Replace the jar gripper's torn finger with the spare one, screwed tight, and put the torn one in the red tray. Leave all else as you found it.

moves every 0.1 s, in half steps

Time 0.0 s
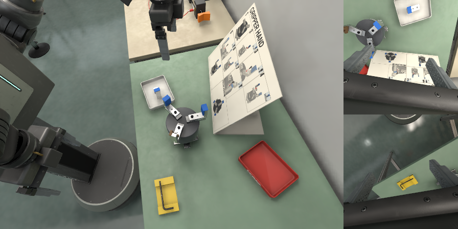C560 R423607276500600500516500599110e419533215 L489589360500600500516500599110e438520395

hold
R500494500 L500494500
R500480500e500482500 L500480500e500482500
R500464500e500464500 L498464501e500464500
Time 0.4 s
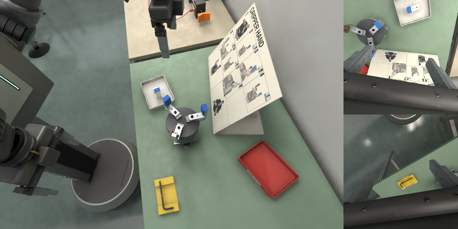C560 R423604276500600500516500599110e418532215 L489586360500600500516500599110e438518395

R498454501e498454501 L498452501e499454498
R498448501e496452499 L498448501e499454496
R500452500e498456501 L499454498e499456498
R499464498e502462499 L499466498e501462502
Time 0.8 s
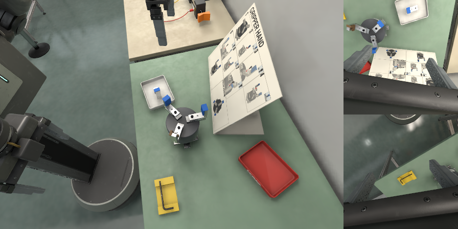C560 R423593276500600500516500599110e418522215 L488576360500600500516500599110e437508394

R500480500e506474500 L502480499e504472505
hold
hold
hold
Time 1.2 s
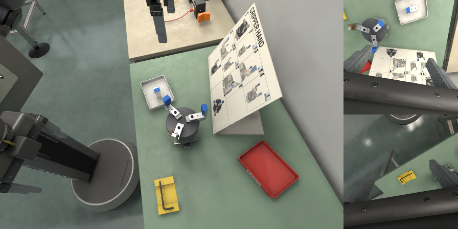C560 R423592276500600500516500599110e419519215 L489574360499600500516500599110e438505395

L498496501
hold
B504500500
B515500500
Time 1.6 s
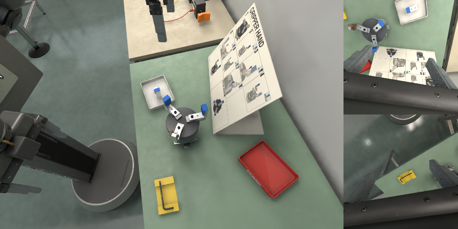C560 R423592276500600500516500599110e419518215 L489574360500600500516500599110e438505395

B530500500
B542500500
B550500500
B552500500
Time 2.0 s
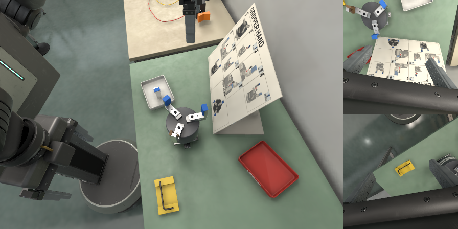C560 R443592273500600500516500599110e436518212 L509574356499600500516500599110e455505392

B548500500
B540500500
L490494501 B526500500
B512500500
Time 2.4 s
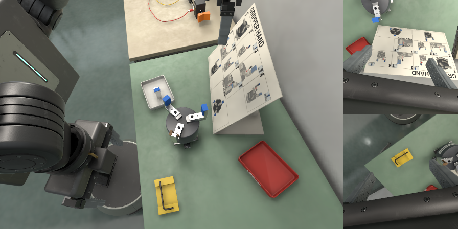C560 R459592270499600500516500599110e453518210 L525575354499600500516500599110e472505389

hold
hold
hold
hold
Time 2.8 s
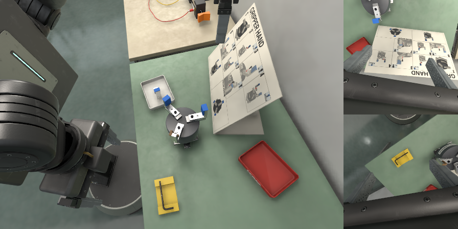C560 R457592271500600500516500599110e454518209 L523574354500600500516500599110e473505389

hold
hold
hold
hold
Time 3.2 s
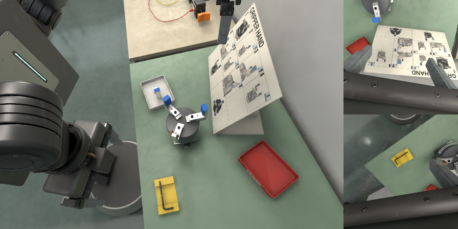C560 R458592270500600500516500599110e454518209 L524574354500600500516500599110e473505389

hold
R504512499499506498496e499496503 L494508494500504500500
R509528497497514499490e498490507 L487518485500510500495e496498508
R511544496497524497500e500488513 L478526480500518500500e492494509
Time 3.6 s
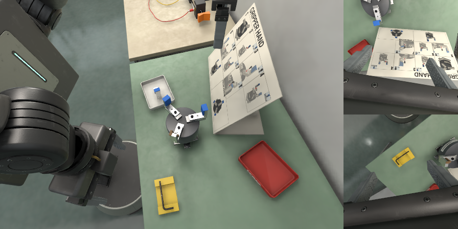C560 R459596270501600499523501597100e453518210 L522577352500600500521500598109e472505390

R511552496496530495491e502488518 L469532477500522500493e492494509
R513558496496532493500e504490526 L462536475500522500500e497502511
R516558497494532494493e511494532 L462538475500522500497e503508514
R516558499496532495500e519512532 L465536476498522501500
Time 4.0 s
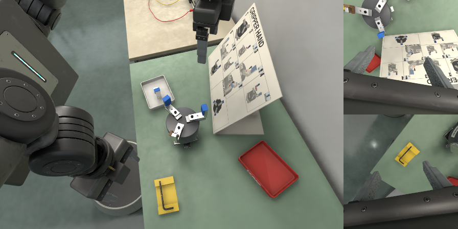C560 R461607269504600494543503590086e455516216 L515583347500600501535499594100e472505392

R516560497496532495493 L466536473498524501496
R515560495496530495500e525534525 L468536473500524500500
R515558495496530493493e520520535 L469536470500522500500
R513558496494532494500e522522539 L465536472500522500500
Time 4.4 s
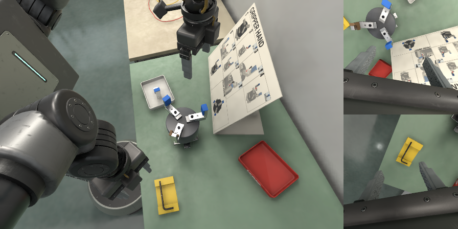C560 R465621268506599490564504577072e460522222 L508592341500600500551500586096e474507392

R513556496494532494493e525536530 L466534473500522500495
R513558496496532493500e525546523 L466532475498524501500
R513560496496532495493e523548524 L466532473499524503496
R511560496496532495500 L468534473501522502500
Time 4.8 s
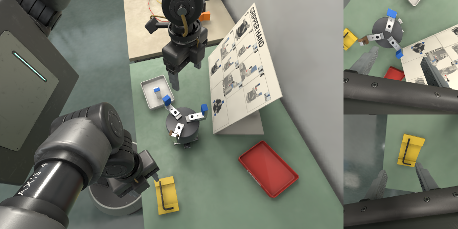C560 R468635267506598484582504556058e465531228 L499600335499600500567500574087e476510390

R511558496496532493493 L468536473500522500500
R511558496494532494500 L466538475500524500500
R509558497494532496493 L465538476500524500495
R511558496494532496500 L464538474500522500500
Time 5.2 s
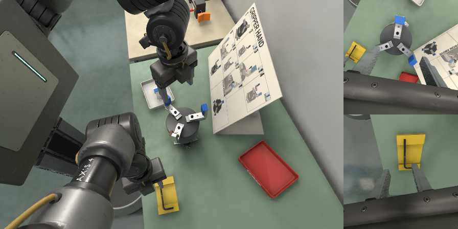C560 R471648266505597478594503534044e469542233 L492608329500600501579500561082e479514385

R513554496496530493496 L466536473500522500500
R511544496496524495500 L471530476498518501500
R507532496497518497500 L479522482498514501500
R502516499 L489512491
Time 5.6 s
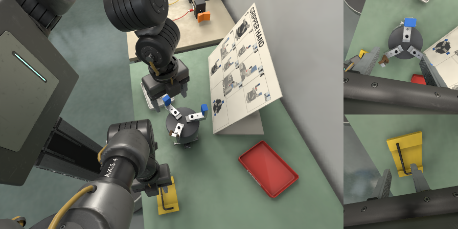C560 R473657265504597474598501518040e471551237 L487614325500600500586500551082e482517381

R498504501499502498500 L495504497500502500497
L498498501500500500497e497492497
R500500500 L500498500
hold
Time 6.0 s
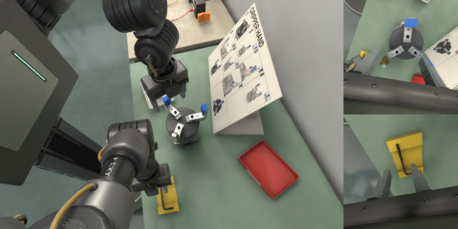C560 R473657266505597474598500518040e472552237 L486614325500600500586500551079e482516380

hold
hold
R500506500500500500497
R502514499500500500491
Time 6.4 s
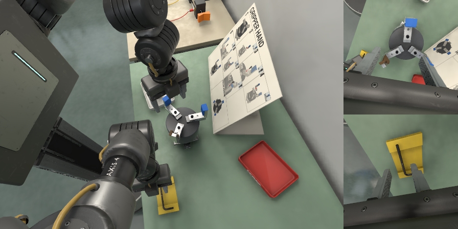C560 R473658266505597474598500518039e472552237 L487614325500600500586500551079e482517380

R504522499
R506528498502500499493
R506532498
R505532496500500500497
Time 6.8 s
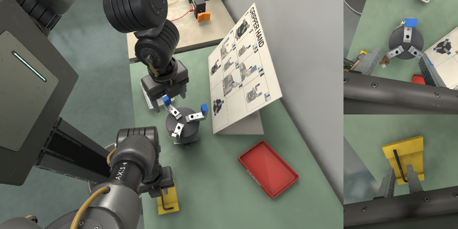C560 R474664265505597475598500518022e472557237 L487614324500600500586500551079e482517380

R502526499
R502516499
R502508499
hold
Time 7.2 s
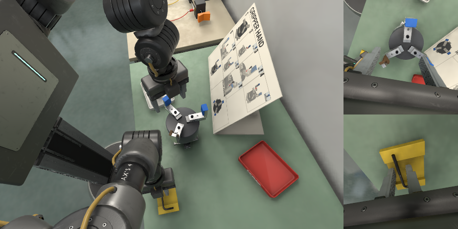C560 R475667265505597475598500518022e472560237 L487614325500600500586500551079e482517380

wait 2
R498502501500500500497
R496504499
R494504500
R494504500500500500496
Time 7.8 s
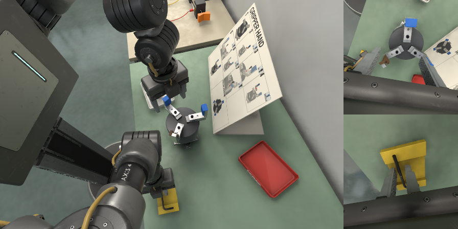C560 R474668265505597475598500518018e472561237 L487614325500600500586500551079e482517380

R494506500
hold
R498506501500500500486
hold
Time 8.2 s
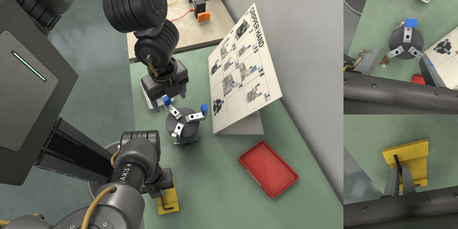C560 R473668265505597474598500518008e472561237 L486614325500600500586500551079e482517380

hold
hold
hold
hold
R502484499 L502506499
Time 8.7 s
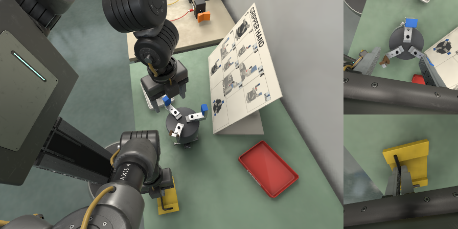C560 R473668265505597474598500518005e472561237 L486614325500600500586500551079e482517380

R501464497 L503512497
R499450498503504503500e496452482 L502516493
R498446501508508506500 L501520491
R497454505513516508500 L504522492
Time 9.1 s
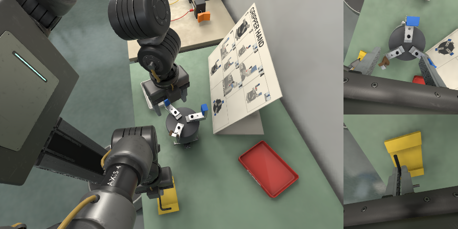C560 R474658265503597477599501515005e471553234 L487618323499600500586500551079e483519378

R497466505518522511500 L506524492
R499474504523524511500 L504526492
R501478504523524511500 L504524492
R501480504523524513500 L501522491
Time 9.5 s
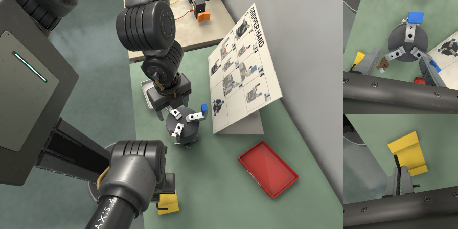C560 R473651266491599495600509497005e468550221 L488624322499600500586500551079e485523376

R501482504523522513500 L499520492
R503482503523522511500 L499522492
R507482502523524511500 L502524493
R509484501521524512500 L504522492
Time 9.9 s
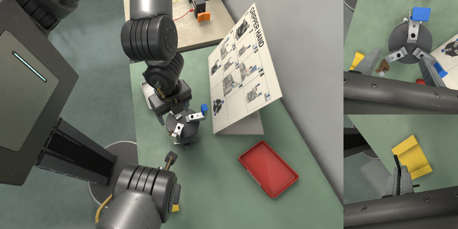C560 R474648266483598512597518484005e464551208 L488628320500600500586500551079e487527373

R508486504521524512500 L502522493
R509486503523524511500 L501518496
R509486503523524511500 L501510497
R509486501523524511500
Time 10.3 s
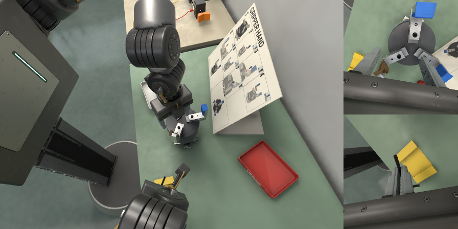C560 R476645267478592533590532469005e459555198 L489632319500600500586500551079e488530372

R509486503523524511500 L500502500
R510486505523524511500
R512486504521524512500
R512486504521524512500
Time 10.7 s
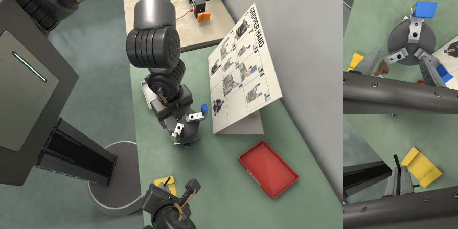C560 R478642268478584550581544461005e454560190 L489632319500600500586500551079e488530372

R511484503523524511500
R512482504523524511500
R513480506523522511500
R515480508523524511500
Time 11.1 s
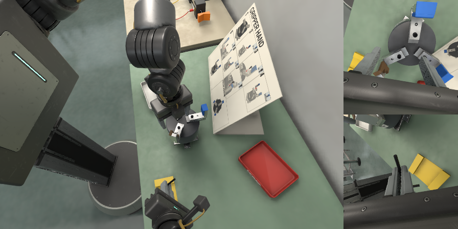C560 R481638269481572566569558456005e448567183 L489632319500600500586500551079e488530372

R518480509523524511500
R520480510523524511500
R521480512523524511500
R523480513523524511500
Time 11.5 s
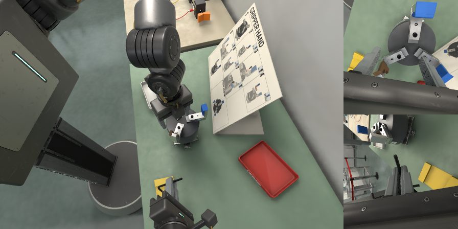C560 R486633271490557582553572456005e443573178 L489632319500600500586500551079e488530372

R523478513523524511500e481528487
R524480515523524511500
R525480517523524511500
R526480521523524511500
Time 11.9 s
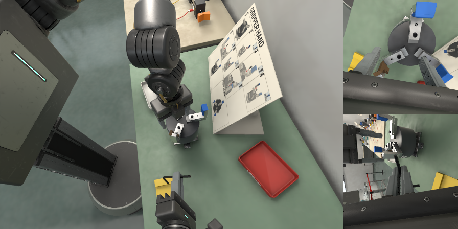C560 R491629274500544590541582460005e439580176 L489632319500600500586500551079e488530372

R528480520523524511500
R528480522523524511500
R528480522523524511500
R527484523523524511500
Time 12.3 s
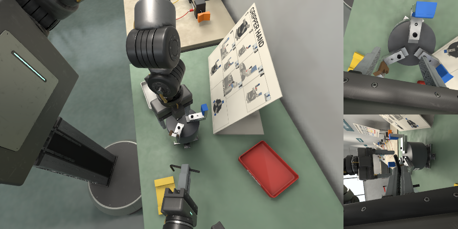C560 R498625280515527595525592470005e436589176 L489632319500600500586500551079e488530372

R525486523523524511500
R524488528521524512500
R523490530521526512500
R522492533523524511500
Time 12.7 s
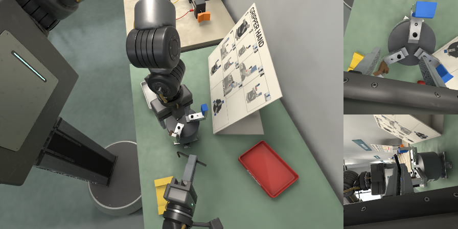C560 R503622286530514594511598482005e434598179 L489632319500600500586500551079e488530372

R522494541523524511500
R522498560520524510500
R520502573520522508500e516554554
R513510570515518508500e511552553
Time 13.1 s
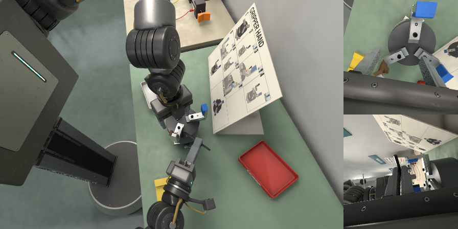C560 R507622299544502590502600496005e435610188 L489632319500600500586500551079e488530372

R498518558511514507500e503548546
R477522539508508504500
R461522523
R472514509
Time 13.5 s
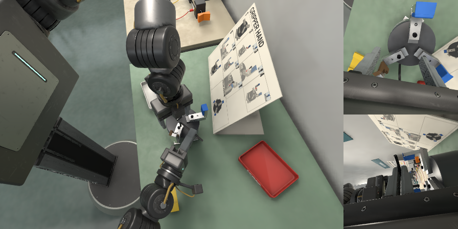C560 R503627306549500587499600500005e433618194 L489632319500600500586500551079e488530372

hold
R498500501
hold
hold
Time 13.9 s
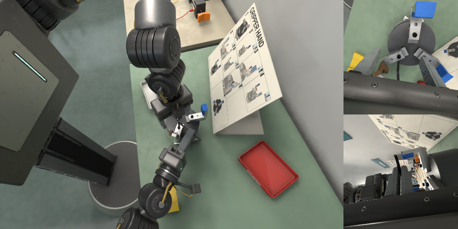C560 R502627307549500587500600500005e432619194 L489632319500600500586500551079e488530372

hold
R498504501500502500500
R498506501500506500500
R496508501500508500500
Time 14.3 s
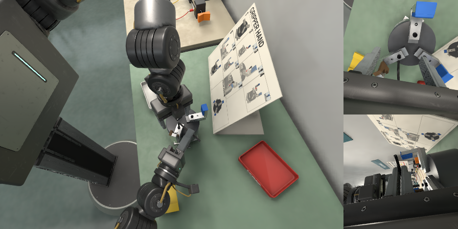C560 R502628307550500586500600500005e432620194 L489632319500600500586500551079e488530372

R496508501500508500500
R496508499500506500500
R496506499500504500500
R498504501500504500500
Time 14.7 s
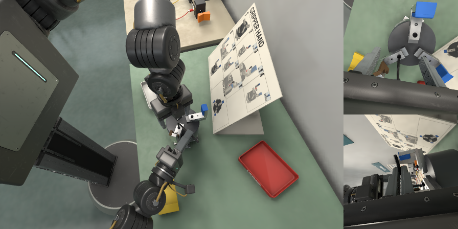C560 R501629306555500584500600500005e430622195 L489632319500600500586500551079e488530372

hold
hold
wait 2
R497502499
hold
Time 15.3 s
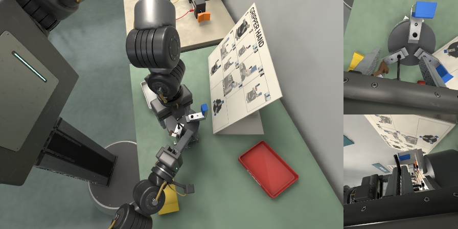C560 R501630307555500583500600500005e429623195 L489632319500600500586500551079e488530372

R500504500
R500504500
R500504500
R500504500
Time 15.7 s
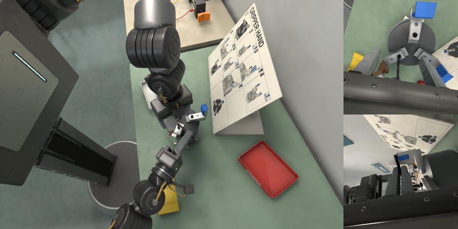C560 R501631306555500583500600500005e429623195 L489632319500600500586500551079e488530372

R500504500
R500504500
R499504498
R499504498
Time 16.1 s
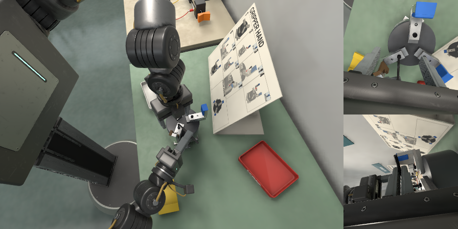C560 R501631307555499583500600501005e429624196 L489632319500600500586500551079e488530372

hold
hold
hold
R502504499
hold
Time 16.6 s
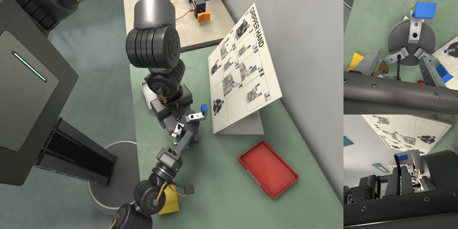C560 R501632307555500583499600501005e429624196 L489632319500600500586500551079e488530372

hold
R500500500
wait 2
R503502503499492498500
R506502506499484498500
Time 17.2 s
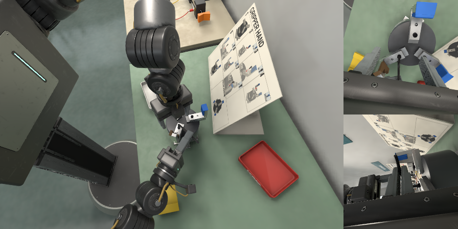C560 R501632307552499586500600501005e430623196 L489632319500600500586500551079e488530372

R506502506498482501500
R507502508498482501500
R507502508500484500500
R508500510499484498500
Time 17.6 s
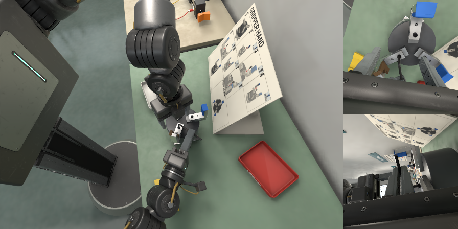C560 R502632308541499591499600501005e434619197 L489632319500600500586500551079e488530372

R506500511497482499500
R505502509497482499500
R505502509500484500500
R505502509500486500500
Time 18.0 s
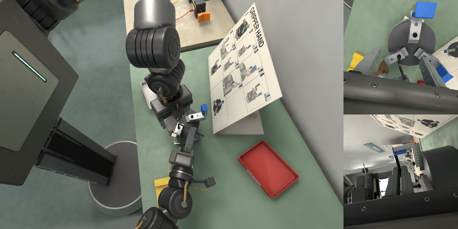C560 R503632310526499597499600501005e440616199 L489632319500600500586500551079e488530372

R504502505497492499500
R503502503497498499500
hold
hold
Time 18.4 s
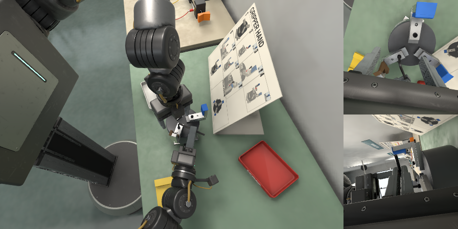C560 R503632311523500597499600500005e442614200 L489632319500600500586500551079e488530372

R503500503499494498500
R504500507499486498500
R504500507500484500500
R506500506500486500500
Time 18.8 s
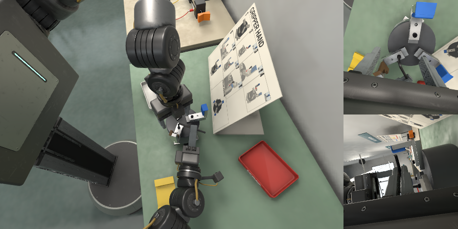C560 R504632312513500599499600501005e445612202 L489632319500600500586500551079e488530372

R504498507499486498500
R504498507499486498500
R504500507499484498500
R505500509499484498500
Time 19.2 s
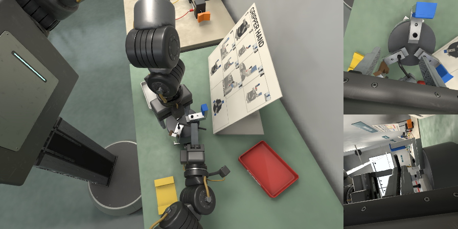C560 R504632314500500600499600500005e450609207 L489632319500600500586500551079e488530372

R505500509499486498500
R505500509500486500500
R507500508500486500500
R508500510499484498500
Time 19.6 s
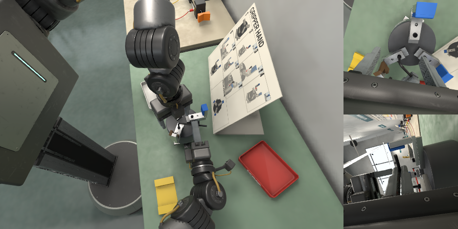C560 R504632316487500599498600500005e456605214 L489632319500600500586500551079e488530372

R508500510501486497500
R507500508501486497500
R507500508499486498500
R507500508499486498500
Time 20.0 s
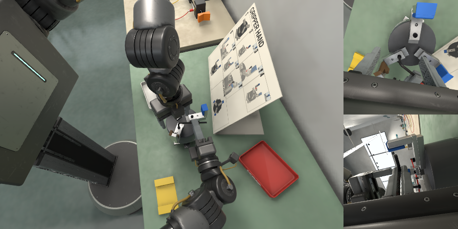C560 R504632317475500597498600500005e461601222 L489632319500600500586500551079e488530372

R505500509501486497500
R503498509501486497500
R503500509501486497500
R505498509501486497500
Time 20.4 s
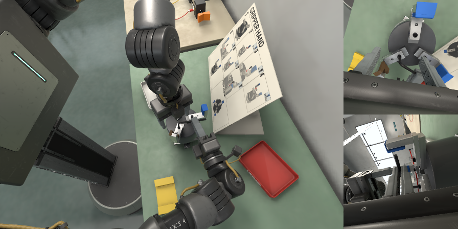C560 R504632319463499593498600500005e464598232 L489632319500600500586500551079e488530372

R506498506499488498500
R508498506499492498500
R508500506501494497500
R508500506501496497500
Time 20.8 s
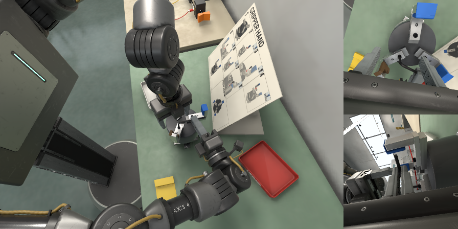C560 R503632320455500590498600500005e466596242 L488632319500600500586500551079e488530372

hold
hold
R509498503501502497500
hold
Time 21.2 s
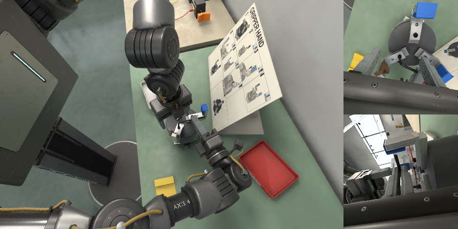C560 R503632320455500589498600500005e466596244 L489632319500600500586500551079e488530372

hold
R506500500501506497500
R501500497
R499498496501506497500
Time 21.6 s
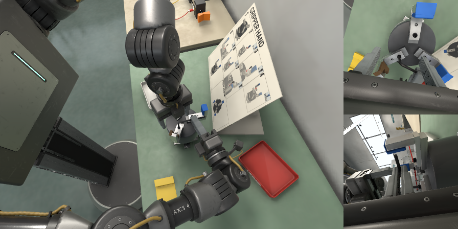C560 R503632320456500590499600500005e466596241 L489632319500600500586500551079e488530372

R499496498
R500494500
R500490500
R500488500
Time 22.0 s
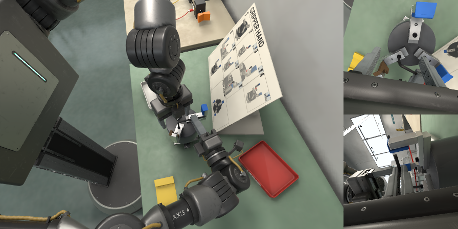C560 R503630320458500591500600500005e466596238 L489632319500600500586500551079e488530372

R500488500
R500490500500502500500
R499490498500504500500
R501494491500508500500
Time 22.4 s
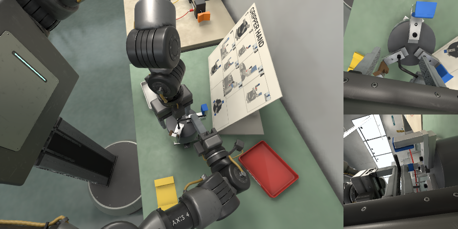C560 R503628320459500591500600500005e466595235 L489632319500600500586500551079e488530372

R504500482500512500500
R507502470500516500500
R511500463500520500500
R512500460500524500500
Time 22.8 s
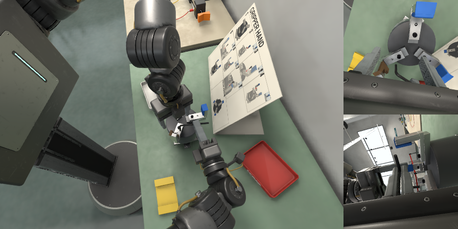C560 R505628313472500596500600500005e463597223 L489632319500600500586500551079e488530372

R510500461501524502500
R511498463500522500500
R511498465500522500500
R509498470500518500500
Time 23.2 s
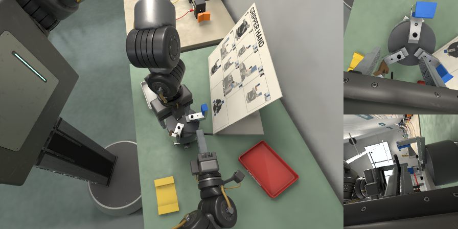C560 R508628306487500599500600500005e456601210 L489632319500600500586500551079e488530372

R505500477502514499500
hold
hold
hold
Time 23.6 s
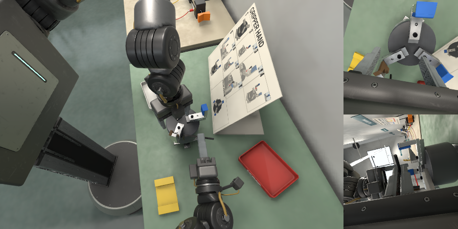C560 R508628303493500600500600500005e453602206 L489632319500600500586500551079e488530372

R500500500
L500500500500502500491
L499504496500508500500e498494494
L500508494500516500475
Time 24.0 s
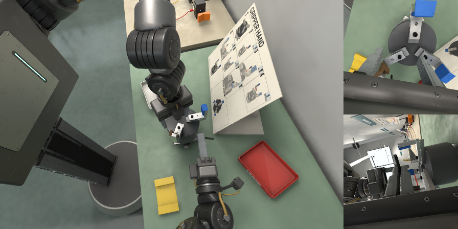C560 R508628303493500600500600500005e453602206 L489633319500600500588500547063e488530371

L504510492500526500500
L506514492500534500474
L508516491500538500500
L508514491500538500484
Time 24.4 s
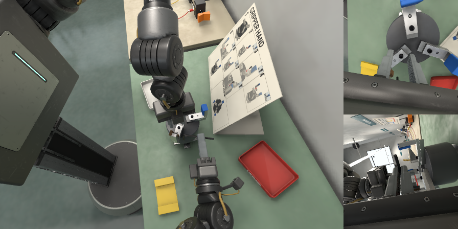C560 R508628303493500600500600500005e453602206 L490635317499600500596500527030e488531368

L506510492500532500500
L504506492499528498500
L501504496499554498500e496490487
L500500500500586500500
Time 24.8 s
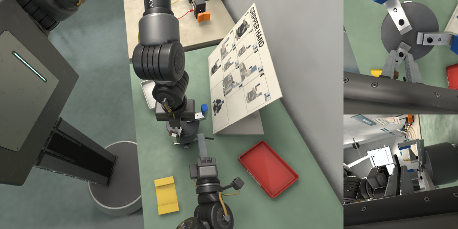C560 R508628303493500600500600500005e453602206 L491637315500600500599500488020e488531366

L498498501500602500500
L498500501500606500500
L500500500500606500500e499498498
L500500500500606500500
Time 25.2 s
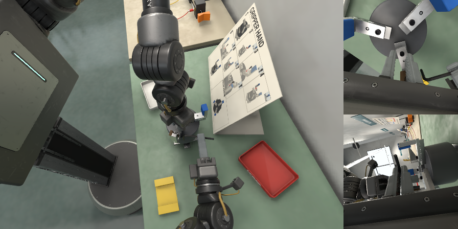C560 R508628303493500600500600500005e453602206 L491637315500600500561500421020e487529364

L500500500500604500500
L501500502500606500500e501502502
L498500501500606500500
L498500501500606500500
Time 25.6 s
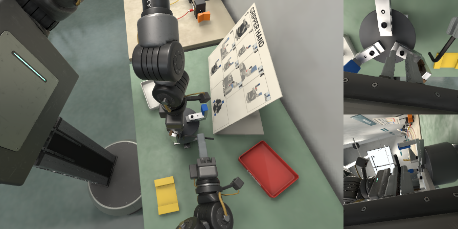C560 R508628303493500600500600500005e453602206 L491637315500600500486500401020e487529364

L500498500500606500500e501502504
L500500500500604500500
L500500500500604500500
L500498500500606500500e501500504
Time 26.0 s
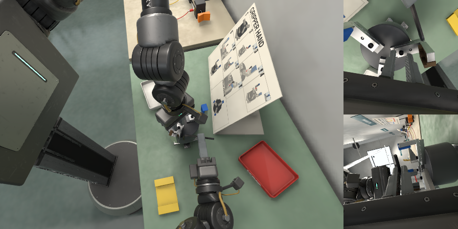C560 R508628303493500600500600500005e453602206 L491637315500600500420501440020e486528363

L498500501498606501500
L501502502498606501500e502504506
L503500501500604500500e501502502
L500500500500604500500
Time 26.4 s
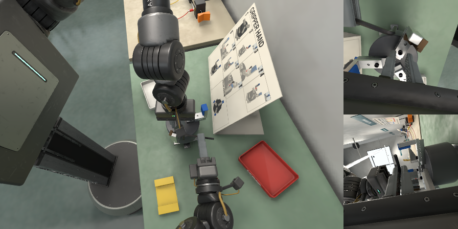C560 R508628303493500600500600500005e453602206 L491637316500600500400500505020e487529364

L500500500500606500500e500500500
L498500501500608500500e503506501
L498500501500606500500
L500500500500604500500
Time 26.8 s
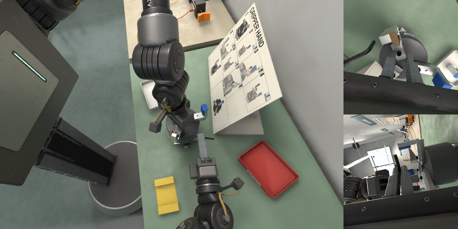C560 R508628303493500600500600500005e453602206 L491637316500600500434500575020e487529364

L500500500500606500500
L500500500500598500500
L498498501500562500500e492486490
L498498501500522500500
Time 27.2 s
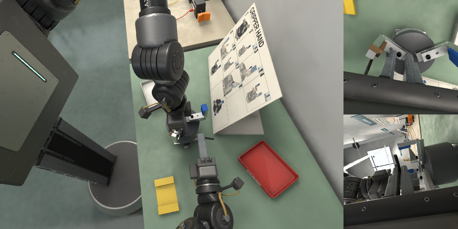C560 R508628303493500600500600500005e453602206 L491637316500600500495500600020e485526362

L500500500
hold
hold
L499502498
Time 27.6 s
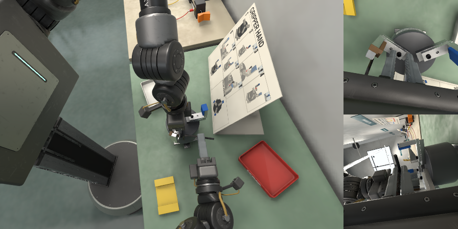C560 R508628303493500600500600500005e453602206 L491637316500600500496500600020e485526362

L499504498
L501508497
L504512499
L504510499
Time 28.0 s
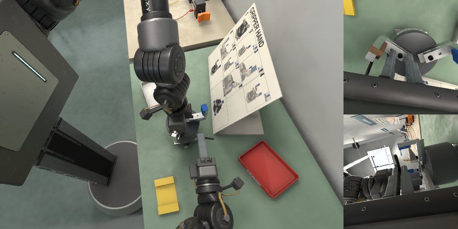C560 R508628303493500600500600500005e453602206 L491639315499600500495500600020e486527361

L502506499
hold
hold
hold
L500500500500500500496
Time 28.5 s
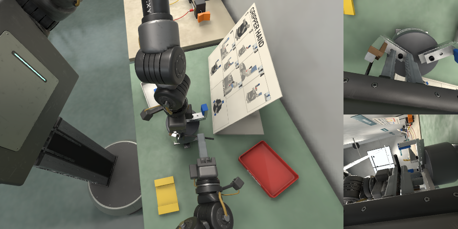C560 R508628303493500600500600500005e453602206 L491640315500600500495500600020e486528361

hold
hold
hold
L497500499500500500484
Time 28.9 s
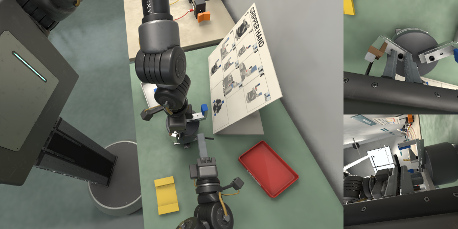C560 R508628303493500600500600500005e453602206 L491640315500600500495500600016e486528361

hold
L498500501
hold
L498500501500480500500
L498500501500448500500
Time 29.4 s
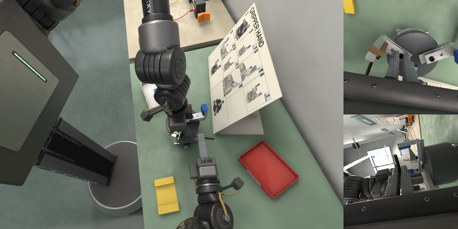C560 R508628303493500600500600500005e453602206 L491640315500600500489500599008e486528361

L498500501500426500500
L498500501500416500500
L498500501500416500500
L498500501500416500500e505510509
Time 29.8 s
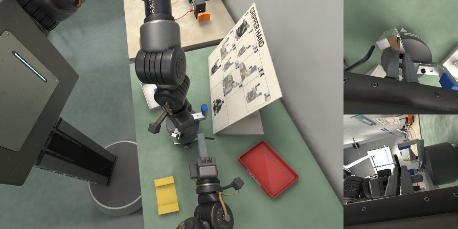C560 R508628303493500600500600500005e453602206 L491640315500600500436500577008e487531363

L498500501498416501500
L498500501498418501500
L498500501500416500500
L498498501500416500500
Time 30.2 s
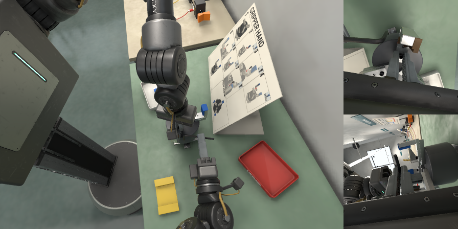C560 R508628303493500600500600500005e453602206 L491640315500600500403500524008e489534366

L498498501500436500500
L498498501500470500500
L498500501500492500500
hold
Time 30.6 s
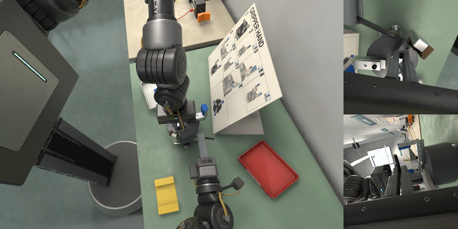C560 R508628303493500600500600500005e453602206 L491640315500600499400500495008e489536367

hold
L498500501500456500500e500502500
L498500501500412500500
L498500501500396500500
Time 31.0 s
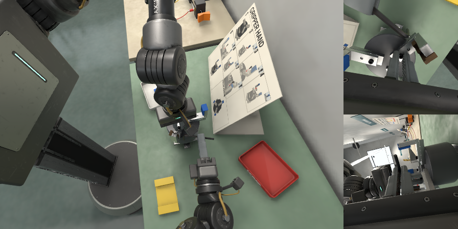C560 R508628303493500600500600500005e453602206 L491640315500600500407500463008e490537367

L499500503500394500500
L499500503500392500500e505516509
L499498503500392500500
L499500503500392500500
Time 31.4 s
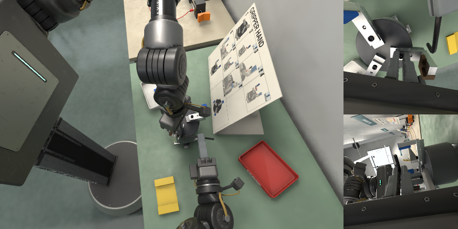C560 R508628303493500600500600500005e453602206 L491640315501600500461500408008e491541369

L499500504500392500500
L499500504500394500500e503512509
L501500504501394502500
L501500504501394502500
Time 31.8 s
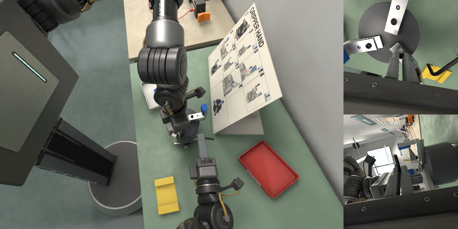C560 R508628303493500600500600500005e453602206 L491640315500600500540500408008e492545371

L501502504502394499500e503512501
L501500504502394499500e499492496
L501502504502394499500
L501502504502392499500e502510499
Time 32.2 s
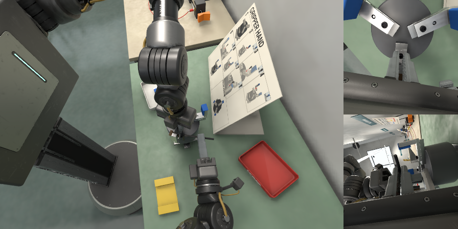C560 R508628303493500600500600500005e453602206 L491640315500600500593500464008e492546371

L501502504500392500500e499494498
L499502504500392500500
L499500504501392502500e500506500
L499502503501392502500
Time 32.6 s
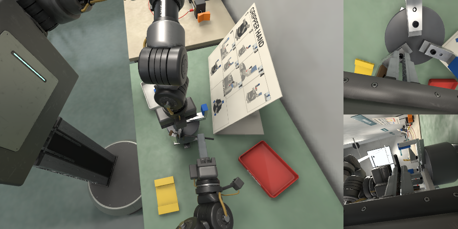C560 R508628303493500600500600500005e453602206 L491640315500600500590500543008e492547371

L497502503500402500500e501502502
L497502503500438500500
L497502503501478502514
L497502503501496502510
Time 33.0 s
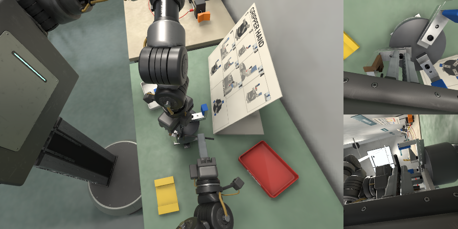C560 R508628303493500600500600500005e453602206 L491640315500600500560500580008e492547371

hold
hold
hold
hold
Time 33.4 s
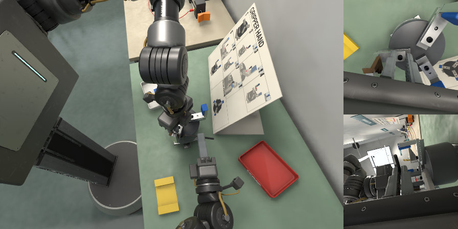C560 R508628303493500600500600500005e453602206 L491640315499600500560501580018e492547371

hold
L502498499500508500500
L502496499500522500500
L502498499500554500500
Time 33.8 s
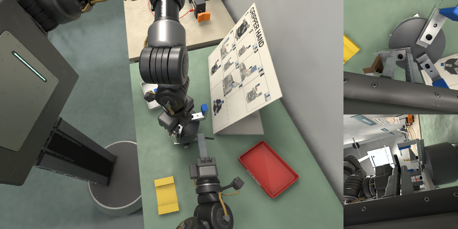C560 R508628303493500600500600500005e453602206 L491640315499600500566501575018e492547371

L502500499500586500500e496484489
L500500500500602500500
L499498498500606500500
L500498500500604500500e495478491
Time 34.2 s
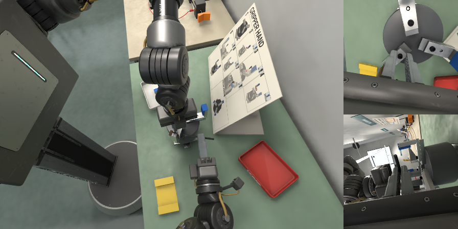C560 R508628303493500600500600500005e453602206 L492640315499600500597501524018e491543370

L498498501499604498500
L498498501499604498500
L500500500500604500500
L500500500500606500500e494480487
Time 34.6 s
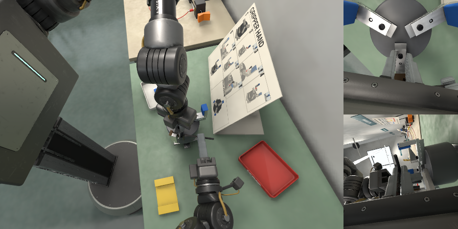C560 R508628303493500600500600500005e453602206 L491639315500600500585500448018e490540368

L500500500500606500500
L498498501500604500500
L500498500500604500500e492480490
L500500500500604500500
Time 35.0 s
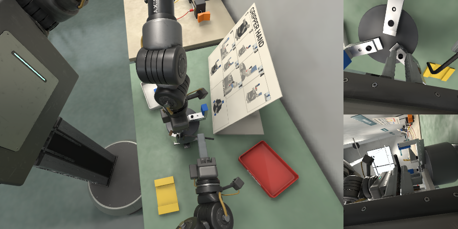C560 R508628303493500600500600500005e453602206 L491639315500600500514500401018e489535366

L500500500500606500500
L498500501500606500500e493478492
L498502501500604500500
L498500501500606500500
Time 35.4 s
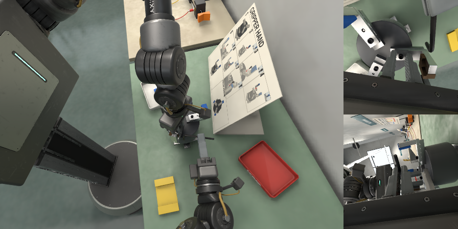C560 R508628303493500600500600500005e453602206 L491640315500600500439500421018e487531363

L500498500500604500500e501500502
L500500500500602500500
L502500499498604501500e501502502
L500500500500606500500e501502504
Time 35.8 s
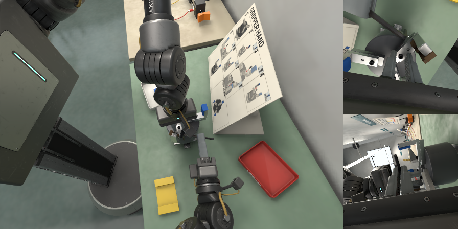C560 R508628303493500600500600500005e453602206 L491640315500600500403500477018e487531363

L500500500500604500500
L500500500500604500500e501502502
L501498502500604500500
L501500502500606500500e500498500
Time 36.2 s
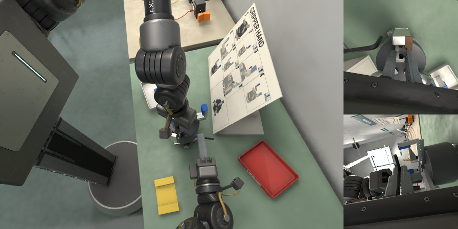C560 R508628303493500600500600500005e453602206 L491640315500600500421500561018e487531363

L500500500500604500500e503506503
L497500499500604500500
L498500501500598500500
L500498500500564500500
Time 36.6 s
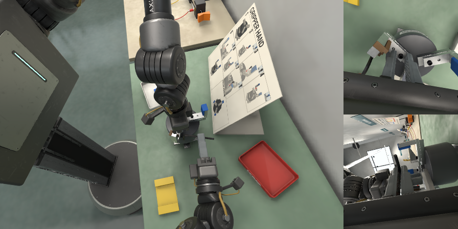C560 R508628303493500600500600500005e453602206 L491640315500600500478500597018e487530363

L500500500500528500500
L501500497500508500500
hold
L500500500
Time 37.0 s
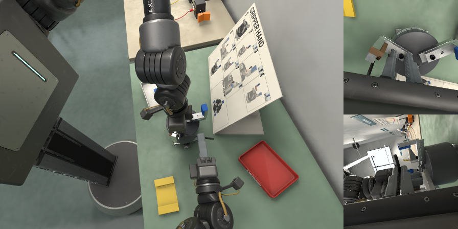C560 R508628303493500600500600500005e453602206 L491640315500600500499500600018e487530362

L498500501500500500482
hold
hold
hold
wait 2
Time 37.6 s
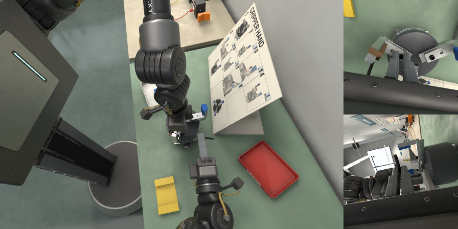C560 R508628303493500600500600500005e453602206 L491640315500600500499500600009e487530362

L500498500500454500500
L500498500500410500500
L500498500500394500500
L500498500500394500500
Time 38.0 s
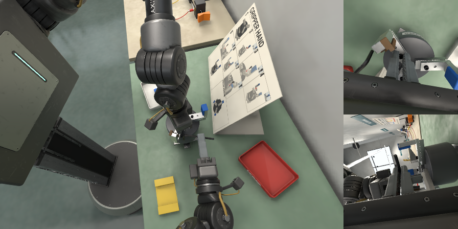C560 R508628303493500600500600500005e453602206 L491640315500600500448500586009e488533364

L500498500500392500500e506514511
L500498500500394500500
L500498500499394498500
L500498500499394498500
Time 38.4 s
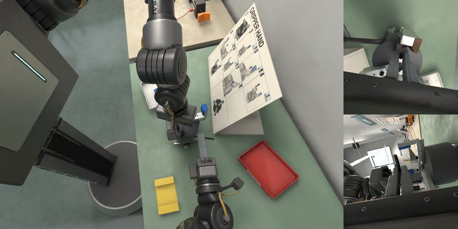C560 R508628303493500600500600500005e453602206 L491640315500600500403500522009e489536367

L500498500500392500500
L502498499500392500500e504514507
L501498497500394500500
L501498497500394500500
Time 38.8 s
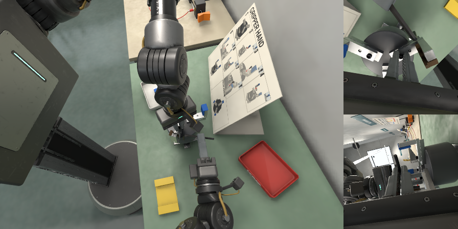C560 R508628303493500600500600500005e453602206 L491640315500600500417500445009e491540369

L502500499499392498500
L502500499499392498500e503512508
L502500499500394500500
L502500499500394500500
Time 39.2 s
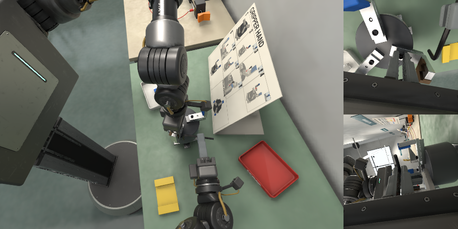C560 R508628303493500600500600500005e453602206 L491640315500600500482500402009e491544370

L502500499500392500500
L502500499500392500500e499496498
L502498499500394500500
L500498500502394499500e501500502
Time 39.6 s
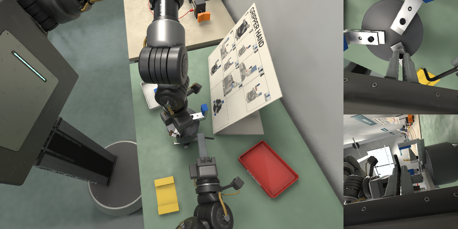C560 R508628303493500600500600500005e453602206 L491640315500600500551500414009e492546371

L500498500502392499500e499494498
L500500500500392500500e498492494
L502500499500392500500
L502500499500392500500e501504502
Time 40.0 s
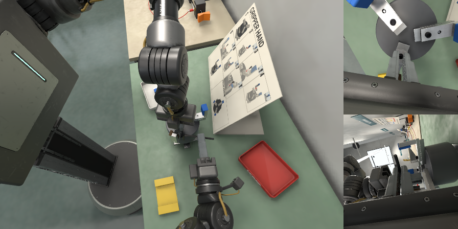C560 R508628303493500600500600500005e453602206 L491639315500600500599500487009e492546371

L502498499500392500500e498494494
L500498500500392500500
L500500500500392500500e501506504
L500500500500400500500
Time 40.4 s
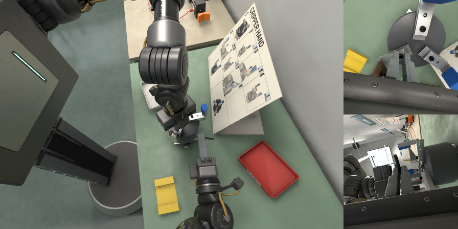C560 R508628303493500600500600500005e453602206 L491639315500600500584500555009e492546371

L500500500500440500500
L500500500500478500500
L500500500500496500500
hold
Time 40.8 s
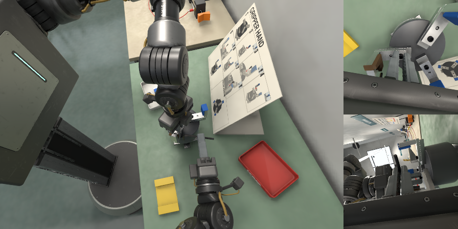C560 R508628303493500600500600500005e453602206 L491639315499600500558500582009e492548371

L500500500500500500514
L500500500500500500509
hold
hold
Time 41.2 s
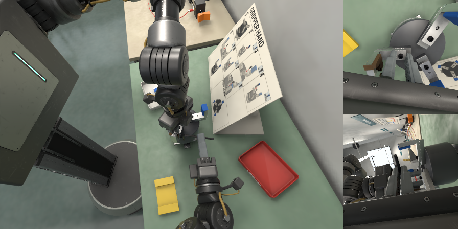C560 R508628303493500600500600500005e453602206 L491639315499600500557500582018e492548371

L500500500500502500500
L500500500500512500500
L500500500500528500500
L498500501500560500500
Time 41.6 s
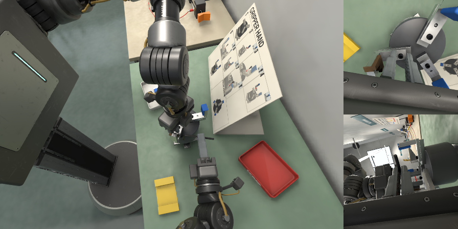C560 R508628303493500600500600500005e453602206 L492640315499600500565500576018e492547371

L498500501500590500500
L499498498500602500500e496476493
L499498498500604500500
L500498500500604500500
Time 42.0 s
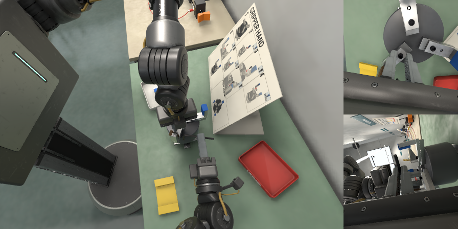C560 R508628303493500600500600500005e453602206 L491639315500600500599500514018e491544370

L501500502500606500500
L501500502500604500500e496480493
L500500500500606500500
L500500500500606500500
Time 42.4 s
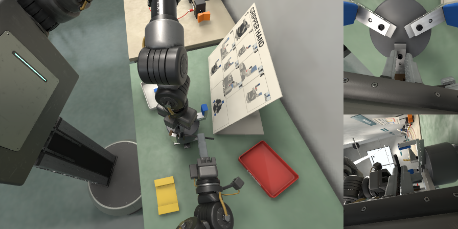C560 R508628303493500600500600500005e453602206 L492640315500600501579501439018e490540368

L500500500500604500500e495482491
L500500500500604500500
L498500501498604501500
L498500501498604501500e493478492
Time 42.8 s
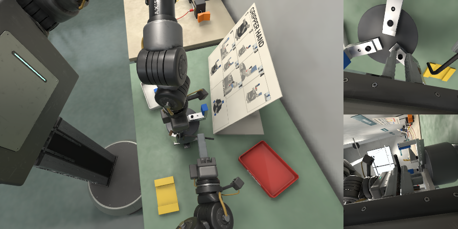C560 R508628303493500600500600500005e453602206 L491640315500600500513500401018e489537366

L500500500499604498500
L499498498499606498500
L499498498500606500500
L500500500500606500500e491480486
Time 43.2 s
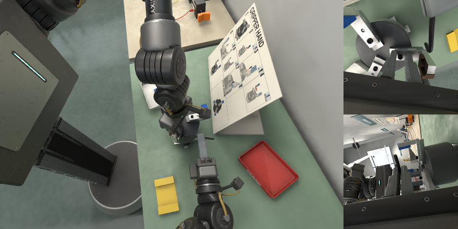C560 R508628303493500600500600500005e453602206 L491640314500600500439500421018e488532364

L500500500500604500500e496490493
L500500500500604500500e501502502
L501500502500606500500
L501500502500604500500e500498500
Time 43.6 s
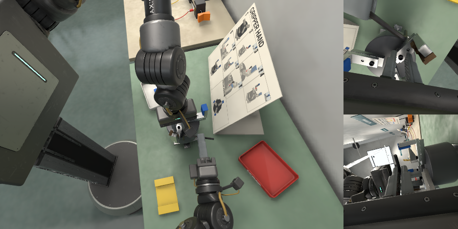C560 R508628303493500600500600500005e453602206 L491640315500600500403500477018e487531363

L498498501500606500500
L498498501500604500500e498494501
L498498501500604500500e501506504
L500500500500604500500
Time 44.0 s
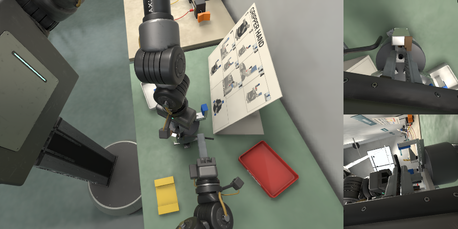C560 R508628303493500600500600500005e453602206 L491639315500600500420500561018e487531363

L500502500500606500500
L500500500500606500500
L500498500500598500500
L500500500500566500500
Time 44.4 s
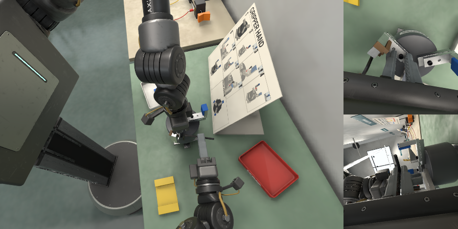C560 R508628303493500600500600500005e453602206 L491640315500600500486500599018e486528361

L500502500500528500500
hold
hold
L500500500500500500482
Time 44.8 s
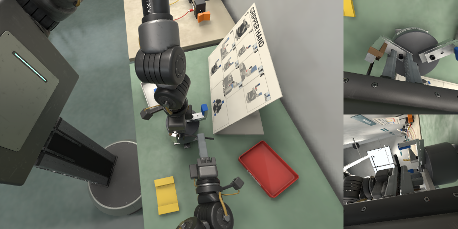C560 R508628303493500600500600500005e453602206 L491640315500600500499500600018e486528361

hold
hold
hold
hold
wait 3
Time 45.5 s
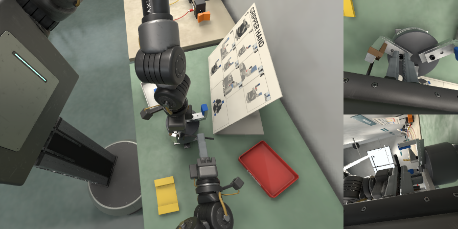C560 R508628303493500600500600500005e453602206 L491640315500600500499500600008e486528361

L500500500500456500500
L500500500500410500500
L500498500500396500500
L500498500500394500500
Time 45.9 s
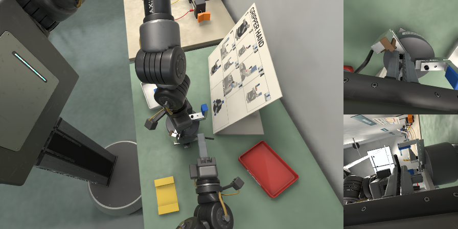C560 R508628303493500600500600500005e453602206 L491640315500600500449500586008e487531363

L499498498500394500500e508516510
L499498498500394500500
L499498498500394500500
L499498496500394500500e505514509
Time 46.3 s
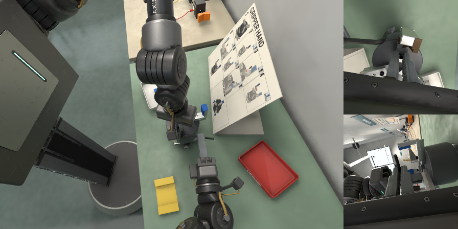C560 R508628303493500600500600500005e453602206 L491640315500600500405500533008e489535365

L499498498499394498500
L501498497499394498500
L501498497499396498500
L501498497497394499500e503512509
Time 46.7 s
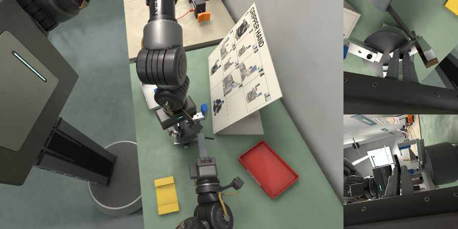C560 R508628303493500600500600500005e453602206 L491640315500600500410500456008e490539367

L501498497498394501500
L501498497500392500500
L501498497500394500500
L501498497499396498500
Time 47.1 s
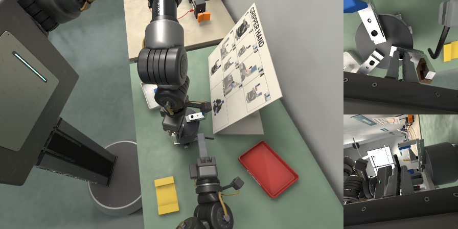C560 R508628303493500600500600500005e453602205 L491640315500600500479500402008e491543369

L502498499499394498500
L502498499500392500500e503514503
L502498499500394500500
L502496499500396500500e497490499
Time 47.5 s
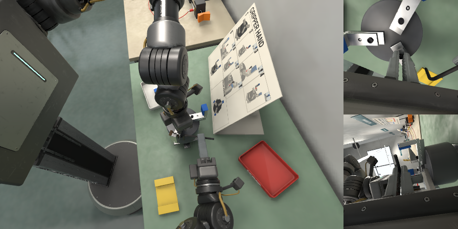C560 R508628303493500600500600500005e453602206 L491640315500600500556500417008e492546371

L502496499500396500500
L500496500502394499500e501500502
L500496500502394499500e500492500
L500496500502394499500e499490496
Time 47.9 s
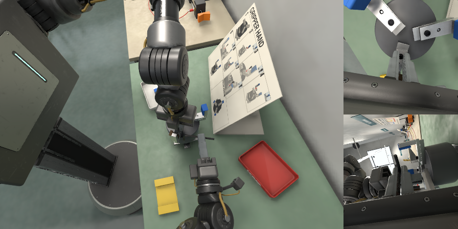C560 R508628303493500600500600500005e453602206 L491640315499600500598501481008e492546370

L500496500500394500500
L500496500500394500500e501502502
L500496500500392500500e497486499
L500496500500398500500
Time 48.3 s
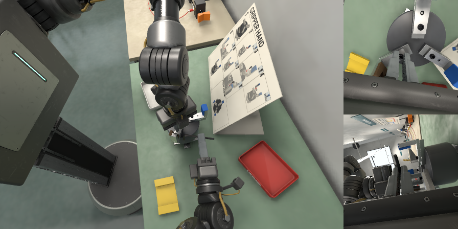C560 R508628303493500600500600500005e453602206 L491640315499600500588501548008e492545370

L500494500500430500500
L500494500500466500500
L500494500500488500500
hold
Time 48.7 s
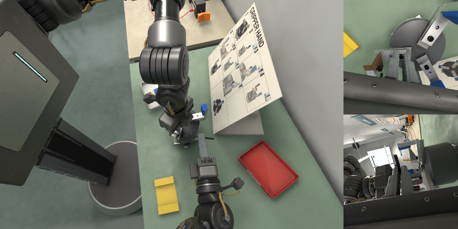C560 R508628303493500600500600500005e453602206 L491640315499600500558501582008e492546371

hold
hold
L500494500499500498514
L500494500499500498510
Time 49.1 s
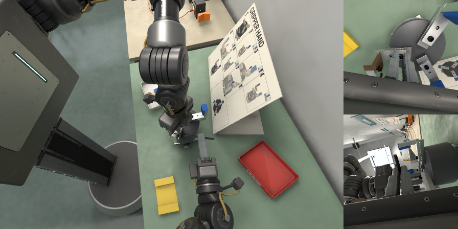C560 R508628303493500600500600500005e453602206 L492639315500600500558500582011e492546371

hold
hold
L499500503500506500500
L501502502500516500500
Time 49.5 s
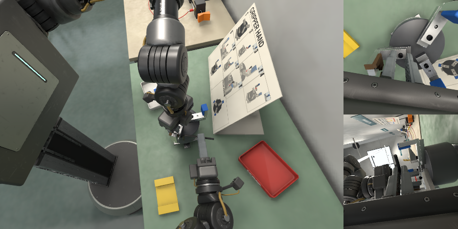C560 R508628303493500600500600500005e453602206 L492639315500600500561500580018e492546371

L500504500500542500500e497490492
L500502500502576499500
L498498501502598499500
L498500501501604502500
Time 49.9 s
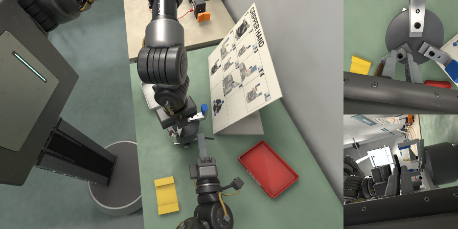C560 R508628303493500600500600500005e453602206 L491639315500600501594500533018e491543370

L498500501501604502500e496480495
L500500500500604500500
L500500500499604498500
L498500501500606500500e495482491
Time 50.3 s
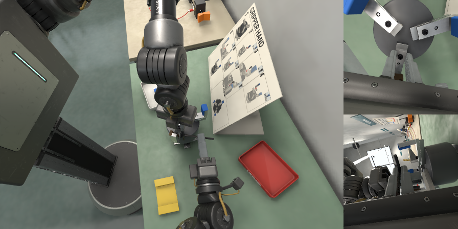C560 R508628303493500600500600500005e453602206 L491639315500600500590500456018e490540368

L500498500500604500500
L499500498500604500500
L498502501500604500500e494482487
L498500501500604500500
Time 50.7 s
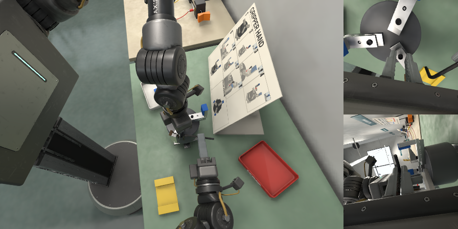C560 R508628303493500600500600500005e453602206 L491639315501600500533500406018e489536366

L500498500500606500500
L500500500500606500500e492480488
L501500497500604500500
L499500498500604500500
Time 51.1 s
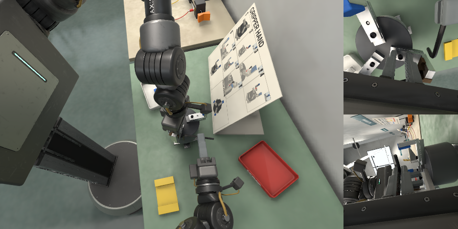C560 R508628303493500600500600500005e453602206 L491640315501600500456501410018e487532363

L500498500500604500500e497494499
L500498500500604500500
L500500500500604500500
L500500500500604500500e504506505
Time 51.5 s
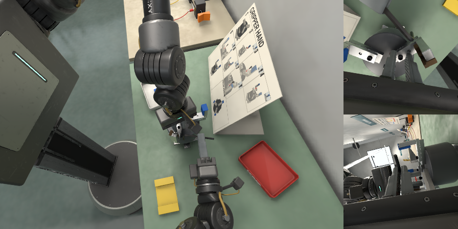C560 R508628303493500600500600500005e453602206 L491639315501600500405501468018e487530362

L501498502500604500500
L501500502501604502500e501502504
L498500501500604500500e501504504
L498500501500606500500
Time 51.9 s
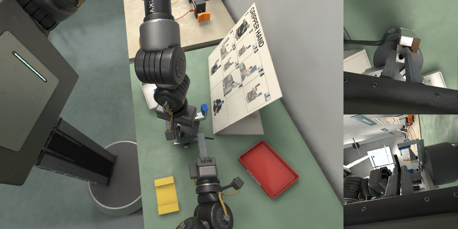C560 R508628303493500600500600500005e453602206 L491639315500600500407500536018e487531363

L498500501500604500500e499496498
L498500501500606500500e501502502
L500500500500604500500
L501500502500604500500
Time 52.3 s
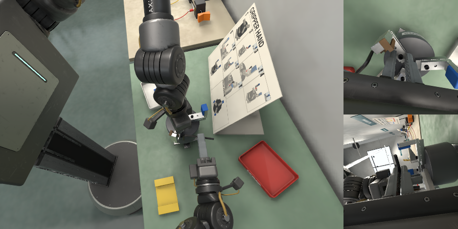C560 R508628303493500600500600500005e453602206 L491640315500600500460500592018e487530363

L501498502500582500500
L500498500500544500500
L500500500500516500500
hold
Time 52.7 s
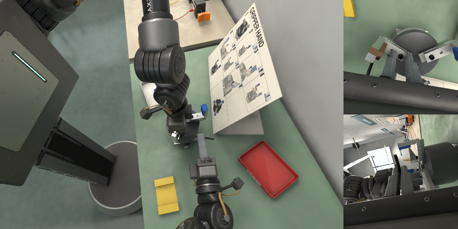C560 R508628303493500600500600500005e453602206 L491639315500600500499500600018e486529362

hold
L500500500500500500481
hold
hold
hold
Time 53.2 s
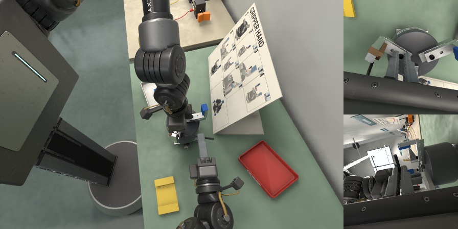C560 R508628303493500600500600500005e453602206 L491639315500600500499500600009e486529362

hold
hold
hold
hold
L499500503500454500500
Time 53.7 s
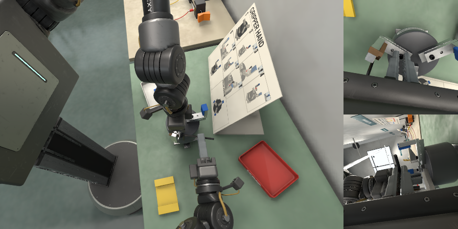C560 R508628303493500600500600500005e453602206 L491639315500600499499501600009e486529362

L499498503500410500500
L499498503501396502500
L499498503501394502500e506516506
L500500500500394500500
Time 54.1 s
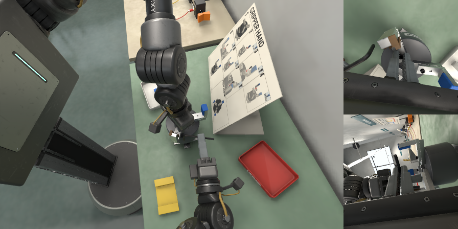C560 R508628303493500600500600500005e453602206 L491639315499600500441500580009e488532365

L500500500500394500500
L500498500500394500500
L502498499500394500500
L502498499500392500500e504514507
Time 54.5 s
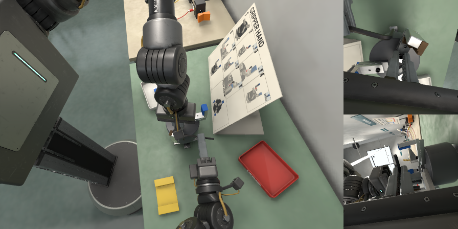C560 R508628303493500600500600500005e453602206 L491639315500600499400500504009e489537367

L502498499500394500500
L502498499500394500500
L502500499502394499500
L503500501501394497500e503514503
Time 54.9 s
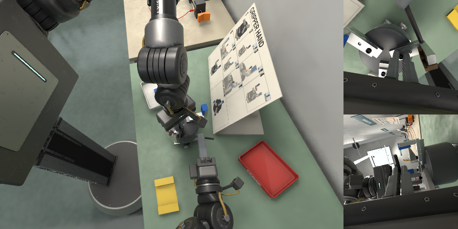C560 R508628303493500600500600500005e453602206 L491639315500600500427500431009e491541369

L504500501499394498500
L503500501500394500500
L503500501500394500500
L503500501500392500500e503514501
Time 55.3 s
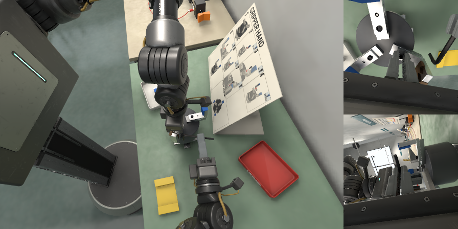C560 R508628303493500600500600500005e453602206 L491639315500600500488500401009e491545371

L504500501502394499500
L504498501502394499500e499494496
L503498501499392498500e497490497
L502498499501394497500
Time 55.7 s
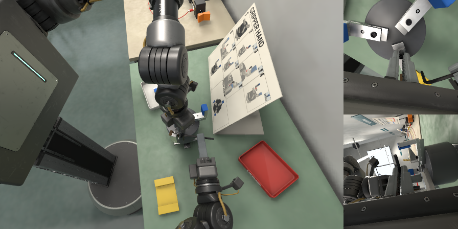C560 R508628303493500600500600500005e453602206 L491639315500600500571500430009e492545371

L502498499502396499500e501502497
L502500499500394500500e499492496
L502500499499394498500
L502498499500396500500e501504502
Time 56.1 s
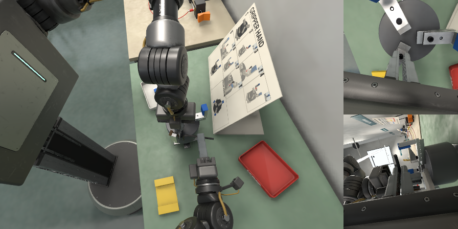C560 R508628303493500600500600500005e453602206 L491639315500600501600500502008e492546370

L502498499500396500500e499492496
L502500499500394500500
L502500499499400498500e501506504
L502498499499432498500
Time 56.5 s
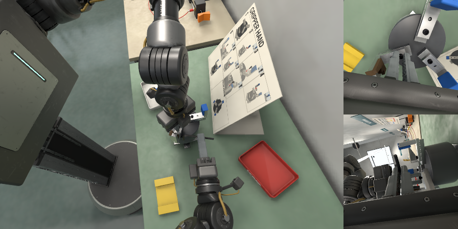C560 R508628303493500600500600500005e453602206 L491639315499600500576500565008e492546371

L502496499500464500500
L500496500500486500500
hold
hold
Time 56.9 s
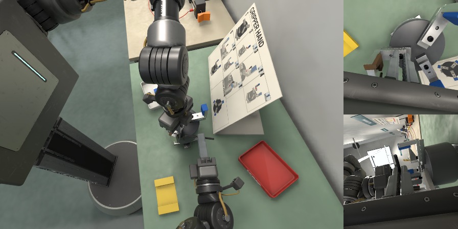C560 R508628303493500600500600500005e453602206 L491639315499600500557500582008e492547371

L502496499500502500515
L502496499500500500509
hold
hold
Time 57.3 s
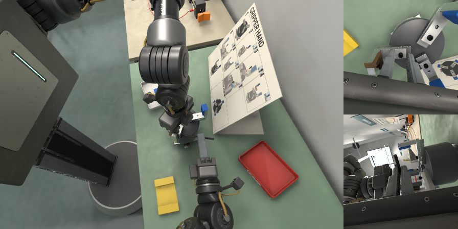C560 R508628303493500600500600500005e453602206 L492639315499600500557500582018e492546371

L498502501
hold
L498500501500502500500
L500500500500512500500
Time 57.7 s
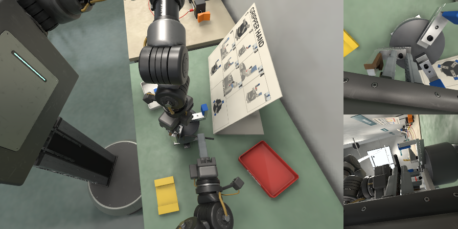C560 R508628303493500600500600500005e453602206 L491639315499600500559500581017e492546371

L500502500500528500500
L500502500500560500500
L500500500500588500500e496482495
L500498500500602500500
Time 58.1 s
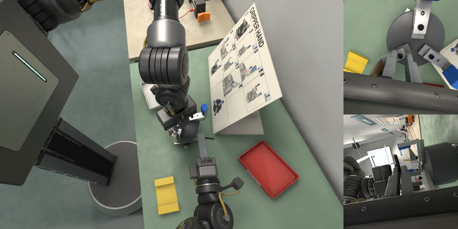C560 R508628303493500600500600500005e453602206 L492639315500600501591500542017e491545370

L497498499500606500500
L498500501500604500500
L500500500500604500500e496478493
L500500500500606500500
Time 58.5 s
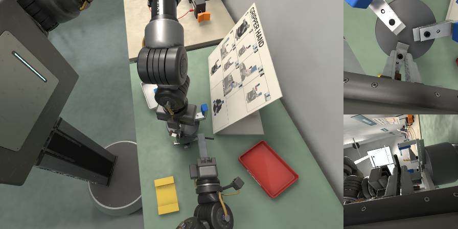C560 R508628303493500600500600500005e453602206 L492639315500600501594500466017e491541369

L500498500500606500500
L498498501500604500500e494478496
L498498501500604500500
L498500501500606500500
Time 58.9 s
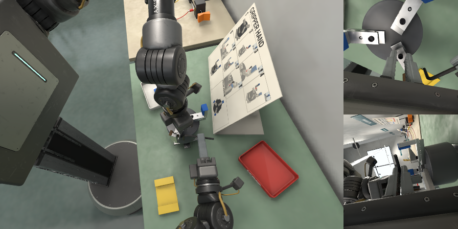C560 R508628303493500600500600500005e453602206 L491639315500600501542501409017e489537367

L500500500498606501500e493480492
L503500501500604500500
L502498499500606500500
L500498500500604500500
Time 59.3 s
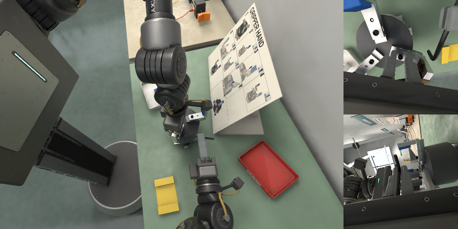C560 R508628303493500600500600500005e453602206 L492639315500600500475500403017e488533365

L499500503500606500500e492480490
L498500501500604500500e496490495
L500500500500604500500
L500500500500604500500
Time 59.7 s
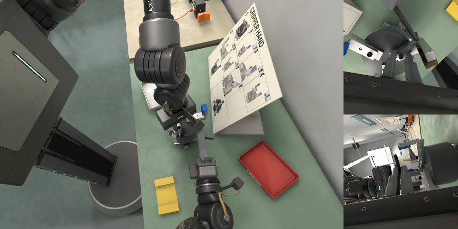C560 R508628303493500600500600500005e453602206 L491639315500600500409500459017e487530363

L500500500500606500500e501502504
L500500500500604500500
L503500501498604501500
L500500500500604500500e504506505
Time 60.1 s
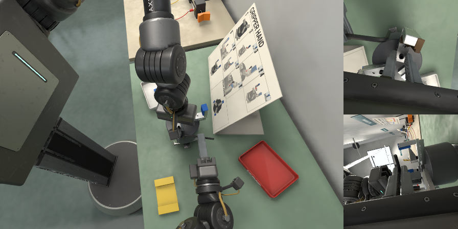C560 R508628303493500600500600500005e453602206 L492639315500600499407500536017e487530363

L500500500500602500500
L500500500500606500500e499500498
L499500498500606500500e501502502
L497500499500604500500
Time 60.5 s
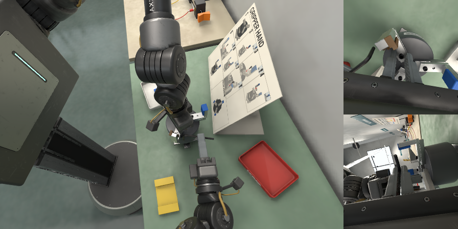C560 R508628303493500600500600500005e453602206 L491639315500600499459500591017e487531363

L500500500500600500500
L500500500500566500500
L499500498500528500500
hold
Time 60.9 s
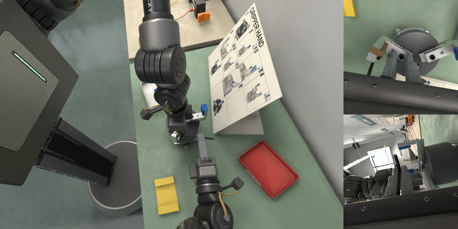C560 R508628303493500600500600500005e453602206 L491639315500600500498500600017e487529362

hold
L501500502500500500482
hold
L498498501
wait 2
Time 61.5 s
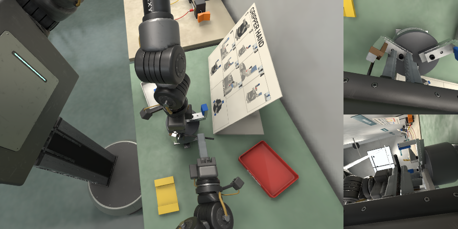C560 R508628303493500600500600500005e453602206 L491639315500600500499500600017e486529362

L500500500
hold
hold
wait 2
L499500498500456500500
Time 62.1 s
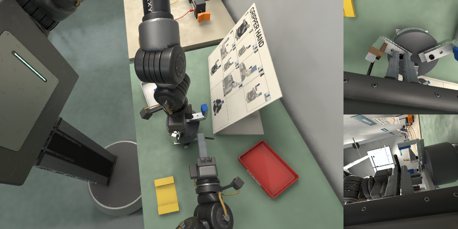C560 R508628303493500600500600500005e453602206 L491639315500600500495500600009e486529362

L500500500500410500500
L500500500500394500500
L500500500500394500500
L500500500500396500500
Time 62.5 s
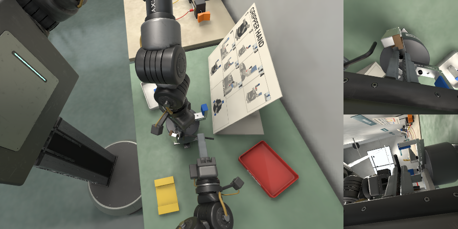C560 R508628303493500600500600500005e453602206 L491639315500600500426500567009e488533365

L500500500500394500500
L500500500500392500500e505514509
L500500500500392500500
L500500500500394500500
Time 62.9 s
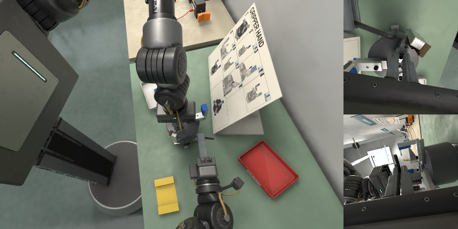C560 R508628303493500600500600500005e453602206 L491639315500600500400500494009e490537367

L500498500500396500500
L500498500500394500500
L500498500500394500500e504514505
L500498500500394500500
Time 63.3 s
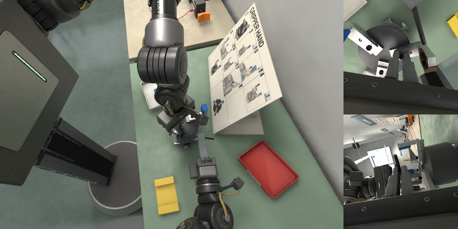C560 R508628303493500600500600500005e453602206 L491639315500600500435500424009e491541369

L500498500500394500500
L502498499500394500500
L502498499500392500500e501510504
L502498499502394499500
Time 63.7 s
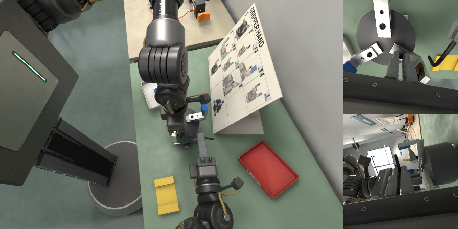C560 R508628303493500600500600500005e453602206 L491639315500600500508500400009e491545371

L502498499502394499500e499494498
L502498499499394498500
L503498501499396498500e501504502
L503498501500394500500e499496496
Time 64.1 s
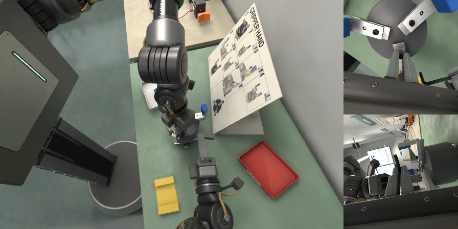C560 R508628303493500600500600500005e453602206 L491639315500600500577500437009e492546371

L503498501500392500500e498492494
L501498502502394499500
L500498500500392500500e500504500
L500498500500394500500e497488499
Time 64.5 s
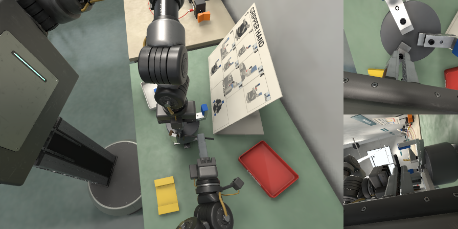C560 R508628303493500600500600500005e453602206 L491639315500600500599500511009e492546371

L500498500500396500500
L500498500500392500500
L500498500500400500500e502508506
L500496500500430500500
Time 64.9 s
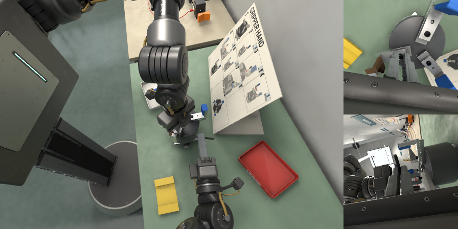C560 R508628303493500600500600500005e453602206 L491639315500600500565500576009e492547371

L500496500500464500500
L500494500500488500500
hold
hold
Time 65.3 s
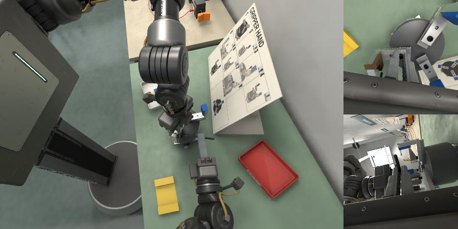C560 R508628303493500600500600500005e453602206 L491639315499600500558500582009e492547371

L500494500500500500514
L500494500500500500509
hold
hold
hold
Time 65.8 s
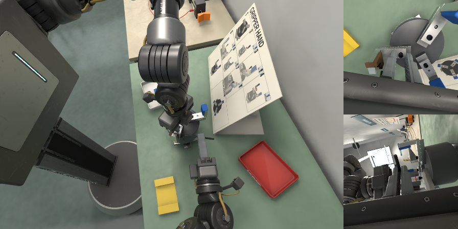C560 R508628303493500600500600500005e453602206 L491638315499600500558500582018e492546371

hold
L498504501500506500500
L498504501500516500500
L500502500500542500500
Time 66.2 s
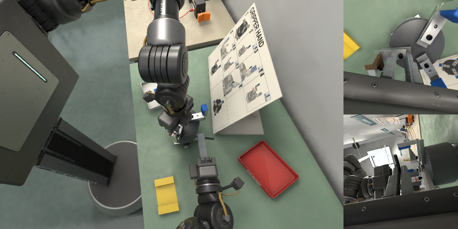C560 R508628303493500600500600500005e453602206 L491639315499600500562500578018e492547371

L500500500500576500500
L500500500500598500500
L498500501500604500500e496478495
L498500501500606500500
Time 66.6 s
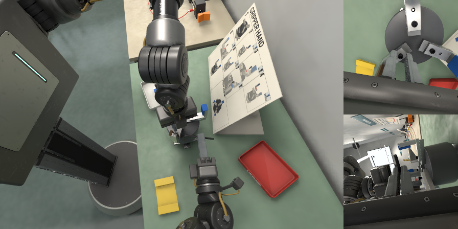C560 R508628303493500600500600500005e453602206 L491639315499600500595501533018e491544370

L500498500500604500500
L500500500500604500500
L502500499499604498500e495478491
L500500500499604498500
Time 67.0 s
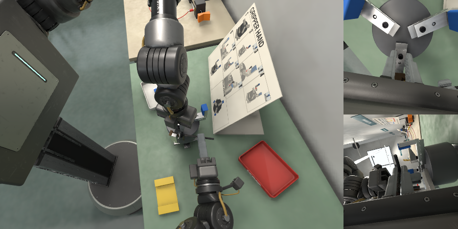C560 R508628303493500600500600500005e453602206 L491639315500600501590500456018e490540369

L498498501500604500500
L498500501500604500500e494484489
L500500500500604500500
L501500502500604500500
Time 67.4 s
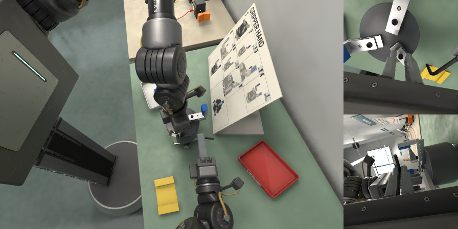C560 R508628303493500600500600500005e453602206 L491639315500600500523500403018e489536367

L500498500500604500500e492478490
L498500501500604500500
L500498500500604500500
L500498500500606500500
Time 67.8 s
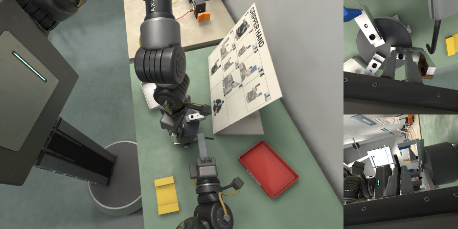C560 R508628303493500600500600500005e453602206 L491639315500600500456500410018e488532365

L500500500500604500500e492478488
L499500503500606500500e496492495
L500500500500604500500
L500500500500606500500
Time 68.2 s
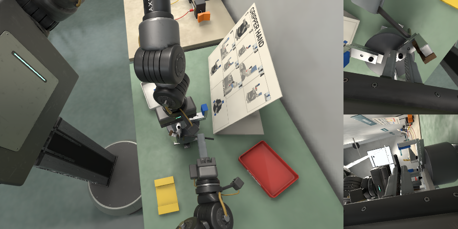C560 R508628303493500600500600500005e453602206 L491639315500600500403500477018e487530363

L500500500500606500500e503506503
L500500500500604500500
L500500500500602500500e501502502
L500498500500604500500e501504502
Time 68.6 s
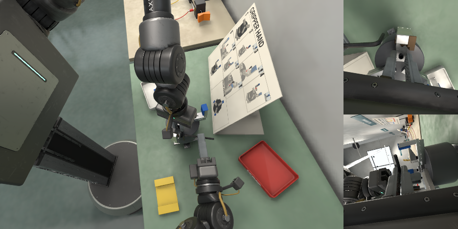C560 R508628303493500600500600500005e453602206 L491639315500600500410500544018e487530363

L500498500500604500500
L500500500500604500500
L500500500500606500500
L500500500500584500500
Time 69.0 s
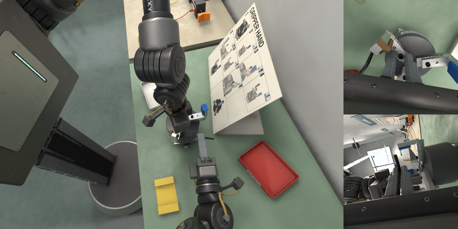C560 R508628303493500600500600500005e453602206 L491639315500600500478500597018e486529362

L500500500500546500500
L500502500501516502500
hold
L500500500500500500500
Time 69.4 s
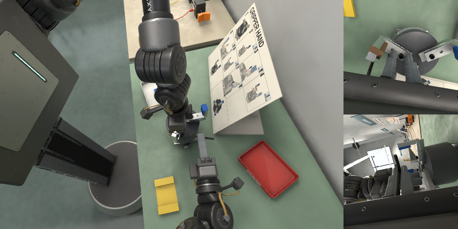C560 R508628303493500600500600500005e453602206 L492639315499600500499500600018e486528362

hold
L500498500500500500482
hold
L500500500
hold
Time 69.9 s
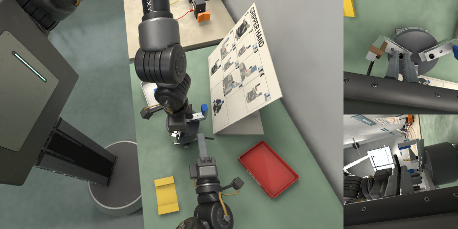C560 R508628303493500600500600500005e453602206 L492639315499600500499500600008e486528362

hold
hold
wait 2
L497500499500456500500
L497500499500410500500e506510511
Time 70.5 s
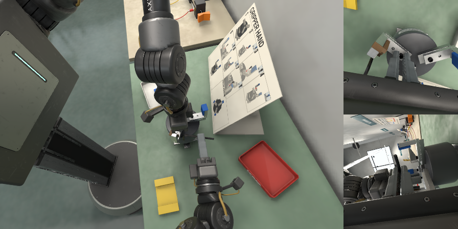C560 R508628303493500600500600500005e453602206 L492639315500600500476500597008e486529362

L497500499500396500500
L499500498500394500500
L499500498500392500500
L499500498500392500500
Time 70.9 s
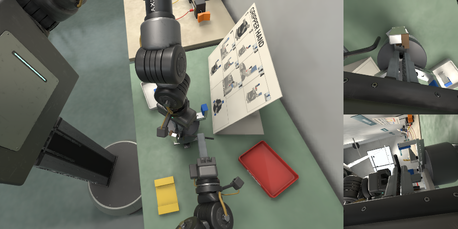C560 R508628303493500600500600500005e453602206 L491639315500600500414500552008e488532365

L501500497499392498500e506514513
L501500497499394498500
L501500497499394498500
L501500497497394499500
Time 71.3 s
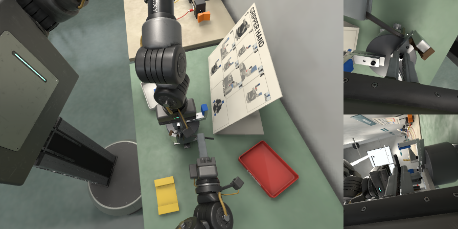C560 R508628303493500600500600500005e453602206 L491639315500600500401500484008e489536367

L501500497497394499500
L502500499500392500500e504514507
L504498499500390500500
L502498499500392500500
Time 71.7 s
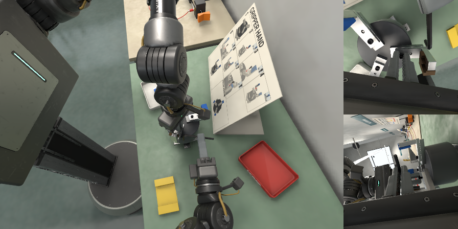C560 R508628303493500600500600500005e453602206 L491639315500600500450500413008e490540369

L502500499499392498500
L503500501499392498500
L503500501500394500500e503514501
L503500501502394499500
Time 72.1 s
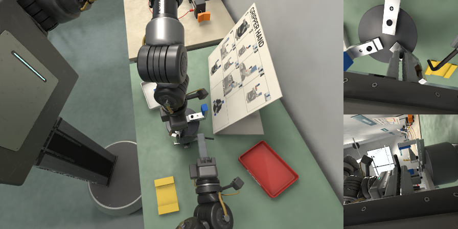C560 R508628303493500600500600500005e453602206 L491639315500600500527500404008e491544371

L502500499502392499500e502508499
L502500499500392500500e498496494
L503500501500394500500
L501500502500396500500e501506504
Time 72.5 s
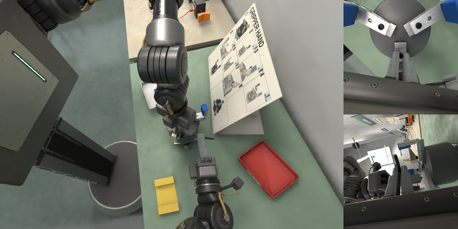C560 R508628303493500600500600500005e453602206 L491639315500600500583500444008e492545370

L501500502500392500500e497490499
L501500502500392500500
L501498502502396499500
L501500502500394500500e499496498
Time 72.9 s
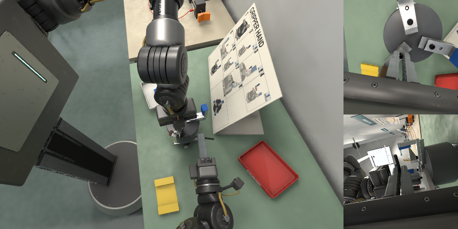C560 R508628303493500600500600500005e453602205 L491639315500600501595500530008e492546371

L500502500500394500500e499488496
L500500500500400500500
L498498501500430500500
L499496503500464500500
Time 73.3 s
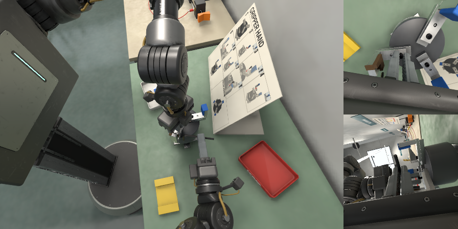C560 R508628303493500600500600500005e453602206 L491638315500600500560500580008e492545371

L498498501500486500500
L498498501
hold
hold
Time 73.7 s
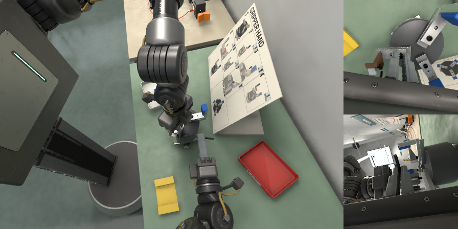C560 R508628303493500600500600500005e453602206 L491638315500600500557500582008e492546371

hold
L500498500
L500494500
L500494500
L500492500
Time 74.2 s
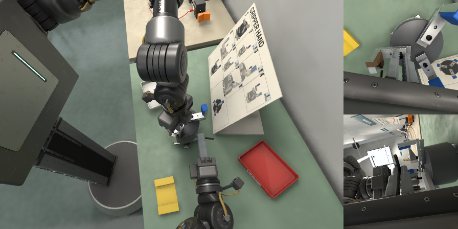C560 R508628303493500600500600500005e453602206 L491637315500600500557500582008e492545371

L500490500
L500490500
L501490502
L500490500
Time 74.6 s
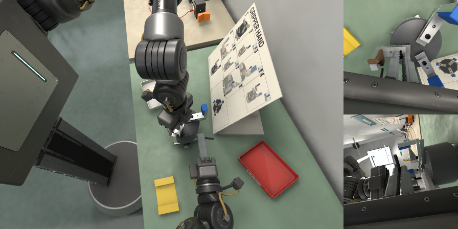C560 R508628303493500600500600500005e453602206 L491636315500600500557500582008e491544371

hold
hold
L500498500
hold
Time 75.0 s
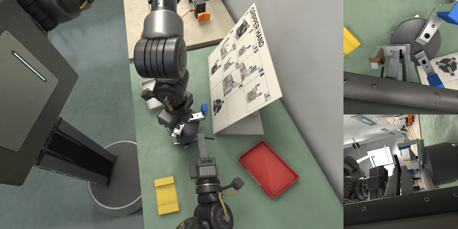C560 R508628303493500600500600500005e453602206 L492634315500600500557500582008e491543371

hold
L485498501500504500500
L471494501500506500500e497488499
L459492503500510500500
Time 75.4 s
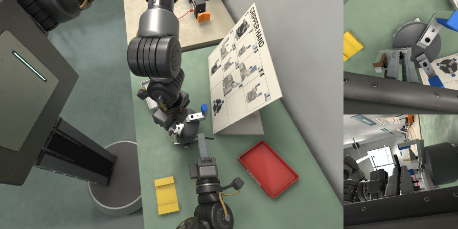C560 R508628303493500600500600500005e453602206 L488634315500600500560500580008e491542371

L450494508501512502500
L444498516501512502500
L445502525500512500500
L448506532500514500500
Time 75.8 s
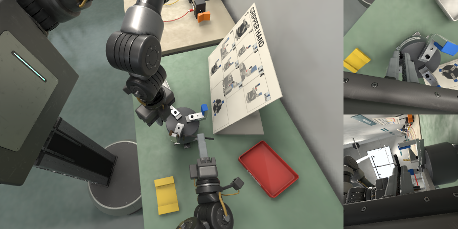C560 R508628303493500600500600500005e453602206 L476634319500600500567500574008e491541372

L451508537501514502500
L459510541501512502500
L463510548500512500500e499500528
L471510552500512500500e499498534
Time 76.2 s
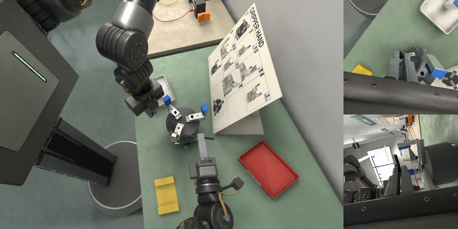C560 R508628303493500600500600500005e453602206 L467636329500600500574500567008e491542378

L477510552500512500500e497492535
L482510554501512502500e494486538
L489508556501512502500e492492545
L494508559500512500500e493504555
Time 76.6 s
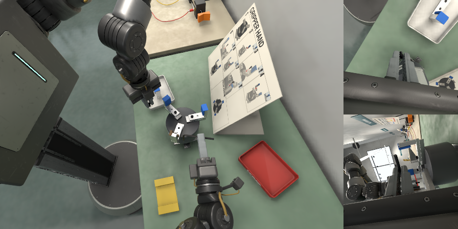C560 R508628303493500600500600500005e453602206 L464638340500600500580500560008e490540386

L496508563500512500500
L497508562500512500500
L499510559502514499500e487492555
L497512556502512499500e479438520
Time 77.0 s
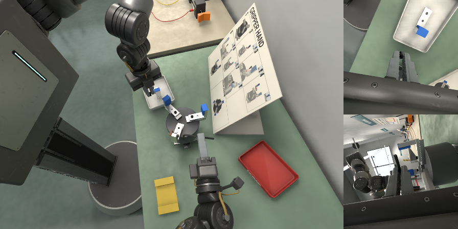C560 R508628303493500600500600500005e453602206 L464640354500600500586500552008e487542400

L497512549500510500500e474400485
L499510549500510500500e474414485
L503512552500510500500e480464517
L503522554501512502500e489510550
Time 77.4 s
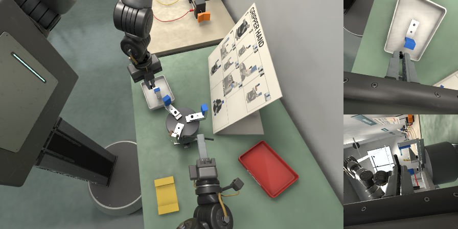C560 R508628302493499600500600501005e453602206 L463642363500600500589500546008e483526400

L503528552501512502500e493542568
L499534549500510500500e492562577
L497540541499508498500e489576580
L496540533502508499500e489576567
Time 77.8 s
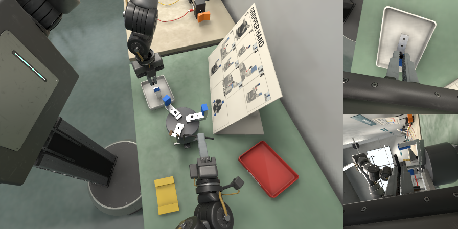C560 R508628303493500600500600500005e453602206 L463651374499600500592500538008e480539416

L497532524502506499500e489562548
L499522515500504500500e491538528
Le494518515
hold
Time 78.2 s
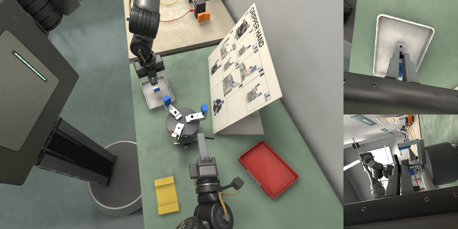C560 R508628303493500600500600500005e453602206 L463655377499600500593500536008e478548423

hold
hold
hold
L500504500
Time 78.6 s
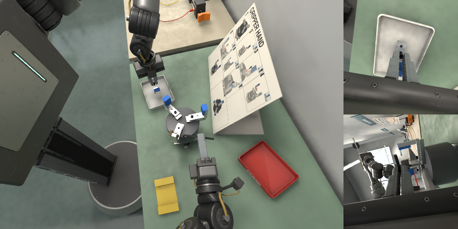C560 R508628303493500600500600500005e453602206 L463655377499600500593500536008e478548423

L500510500e499520504
L500514500e497528511
L500516500e499532504
L500518500e501528502
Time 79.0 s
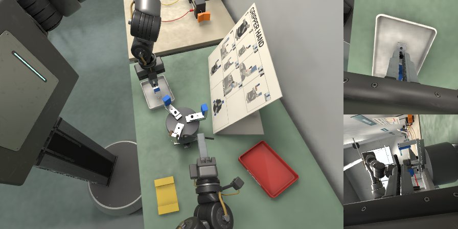C560 R508628303493500600500600500005e453602206 L463658377499600500593501536008e478553425

L500518500e498528507
L500514500e498526507
L500510500e496520508
L500506500499500498500
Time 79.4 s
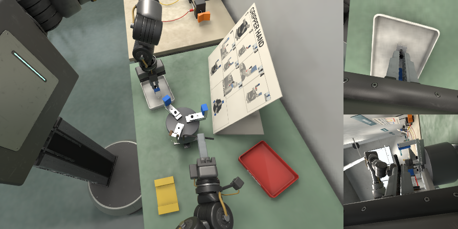C560 R508628303493500600500600500005e453602206 L463661377499600500593501536008e478558426

hold
hold
hold
L500502500
L500504500e498516507
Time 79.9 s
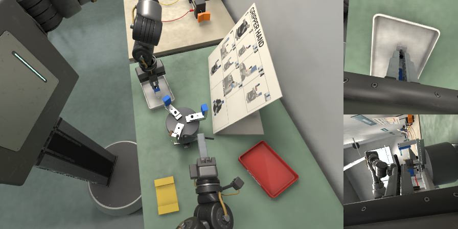C560 R508628303493500600500600500005e453602206 L463661377500600500593500535008e478559426

L500506500e496518508
L500506500e497518509
L500506500e496516508
Le496514506
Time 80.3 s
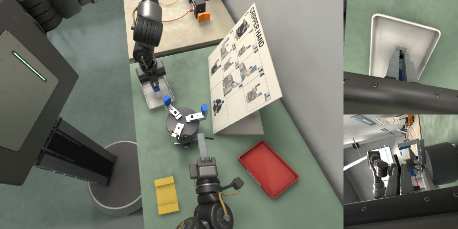C560 R508628303493500600500600500005e453602206 L464662377500600500593500536008e477562428

L498504501
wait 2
L498506501
hold
L498508501
L496510501
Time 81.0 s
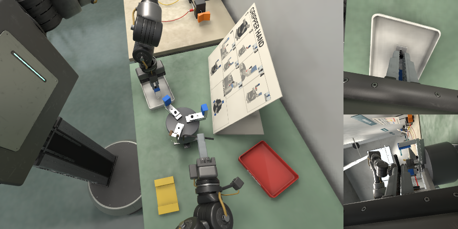C560 R508628303493500600500600500005e453602206 L464662377501600500593499536008e476563429

L498512501
L498514501
hold
L498514501
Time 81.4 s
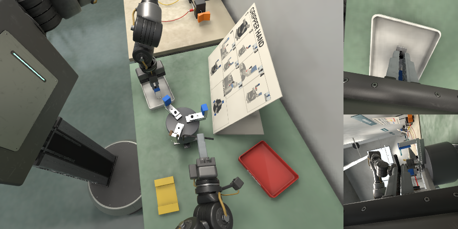C560 R508628303493500600500600500005e453602206 L463663377501600501593499536008e476564429

L497514499
hold
hold
L499510498
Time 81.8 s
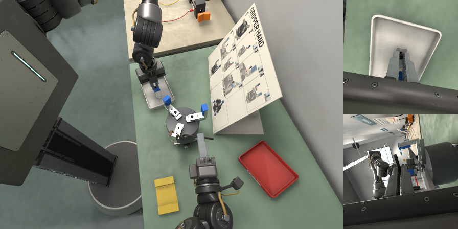C560 R508628303493500600500600500005e453602206 L463663377500600501593499536008e476564428

hold
L500506500
L500500500
L500496500
L500494500
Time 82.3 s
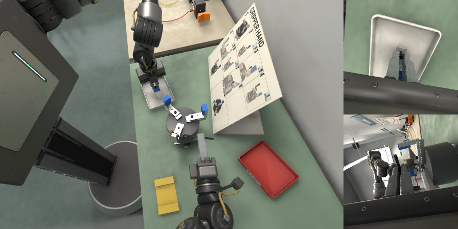C560 R508628303493500600500600500005e453602206 L463663377500600500593500536008e476564429

L500496500503500501500
L497498499505500503500
L499500498508500504500
L500500500509500503500
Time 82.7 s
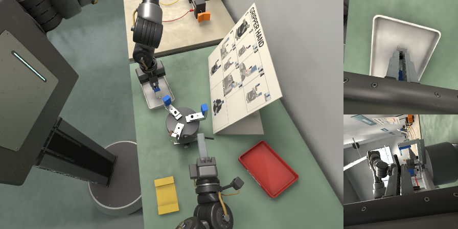C560 R508628303493500600500600500005e453602206 L463662377498600503593500536008e478563426

L498498501509500503500
L498498501509500503500
L498500501509500503500
L500500500507500502500
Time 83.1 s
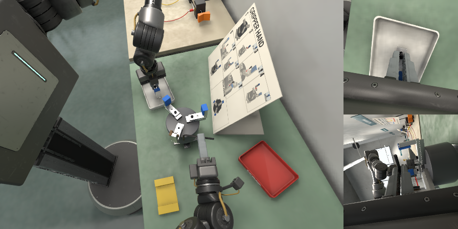C560 R508628303493500600500600500005e453602206 L463662377496599510593500536008e482562419

hold
hold
hold
hold
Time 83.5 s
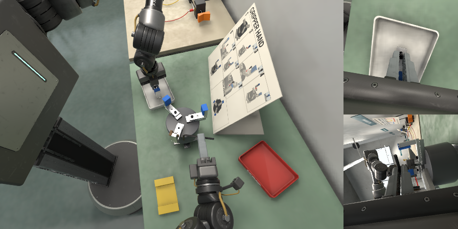C560 R508628303493500600500600500005e453602206 L463662377496599512593500536008e483562418

L498502501
hold
L500504500
L501504502
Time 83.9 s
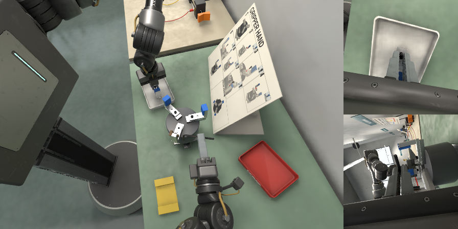C560 R508628303493500600500600500005e453602206 L463663377496599512593500536008e483562418

L501504502
hold
hold
hold
L497502499
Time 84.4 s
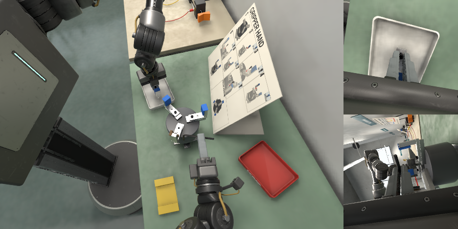C560 R508628303493500600500600500005e453602206 L463663378496599512593500536008e482563418

L497504499
L500504500
L500504500
L500504500
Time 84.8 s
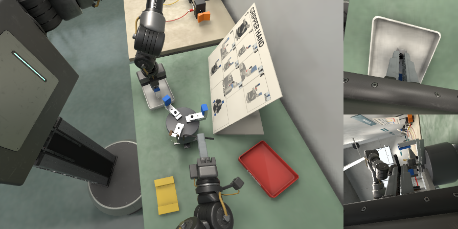C560 R508628303493500600500600500005e453602206 L463664377496599512593500536008e482564418

L500504500
hold
hold
hold
L500500500500500500515
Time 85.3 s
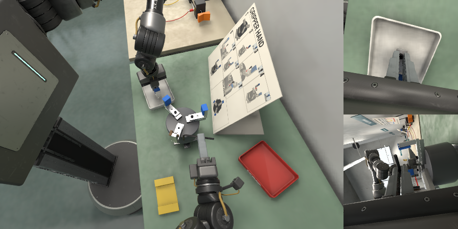C560 R508628303493500600500600500005e453602206 L463665377496599512593500535008e482564418

hold
hold
hold
L500496500
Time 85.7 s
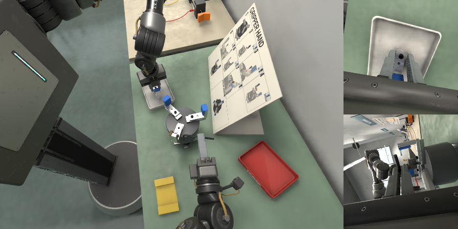C560 R508628303493500600500600500005e453602206 L463665378496599512593500535023e482564418

L500486500
L500480500498500501507
L500480500496500499500
L499476498492500496515
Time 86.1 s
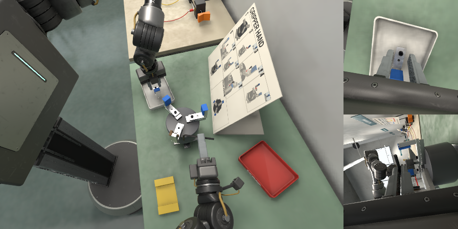C560 R508628303493500600500600500005e453602206 L463661377496599509593500536037e481562420

L501468497488500496500
L501466497486500496505
L501472497488500496500
L499484498
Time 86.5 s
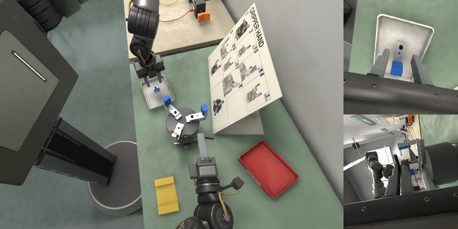C560 R508628303493500600500600500005e453602206 L463654377500600501593500536044e476557428

L499494498497500499500
hold
hold
hold
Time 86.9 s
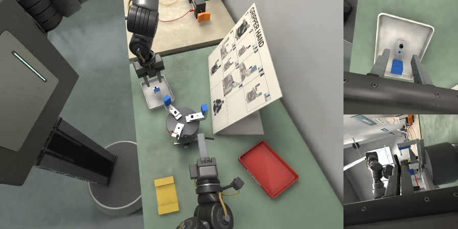C560 R508628303493500600500600500005e453602206 L463654377500600500593500536044e476557429

R503496489500504500500 L504496486
R504492475500506500500 L508490466500502500500
R507490458500510500500 L512484448500504500500
R506486448500512500500 L512478435502506499500e541472421
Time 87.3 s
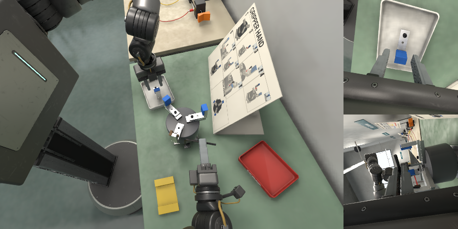C560 R509627299497500600500600500005e451602201 L465652371500600500594500534044e480555422

R503488444500512500500 L509472434502506499500
R496494449500510500500 L504470437502508499500
R494496451500510500500 L499466441504510501500
R494498451500508500500 L496460442506512500500
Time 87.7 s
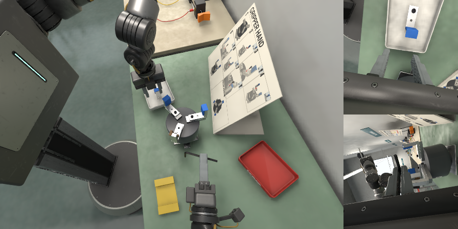C560 R509625286507500600500600500005e444602192 L466644355500600503596499527044e487548404

R495496447502508499500 L495456441506514498500
R494496443502508499500 L494456439506514498500
R492496444500508500500 L497456440506514498500
R492498446500508500500 L499458439508514497500e497450417
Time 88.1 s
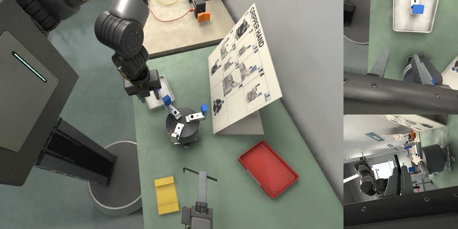C560 R508625273513500599500600500005e437601184 L465635342503600508599496517044e489538385

R494498443500508500500 L504460442510516499500e491452417
R494500443500508500500 L510464442513520500500e489460422
R494500451501506502500 L522468440513522500500e483458423
R495498466501504502500 L532470439513524500500e473450420
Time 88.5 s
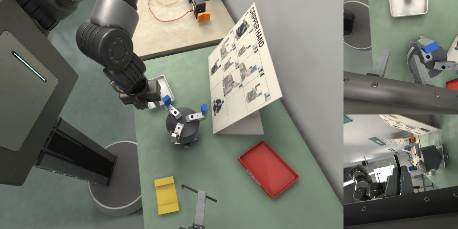C560 R506624263518500598500600500005e430600177 L468628331504599515600495504044e487528368

R496498482500502500500 L537476439513524500500e472458421
L539480439513522500500
L541486440515522499500
L544492443515522499500
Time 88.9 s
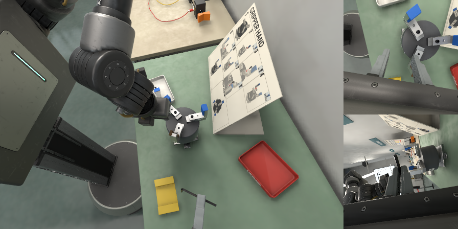C560 R506624261519500598500600500005e429600176 L477623316508596526599496484044e481522351

L548496448517522501500
L550498454517522501500
L542498461513518500500
L530500471508512499500
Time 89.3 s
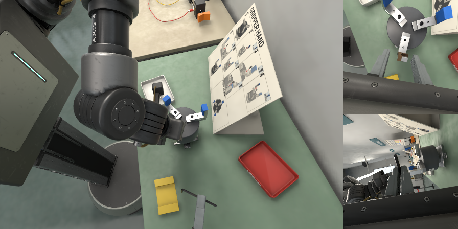C560 R506624261519500598500600500005e429600176 L486623307510593534596500471044e476524335

L518500485504506499500
L506500498502502499500
hold
hold
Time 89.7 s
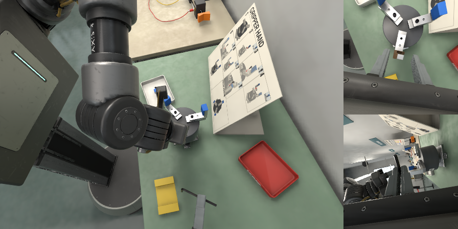C560 R506624261519500598500600500005e429600176 L488623305512593536595501468044e474525332

R500500500 L500508500
L500516500500500500497
L499526503
L499532503
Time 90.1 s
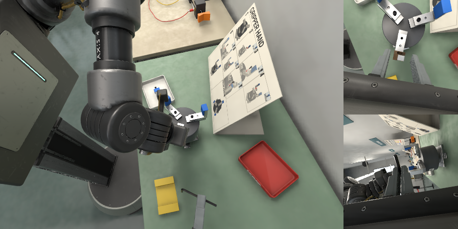C560 R506624261519500598500600500005e429600176 L488627305511592536595501468041e475527331

L499536503e504520492
L499534503499500498497
L499528503
L498518501
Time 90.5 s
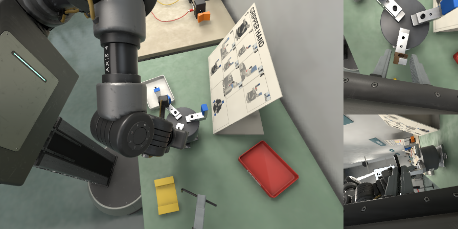C560 R506624261519500598500600500005e429600176 L488634306512592536595500468038e476532330

L498510501
L500504500
hold
L500500500500500500462
hold
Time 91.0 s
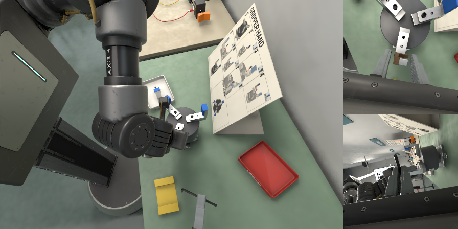C560 R506624261519500598500600500005e429600176 L488635306512592536595500468038e476533329

hold
hold
hold
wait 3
L500496500
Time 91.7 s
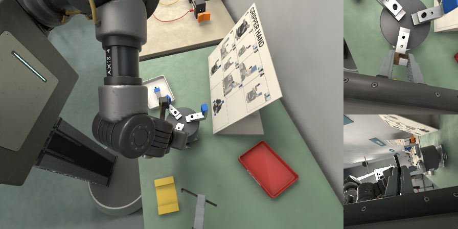C560 R506624261519500598500600500005e429600176 L488635306512592536595500468025e476533329

L500494500
L498494501
L498494501
L498492501
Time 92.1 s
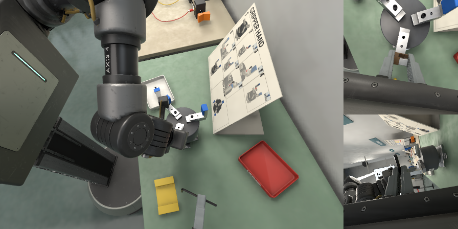C560 R506624261519500598500600500005e429600176 L488634305512592536595500468025e476532330

L498490501
L499488503
L499486503
L501484502
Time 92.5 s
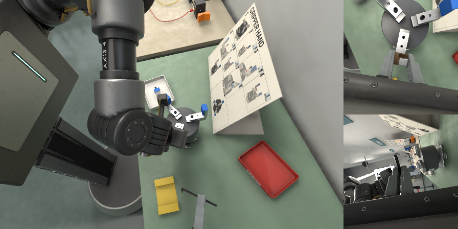C560 R506624261519500598500600500005e429600176 L488631306512593536595500468025e476530330

L501482502
L500482500
L500482500
hold
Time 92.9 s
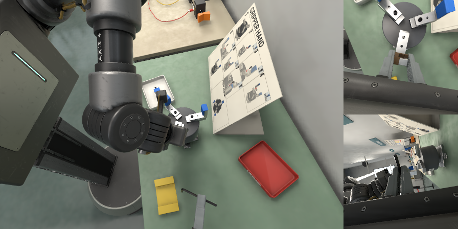C560 R506624261519500598500600500005e429600176 L488628306512593536595500468025e475528331

hold
hold
L509496495500508500500
L520494489500516500500
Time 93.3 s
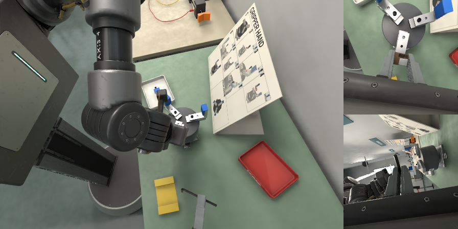C560 R506624261519500598500600500005e429600176 L489627305513593536594500466025e475527331

L532492483500522500500
L541492478500528500500
L545492477500532500500
L546494478500534500500
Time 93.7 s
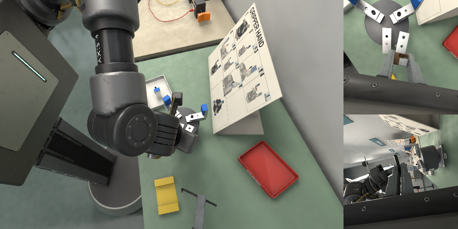C560 R506624261519500598500600500005e429600176 L497626301519593533585501448025e473526329

L545494483499534498500
L544494485499532498500e507506508
L544496487500532500500
L545498489500532500500e511508513
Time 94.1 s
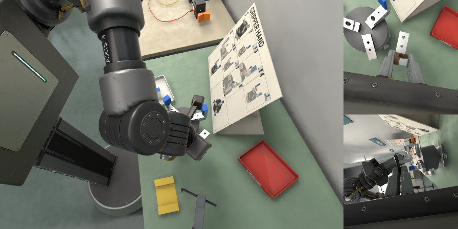C560 R506624261519500598500600500005e429600176 L507624297527593527570501428025e474527329

L543500490499532498500e516514516
L541504490500532500500
L544506492500532500500e514512516
L543506490497532499500e518516521
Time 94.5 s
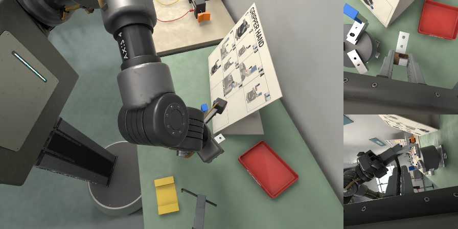C560 R506624261519500598500600500005e429600176 L515625296532592521553501415025e477530332

L540506489497532499500e520522523
L541508490500534500500e520524521
L539510491500532500500e515518520
L537510492499532498500e515518520
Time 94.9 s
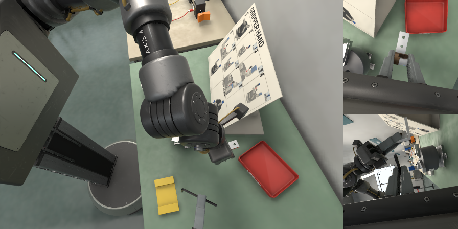C560 R506624261519500598500600500005e429600176 L525627293536593511528500404025e481535336

L539512491499532498500e516522522
L541512490500532500500e514524516
L544516492500532500500e510520511
L546518491500532500500
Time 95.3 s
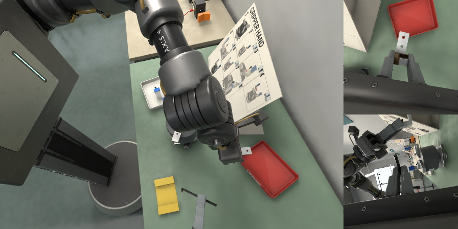C560 R506624261519500598500600500005e429600176 L534630291538593502504501400025e484539340

L545522489499532498500e511532509
L547526489497530499500e513544508
L552534491498528501500e511556501
L555544494500528500500e507564496
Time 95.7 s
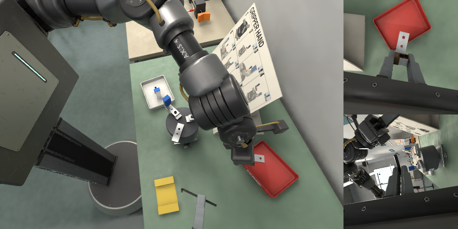C560 R506624261519500598500600500005e429600176 L543635289537593494484500401025e486549340

L555556494499528498500e502580487
L555562494499526498500e494592468
L546552497499522498500
L532534500499516498500
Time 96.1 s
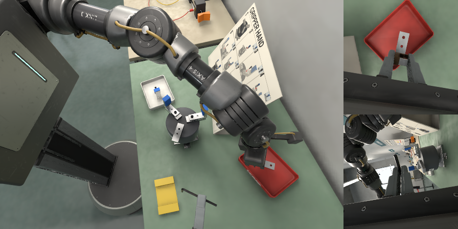C560 R506624261519500598499600500005e429600176 L556648288535593486462500407025e484566334

L517514501499508498500
hold
L500500500500500500500
hold
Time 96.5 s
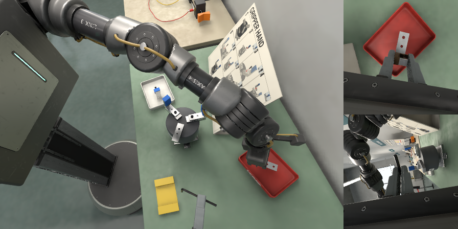C560 R506624261519500598500600500005e429600176 L558650288535593484459500409025e482570332

hold
L503510501
L507520502
L506526500
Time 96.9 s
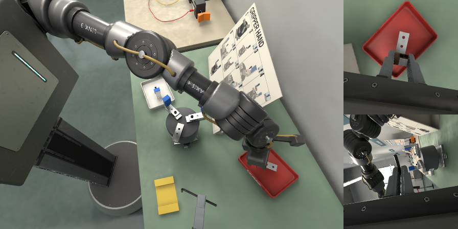C560 R506624261519500598500600500005e429600176 L559652288534593485459500409025e481574329

L503528497e488530489
L499528498e494522496
L500522500e496518499
L499516503e497514499
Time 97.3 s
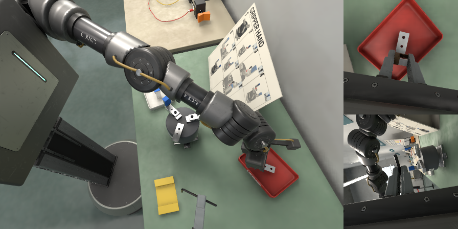C560 R506624261519500598500600500005e429600176 L559658288534593485459500409025e479580328

L498510501e498508501
L498508501
L498506501
hold
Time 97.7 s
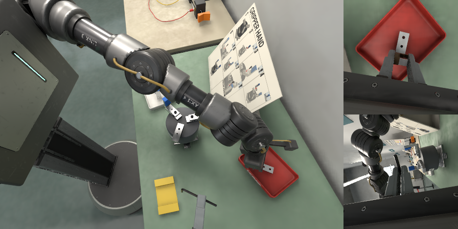C560 R506624261519500598500600500005e429600176 L559660288535593485459500409025e478581328

hold
L501502502500500500515
hold
L498502501
hold
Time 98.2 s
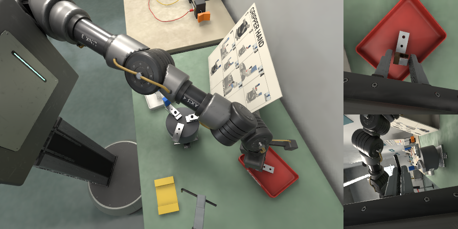C560 R506624261519500598500600500005e429600176 L559661288535592484459500409040e478581328

L500498500
L500488500
L498480501
L495470504
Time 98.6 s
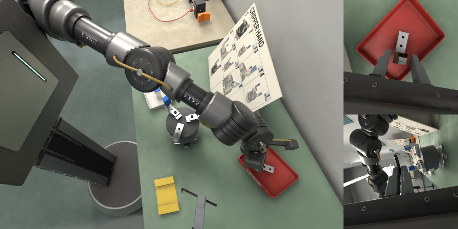C560 R506624261519500598500600500005e429600176 L559659288535592485459500409040e479579328

L491462503
L490456501
L488458502501500502503
L484460501
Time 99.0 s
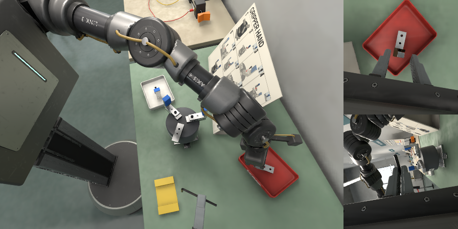C560 R506624261519500598500600500005e429600176 L557651289535592485459500409040e484567335

L479462501500500500504
L482470502e510468530
L486480503e509486520
L492490503e501492510
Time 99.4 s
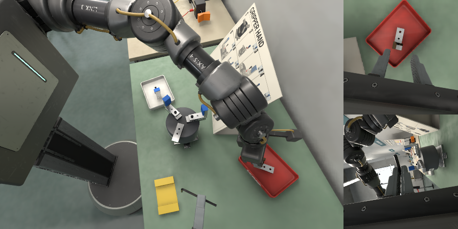C560 R506624261519500598500600500005e429600176 L554644289535592485459500409042e487560341

hold
hold
hold
L500500500
hold
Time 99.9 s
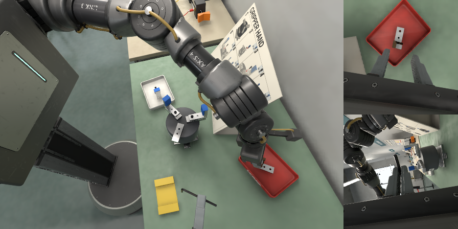C560 R506624261519500598500600500005e429600176 L553644289535593485459500409044e487559341

hold
L487486500500492500500
L473472501500484500500
L458456499500476500500
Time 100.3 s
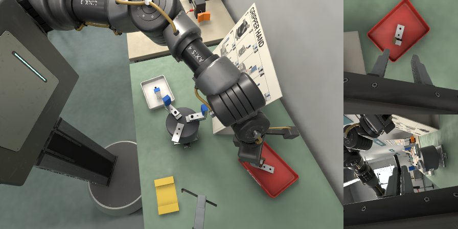C560 R506624261519500598500600500005e429600176 L551641289536592487464500407044e487556342

L448448501500468500500
L444450502500464500500
L444460504501464502500
R500500500500502500500 L448468507501464502500
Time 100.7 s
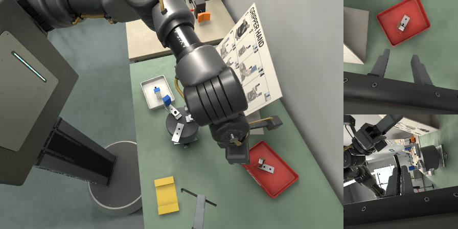C560 R506624261519500598500600500005e429600176 L539631289538592495488500401044e487548344

L449474511500464500500
L451480512500464500500e491474484
L453480511501462502500e484466478
L456480513503464501500e484468476
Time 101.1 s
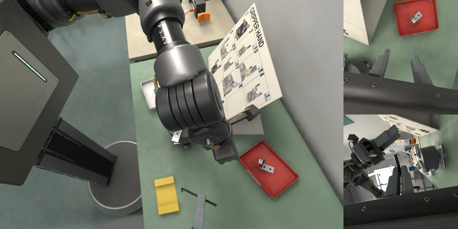C560 R506624261520500598500600500005e429600176 L529626292538592505516499401044e485542342

L456482513503464501500e483472474
L458484512501464502500e482470479
L460486511500464500500e482472479
L456486513500464500500e482472479
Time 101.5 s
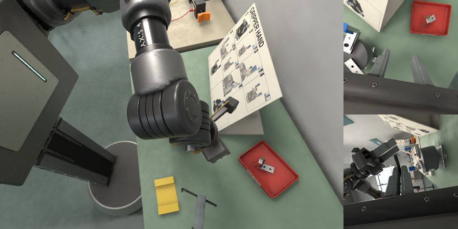C560 R506624261520500598500600500005e429600176 L518622294534592517545500411044e482536337

L452488514501464502500e481472481
L454490513501466502500e481474481
L456492513500464500500e484480482
L452492514500464500500e484480484
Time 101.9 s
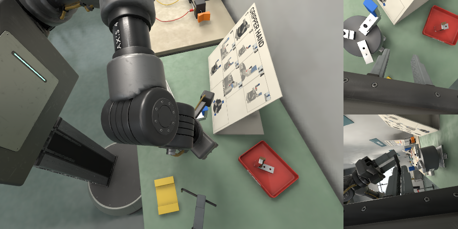C560 R506624261520500598500600500005e429600176 L510620297529592524564499424044e478530334

L448494515501464502500e483478487
L448498520501464502500e484476489
L442500523501464502500e483470493
L439502531500464500500e485468501
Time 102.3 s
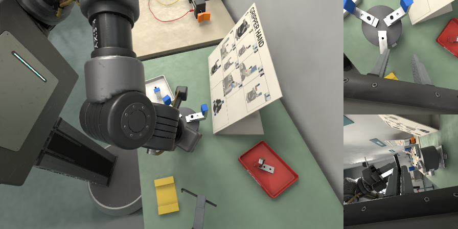C560 R506624261520500598500600500005e429600176 L496619301520593532584500446044e474525332

L433504539500464500500e489468510
L434502547501466502500e501480523
L432500554501464502500e511488534
L437500557500464500500e508482535
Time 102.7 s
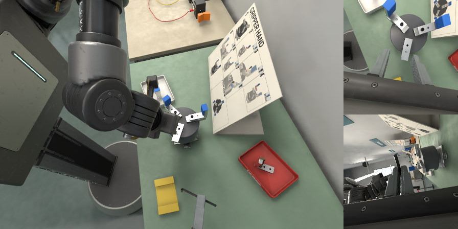C560 R506624261520500598500600500005e429600176 L482620312512592536596500470044e474520336

L439502558501464502500e506480536
L442504559501464502500
L446506558499464503500
L455508561498466501500
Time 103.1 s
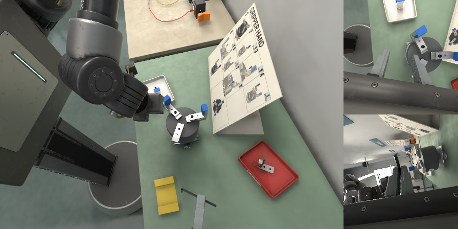C560 R506624261520500598500600500005e429600176 L470621325501593538600500497044e477518345

L464510563498470501500
L468520574498474501500
L470530586498476501500e527518573
L475538595498476501500
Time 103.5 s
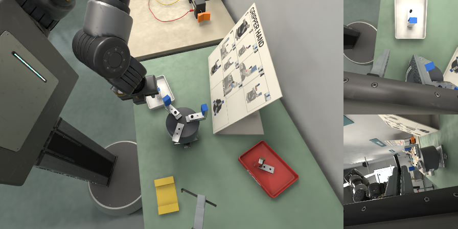C560 R506624261520500598500600500005e429600176 L464625339495593536599499514044e482521359

L483544594496476501500e532548595
L494550589496478501500e530560595
L503556579498480501500
L513566563497484499500
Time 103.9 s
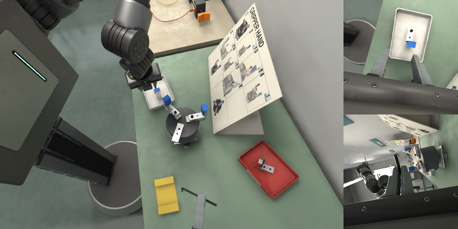C560 R506624261520500598500600500005e429600176 L462638360489594532595501532044e488532379

L523570549495490497500
L527560535
L523544526497498499500
L515524514
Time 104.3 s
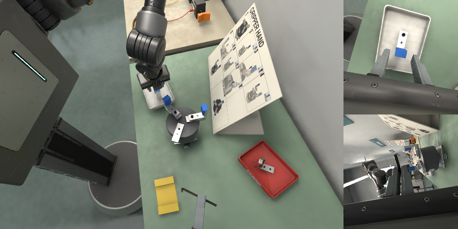C560 R506624261520500598500600500005e429600176 L467649367488595529593501536044e490544390

hold
hold
hold
hold
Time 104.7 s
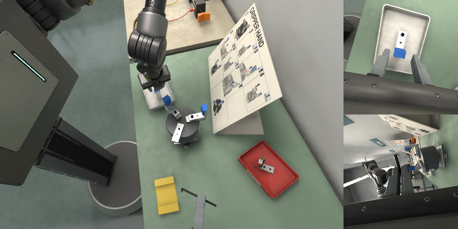C560 R506624261520500598500600500005e429600176 L467650367488595529593500536044e490545391

L498508501
L498516501500500500496
L498524501
L496530501500500500497
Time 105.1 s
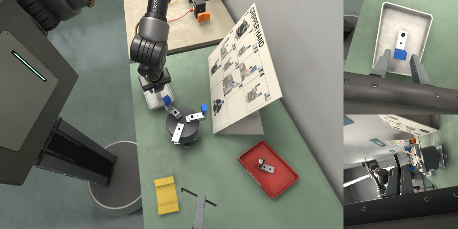C560 R506624261520500598500600500005e429600176 L467654367488595530593500536037e491548391

L496534501
L496536501
L497530503
L497520503e502510493
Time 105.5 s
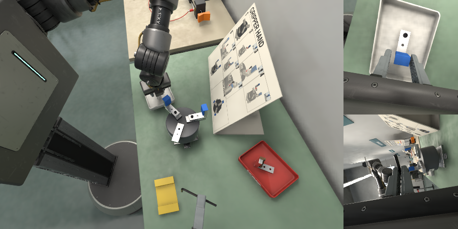C560 R506624261520500598500600500005e429600176 L466660368488595530593500536037e492555390

L500510500e501504497
Le500504500
hold
hold
L498500501500500500462
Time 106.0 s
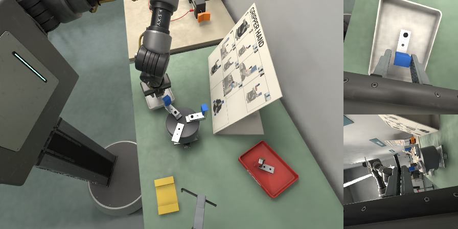C560 R506624261520500598500600500005e429600176 L466661368488595529593500536037e492555389

hold
hold
hold
hold
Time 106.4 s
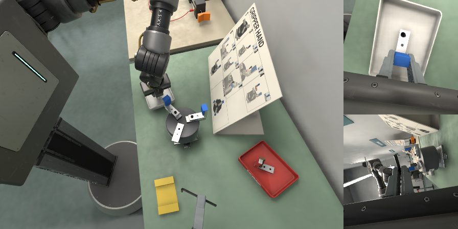C560 R506624261520500598500600500005e429600176 L466661368489595529593500536025e492555389

hold
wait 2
L500494500
L500488500
L498480501
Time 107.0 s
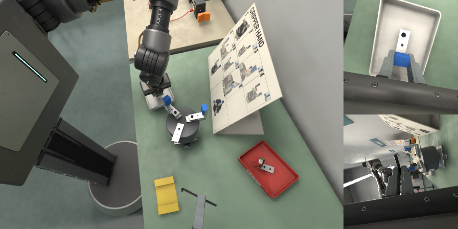C560 R506624261520500598500600500005e429600176 L466661368488595529593500536025e492554389

L499474503
L499472503
L498474501
L497474499
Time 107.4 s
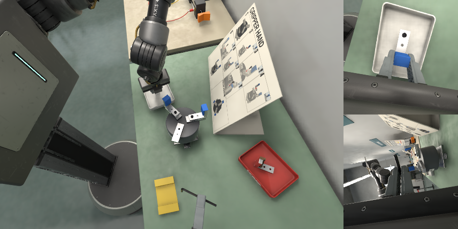C560 R506624261520500598500600500005e429600176 L466655368489595529593500536025e491550391

L497474499
L500478500
L500484500
L498492501
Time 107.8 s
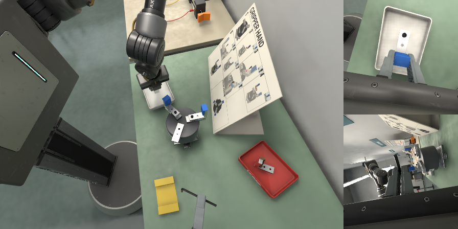C560 R506624261520500598500600500005e429600176 L466650368489595529593500536025e490546391

hold
hold
R501500504500498500500 L494488494
R503500508 L485476486500502500500
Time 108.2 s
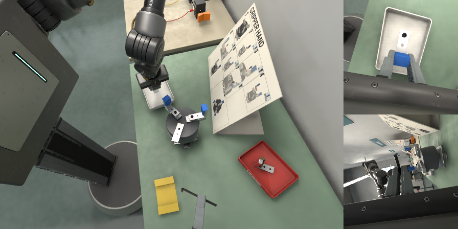C560 R506624261519500598500600500005e429600176 L465649367488595529593500536025e490545391

R504500511500498500500 L479466475e498466469
R506498513500498500500 L478458465500502500500e497458459
R509498514500496500500 L480456458500504500500e496458455
R509502514 L481458456e493462454
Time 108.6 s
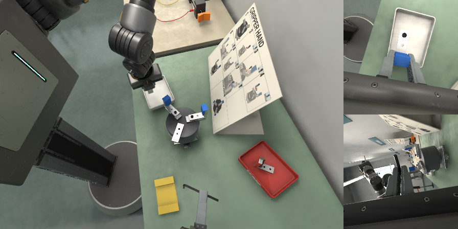C560 R507624264517500598500600500005e432600179 L461642362489595529594500534025e489537383

R509504514500498500500 L485464456501506502500
R509502514500498500500 L490466457500508500500
R507500515500496500500 L492468452500510500500
R507500515 L494470445500514500500
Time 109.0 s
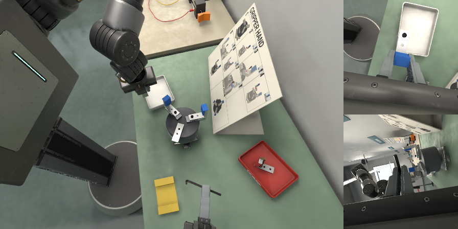C560 R509625267515500599500600500005e435600181 L458633351491595530596500528025e488530373

R509500514500496500500 L495472441500514500500
R507500515 L496474442500514500500
R507500515500498500500 L496476442500514500500
R508500516498498501500 L496480444498514501500e481478449
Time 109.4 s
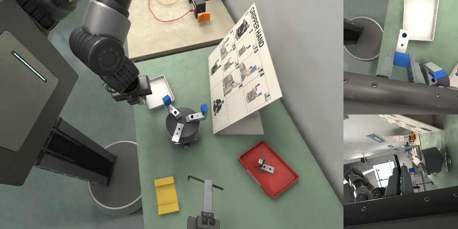C560 R511625270513500599500600501005e438600184 L458628339494595531598500519025e484525360

R508500516500496500500 L499486446498514501500
R507502515500496500500 L505492446500514500500
R507502515 L514496447500516500500
R507500515500498500500 L525500447500518500500
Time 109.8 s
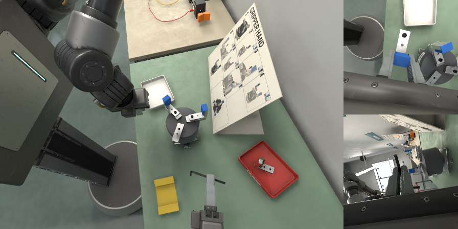C560 R513625273510500599499600500005e441600187 L459625326498595531600500506025e481522350

R507502515500496500500 L534502449500520500500
R508504516 L539500453500520500500
R508502516500498500500 L548500454499518498500
R507500515500496500500 L553502457499518498500
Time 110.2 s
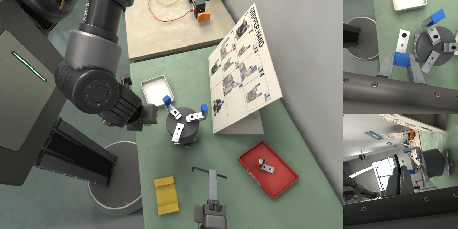C560 R514626276508500600499600500005e444600191 L466625316501595532600501494025e479523342

R507500515 L555504463500520500500e487498475
R508500512500498500500 L558504470500520500500
R509500514500496500500 L558506477499520498500
R508500516 L556510479497520499500
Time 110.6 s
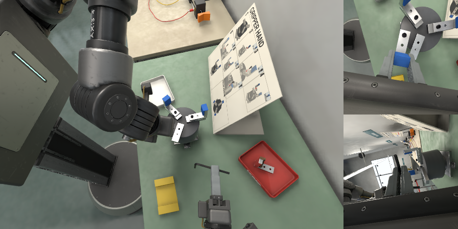C560 R516626279505499600500600501005e448599195 L480626308506595531597501477025e476524337

R506502513 L546512485497516499500
R504502507500498500500 L534510489499512498500
R501500504 L519510494
L508510497
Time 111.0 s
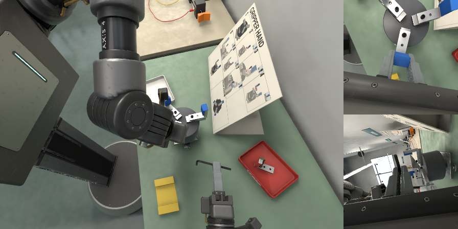C560 R517626281503499600500600501005e450599197 L488629305510595530595500469025e477526335

L500512500
L500510500
L500506500
hold
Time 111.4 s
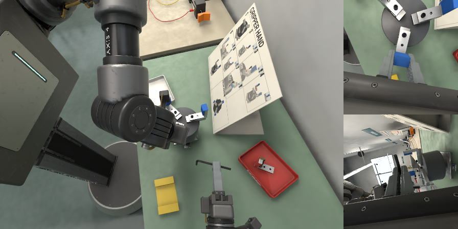C560 R517626281503500600500600501005e450599197 L488631305510595530595500468025e477528334

hold
hold
L498500501
L500504500
L500506500
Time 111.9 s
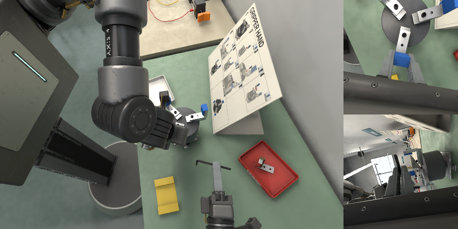C560 R517626281503499600500600501005e450599197 L488632305510595530595500469025e477528334

L498506501
L498506501
L497504499
L499504498
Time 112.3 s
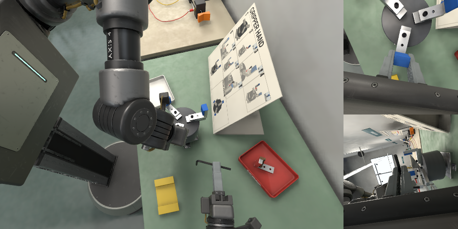C560 R517626281503499600500600501005e450599197 L487633305510595530595500469025e477529334

hold
L500502500
hold
L501500502
hold
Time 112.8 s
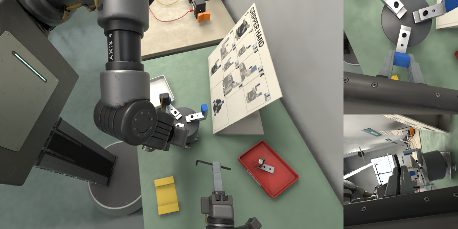C560 R517626281503499600500600501005e450599197 L488633305510595530595500469025e478530334

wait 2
L500500500
L502500499
hold
L500502500
L498504501
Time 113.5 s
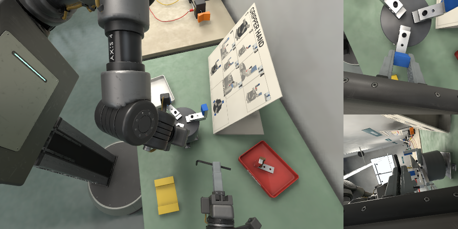C560 R517626281503499600500600501005e450599197 L488634305510595530595500469025e478530334

hold
L501502502
L500502500
hold
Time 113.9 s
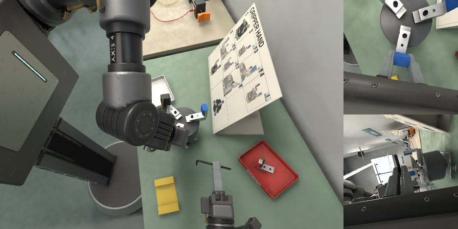C560 R517626281503499600500600501005e450599197 L488634305510595530595500469025e478531334

hold
hold
L500502500
hold
L498504501
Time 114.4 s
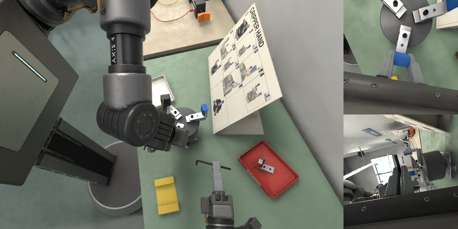C560 R517626281503499600500600501005e450599197 L488635305510595530595500469025e478531334

hold
L500502500
L500502500
L500504500
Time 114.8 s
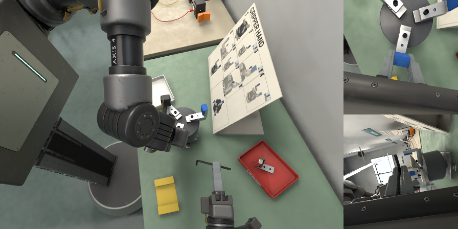C560 R517626281503499600500600501005e450599197 L488636305510595530595500469025e478531333

hold
hold
L500502500
L500502500498500501514
L500502500498500501513
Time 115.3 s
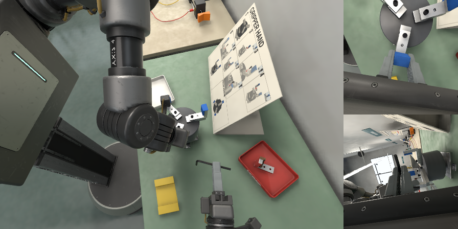C560 R517626281503499600500600501005e450599197 L488636305510595530595500469025e478532333

hold
hold
hold
L500498500
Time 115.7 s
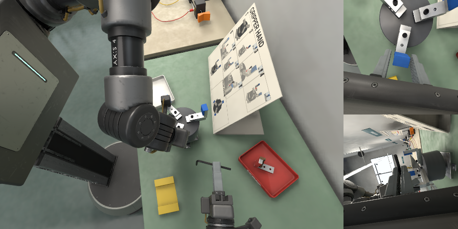C560 R517626281503499600499600501005e450599197 L488636305510595530595500469038e478532333

hold
hold
hold
L501498508494500502500
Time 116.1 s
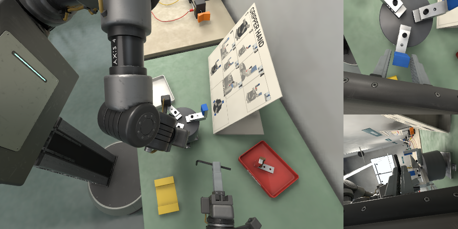C560 R517626281503499600500600501005e450599197 L488636305510595529595500469038e478532333

L503496516489500504500
L506496523483500506500e521484563
L507496527479500507500
R496500506 L509496527477498508500
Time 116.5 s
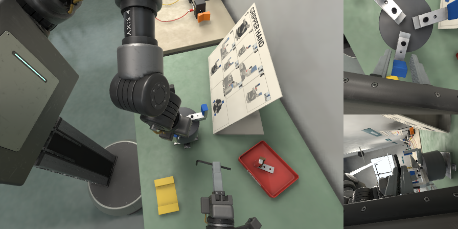C560 R517626282504500600500600501005e450599197 L489635310506598516595500469038e482529346

R493502511 L508498523479496507492
R492502520500498500500 L507502521481490506500
R491500524500496500500 L506504517483484506490
R489502525500496500500 L504506513489484504500
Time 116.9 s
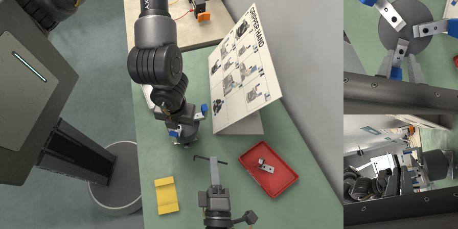C560 R515626286502500600500600500005e450600198 L491635314501600503597500477028e487530362

R489502525500496500500 L503506508492482503490
R489502523500496500500 L501502504496452499500
R491500522500496500500 L500500500497418499500e506510517
R491502524 L499498498500402500500
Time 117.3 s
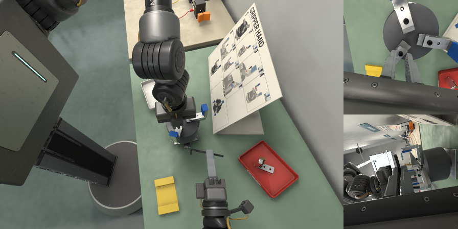C560 R513627291499500600500600500005e451601200 L491636315500600500598500521018e488533367

R490504527500496500500 L498498501501398502500
R490504527 L500500500500400500500e506514511
R491502524500496500500 L501502502500406500500
R491500522 L500506500500440500500
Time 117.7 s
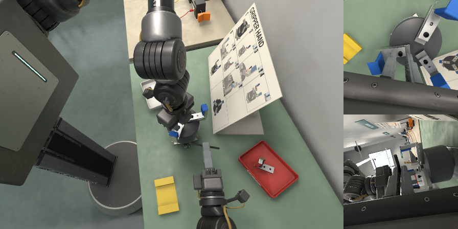C560 R511628296496500600499600500005e452602203 L491636315499600500561500580018e490537369

R491500522500498500500 L501510497
R489502525500496500500 L499512498
R490502527 L497510499
R492500522499498498500 L498508501
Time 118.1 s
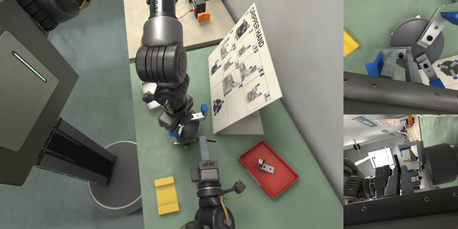C560 R509628302494500600499600500005e453602205 L491638315500600500558500582018e490539369

R494500515500498500500
R496500508500498500500 L500502500
hold
hold
hold
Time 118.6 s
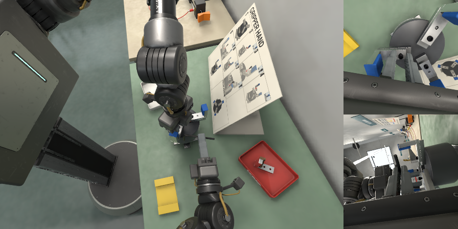C560 R509628303493500600500600500005e453602206 L491639315500600500558500582018e490540368

L500500500500500500482
hold
hold
hold
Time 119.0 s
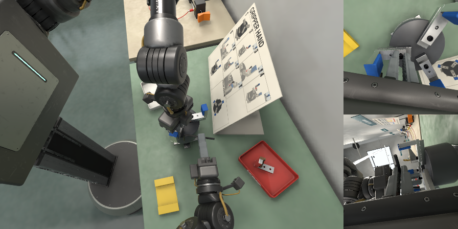C560 R509628303493500600500600500005e453602206 L491639315499600500558500582009e490540368

L500500500500524500500
L500500500500566500500e496486493
L500500500500596500500
L500500500500606500500
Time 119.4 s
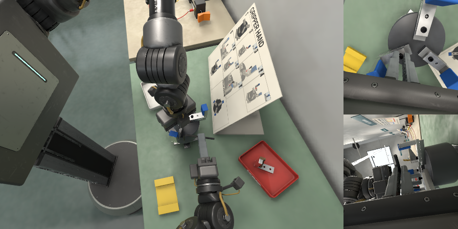C560 R509628303493500600500600500005e453603206 L491639315500600500581500559009e490537367

L502500499500608500500e494480489
L502500499500608500500
L502500499499608498500e492476488
L502500499499606498500
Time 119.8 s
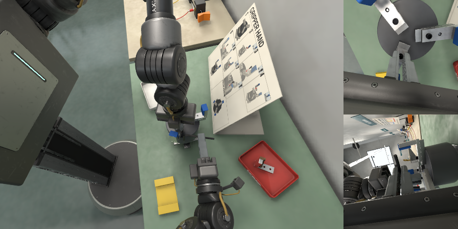C560 R509628303493500600500600500005e453602206 L491639315500600500596500473009e488533365

L502500499500608500500
L502500499500608500500
L502500499499608498500e497492497
L504500499499606498500
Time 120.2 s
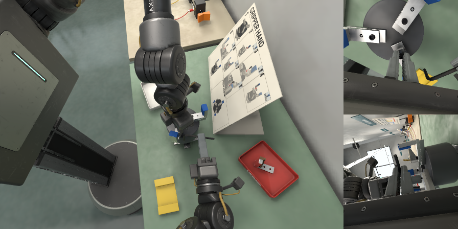C560 R509628303493500600500600500005e453602206 L491639315500600500555501416009e487531363

L503500497500606500500e500498500
L503500497500608500500e503506503
L504500499497606499500
L504500499497606499500e501502504
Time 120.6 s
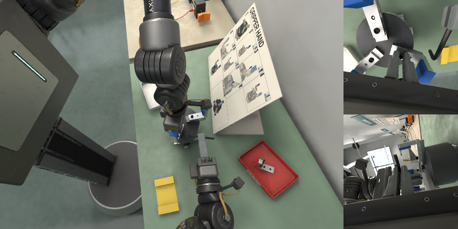C560 R509628303493500600500600500005e453602206 L491639315500600500468500405009e487531363

L502500499499608498500
L502500499500606500500
L502500499500606500500e502504506
L502500499500608500500
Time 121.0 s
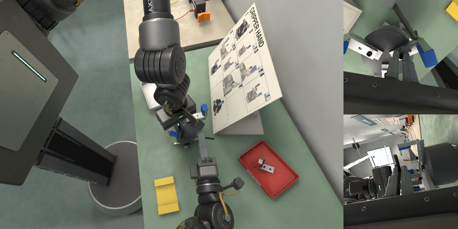C560 R509628303493500600500600500005e453602206 L491639315500600500409500458008e487530363

L501500497498608501500
L501502497498608501500e502502506
L501502497499606498500
L501502497500608500500e501500504
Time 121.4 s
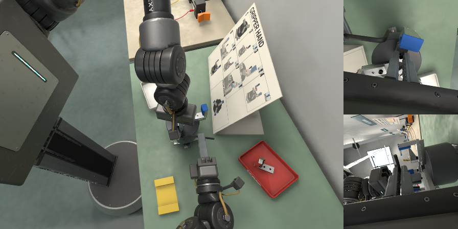C560 R509628303493500600500600500005e453602206 L491639315500600500407500536008e487530363

L501502497500606500500e504506505
L499502498500608500500
L499502498500608500500
L499502498500608500500
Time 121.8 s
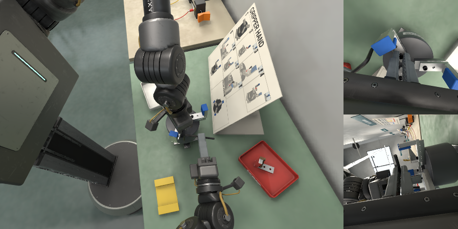C560 R509628303493500600500600500005e453602206 L491639315500600500461500592008e487529362

L499500498500584500500
L499500498500540500500
L499500498500510500514
L499500498498500501509
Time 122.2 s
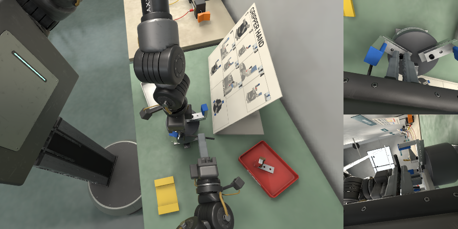C560 R509628303493500600500600500005e453602206 L491639315500600500499500600008e486528361

hold
L500500500
hold
hold
hold
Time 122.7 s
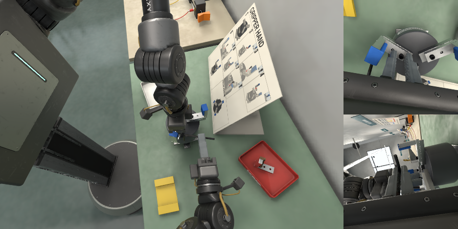C560 R509628303493500600500600500005e453602206 L491639315500600499499501600017e486528362

hold
L500500500501456502500
L500498500501410502500
L500498500502394499500e505512509
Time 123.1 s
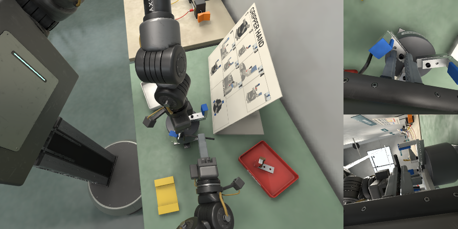C560 R509628303493500600500600500005e453602206 L491639315499600499457500590017e487530363

L500498500502394499500
L498500501500392500500
L501500502500392500500
L501500502500394500500e506512511
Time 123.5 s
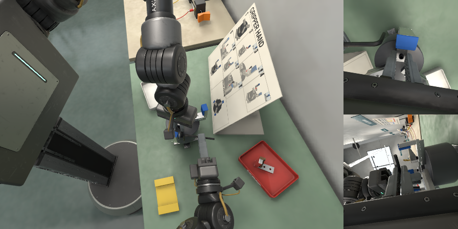C560 R509628303493500600500600500005e453602206 L491639315500600500409500541017e488534365

L498500501500392500500
L497500499500392500500
L500500500502392499500
L500500500502392499500
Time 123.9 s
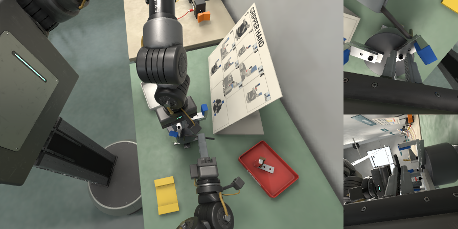C560 R509628303493500600500600500005e453602206 L491639315500600500407500462017e490537367

L500500500499394498500
L500500500500392500500e504514507
L500500500500392500500
L499500498500394500500
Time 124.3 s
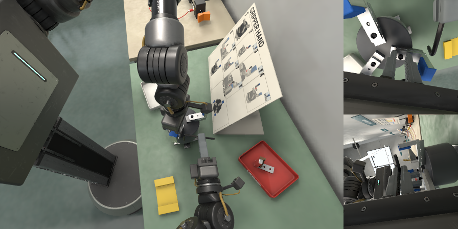C560 R509628303493500600500600500005e453602206 L491639315500600500473500404017e491541369

L500502500500394500500
R500500500 L500500500500394500500e503516501
L500500500500392500500
L500500500500392500500e501506504
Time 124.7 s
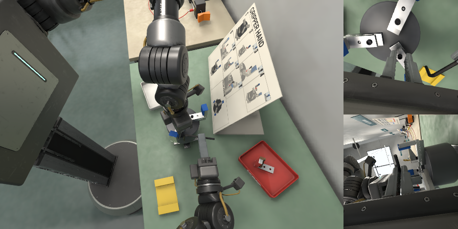C560 R509628303493500600500600500005e453602206 L492639315500600500551500414017e492545371

L500500500500394500500e498496494
L498500501502392499500
L500498500500394500500e501506504
L501500502500392500500e499492503
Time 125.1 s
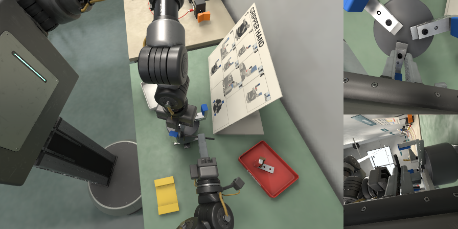C560 R509628303493500600500600500005e453602206 L492639315500600500597500477017e492546371

L501500502500394500500
L498500501500392500500e502508499
L498500501500392500500e500498500
L498500501500392500500e499494496
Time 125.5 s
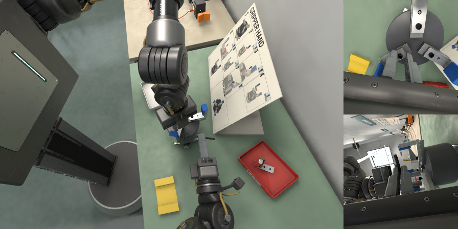C560 R509628303493500600500600500005e453602206 L492639315500600500589500546017e492545370

L498500501500400500500
L500498500500438500500
L500500500498478501500
hold
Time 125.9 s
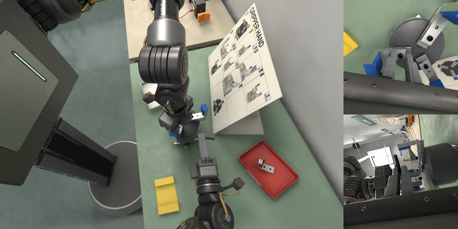C560 R509628303493500600500600500005e453602206 L492639315500600500557500582017e492546371

L498500501500500500500
hold
L500500500
L500500500500500500482
L500500500e498492494
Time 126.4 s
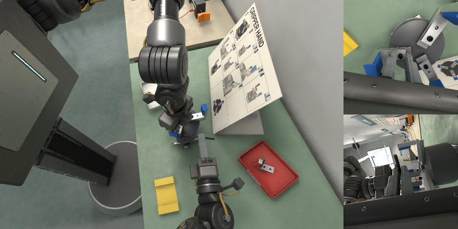C560 R509628303493500600500600500005e453602206 L491639315500600500557500582017e492546371

Le498492494
hold
L500500500500508500500
L502500499500546500500
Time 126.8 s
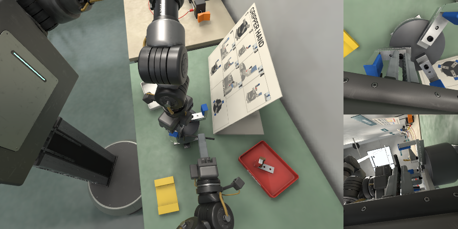C560 R509628303493500600500600500005e453602206 L491639315500600500559500581009e492545371

L502500499500586500500
L502500499500604500500
L502500499500606500500e495478491
L502500499500606500500
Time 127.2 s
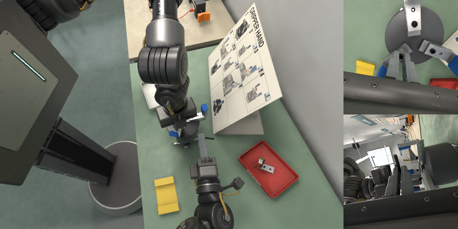C560 R509628303493500600500600500005e453602206 L491639315499600500597501522009e491542369

L502500499500608500500
L502500499499610498500e494482489
L500500500499606498500
L502500499500606500500e493476492
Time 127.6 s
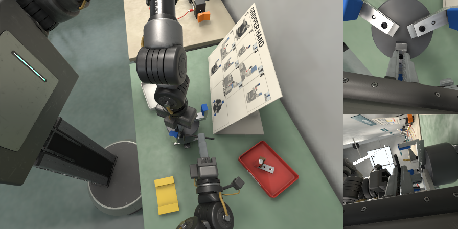C560 R509628303493500600500600500005e453602206 L491639315500600500584500445009e490539368

L502500499500608500500
L502500499499608498500
L502500499499606498500
L502500499500608500500e492476490
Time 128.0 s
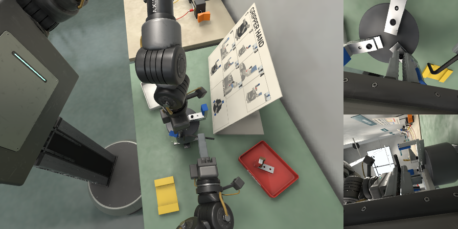C560 R509628303493500600500600500005e453602206 L491639315500600500528500404009e489535366

L502500499500608500500
L502500499500608500500
L501500497500606500500
L502500499499608498500e499498496
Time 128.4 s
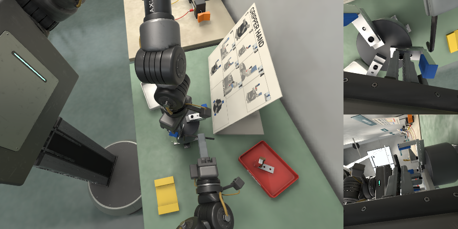C560 R509628303493500600500600500005e453602206 L491639315500600500441500419009e487531363

L502500499497608499500
L502500499498606501500e501500502
L502500499500606500500e500502500
L501500497500606500500
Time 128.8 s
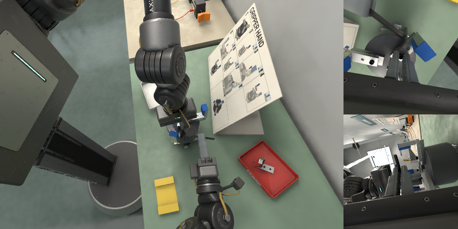C560 R509628303493500600500600500005e453602206 L491639315500600500403500477009e487531363

L501500497500608500500e503506501
L501500497500608500500
L501500497500606500500
L501500497500606500500e501502502
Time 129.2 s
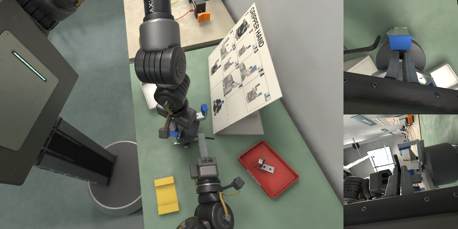C560 R509628303493500600500600500005e453602206 L491639315500600500422500562009e487530362

L501500497500608500500
L501500497498608501500
L500500500498600501500
L500500500500562500500
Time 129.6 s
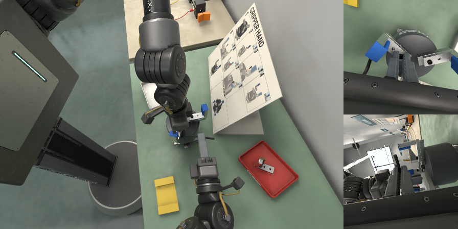C560 R509628303493500600500600500005e453602206 L491639315499600500488500599009e486529362

L500500500500524500515
L500500500500504500509
hold
hold
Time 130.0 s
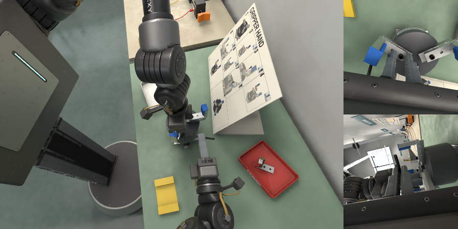C560 R509628303493500600500600500005e453602206 L491639315499600500499500600018e486529362

hold
L500500500
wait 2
L500500500500454500500
L500498500500410500500
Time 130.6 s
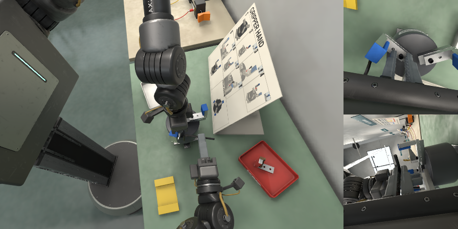C560 R509628303493500600500600500005e453602206 L491639315499600500476500597018e487530362

L500498500500396500500
L500500500500394500500e506512511
L500500500500392500500
L500500500500392500500
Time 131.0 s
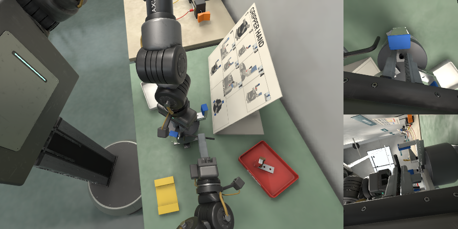C560 R509628303493500600500600500005e453602206 L492639315500600499414500550018e488533365

L499500498500392500500
L500500500500392500500
L498500501500394500500
L498500501502392499500e504512507
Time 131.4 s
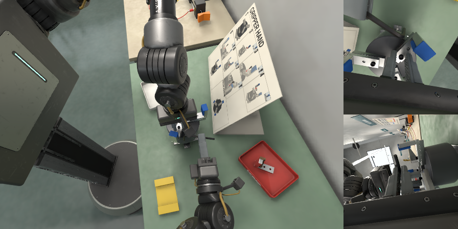C560 R509628303493500600500600500005e453602206 L491639315500600499404500472018e490538368

L500498500502392499500
L499500498500394500500
L500500500500392500500
L501500502500392500500
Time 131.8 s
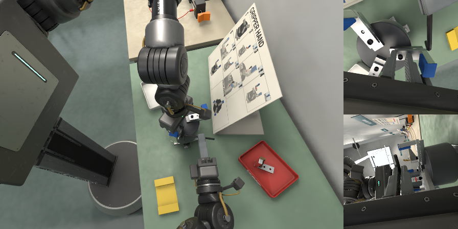C560 R509628303493500600500600500005e453602206 L491639315500600500445500417018e491542369

L501502502500392500500e503516503
L500502500500394500500
L497500499500392500500
L497498499500392500500e502512499
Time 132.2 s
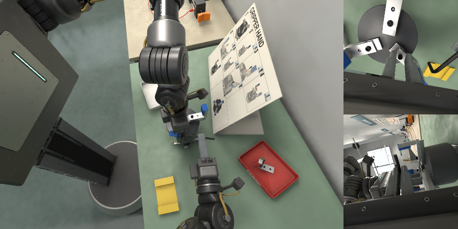C560 R509628303493500600500600500005e453602206 L491639315500600500523500403018e492546371

L498498501502392499500e498490494
L498500501500394500500
L498500501500392500500e501508504
L501500502500392500500e499496496
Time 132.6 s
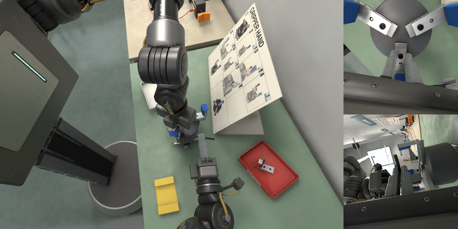C560 R509628303493500600500600500005e453602206 L491639315500600500591500458018e492546371

L501502502500392500500e499494496
L500500500500392500500
L499500498500392500500e500500500
L500500500500392500500e498494494
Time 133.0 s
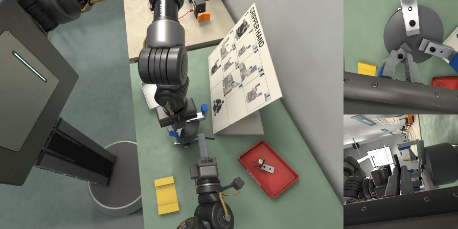C560 R509628303493500600500600500005e453602206 L491640315500600500593500537018e492546370

L500498500500392500500
L500498500500400500500e502508506
L500500500500436500500
hold
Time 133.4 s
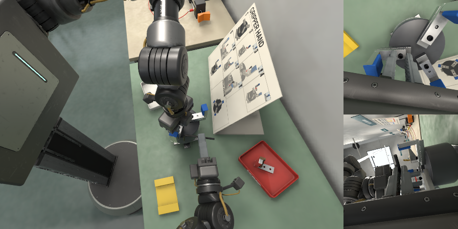C560 R509628303493500600500600500005e453603206 L492639315500600500559500581018e492546371

hold
hold
L498500501500500500482
hold
hold
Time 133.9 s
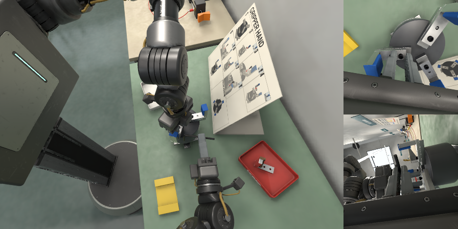C560 R509628303493500600500600500005e453603206 L491639315500600501558500582017e492546371

hold
hold
hold
L500500500500524500500
L500500500500568500500
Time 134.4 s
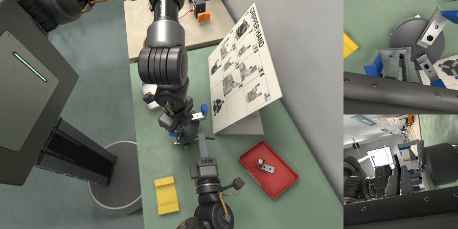C560 R509628303493500600500600500005e453603206 L491639315500600500563500577008e492546370

L500500500500596500500
L501500502500606500500e496480495
L503500501500608500500
L503500501500608500500
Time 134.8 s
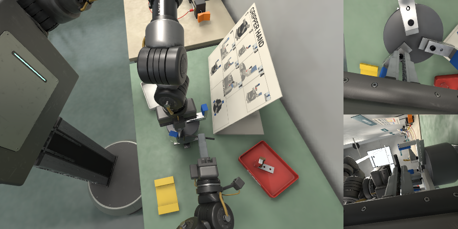C560 R509628303493500600500600500005e453602206 L491639315500600500599500512008e491543370

L503500501500606500500e495478491
L503500501500608500500
L503500501500606500500
L503500501500608500500
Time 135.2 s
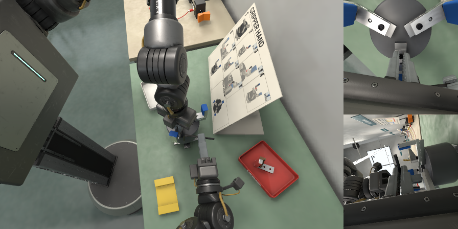C560 R509628303493500600500600500005e453602206 L491639315500600500584500445008e490539368

L503500501499608498500e492476488
L503500501499608498500
L503500501499606498500
L503500501499606498500
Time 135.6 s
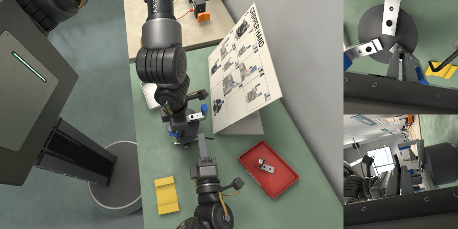C560 R509628303493500600500600500005e453602206 L491639315500600500509500400008e489535366

L504500501499608498500e491476486
L504500501499608498500
L504502501501608497500
L503502501501606497500e499498496
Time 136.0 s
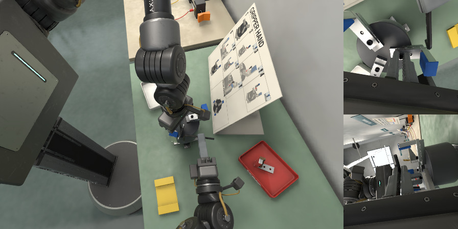C560 R508628303493500600500600500005e453602206 L491639315500600500433500426008e487531363

L502502499500606500500
L502502499500606500500
L502502499500608500500e503504501
L502502499500608500500
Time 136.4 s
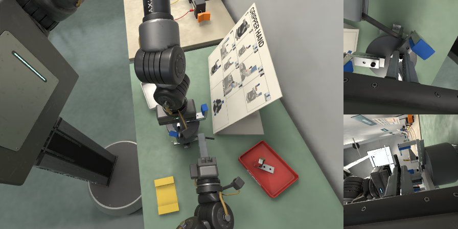C560 R509628303493500600500600500005e453602206 L491639315500600500401500486008e487531363

L502502499500606500500e501502502
L502500499500608500500e501504504
L502500499500608500500
L502500499500608500500e501500504
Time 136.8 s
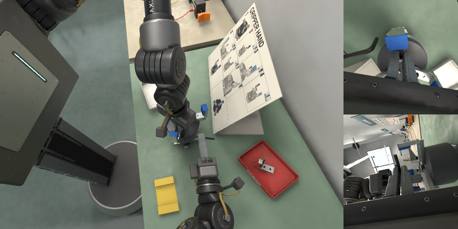C560 R509628303493500600500600500005e453602206 L491639315500600500428500570008e487531363

L502502499500608500500
L502502499500608500500
L502502499500584500500
L502502499500542500500
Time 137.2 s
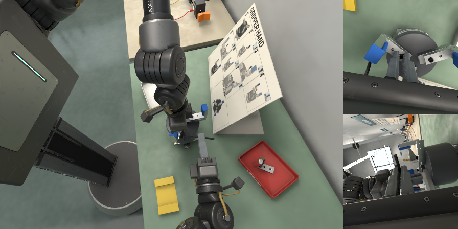C560 R509628303493500600500600500005e453602206 L491640315500600500494500600008e487529362

L502502499500512500514
L502502499500500500510
hold
hold
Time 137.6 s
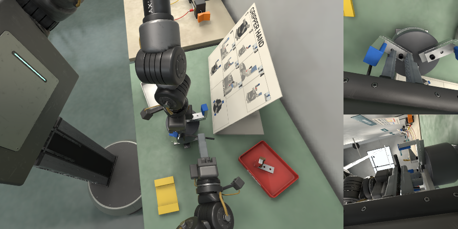C560 R509628303493500600500600500005e453602206 L492640315499600500499500600018e486529362

hold
L498498501
hold
hold
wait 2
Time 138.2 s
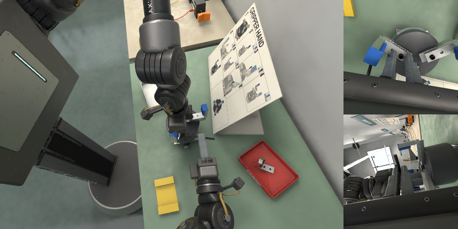C560 R509628303493500600500600500005e453602206 L492640315500600500499500600018e486529362

hold
L498500501500456500500
L497498499500410500500
L499498498500392500500
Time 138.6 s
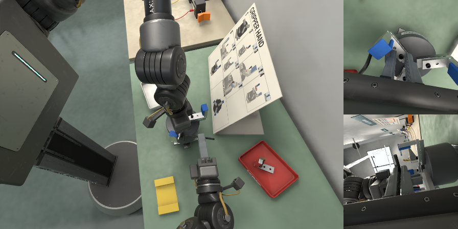C560 R509628303493500600500600500005e453602206 L491639315500600500457500590018e487531363

L500500500500394500500
L498500501500392500500
L498500501500392500500
L500500500500392500500e506514511
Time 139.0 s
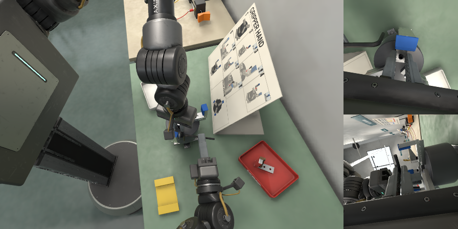C560 R509628303493500600500600500005e453602206 L491639315500600500409500541018e489536366

L500500500500394500500
L500500500500394500500
L500500500500390500500
L500500500502394499500
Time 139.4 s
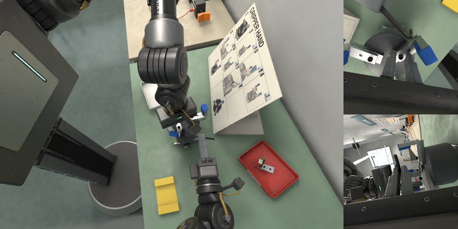C560 R509628303493500600500600500005e453602206 L491639315500600499412500453018e490540369

L500500500502392499500e503512503
L500500500500392500500
L500500500500392500500
L500500500500392500500
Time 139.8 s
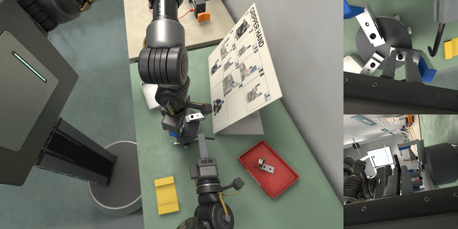C560 R509628303493500600500600500005e453602206 L491639315500600500463500407018e491543370

L500502500500392500500
L500500500500394500500e502516499
L498500501502394499500e499490496
L497500499500392500500
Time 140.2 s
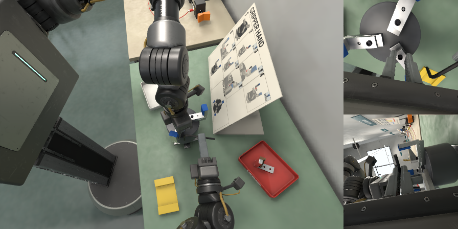C560 R509628303493500600500600500005e453602206 L492640315500600500550500414018e492546370

L497498499500392500500e501502502
L498498501500392500500e498494494
L498500501500394500500e499494496
L498500501500392500500
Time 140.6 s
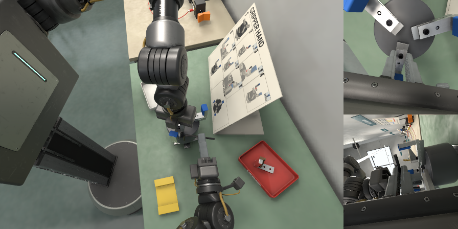C560 R509628303493500600500600500005e453602206 L491639315500600500597500477018e492545370

L500500500500392500500e500500500
L501502502500392500500e498494494
L501502502500392500500
L500500500500392500500e503510508
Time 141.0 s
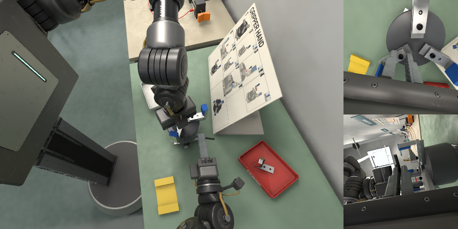C560 R509628303493500600500600500005e453602206 L491640315500600500589500545018e492546370

L502500499500398500500
L500500500500440500500
L500500500500478500500
L500500500
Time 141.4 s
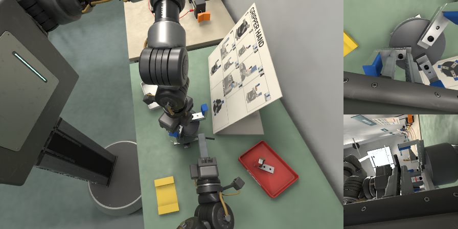C560 R509628303493500600500600500005e453602206 L492640315500600500557500582018e492548371

hold
L498500501500502500482
hold
hold
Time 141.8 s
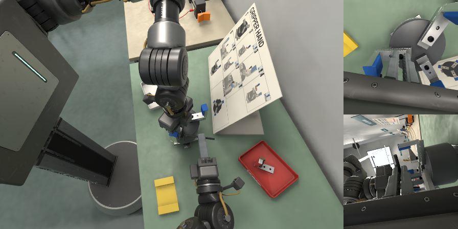C560 R509628303493500600500600500005e453602206 L491640315500600500558500582009e492548371

hold
L500500500500506500500
L500500500500544500500
L500498500500586500500
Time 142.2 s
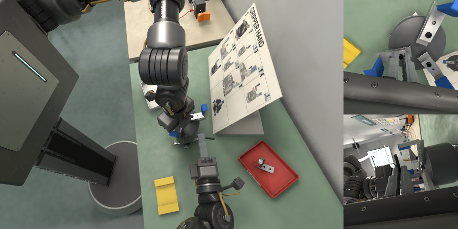C560 R509628303493500600500600500005e453602206 L491640315500600500569500573009e492548371

L500500500500604500500e497478497
L500500500500608500500
L502500499500606500500
L502500499500608500500
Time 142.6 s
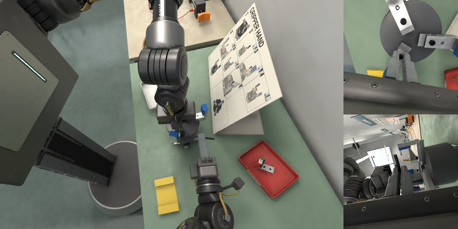C560 R509628303493500600500600500005e453602206 L491640315500600500600500493009e491544370

L502500499500608500500e495478491
L502500499500608500500
L502500499500608500500
L502500499500606500500e494478489
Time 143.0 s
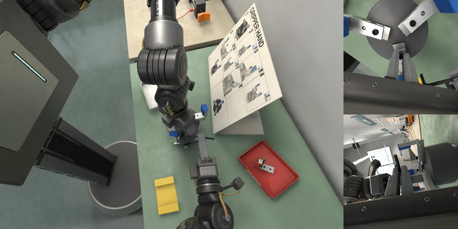C560 R509628303493500600500600500005e453602206 L491640315500600500571501430009e490540368

L502500499499608498500
L502498499499608498500
L502498499500606500500
L502498499500608500500e492478488
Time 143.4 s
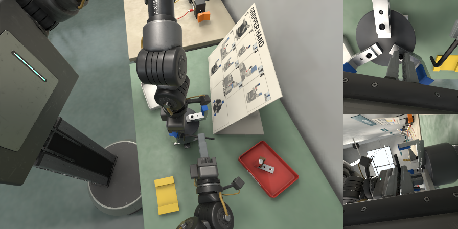C560 R509628303493500600500600500005e453602206 L491640315500600500488500401009e489536366

L502498499499608498500
L502498499499608498500
L502498499500608500500e492478488
L501498497500608500500
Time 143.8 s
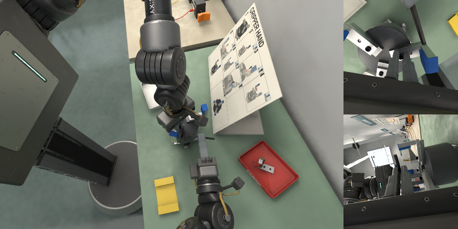C560 R509628303493500600500600500005e453602206 L491640315500600500420500440009e487532363

L501498497500608500500e499496498
L501498497500608500500
L501498497498608501500e501502502
L501498497498608501500e501504504
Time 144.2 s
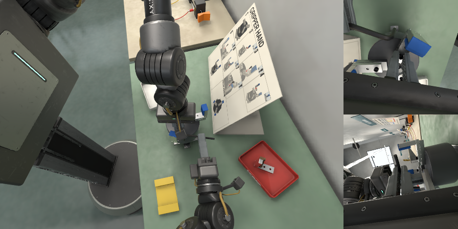C560 R509628303493500600500600500005e453602206 L491640315500600500401500517009e487531363

L502498499498608501500
L502498499498608501500e501502504
L502498499500606500500
L502498499500606500500
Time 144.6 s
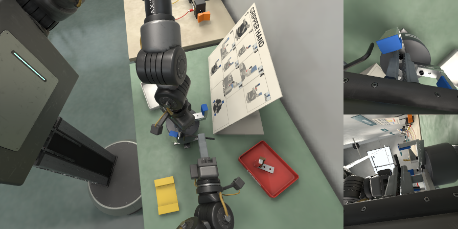C560 R509628303493500600500600500005e453602206 L491640315499600500436500577009e487531363

L502498499499608498500
L502498499499600498500
L500498500500562500500
L500498500500522500514
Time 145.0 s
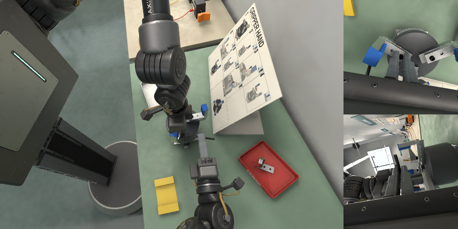C560 R509628303493500600500600500005e453602206 L491640315499600500498500600009e486528361

L500498500500504500509
L500498500
hold
hold
hold
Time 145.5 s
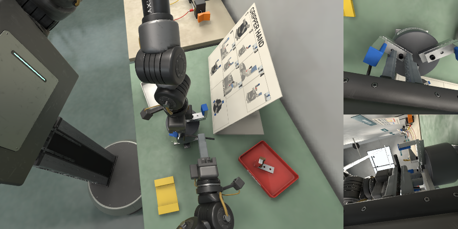C560 R509628303493500600500600500005e453602206 L491640315499600500499500600018e486528361

L500500500500454500500
L498500501500410500500
L498500501500394500500
L501500502500392500500
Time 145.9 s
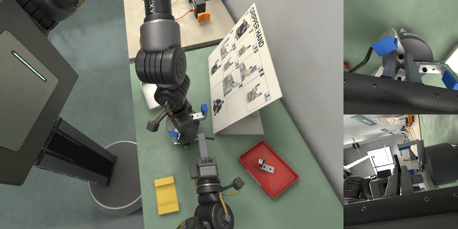C560 R509628303493500600500600500005e453602206 L491640315500600500449500586018e487531363

L500500500500392500500e505516509
L499500498500394500500
L499498498500392500500
L499498498500392500500
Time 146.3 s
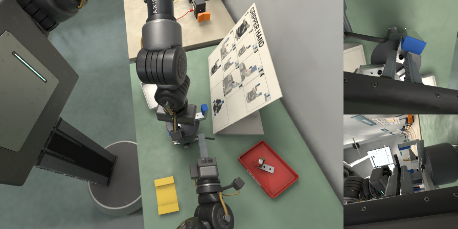C560 R509628303493500600500600500005e453602206 L491640315500600499402500522018e489535366

L500500500500394500500
L501500502500392500500e505514509
L501500502500390500500
L497500499500392500500
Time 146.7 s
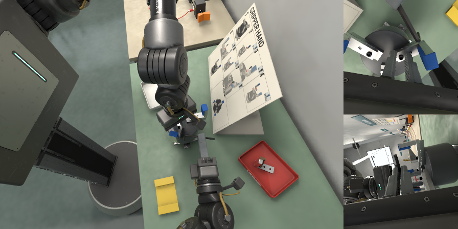C560 R509628303493500600500600500005e453602206 L491640315500600499423500436018e490539368

L498502501502392499500
L501500502502394499500
L500500500500392500500e504516505
L500498500500392500500
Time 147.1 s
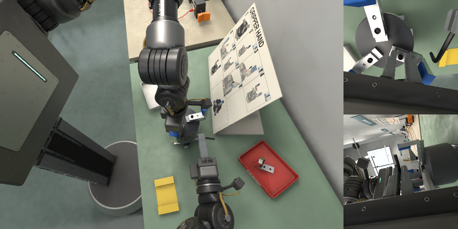C560 R509628303493500600500600500005e453602206 L491640315500600500483500402018e491543369

L500500500500394500500
L500502500500394500500e503518503
L500500500500394500500
L500500500500392500500e499498496
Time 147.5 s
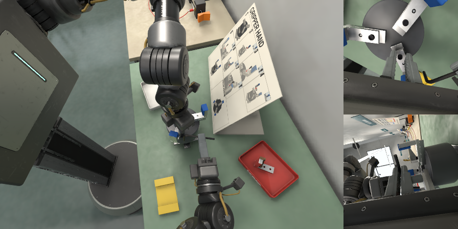C560 R509628303493500600500600500005e453602206 L492640315500600500567500425018e492547371

L500500500500392500500e498494494
L499498498500392500500
L498500501500392500500e499496496
L499502503500394500500e498492494
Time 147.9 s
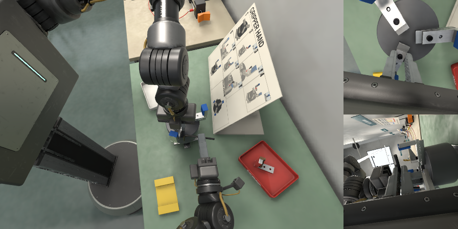C560 R509628303493500600500600500005e453602206 L492640315500600501600500497018e492546370

L500498500500394500500
L500498500500392500500e499500498
L500500500500392500500e498492494
L499498498500400500500
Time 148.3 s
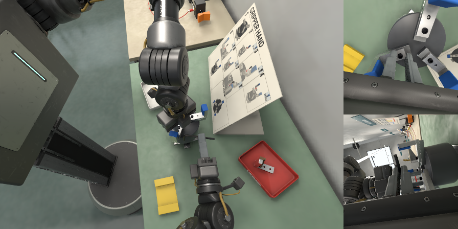C560 R509628303493500600500600500005e453602206 L492640315500600501572500570018e492545370

L500500500500438500500
L500500500500478500500
hold
hold
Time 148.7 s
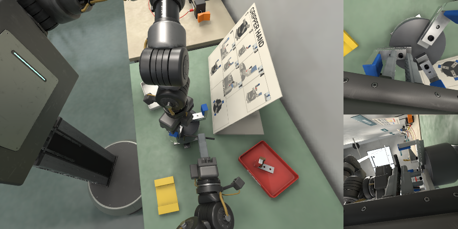C560 R509628303493500600500600500005e453602206 L492640315500600500557500582018e492547370

L498500501500500500482
hold
hold
hold
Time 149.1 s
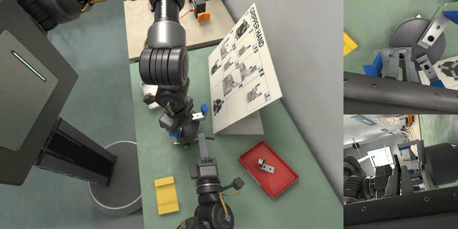C560 R509628303493500600500600500005e453602206 L492640315500600500557500582009e492547370

L500500500500508500500
L500500500500546500500e497488499
L500500500500586500500
L500500500500604500500
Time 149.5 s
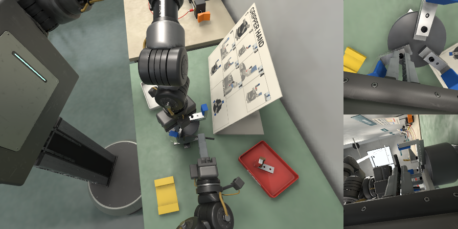C560 R509628303493500600500600500005e453603206 L491640315500600500587500550009e491545370

L500500500500606500500e496478495
L500500500500606500500
L501500502500606500500
L501500502500606500500e495480491
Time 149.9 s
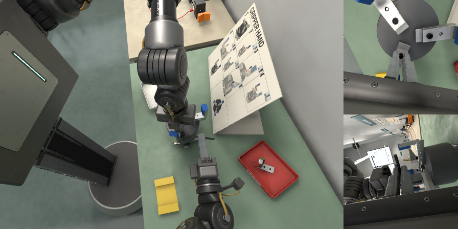C560 R509628303493500600500600500005e453602206 L491640315500600500598500482009e491541368

L503502501500608500500
L503502501499608498500
L503502501499608498500e493482485
L504502501500606500500
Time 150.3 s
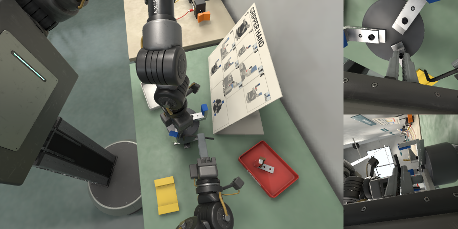C560 R508628303493500600500600500005e453602206 L491640315500600500555500416009e489537367

L504502501500606500500
L504502501499608498500e492478488
L504500499499606498500
L504500499499606498500
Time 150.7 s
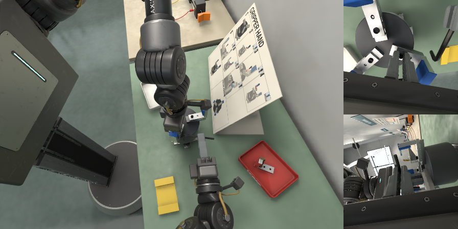C560 R508628303493500600500600500005e453602206 L491640315500600500478500402009e488533364

L503500497499608498500
L503500497499606498500e499498498
L503500497499606498500
L503500497498608501500e501500502
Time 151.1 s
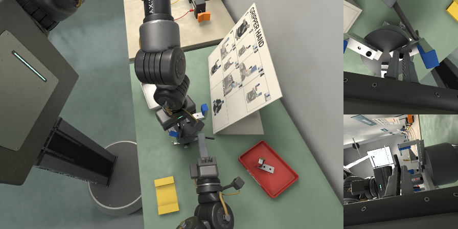C560 R509628303493500600500600500005e453602206 L491640315500600500409500458009e487531363

L503500497498610501500e501502504
L503498495498606501500
L503498495497608499500e501502502
L501498496497608499500
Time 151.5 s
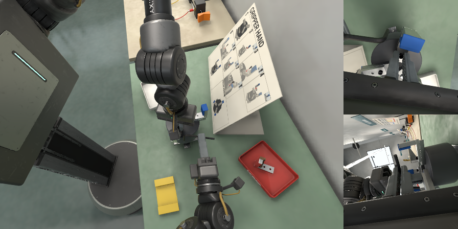C560 R509628303493500600500600500005e453602206 L491640315500600500407500536009e487531363

L501498496498608501500e499500498
L501498496500606500500e503506503
L499498496500606500500
L499498498498608501500
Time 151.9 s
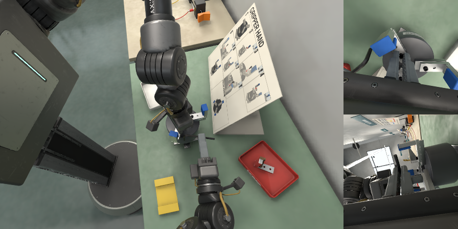C560 R509628303493500600500600500005e453602206 L492640315500600500452500588009e487531363

L499498498498600501500
L499498498500562500500
L497498499500522500514
L497498499500504500509
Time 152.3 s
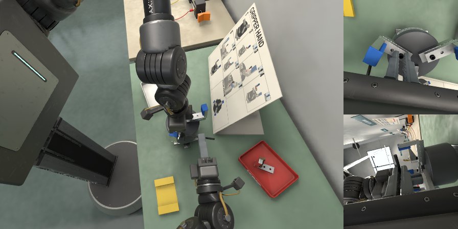C560 R509628303493500600500600500005e453602206 L492640315499600500499500600009e486529362

hold
hold
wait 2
L501500502
hold
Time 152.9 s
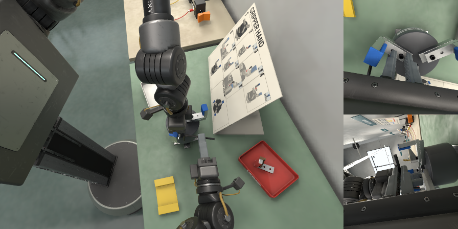C560 R509628303493500600500600500005e453602206 L491640315499600500499500600018e486529362

hold
hold
L500500500500454500500
L500498500500410500500
L500498500500396500500e506514511
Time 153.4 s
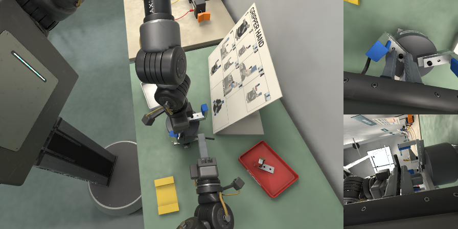C560 R509628303493500600500600500005e453602206 L491639315499600500467500594018e487531363

L498500501500392500500
L497500499500392500500
L499500498500394500500
L500500500500392500500
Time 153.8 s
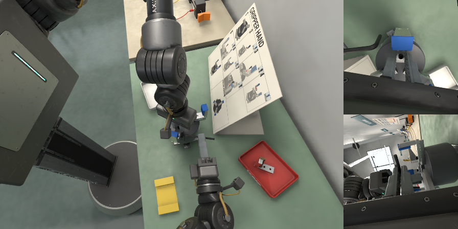C560 R509628303493500600500600500005e453602206 L491639315500600499414500551018e489535366

L501500502500390500500e504514507
L501502502500392500500
L500502500502392499500
L500500500502394499500
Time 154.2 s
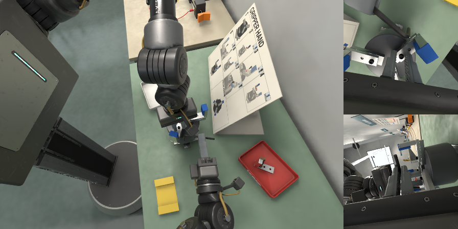C560 R509628303493500600500600500005e453602206 L491640315500600500407500462018e490538368

L500500500500394500500
L500500500500392500500
L500500500500394500500e503514503
L499500498500390500500
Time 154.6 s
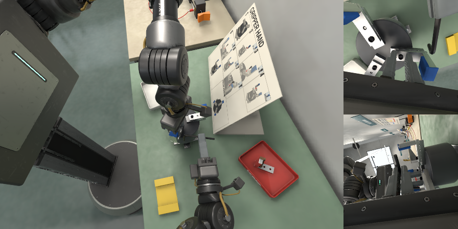C560 R509628303493500600500600500005e453602206 L491640315500600500463500407018e491543369

L499500498500392500500
L499500498500394500500
L500498500502392499500e502514499
L498500501502394499500e498492494
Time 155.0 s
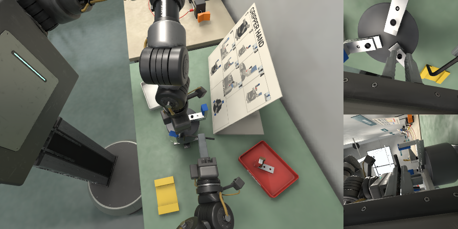C560 R509628303493500600500600500005e453602206 L492640315500600500542500409018e492547370

L498500501500392500500e498492494
L498498501500392500500
L500500500500394500500e501502502
L501502502500394500500e498492501
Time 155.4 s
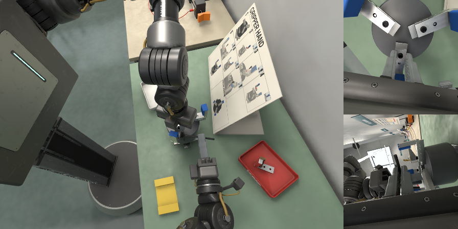C560 R509628303493500600500600500005e453602206 L491640315500600500594500467018e492546370

L500500500500392500500
L498500501500394500500e501506504
L498500501500392500500e499494498
L500500500500392500500
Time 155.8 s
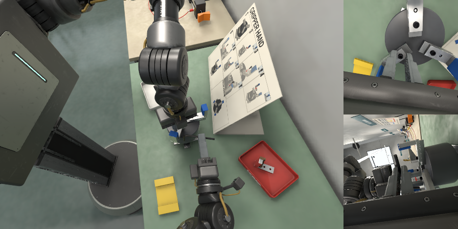C560 R509628303493500600500600500005e453602206 L491640315500600500593500536018e492546370

L500500500500400500500e501506504
L500500500500438500500
L500500500500478500500
hold
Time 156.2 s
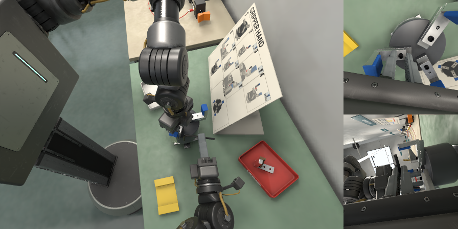C560 R509628303493500600500600500005e453603206 L492640315500600500557500582018e492547370

hold
L498500501500500500482
hold
hold
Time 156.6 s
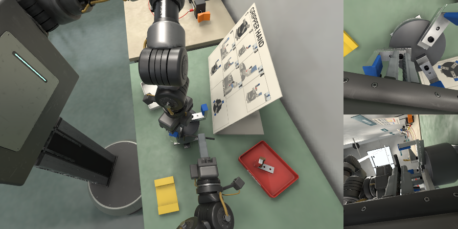C560 R509628303493500600500600500005e453603206 L491640315500600500557500582009e492547371

L500498500
L500498500500508500500
L500498500500546500500
L500498500500586500500
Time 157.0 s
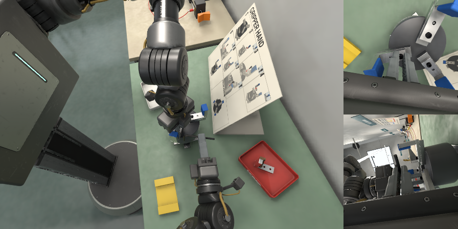C560 R509628303493500600500600500005e453603206 L491640315500600500575500566008e492546370

L500498500500604500500
L500498500500608500500e496476495
L500498500500608500500
L500498500500608500500
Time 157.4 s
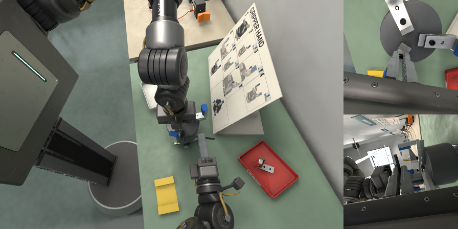C560 R509628303493500600500600500005e453602206 L491640315500600500600500491008e491543369

L500498500500608500500e495480491
L500498500500608500500
L500498500500608500500
L502498499499610498500e493480485
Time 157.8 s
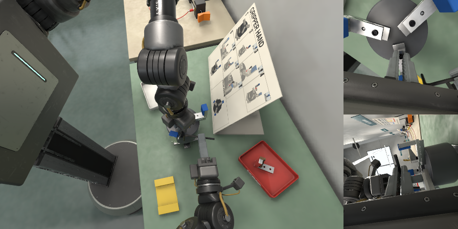C560 R509628303493500600500600500005e453602206 L491640315500600500562500422008e490539368

L501498497499608498500
L499498498500608500500
L501498497500610500500e492478488
L502498499500608500500
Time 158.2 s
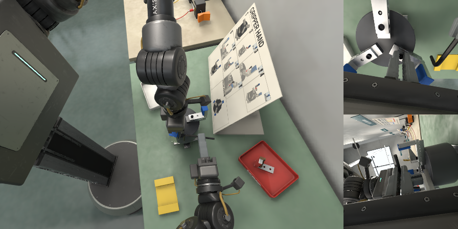C560 R509628303493500600500600500005e453602206 L491640315500600500486500401008e489535365

L502498499499610498500
L502498499497608499500e492480488
L502498499500608500500e496488495
L502498499500600500500
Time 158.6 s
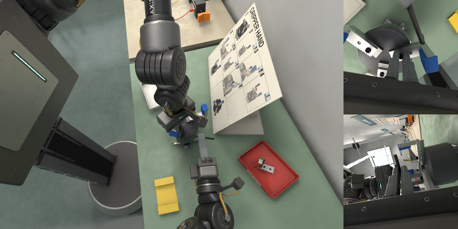C560 R509628303493500600500600500005e453602206 L491640315500600500418500442008e487531363

L502498499500562500500
L500498500500522500514
L500498500500504500510
hold
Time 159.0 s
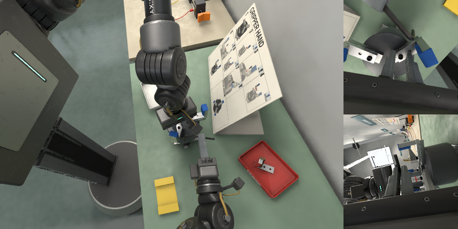C560 R509628303493500600500600500005e453602206 L491640315500600500409500458020e487531363

hold
hold
hold
L500500500500454500500
L500498500500410500500
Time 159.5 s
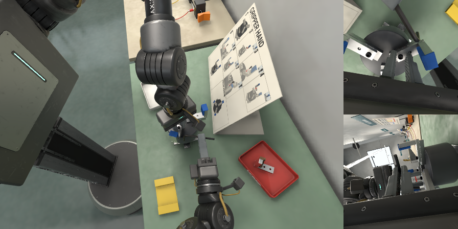C560 R509628303493500600500600500005e453602206 L491640315500600500421500439018e487532363

L500498500500394500500
L500500500500390500500
L498500501500390500500
L500500500500392500500e505516509
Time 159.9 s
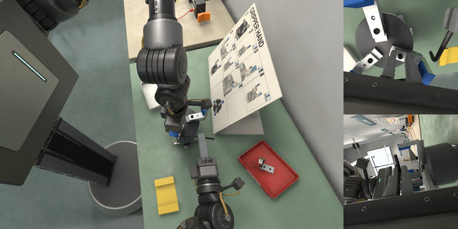C560 R509628303493500600500600500005e453602206 L491640315500600500480500402018e489537367

L500500500502392499500
L501498502502392499500
L501500502500392500500
L501500502500392500500e504518507
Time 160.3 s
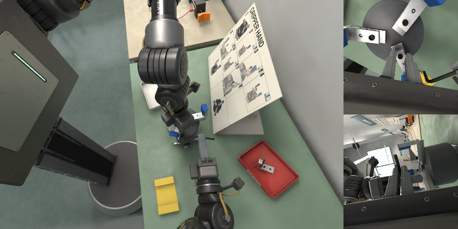C560 R509628303493500600500600500005e453602206 L492640315500600500566500425018e491541369

L500500500500392500500
L499498498500392500500
L499500498500392500500e503518503
L498502501500392500500
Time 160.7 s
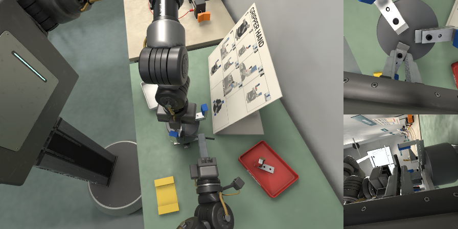C560 R509628303493500600500600500005e453602206 L492640315500600500600500496018e491544370

L498500501500392500500
L498500501500392500500e499496496
L498500501500392500500e497490492
L499498498500398500500
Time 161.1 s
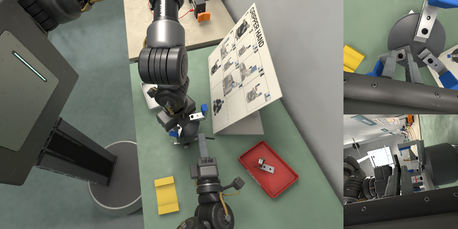C560 R509628303493500600500600500005e453602206 L491640315500600500572500570018e492545370

L499498498500436500500
L500500500500478500500
hold
hold
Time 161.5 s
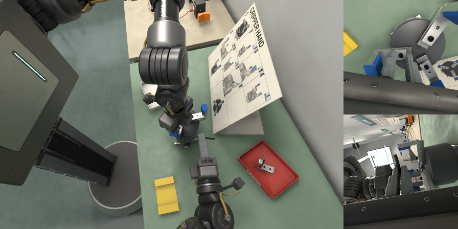C560 R509628303493500600500600500005e453602206 L491640315500600500557500582018e492547371

L498492501500506500500
L499484503500510500506
L501480502500516500500
L499478504500522500520
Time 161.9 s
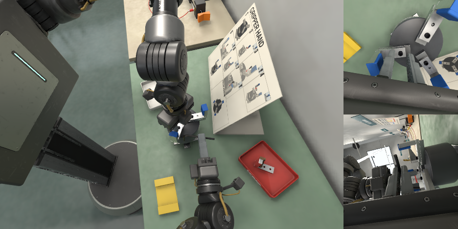C560 R509628303493500600500600500005e453602206 L491636315500600500565500576031e492545371

R500500506 L496480508500526500500e495478504
R500500513502498499500 L495484510500528500515e495476510
R498498520504496499500 L492486513500530500500
R497496524506494500500 L492486513500530500508
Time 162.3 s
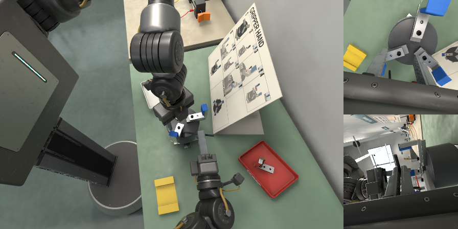C560 R509628306491498600500600502005e454603208 L490633317500600500580500560059e491540373

R496498527506494500500 L491492511501524502500
R492500526506494500500 L492498509501516502500
R491500524506494498500 L494500506500510500500
R489498523506494498500
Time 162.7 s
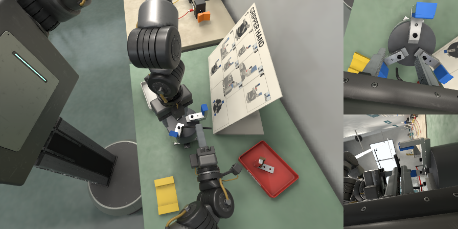C560 R507628311487493599500600507005e456605214 L489632319500600500586500551060e490539375

R488498521506496498500 L500500500
R485500520504498501500
R488502515
R491504509
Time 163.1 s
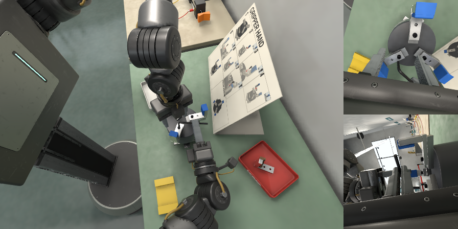C560 R504628315485491598500600510005e456606216 L489632319500600500586500551060e490539375

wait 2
R498500501
hold
R500500500
R502500499502500499500
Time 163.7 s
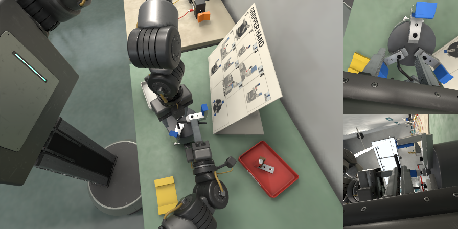C560 R504628316485491598500600509005e456607216 L489632319500600500586500551060e490539375

R500500500504500499500
R500502500504500499500
R500504500506500500500
R500504500506500500500
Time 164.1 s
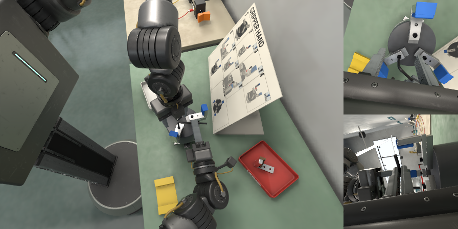C560 R504629316485488598501599512005e455608217 L489632319500600500586500551060e490539375

R498502501506500500500
R500502500506500498500
R500502500504500499500
hold
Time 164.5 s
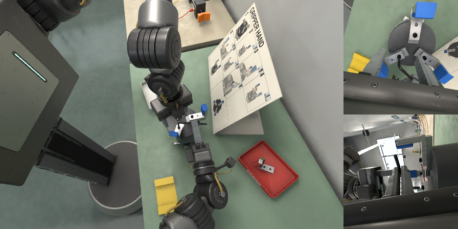C560 R504630316485484597502599517005e455610219 L489632319500600500586500551060e490539375

hold
R502500499
R503502501
R501504502
R498504501
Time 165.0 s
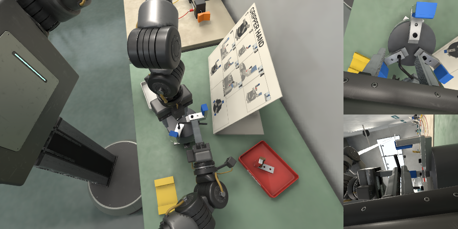C560 R504630316485484597502599517005e455610220 L489632319500600500586500551060e490539375

R499504498
hold
R500502500
R498502501
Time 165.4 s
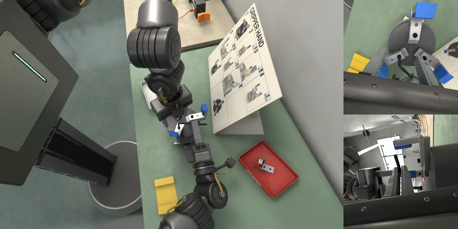C560 R504631316485484597501599517005e455610220 L489632319500600500586500551060e490539375

R498504501
R500506500
R500504500
hold
R500502500
hold
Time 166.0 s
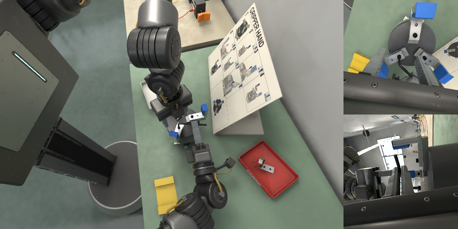C560 R504631316485483597501599517005e455611220 L489632319500600500586500551060e490539375

hold
R499504498500506500500
R499504496500510500500
R498502494499514498500
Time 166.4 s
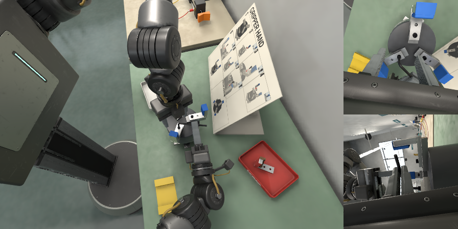C560 R504632315489483598501598517005e453612218 L489632319500600500586500551060e490539375

R497502492499514498500
R497502492497514499500
R498504494497514499500
R497504492500514500500
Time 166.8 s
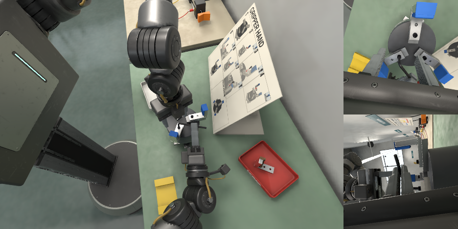C560 R504631314500483599504598517005e448616213 L489632319500600500586500551060e490539375

R497504492500514500500
R497504492498512501500
R497504492498514501500
R497504492497514499500
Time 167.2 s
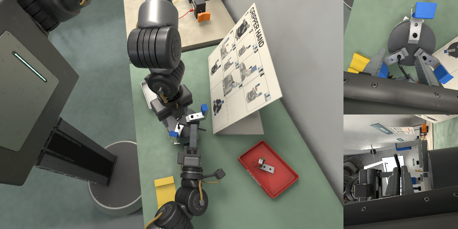C560 R504631313510483598506598517005e444619209 L489632319500600500586500551060e490539375

R497504492498514501500
R498504494498508501500
hold
hold
R499504496498504501500
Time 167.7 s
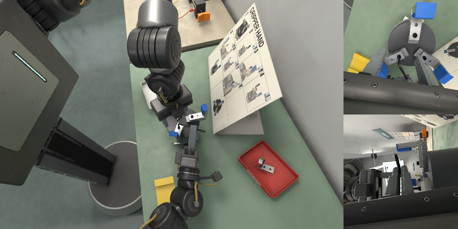C560 R504631312515483597506598516005e441621207 L489632319500600500586500551060e490539375

R496504493498508501500
R496504493498510501500
R496504493500510500500
hold
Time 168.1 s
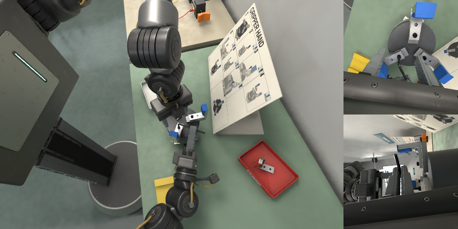C560 R504631311521483596507598516005e438623205 L489632319500600500586500551060e490539375

hold
hold
R496504495498504501500
R496504493498508501500
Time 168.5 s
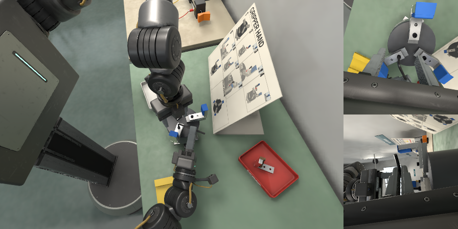C560 R504631311523483596508598516005e437623205 L489632319500600500586500551060e490539375

R496504493497510499500
R496504493497510499500
R496504493498508501500
R496502493498508501500
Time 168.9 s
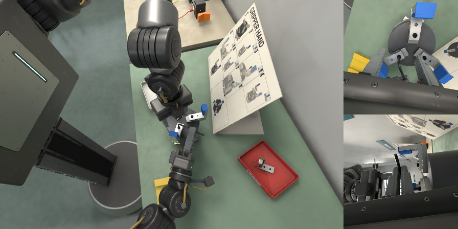C560 R503631310529483594509598515005e434625203 L489632319500600500586500551060e490539375

R496502493500510500500
R494502494500508500500
hold
R496504495498502501500
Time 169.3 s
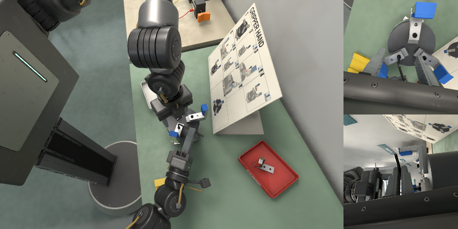C560 R503631310535483592510599514005e432626203 L489632319500600500586500551060e490539375

hold
hold
R494504496500504500500
R494504494500508500500
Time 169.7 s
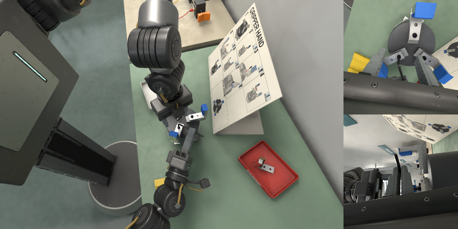C560 R503631310535483592509599514005e431627202 L489632319500600500586500551060e490539375

R494504494498510501500
R492504494498510501500
R494504494500508500500
R494504494500508500500
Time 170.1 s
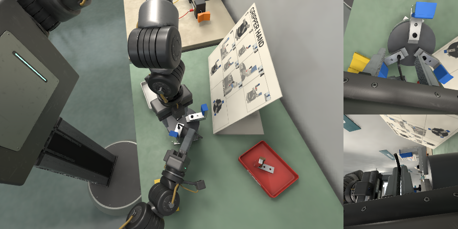C560 R503631309543483589511598514005e428629202 L489632319500600500586500551060e490539375

R491504492497508499500
R491504492497508499500
R492504494498506501500
hold
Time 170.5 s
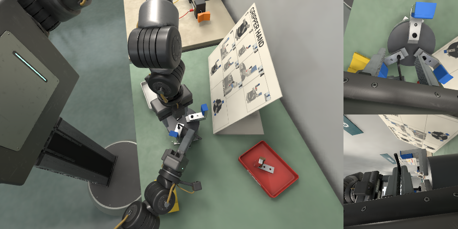C560 R502631308548483586512599513005e426630202 L489632319500600500586500551060e490539375

hold
R494504496500502500500
R494504494500506500500
R493504492498510501500
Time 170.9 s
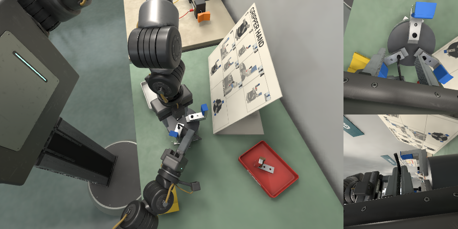C560 R502631308550483585512598513005e425631202 L489632319500600500586500551060e490539375

R492504490498510501500e487502494
R492504490498508501500
R491502491497508499500
R491502491499510498500
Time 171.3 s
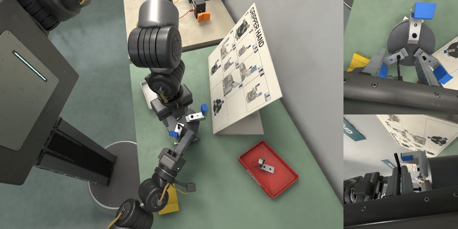C560 R502631307556484581512599511005e423632202 L489632319500600500586500551060e490539375

R491502491500510500500
R489502491498508501500
R489502491498508501500
hold
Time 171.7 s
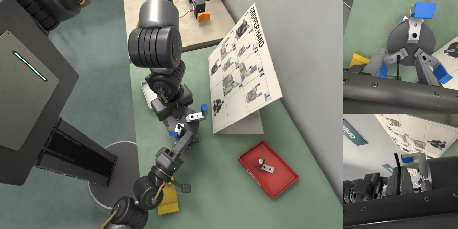C560 R501631307562484577513599510005e420634203 L489632319500600500586500551060e490539375

hold
R492502494499500498500
hold
hold
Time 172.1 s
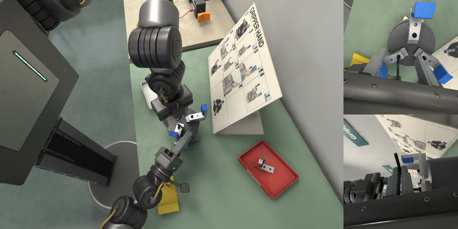C560 R501631307562483576513599511005e420635203 L489632319500600500586500551060e490539375

R491502492
R489502493500504500500
R489502491500506500500
R489502491497506499500
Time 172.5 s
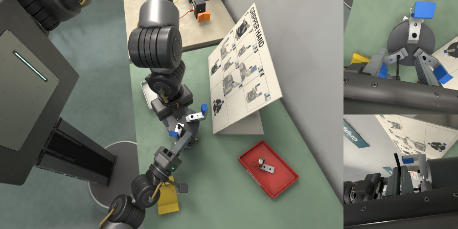C560 R501631306565483574513599510005e419636203 L489632319500600500586500551060e490539375

R487502492497506499500
R487502492500506500500
R487502492500504500500
hold
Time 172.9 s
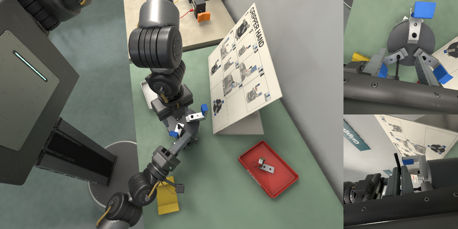C560 R500631306568484571514599510005e417637204 L489632319500600500586500551060e490539375

R487502494499502498500
hold
hold
R490502495498498501500
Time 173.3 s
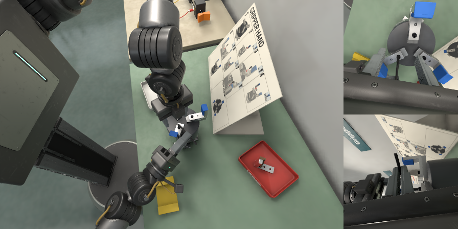C560 R500631306569483570514598510005e416638205 L489632319500600500586500551060e490539375

hold
hold
R495502497501498502500
R499502498501496502500
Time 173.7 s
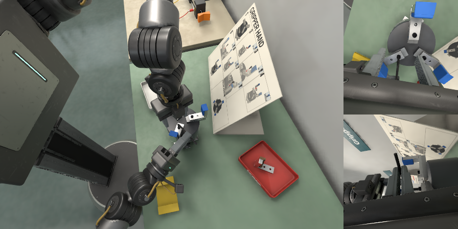C560 R500631306568484571513599510005e416638205 L489632319500600500586500551060e490539375

R499500498501498502500 L497498499
R499498498
R497494499
R497490499
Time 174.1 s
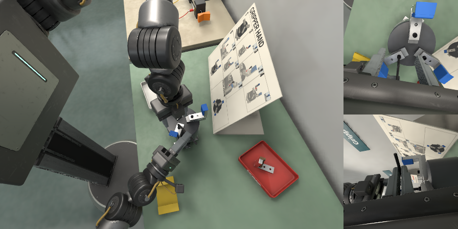C560 R500631306568485571512599509005e417637204 L489632319500600500586500551060e490539375

R497488497
R497484497502498499500
R500482500504492499500
R503480503504486499500
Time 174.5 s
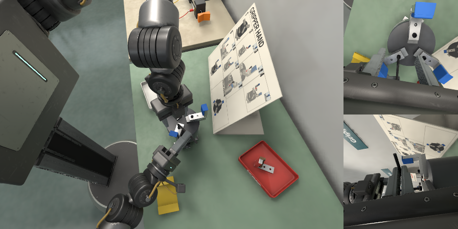C560 R500631306565486575512599508005e418636203 L489632319500600500586500551060e490539375

R508482506506478498500
R508496510503472501500
R508504512501468502500
R511502513500468500500
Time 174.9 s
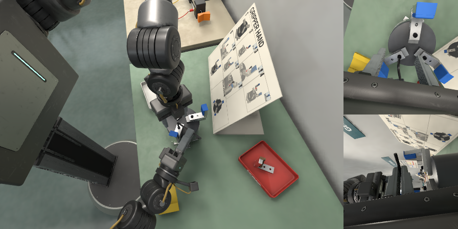C560 R502629308549484586510599513005e425630201 L489632319500600500586500551060e490539375

R509500514500466500500
R506500513498468501500
R504500513498468501500
R503500514500468500500
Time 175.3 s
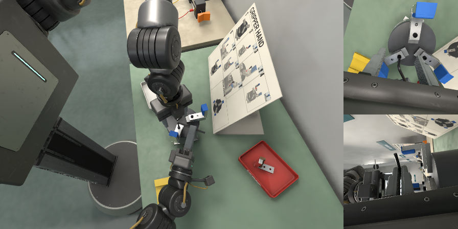C560 R504629311526484595506599515005e435624203 L489632319500600500586500551060e490539375

R505500515500468500500
R505502515498468501500
R503500516498468501500
R501500516499468498500
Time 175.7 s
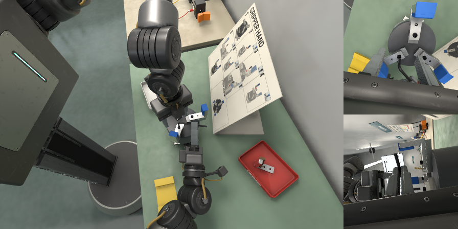C560 R504629314503484599502599516005e446617210 L489632319500600500586500551060e490539375

R499500515499468498500
R499500515500468500500
R499498515500468500500
R499498515500470500500
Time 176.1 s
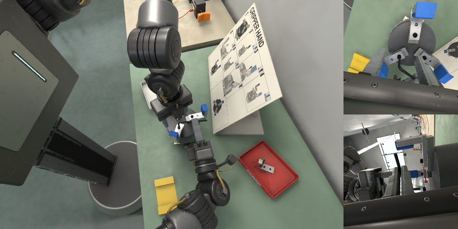C560 R504629317482484597499599517005e456609222 L489632319500600500586500551060e490539375

R497498511498476501500
R496496508500484500500
R497498503500492500500
hold
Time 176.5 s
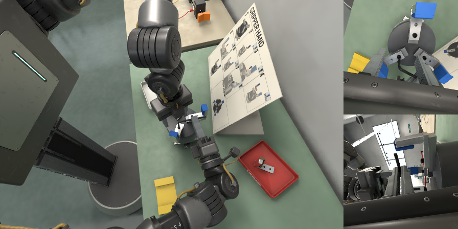C560 R504629319469484594497599516005e461605231 L489632319500600500586500551060e490539375

hold
hold
hold
R498502501500498500500
R496504501500496500500
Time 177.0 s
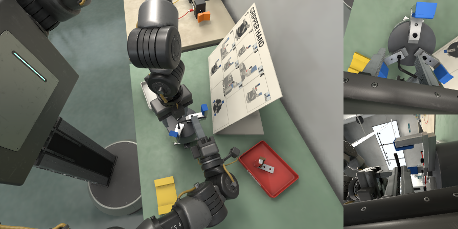C560 R504629319469484594497599516005e461604231 L489632319500600500586500551060e490539375

R497504503500494500500
R499504503500494500500
R501504502
R501504502
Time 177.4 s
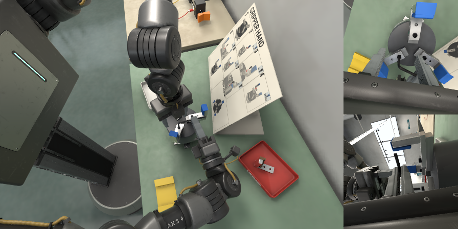C560 R504630319466484593496599516005e462604235 L489632319500600500586500551060e490539375

hold
hold
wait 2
R500502500
R499504498
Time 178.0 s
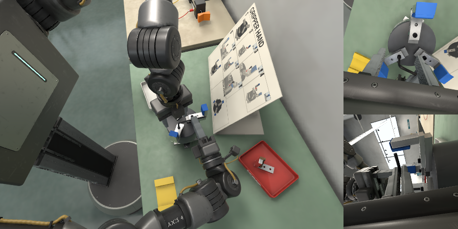C560 R504630319466484593496599516005e462604235 L489632319500600500586500551060e490539375

hold
R499502498
R499504498
hold
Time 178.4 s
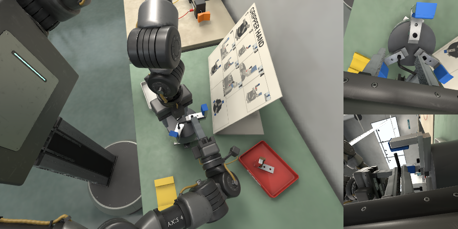C560 R504631319466484593496599516005e462605236 L489632319500600500586500551060e490539375

R499504498499498498500
hold
hold
R499500498500504500500
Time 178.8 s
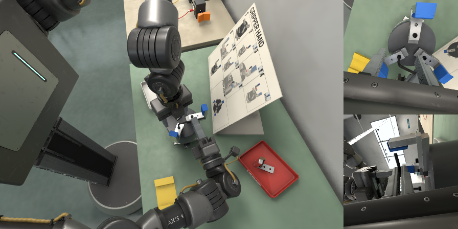C560 R504631319465484592496599516005e462604236 L489632319500600500586500551060e490539375

R501500496500508500500
R502500493500510500500
R503500495499508498500
R501500496499506498500
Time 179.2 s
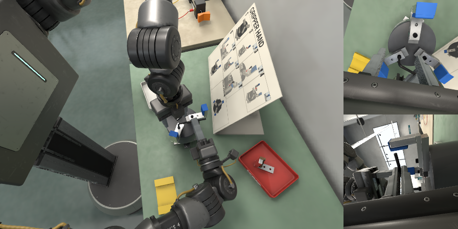C560 R504631318471484594497599516005e460606231 L489632319500600500586500551060e490539375

R502500493500506500500
R502502493500504500500
R502502493
R501502491500504500500
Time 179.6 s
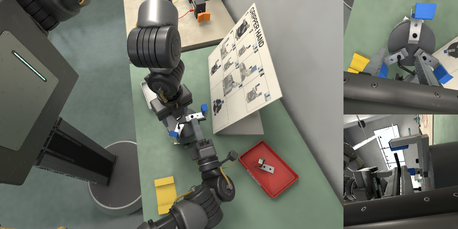C560 R504631318474484595498599516005e459607229 L489632319500600500586500551060e490539375

R503502489500506500500
hold
R502502487499504498500
hold
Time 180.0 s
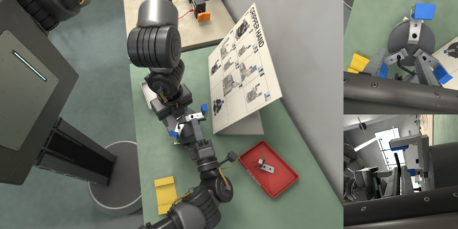C560 R504631318477484596498599516005e458608226 L489632319500600500586500551060e490539375

R502502487500502500500
hold
hold
R501500491500498500500
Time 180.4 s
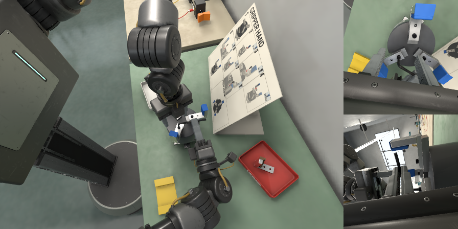C560 R504631318477484596498599516005e458608226 L489632319500600500586500551060e490539375

R501500496498496501500
R499500498498496501500
R500500500500496500500
R500498500500496500500
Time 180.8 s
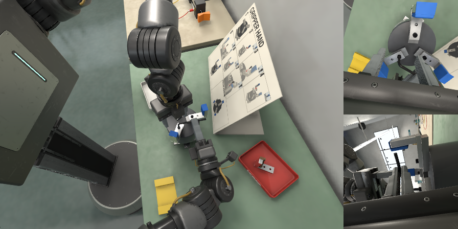C560 R504631318475484596497599516005e459607227 L489632319500600500586500551060e490539375

R500496500500496500500
R500494500
R500490500
R500486500
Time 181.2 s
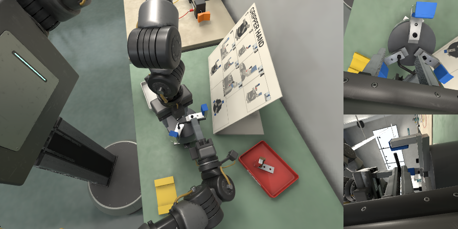C560 R504631318474485595498599515005e459606228 L489632319500600500586500551060e490539375

R500482500
R502476499503502501500
R501472497503506503500
R499486498
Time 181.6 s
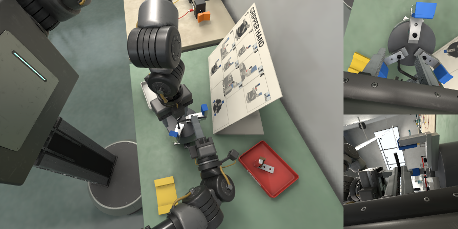C560 R504627318476484596498599516005e459606225 L489632319500600500586500551060e490539375

R499498498500502500500
hold
R500500500
R500498500 L500498500500500500504
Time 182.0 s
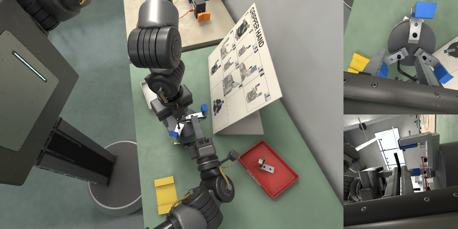C560 R504627318476484596498599516005e458606224 L489632319500600500586500551060e490539375

R507494496500506500500 L498488501
R515488489500516500500 L498476501500500500512
R521484476500526500500 L497464503
R524482465500532500500 L496456506500500500507
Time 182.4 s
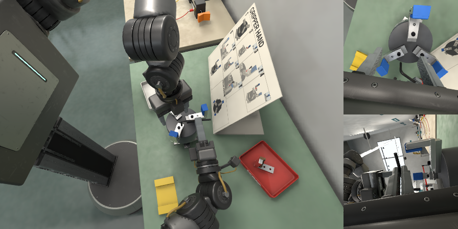C560 R508624314490485598500599515005e456608218 L489626320500600500586500551078e489536376

R515482455500534500500 L494452506
R504482448500534500500 L494456508500502500505e484456508
R499484439502536499500 L496458512500504500500e483454512
R495486434502536499500 L493458517500504500506
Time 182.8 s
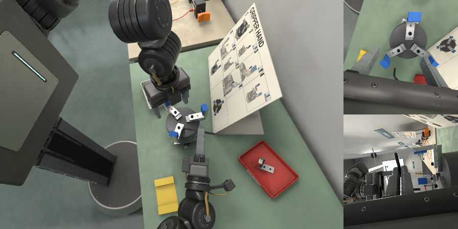C560 R509621303516485598504599515005e444614202 L487617322500600500587500549090e486527379

R492490433500534500500 L492460522500504500500
R493490435500534500500 L492462528501504502506
R496494442502534499500 L491464530e478460528
R496500451499528498500 L489464535500504500505e470450531
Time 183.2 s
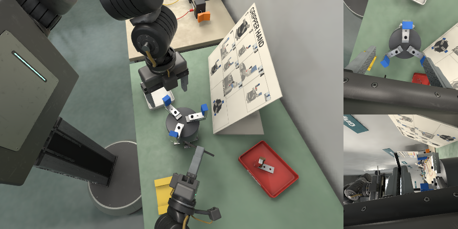C560 R508620289540485591508599513005e429618190 L486609328500600500588500547101e483520385

R490502463491506492500 L486464540e471460539
R487506473484486489500 L485466545500504500506
R487508479478478486500 L487472551
R483510480478476486500 L490476552500504500503
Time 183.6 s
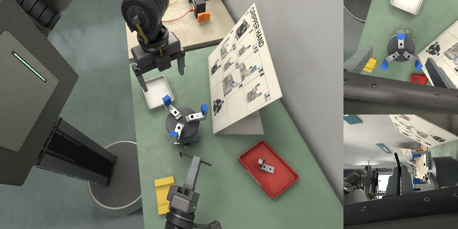C560 R505621283531493595516599502005e428613184 L483602338500600500589500545110e477513395

R478512478478476486500 L489480544
R472512480478476486500 L489484531503502501500
R472514478477476487500 L492492515
R472514478478474486500 L499498503
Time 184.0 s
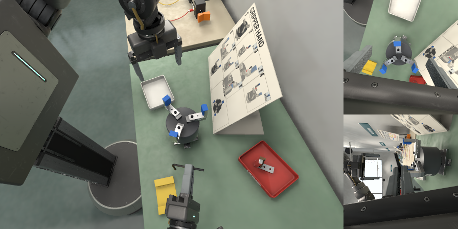C560 R499624278514507599527596490005e431602179 L481599343500600501590500544110e474512402

R472516480478474486500 L502500499500500500500
R472518480478476486500
R469518483478476486500
R467518484477476487500
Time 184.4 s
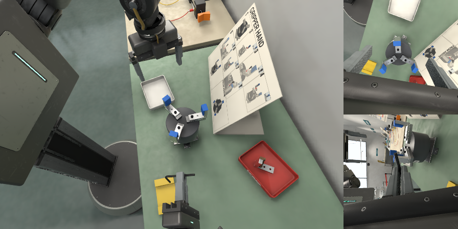C560 R492628274497522598540590481005e436592178 L481599343500600500590500544110e474512402

R470518485477476487500
R472518486478476486500
R473518490478476486500
R472518492478476486500
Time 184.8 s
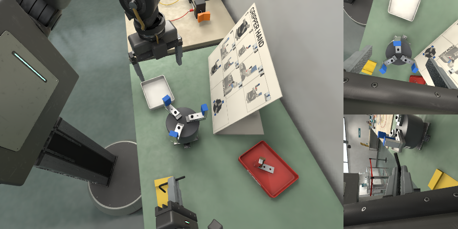C560 R486632271484538591553581475005e440583178 L481599343500600501590500544110e474512402

R472518492477476487500
R474520492477476487500
R478518492478476486500
R481518494478476486500
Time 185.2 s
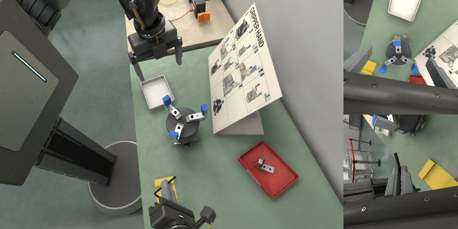C560 R481636270473555579566571474005e446574181 L481599343500600501590500544110e474512402

R484518495478476486500e528454527
R484518497478476486500
R487518498477476487500
R487516498478476486500
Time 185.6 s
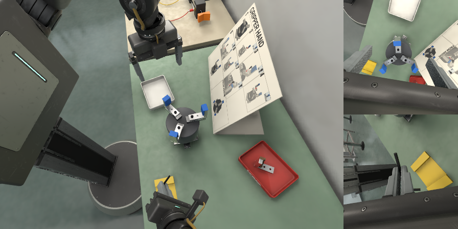C560 R478640269467568566576560475005e452565188 L481599343500600501590500544110e474512402

R489516497478476486500
R488518496478476486500
R488516496478476486500
R491514497478476486500
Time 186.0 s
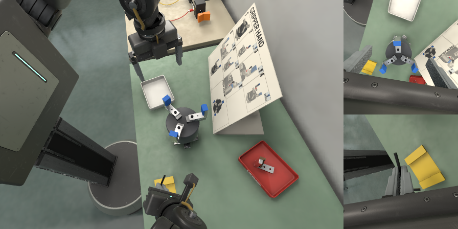C560 R476643268465580548586548482005e457559195 L481599343500600501590500544110e474512402

R491514497477476487500
R491514499478478484500
R492516496478478484500
R492516496478476486500
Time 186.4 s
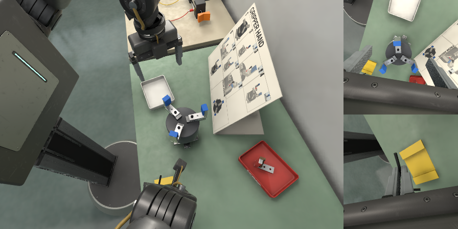C560 R474647267468591528593536490005e462553204 L481599343500600501590500544110e474512402

R492518496478476486500
R495518497478476486500
R497522497478476486500
R496522495478478486500
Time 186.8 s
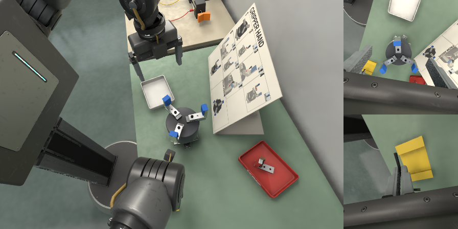C560 R473651267474596507597526503005e466550215 L481599343500600501590500544110e474512402

R499514496487486492500
hold
hold
hold
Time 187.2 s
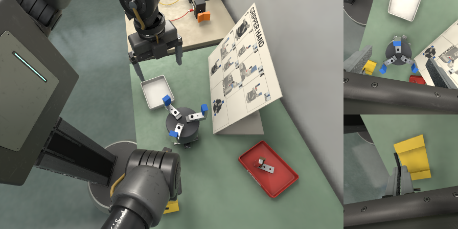C560 R473653266478597500597522507005e468550219 L481599343500600500590500544110e474512402

hold
R500510500489490493500
R499522498481482487500
R499532498482482489500
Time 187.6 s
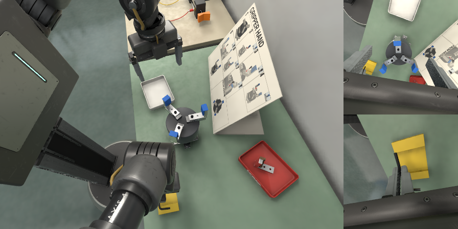C560 R473655266482598492597519512005e469550224 L481599343500600501590500544110e474512402

R501538497487486492500
R501540496494492496500
R499536496
R499522498
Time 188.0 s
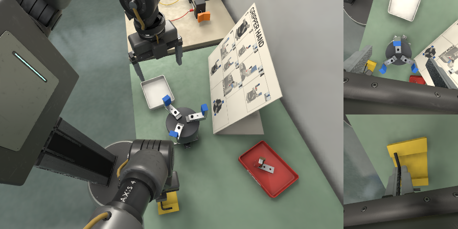C560 R473664265486598486597516518005e471555230 L481599343500600501590500544110e474512402

hold
R500500500499500498500
hold
R500498500
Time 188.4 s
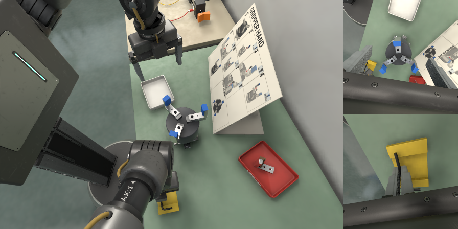C560 R473664265487598485597515518005e471556230 L481599344500600500590500544110e474512402

hold
hold
R499504503
R499508503
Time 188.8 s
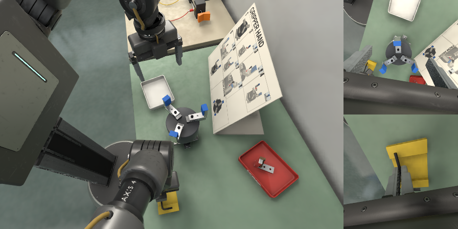C560 R473665265487598485597515518005e471556230 L481599343500600501590500544110e474512402

R499510503
R501508502 L500500500
R501508502
R500506500
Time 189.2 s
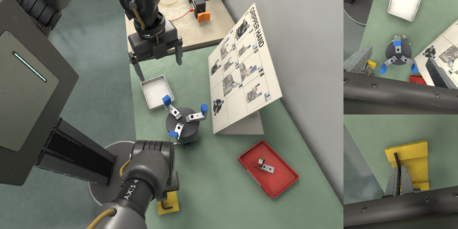C560 R473667266487598485597516518005e471558231 L481599343500600501590500544110e474512402

R500504500
R500502500
R500502500
hold
hold
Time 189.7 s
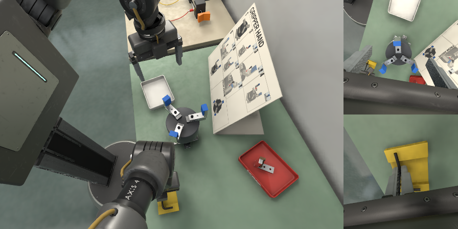C560 R473667266487598485597515518005e471559231 L481599343500600500590500544110e474512402

hold
R500500500500500500515
hold
hold
hold
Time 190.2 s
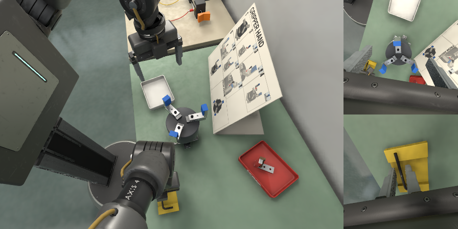C560 R473667266487598485597515518020e471559231 L481599343500600500590500544110e474512402

R500494500
R501488497
R501478497500500500504
R498468501
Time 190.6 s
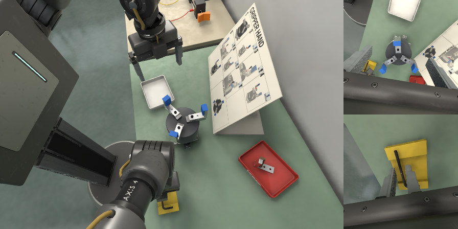C560 R473665265487598485597515518020e471557230 L481599343500600500590500544110e474512402

R496466501500496500511
R494468500502492499500e496466495
R491462499504486499512
R490448495506478498500
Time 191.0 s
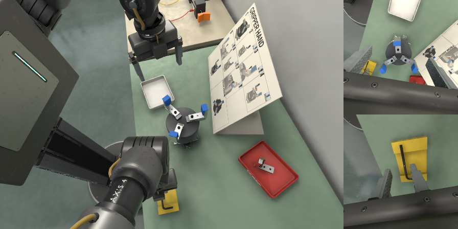C560 R472658266488598486596515522037e470549229 L481599344500600500590500544110e474512402

R489442493506474498512
R489440493508474497500
R489440491508474497512
R489440491508474497500
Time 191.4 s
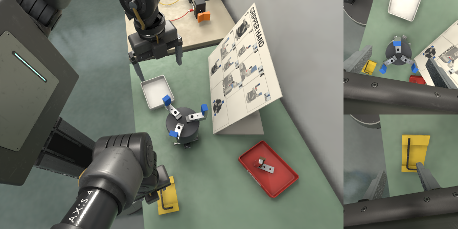C560 R470646264493599489591511541061e466538223 L481599343500600500590500544110e474512402

R489440491506474498513
R487436494506474500500
R485438494506474500512
R486438496508474497500e468446473
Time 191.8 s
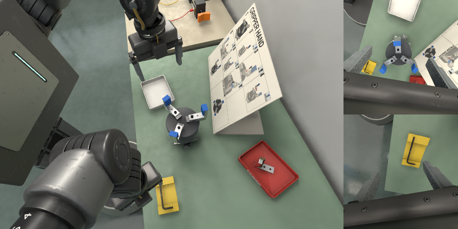C560 R468632263496600493581507558086e461527216 L481599343500600500590500544110e474512402

R487436494508474497512
R487438494508476497500
R490446495506478498506
R492458494504482499500
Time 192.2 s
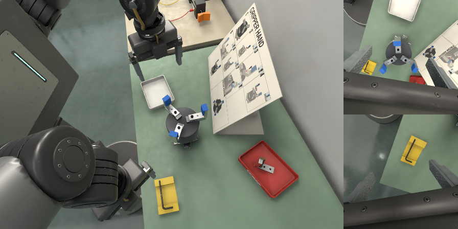C560 R465617261500600499567501574110e453517210 L481599343500600500590500544110e474512402

R495472497502488499500
hold
hold
R500500500
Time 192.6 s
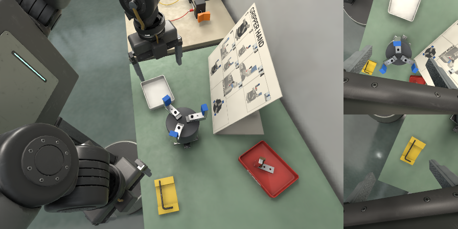C560 R464614261500600500563500578110e451515208 L481599343500600500590500544110e474512402

hold
hold
hold
hold
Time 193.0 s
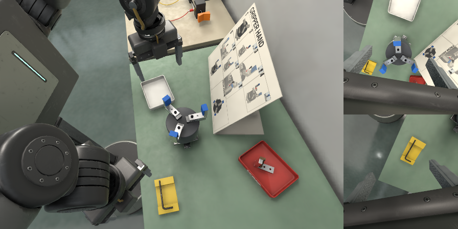C560 R464614261500600500563500578110e451515208 L481599343500600501590500544110e474512402

hold
hold
hold
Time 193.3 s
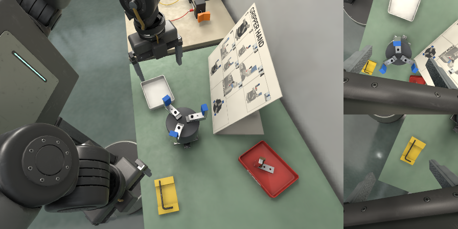C560 R464614261500600499563500578110e451515208 L481599343500600500590500544110e474512402

hold
hold
R500500500
done
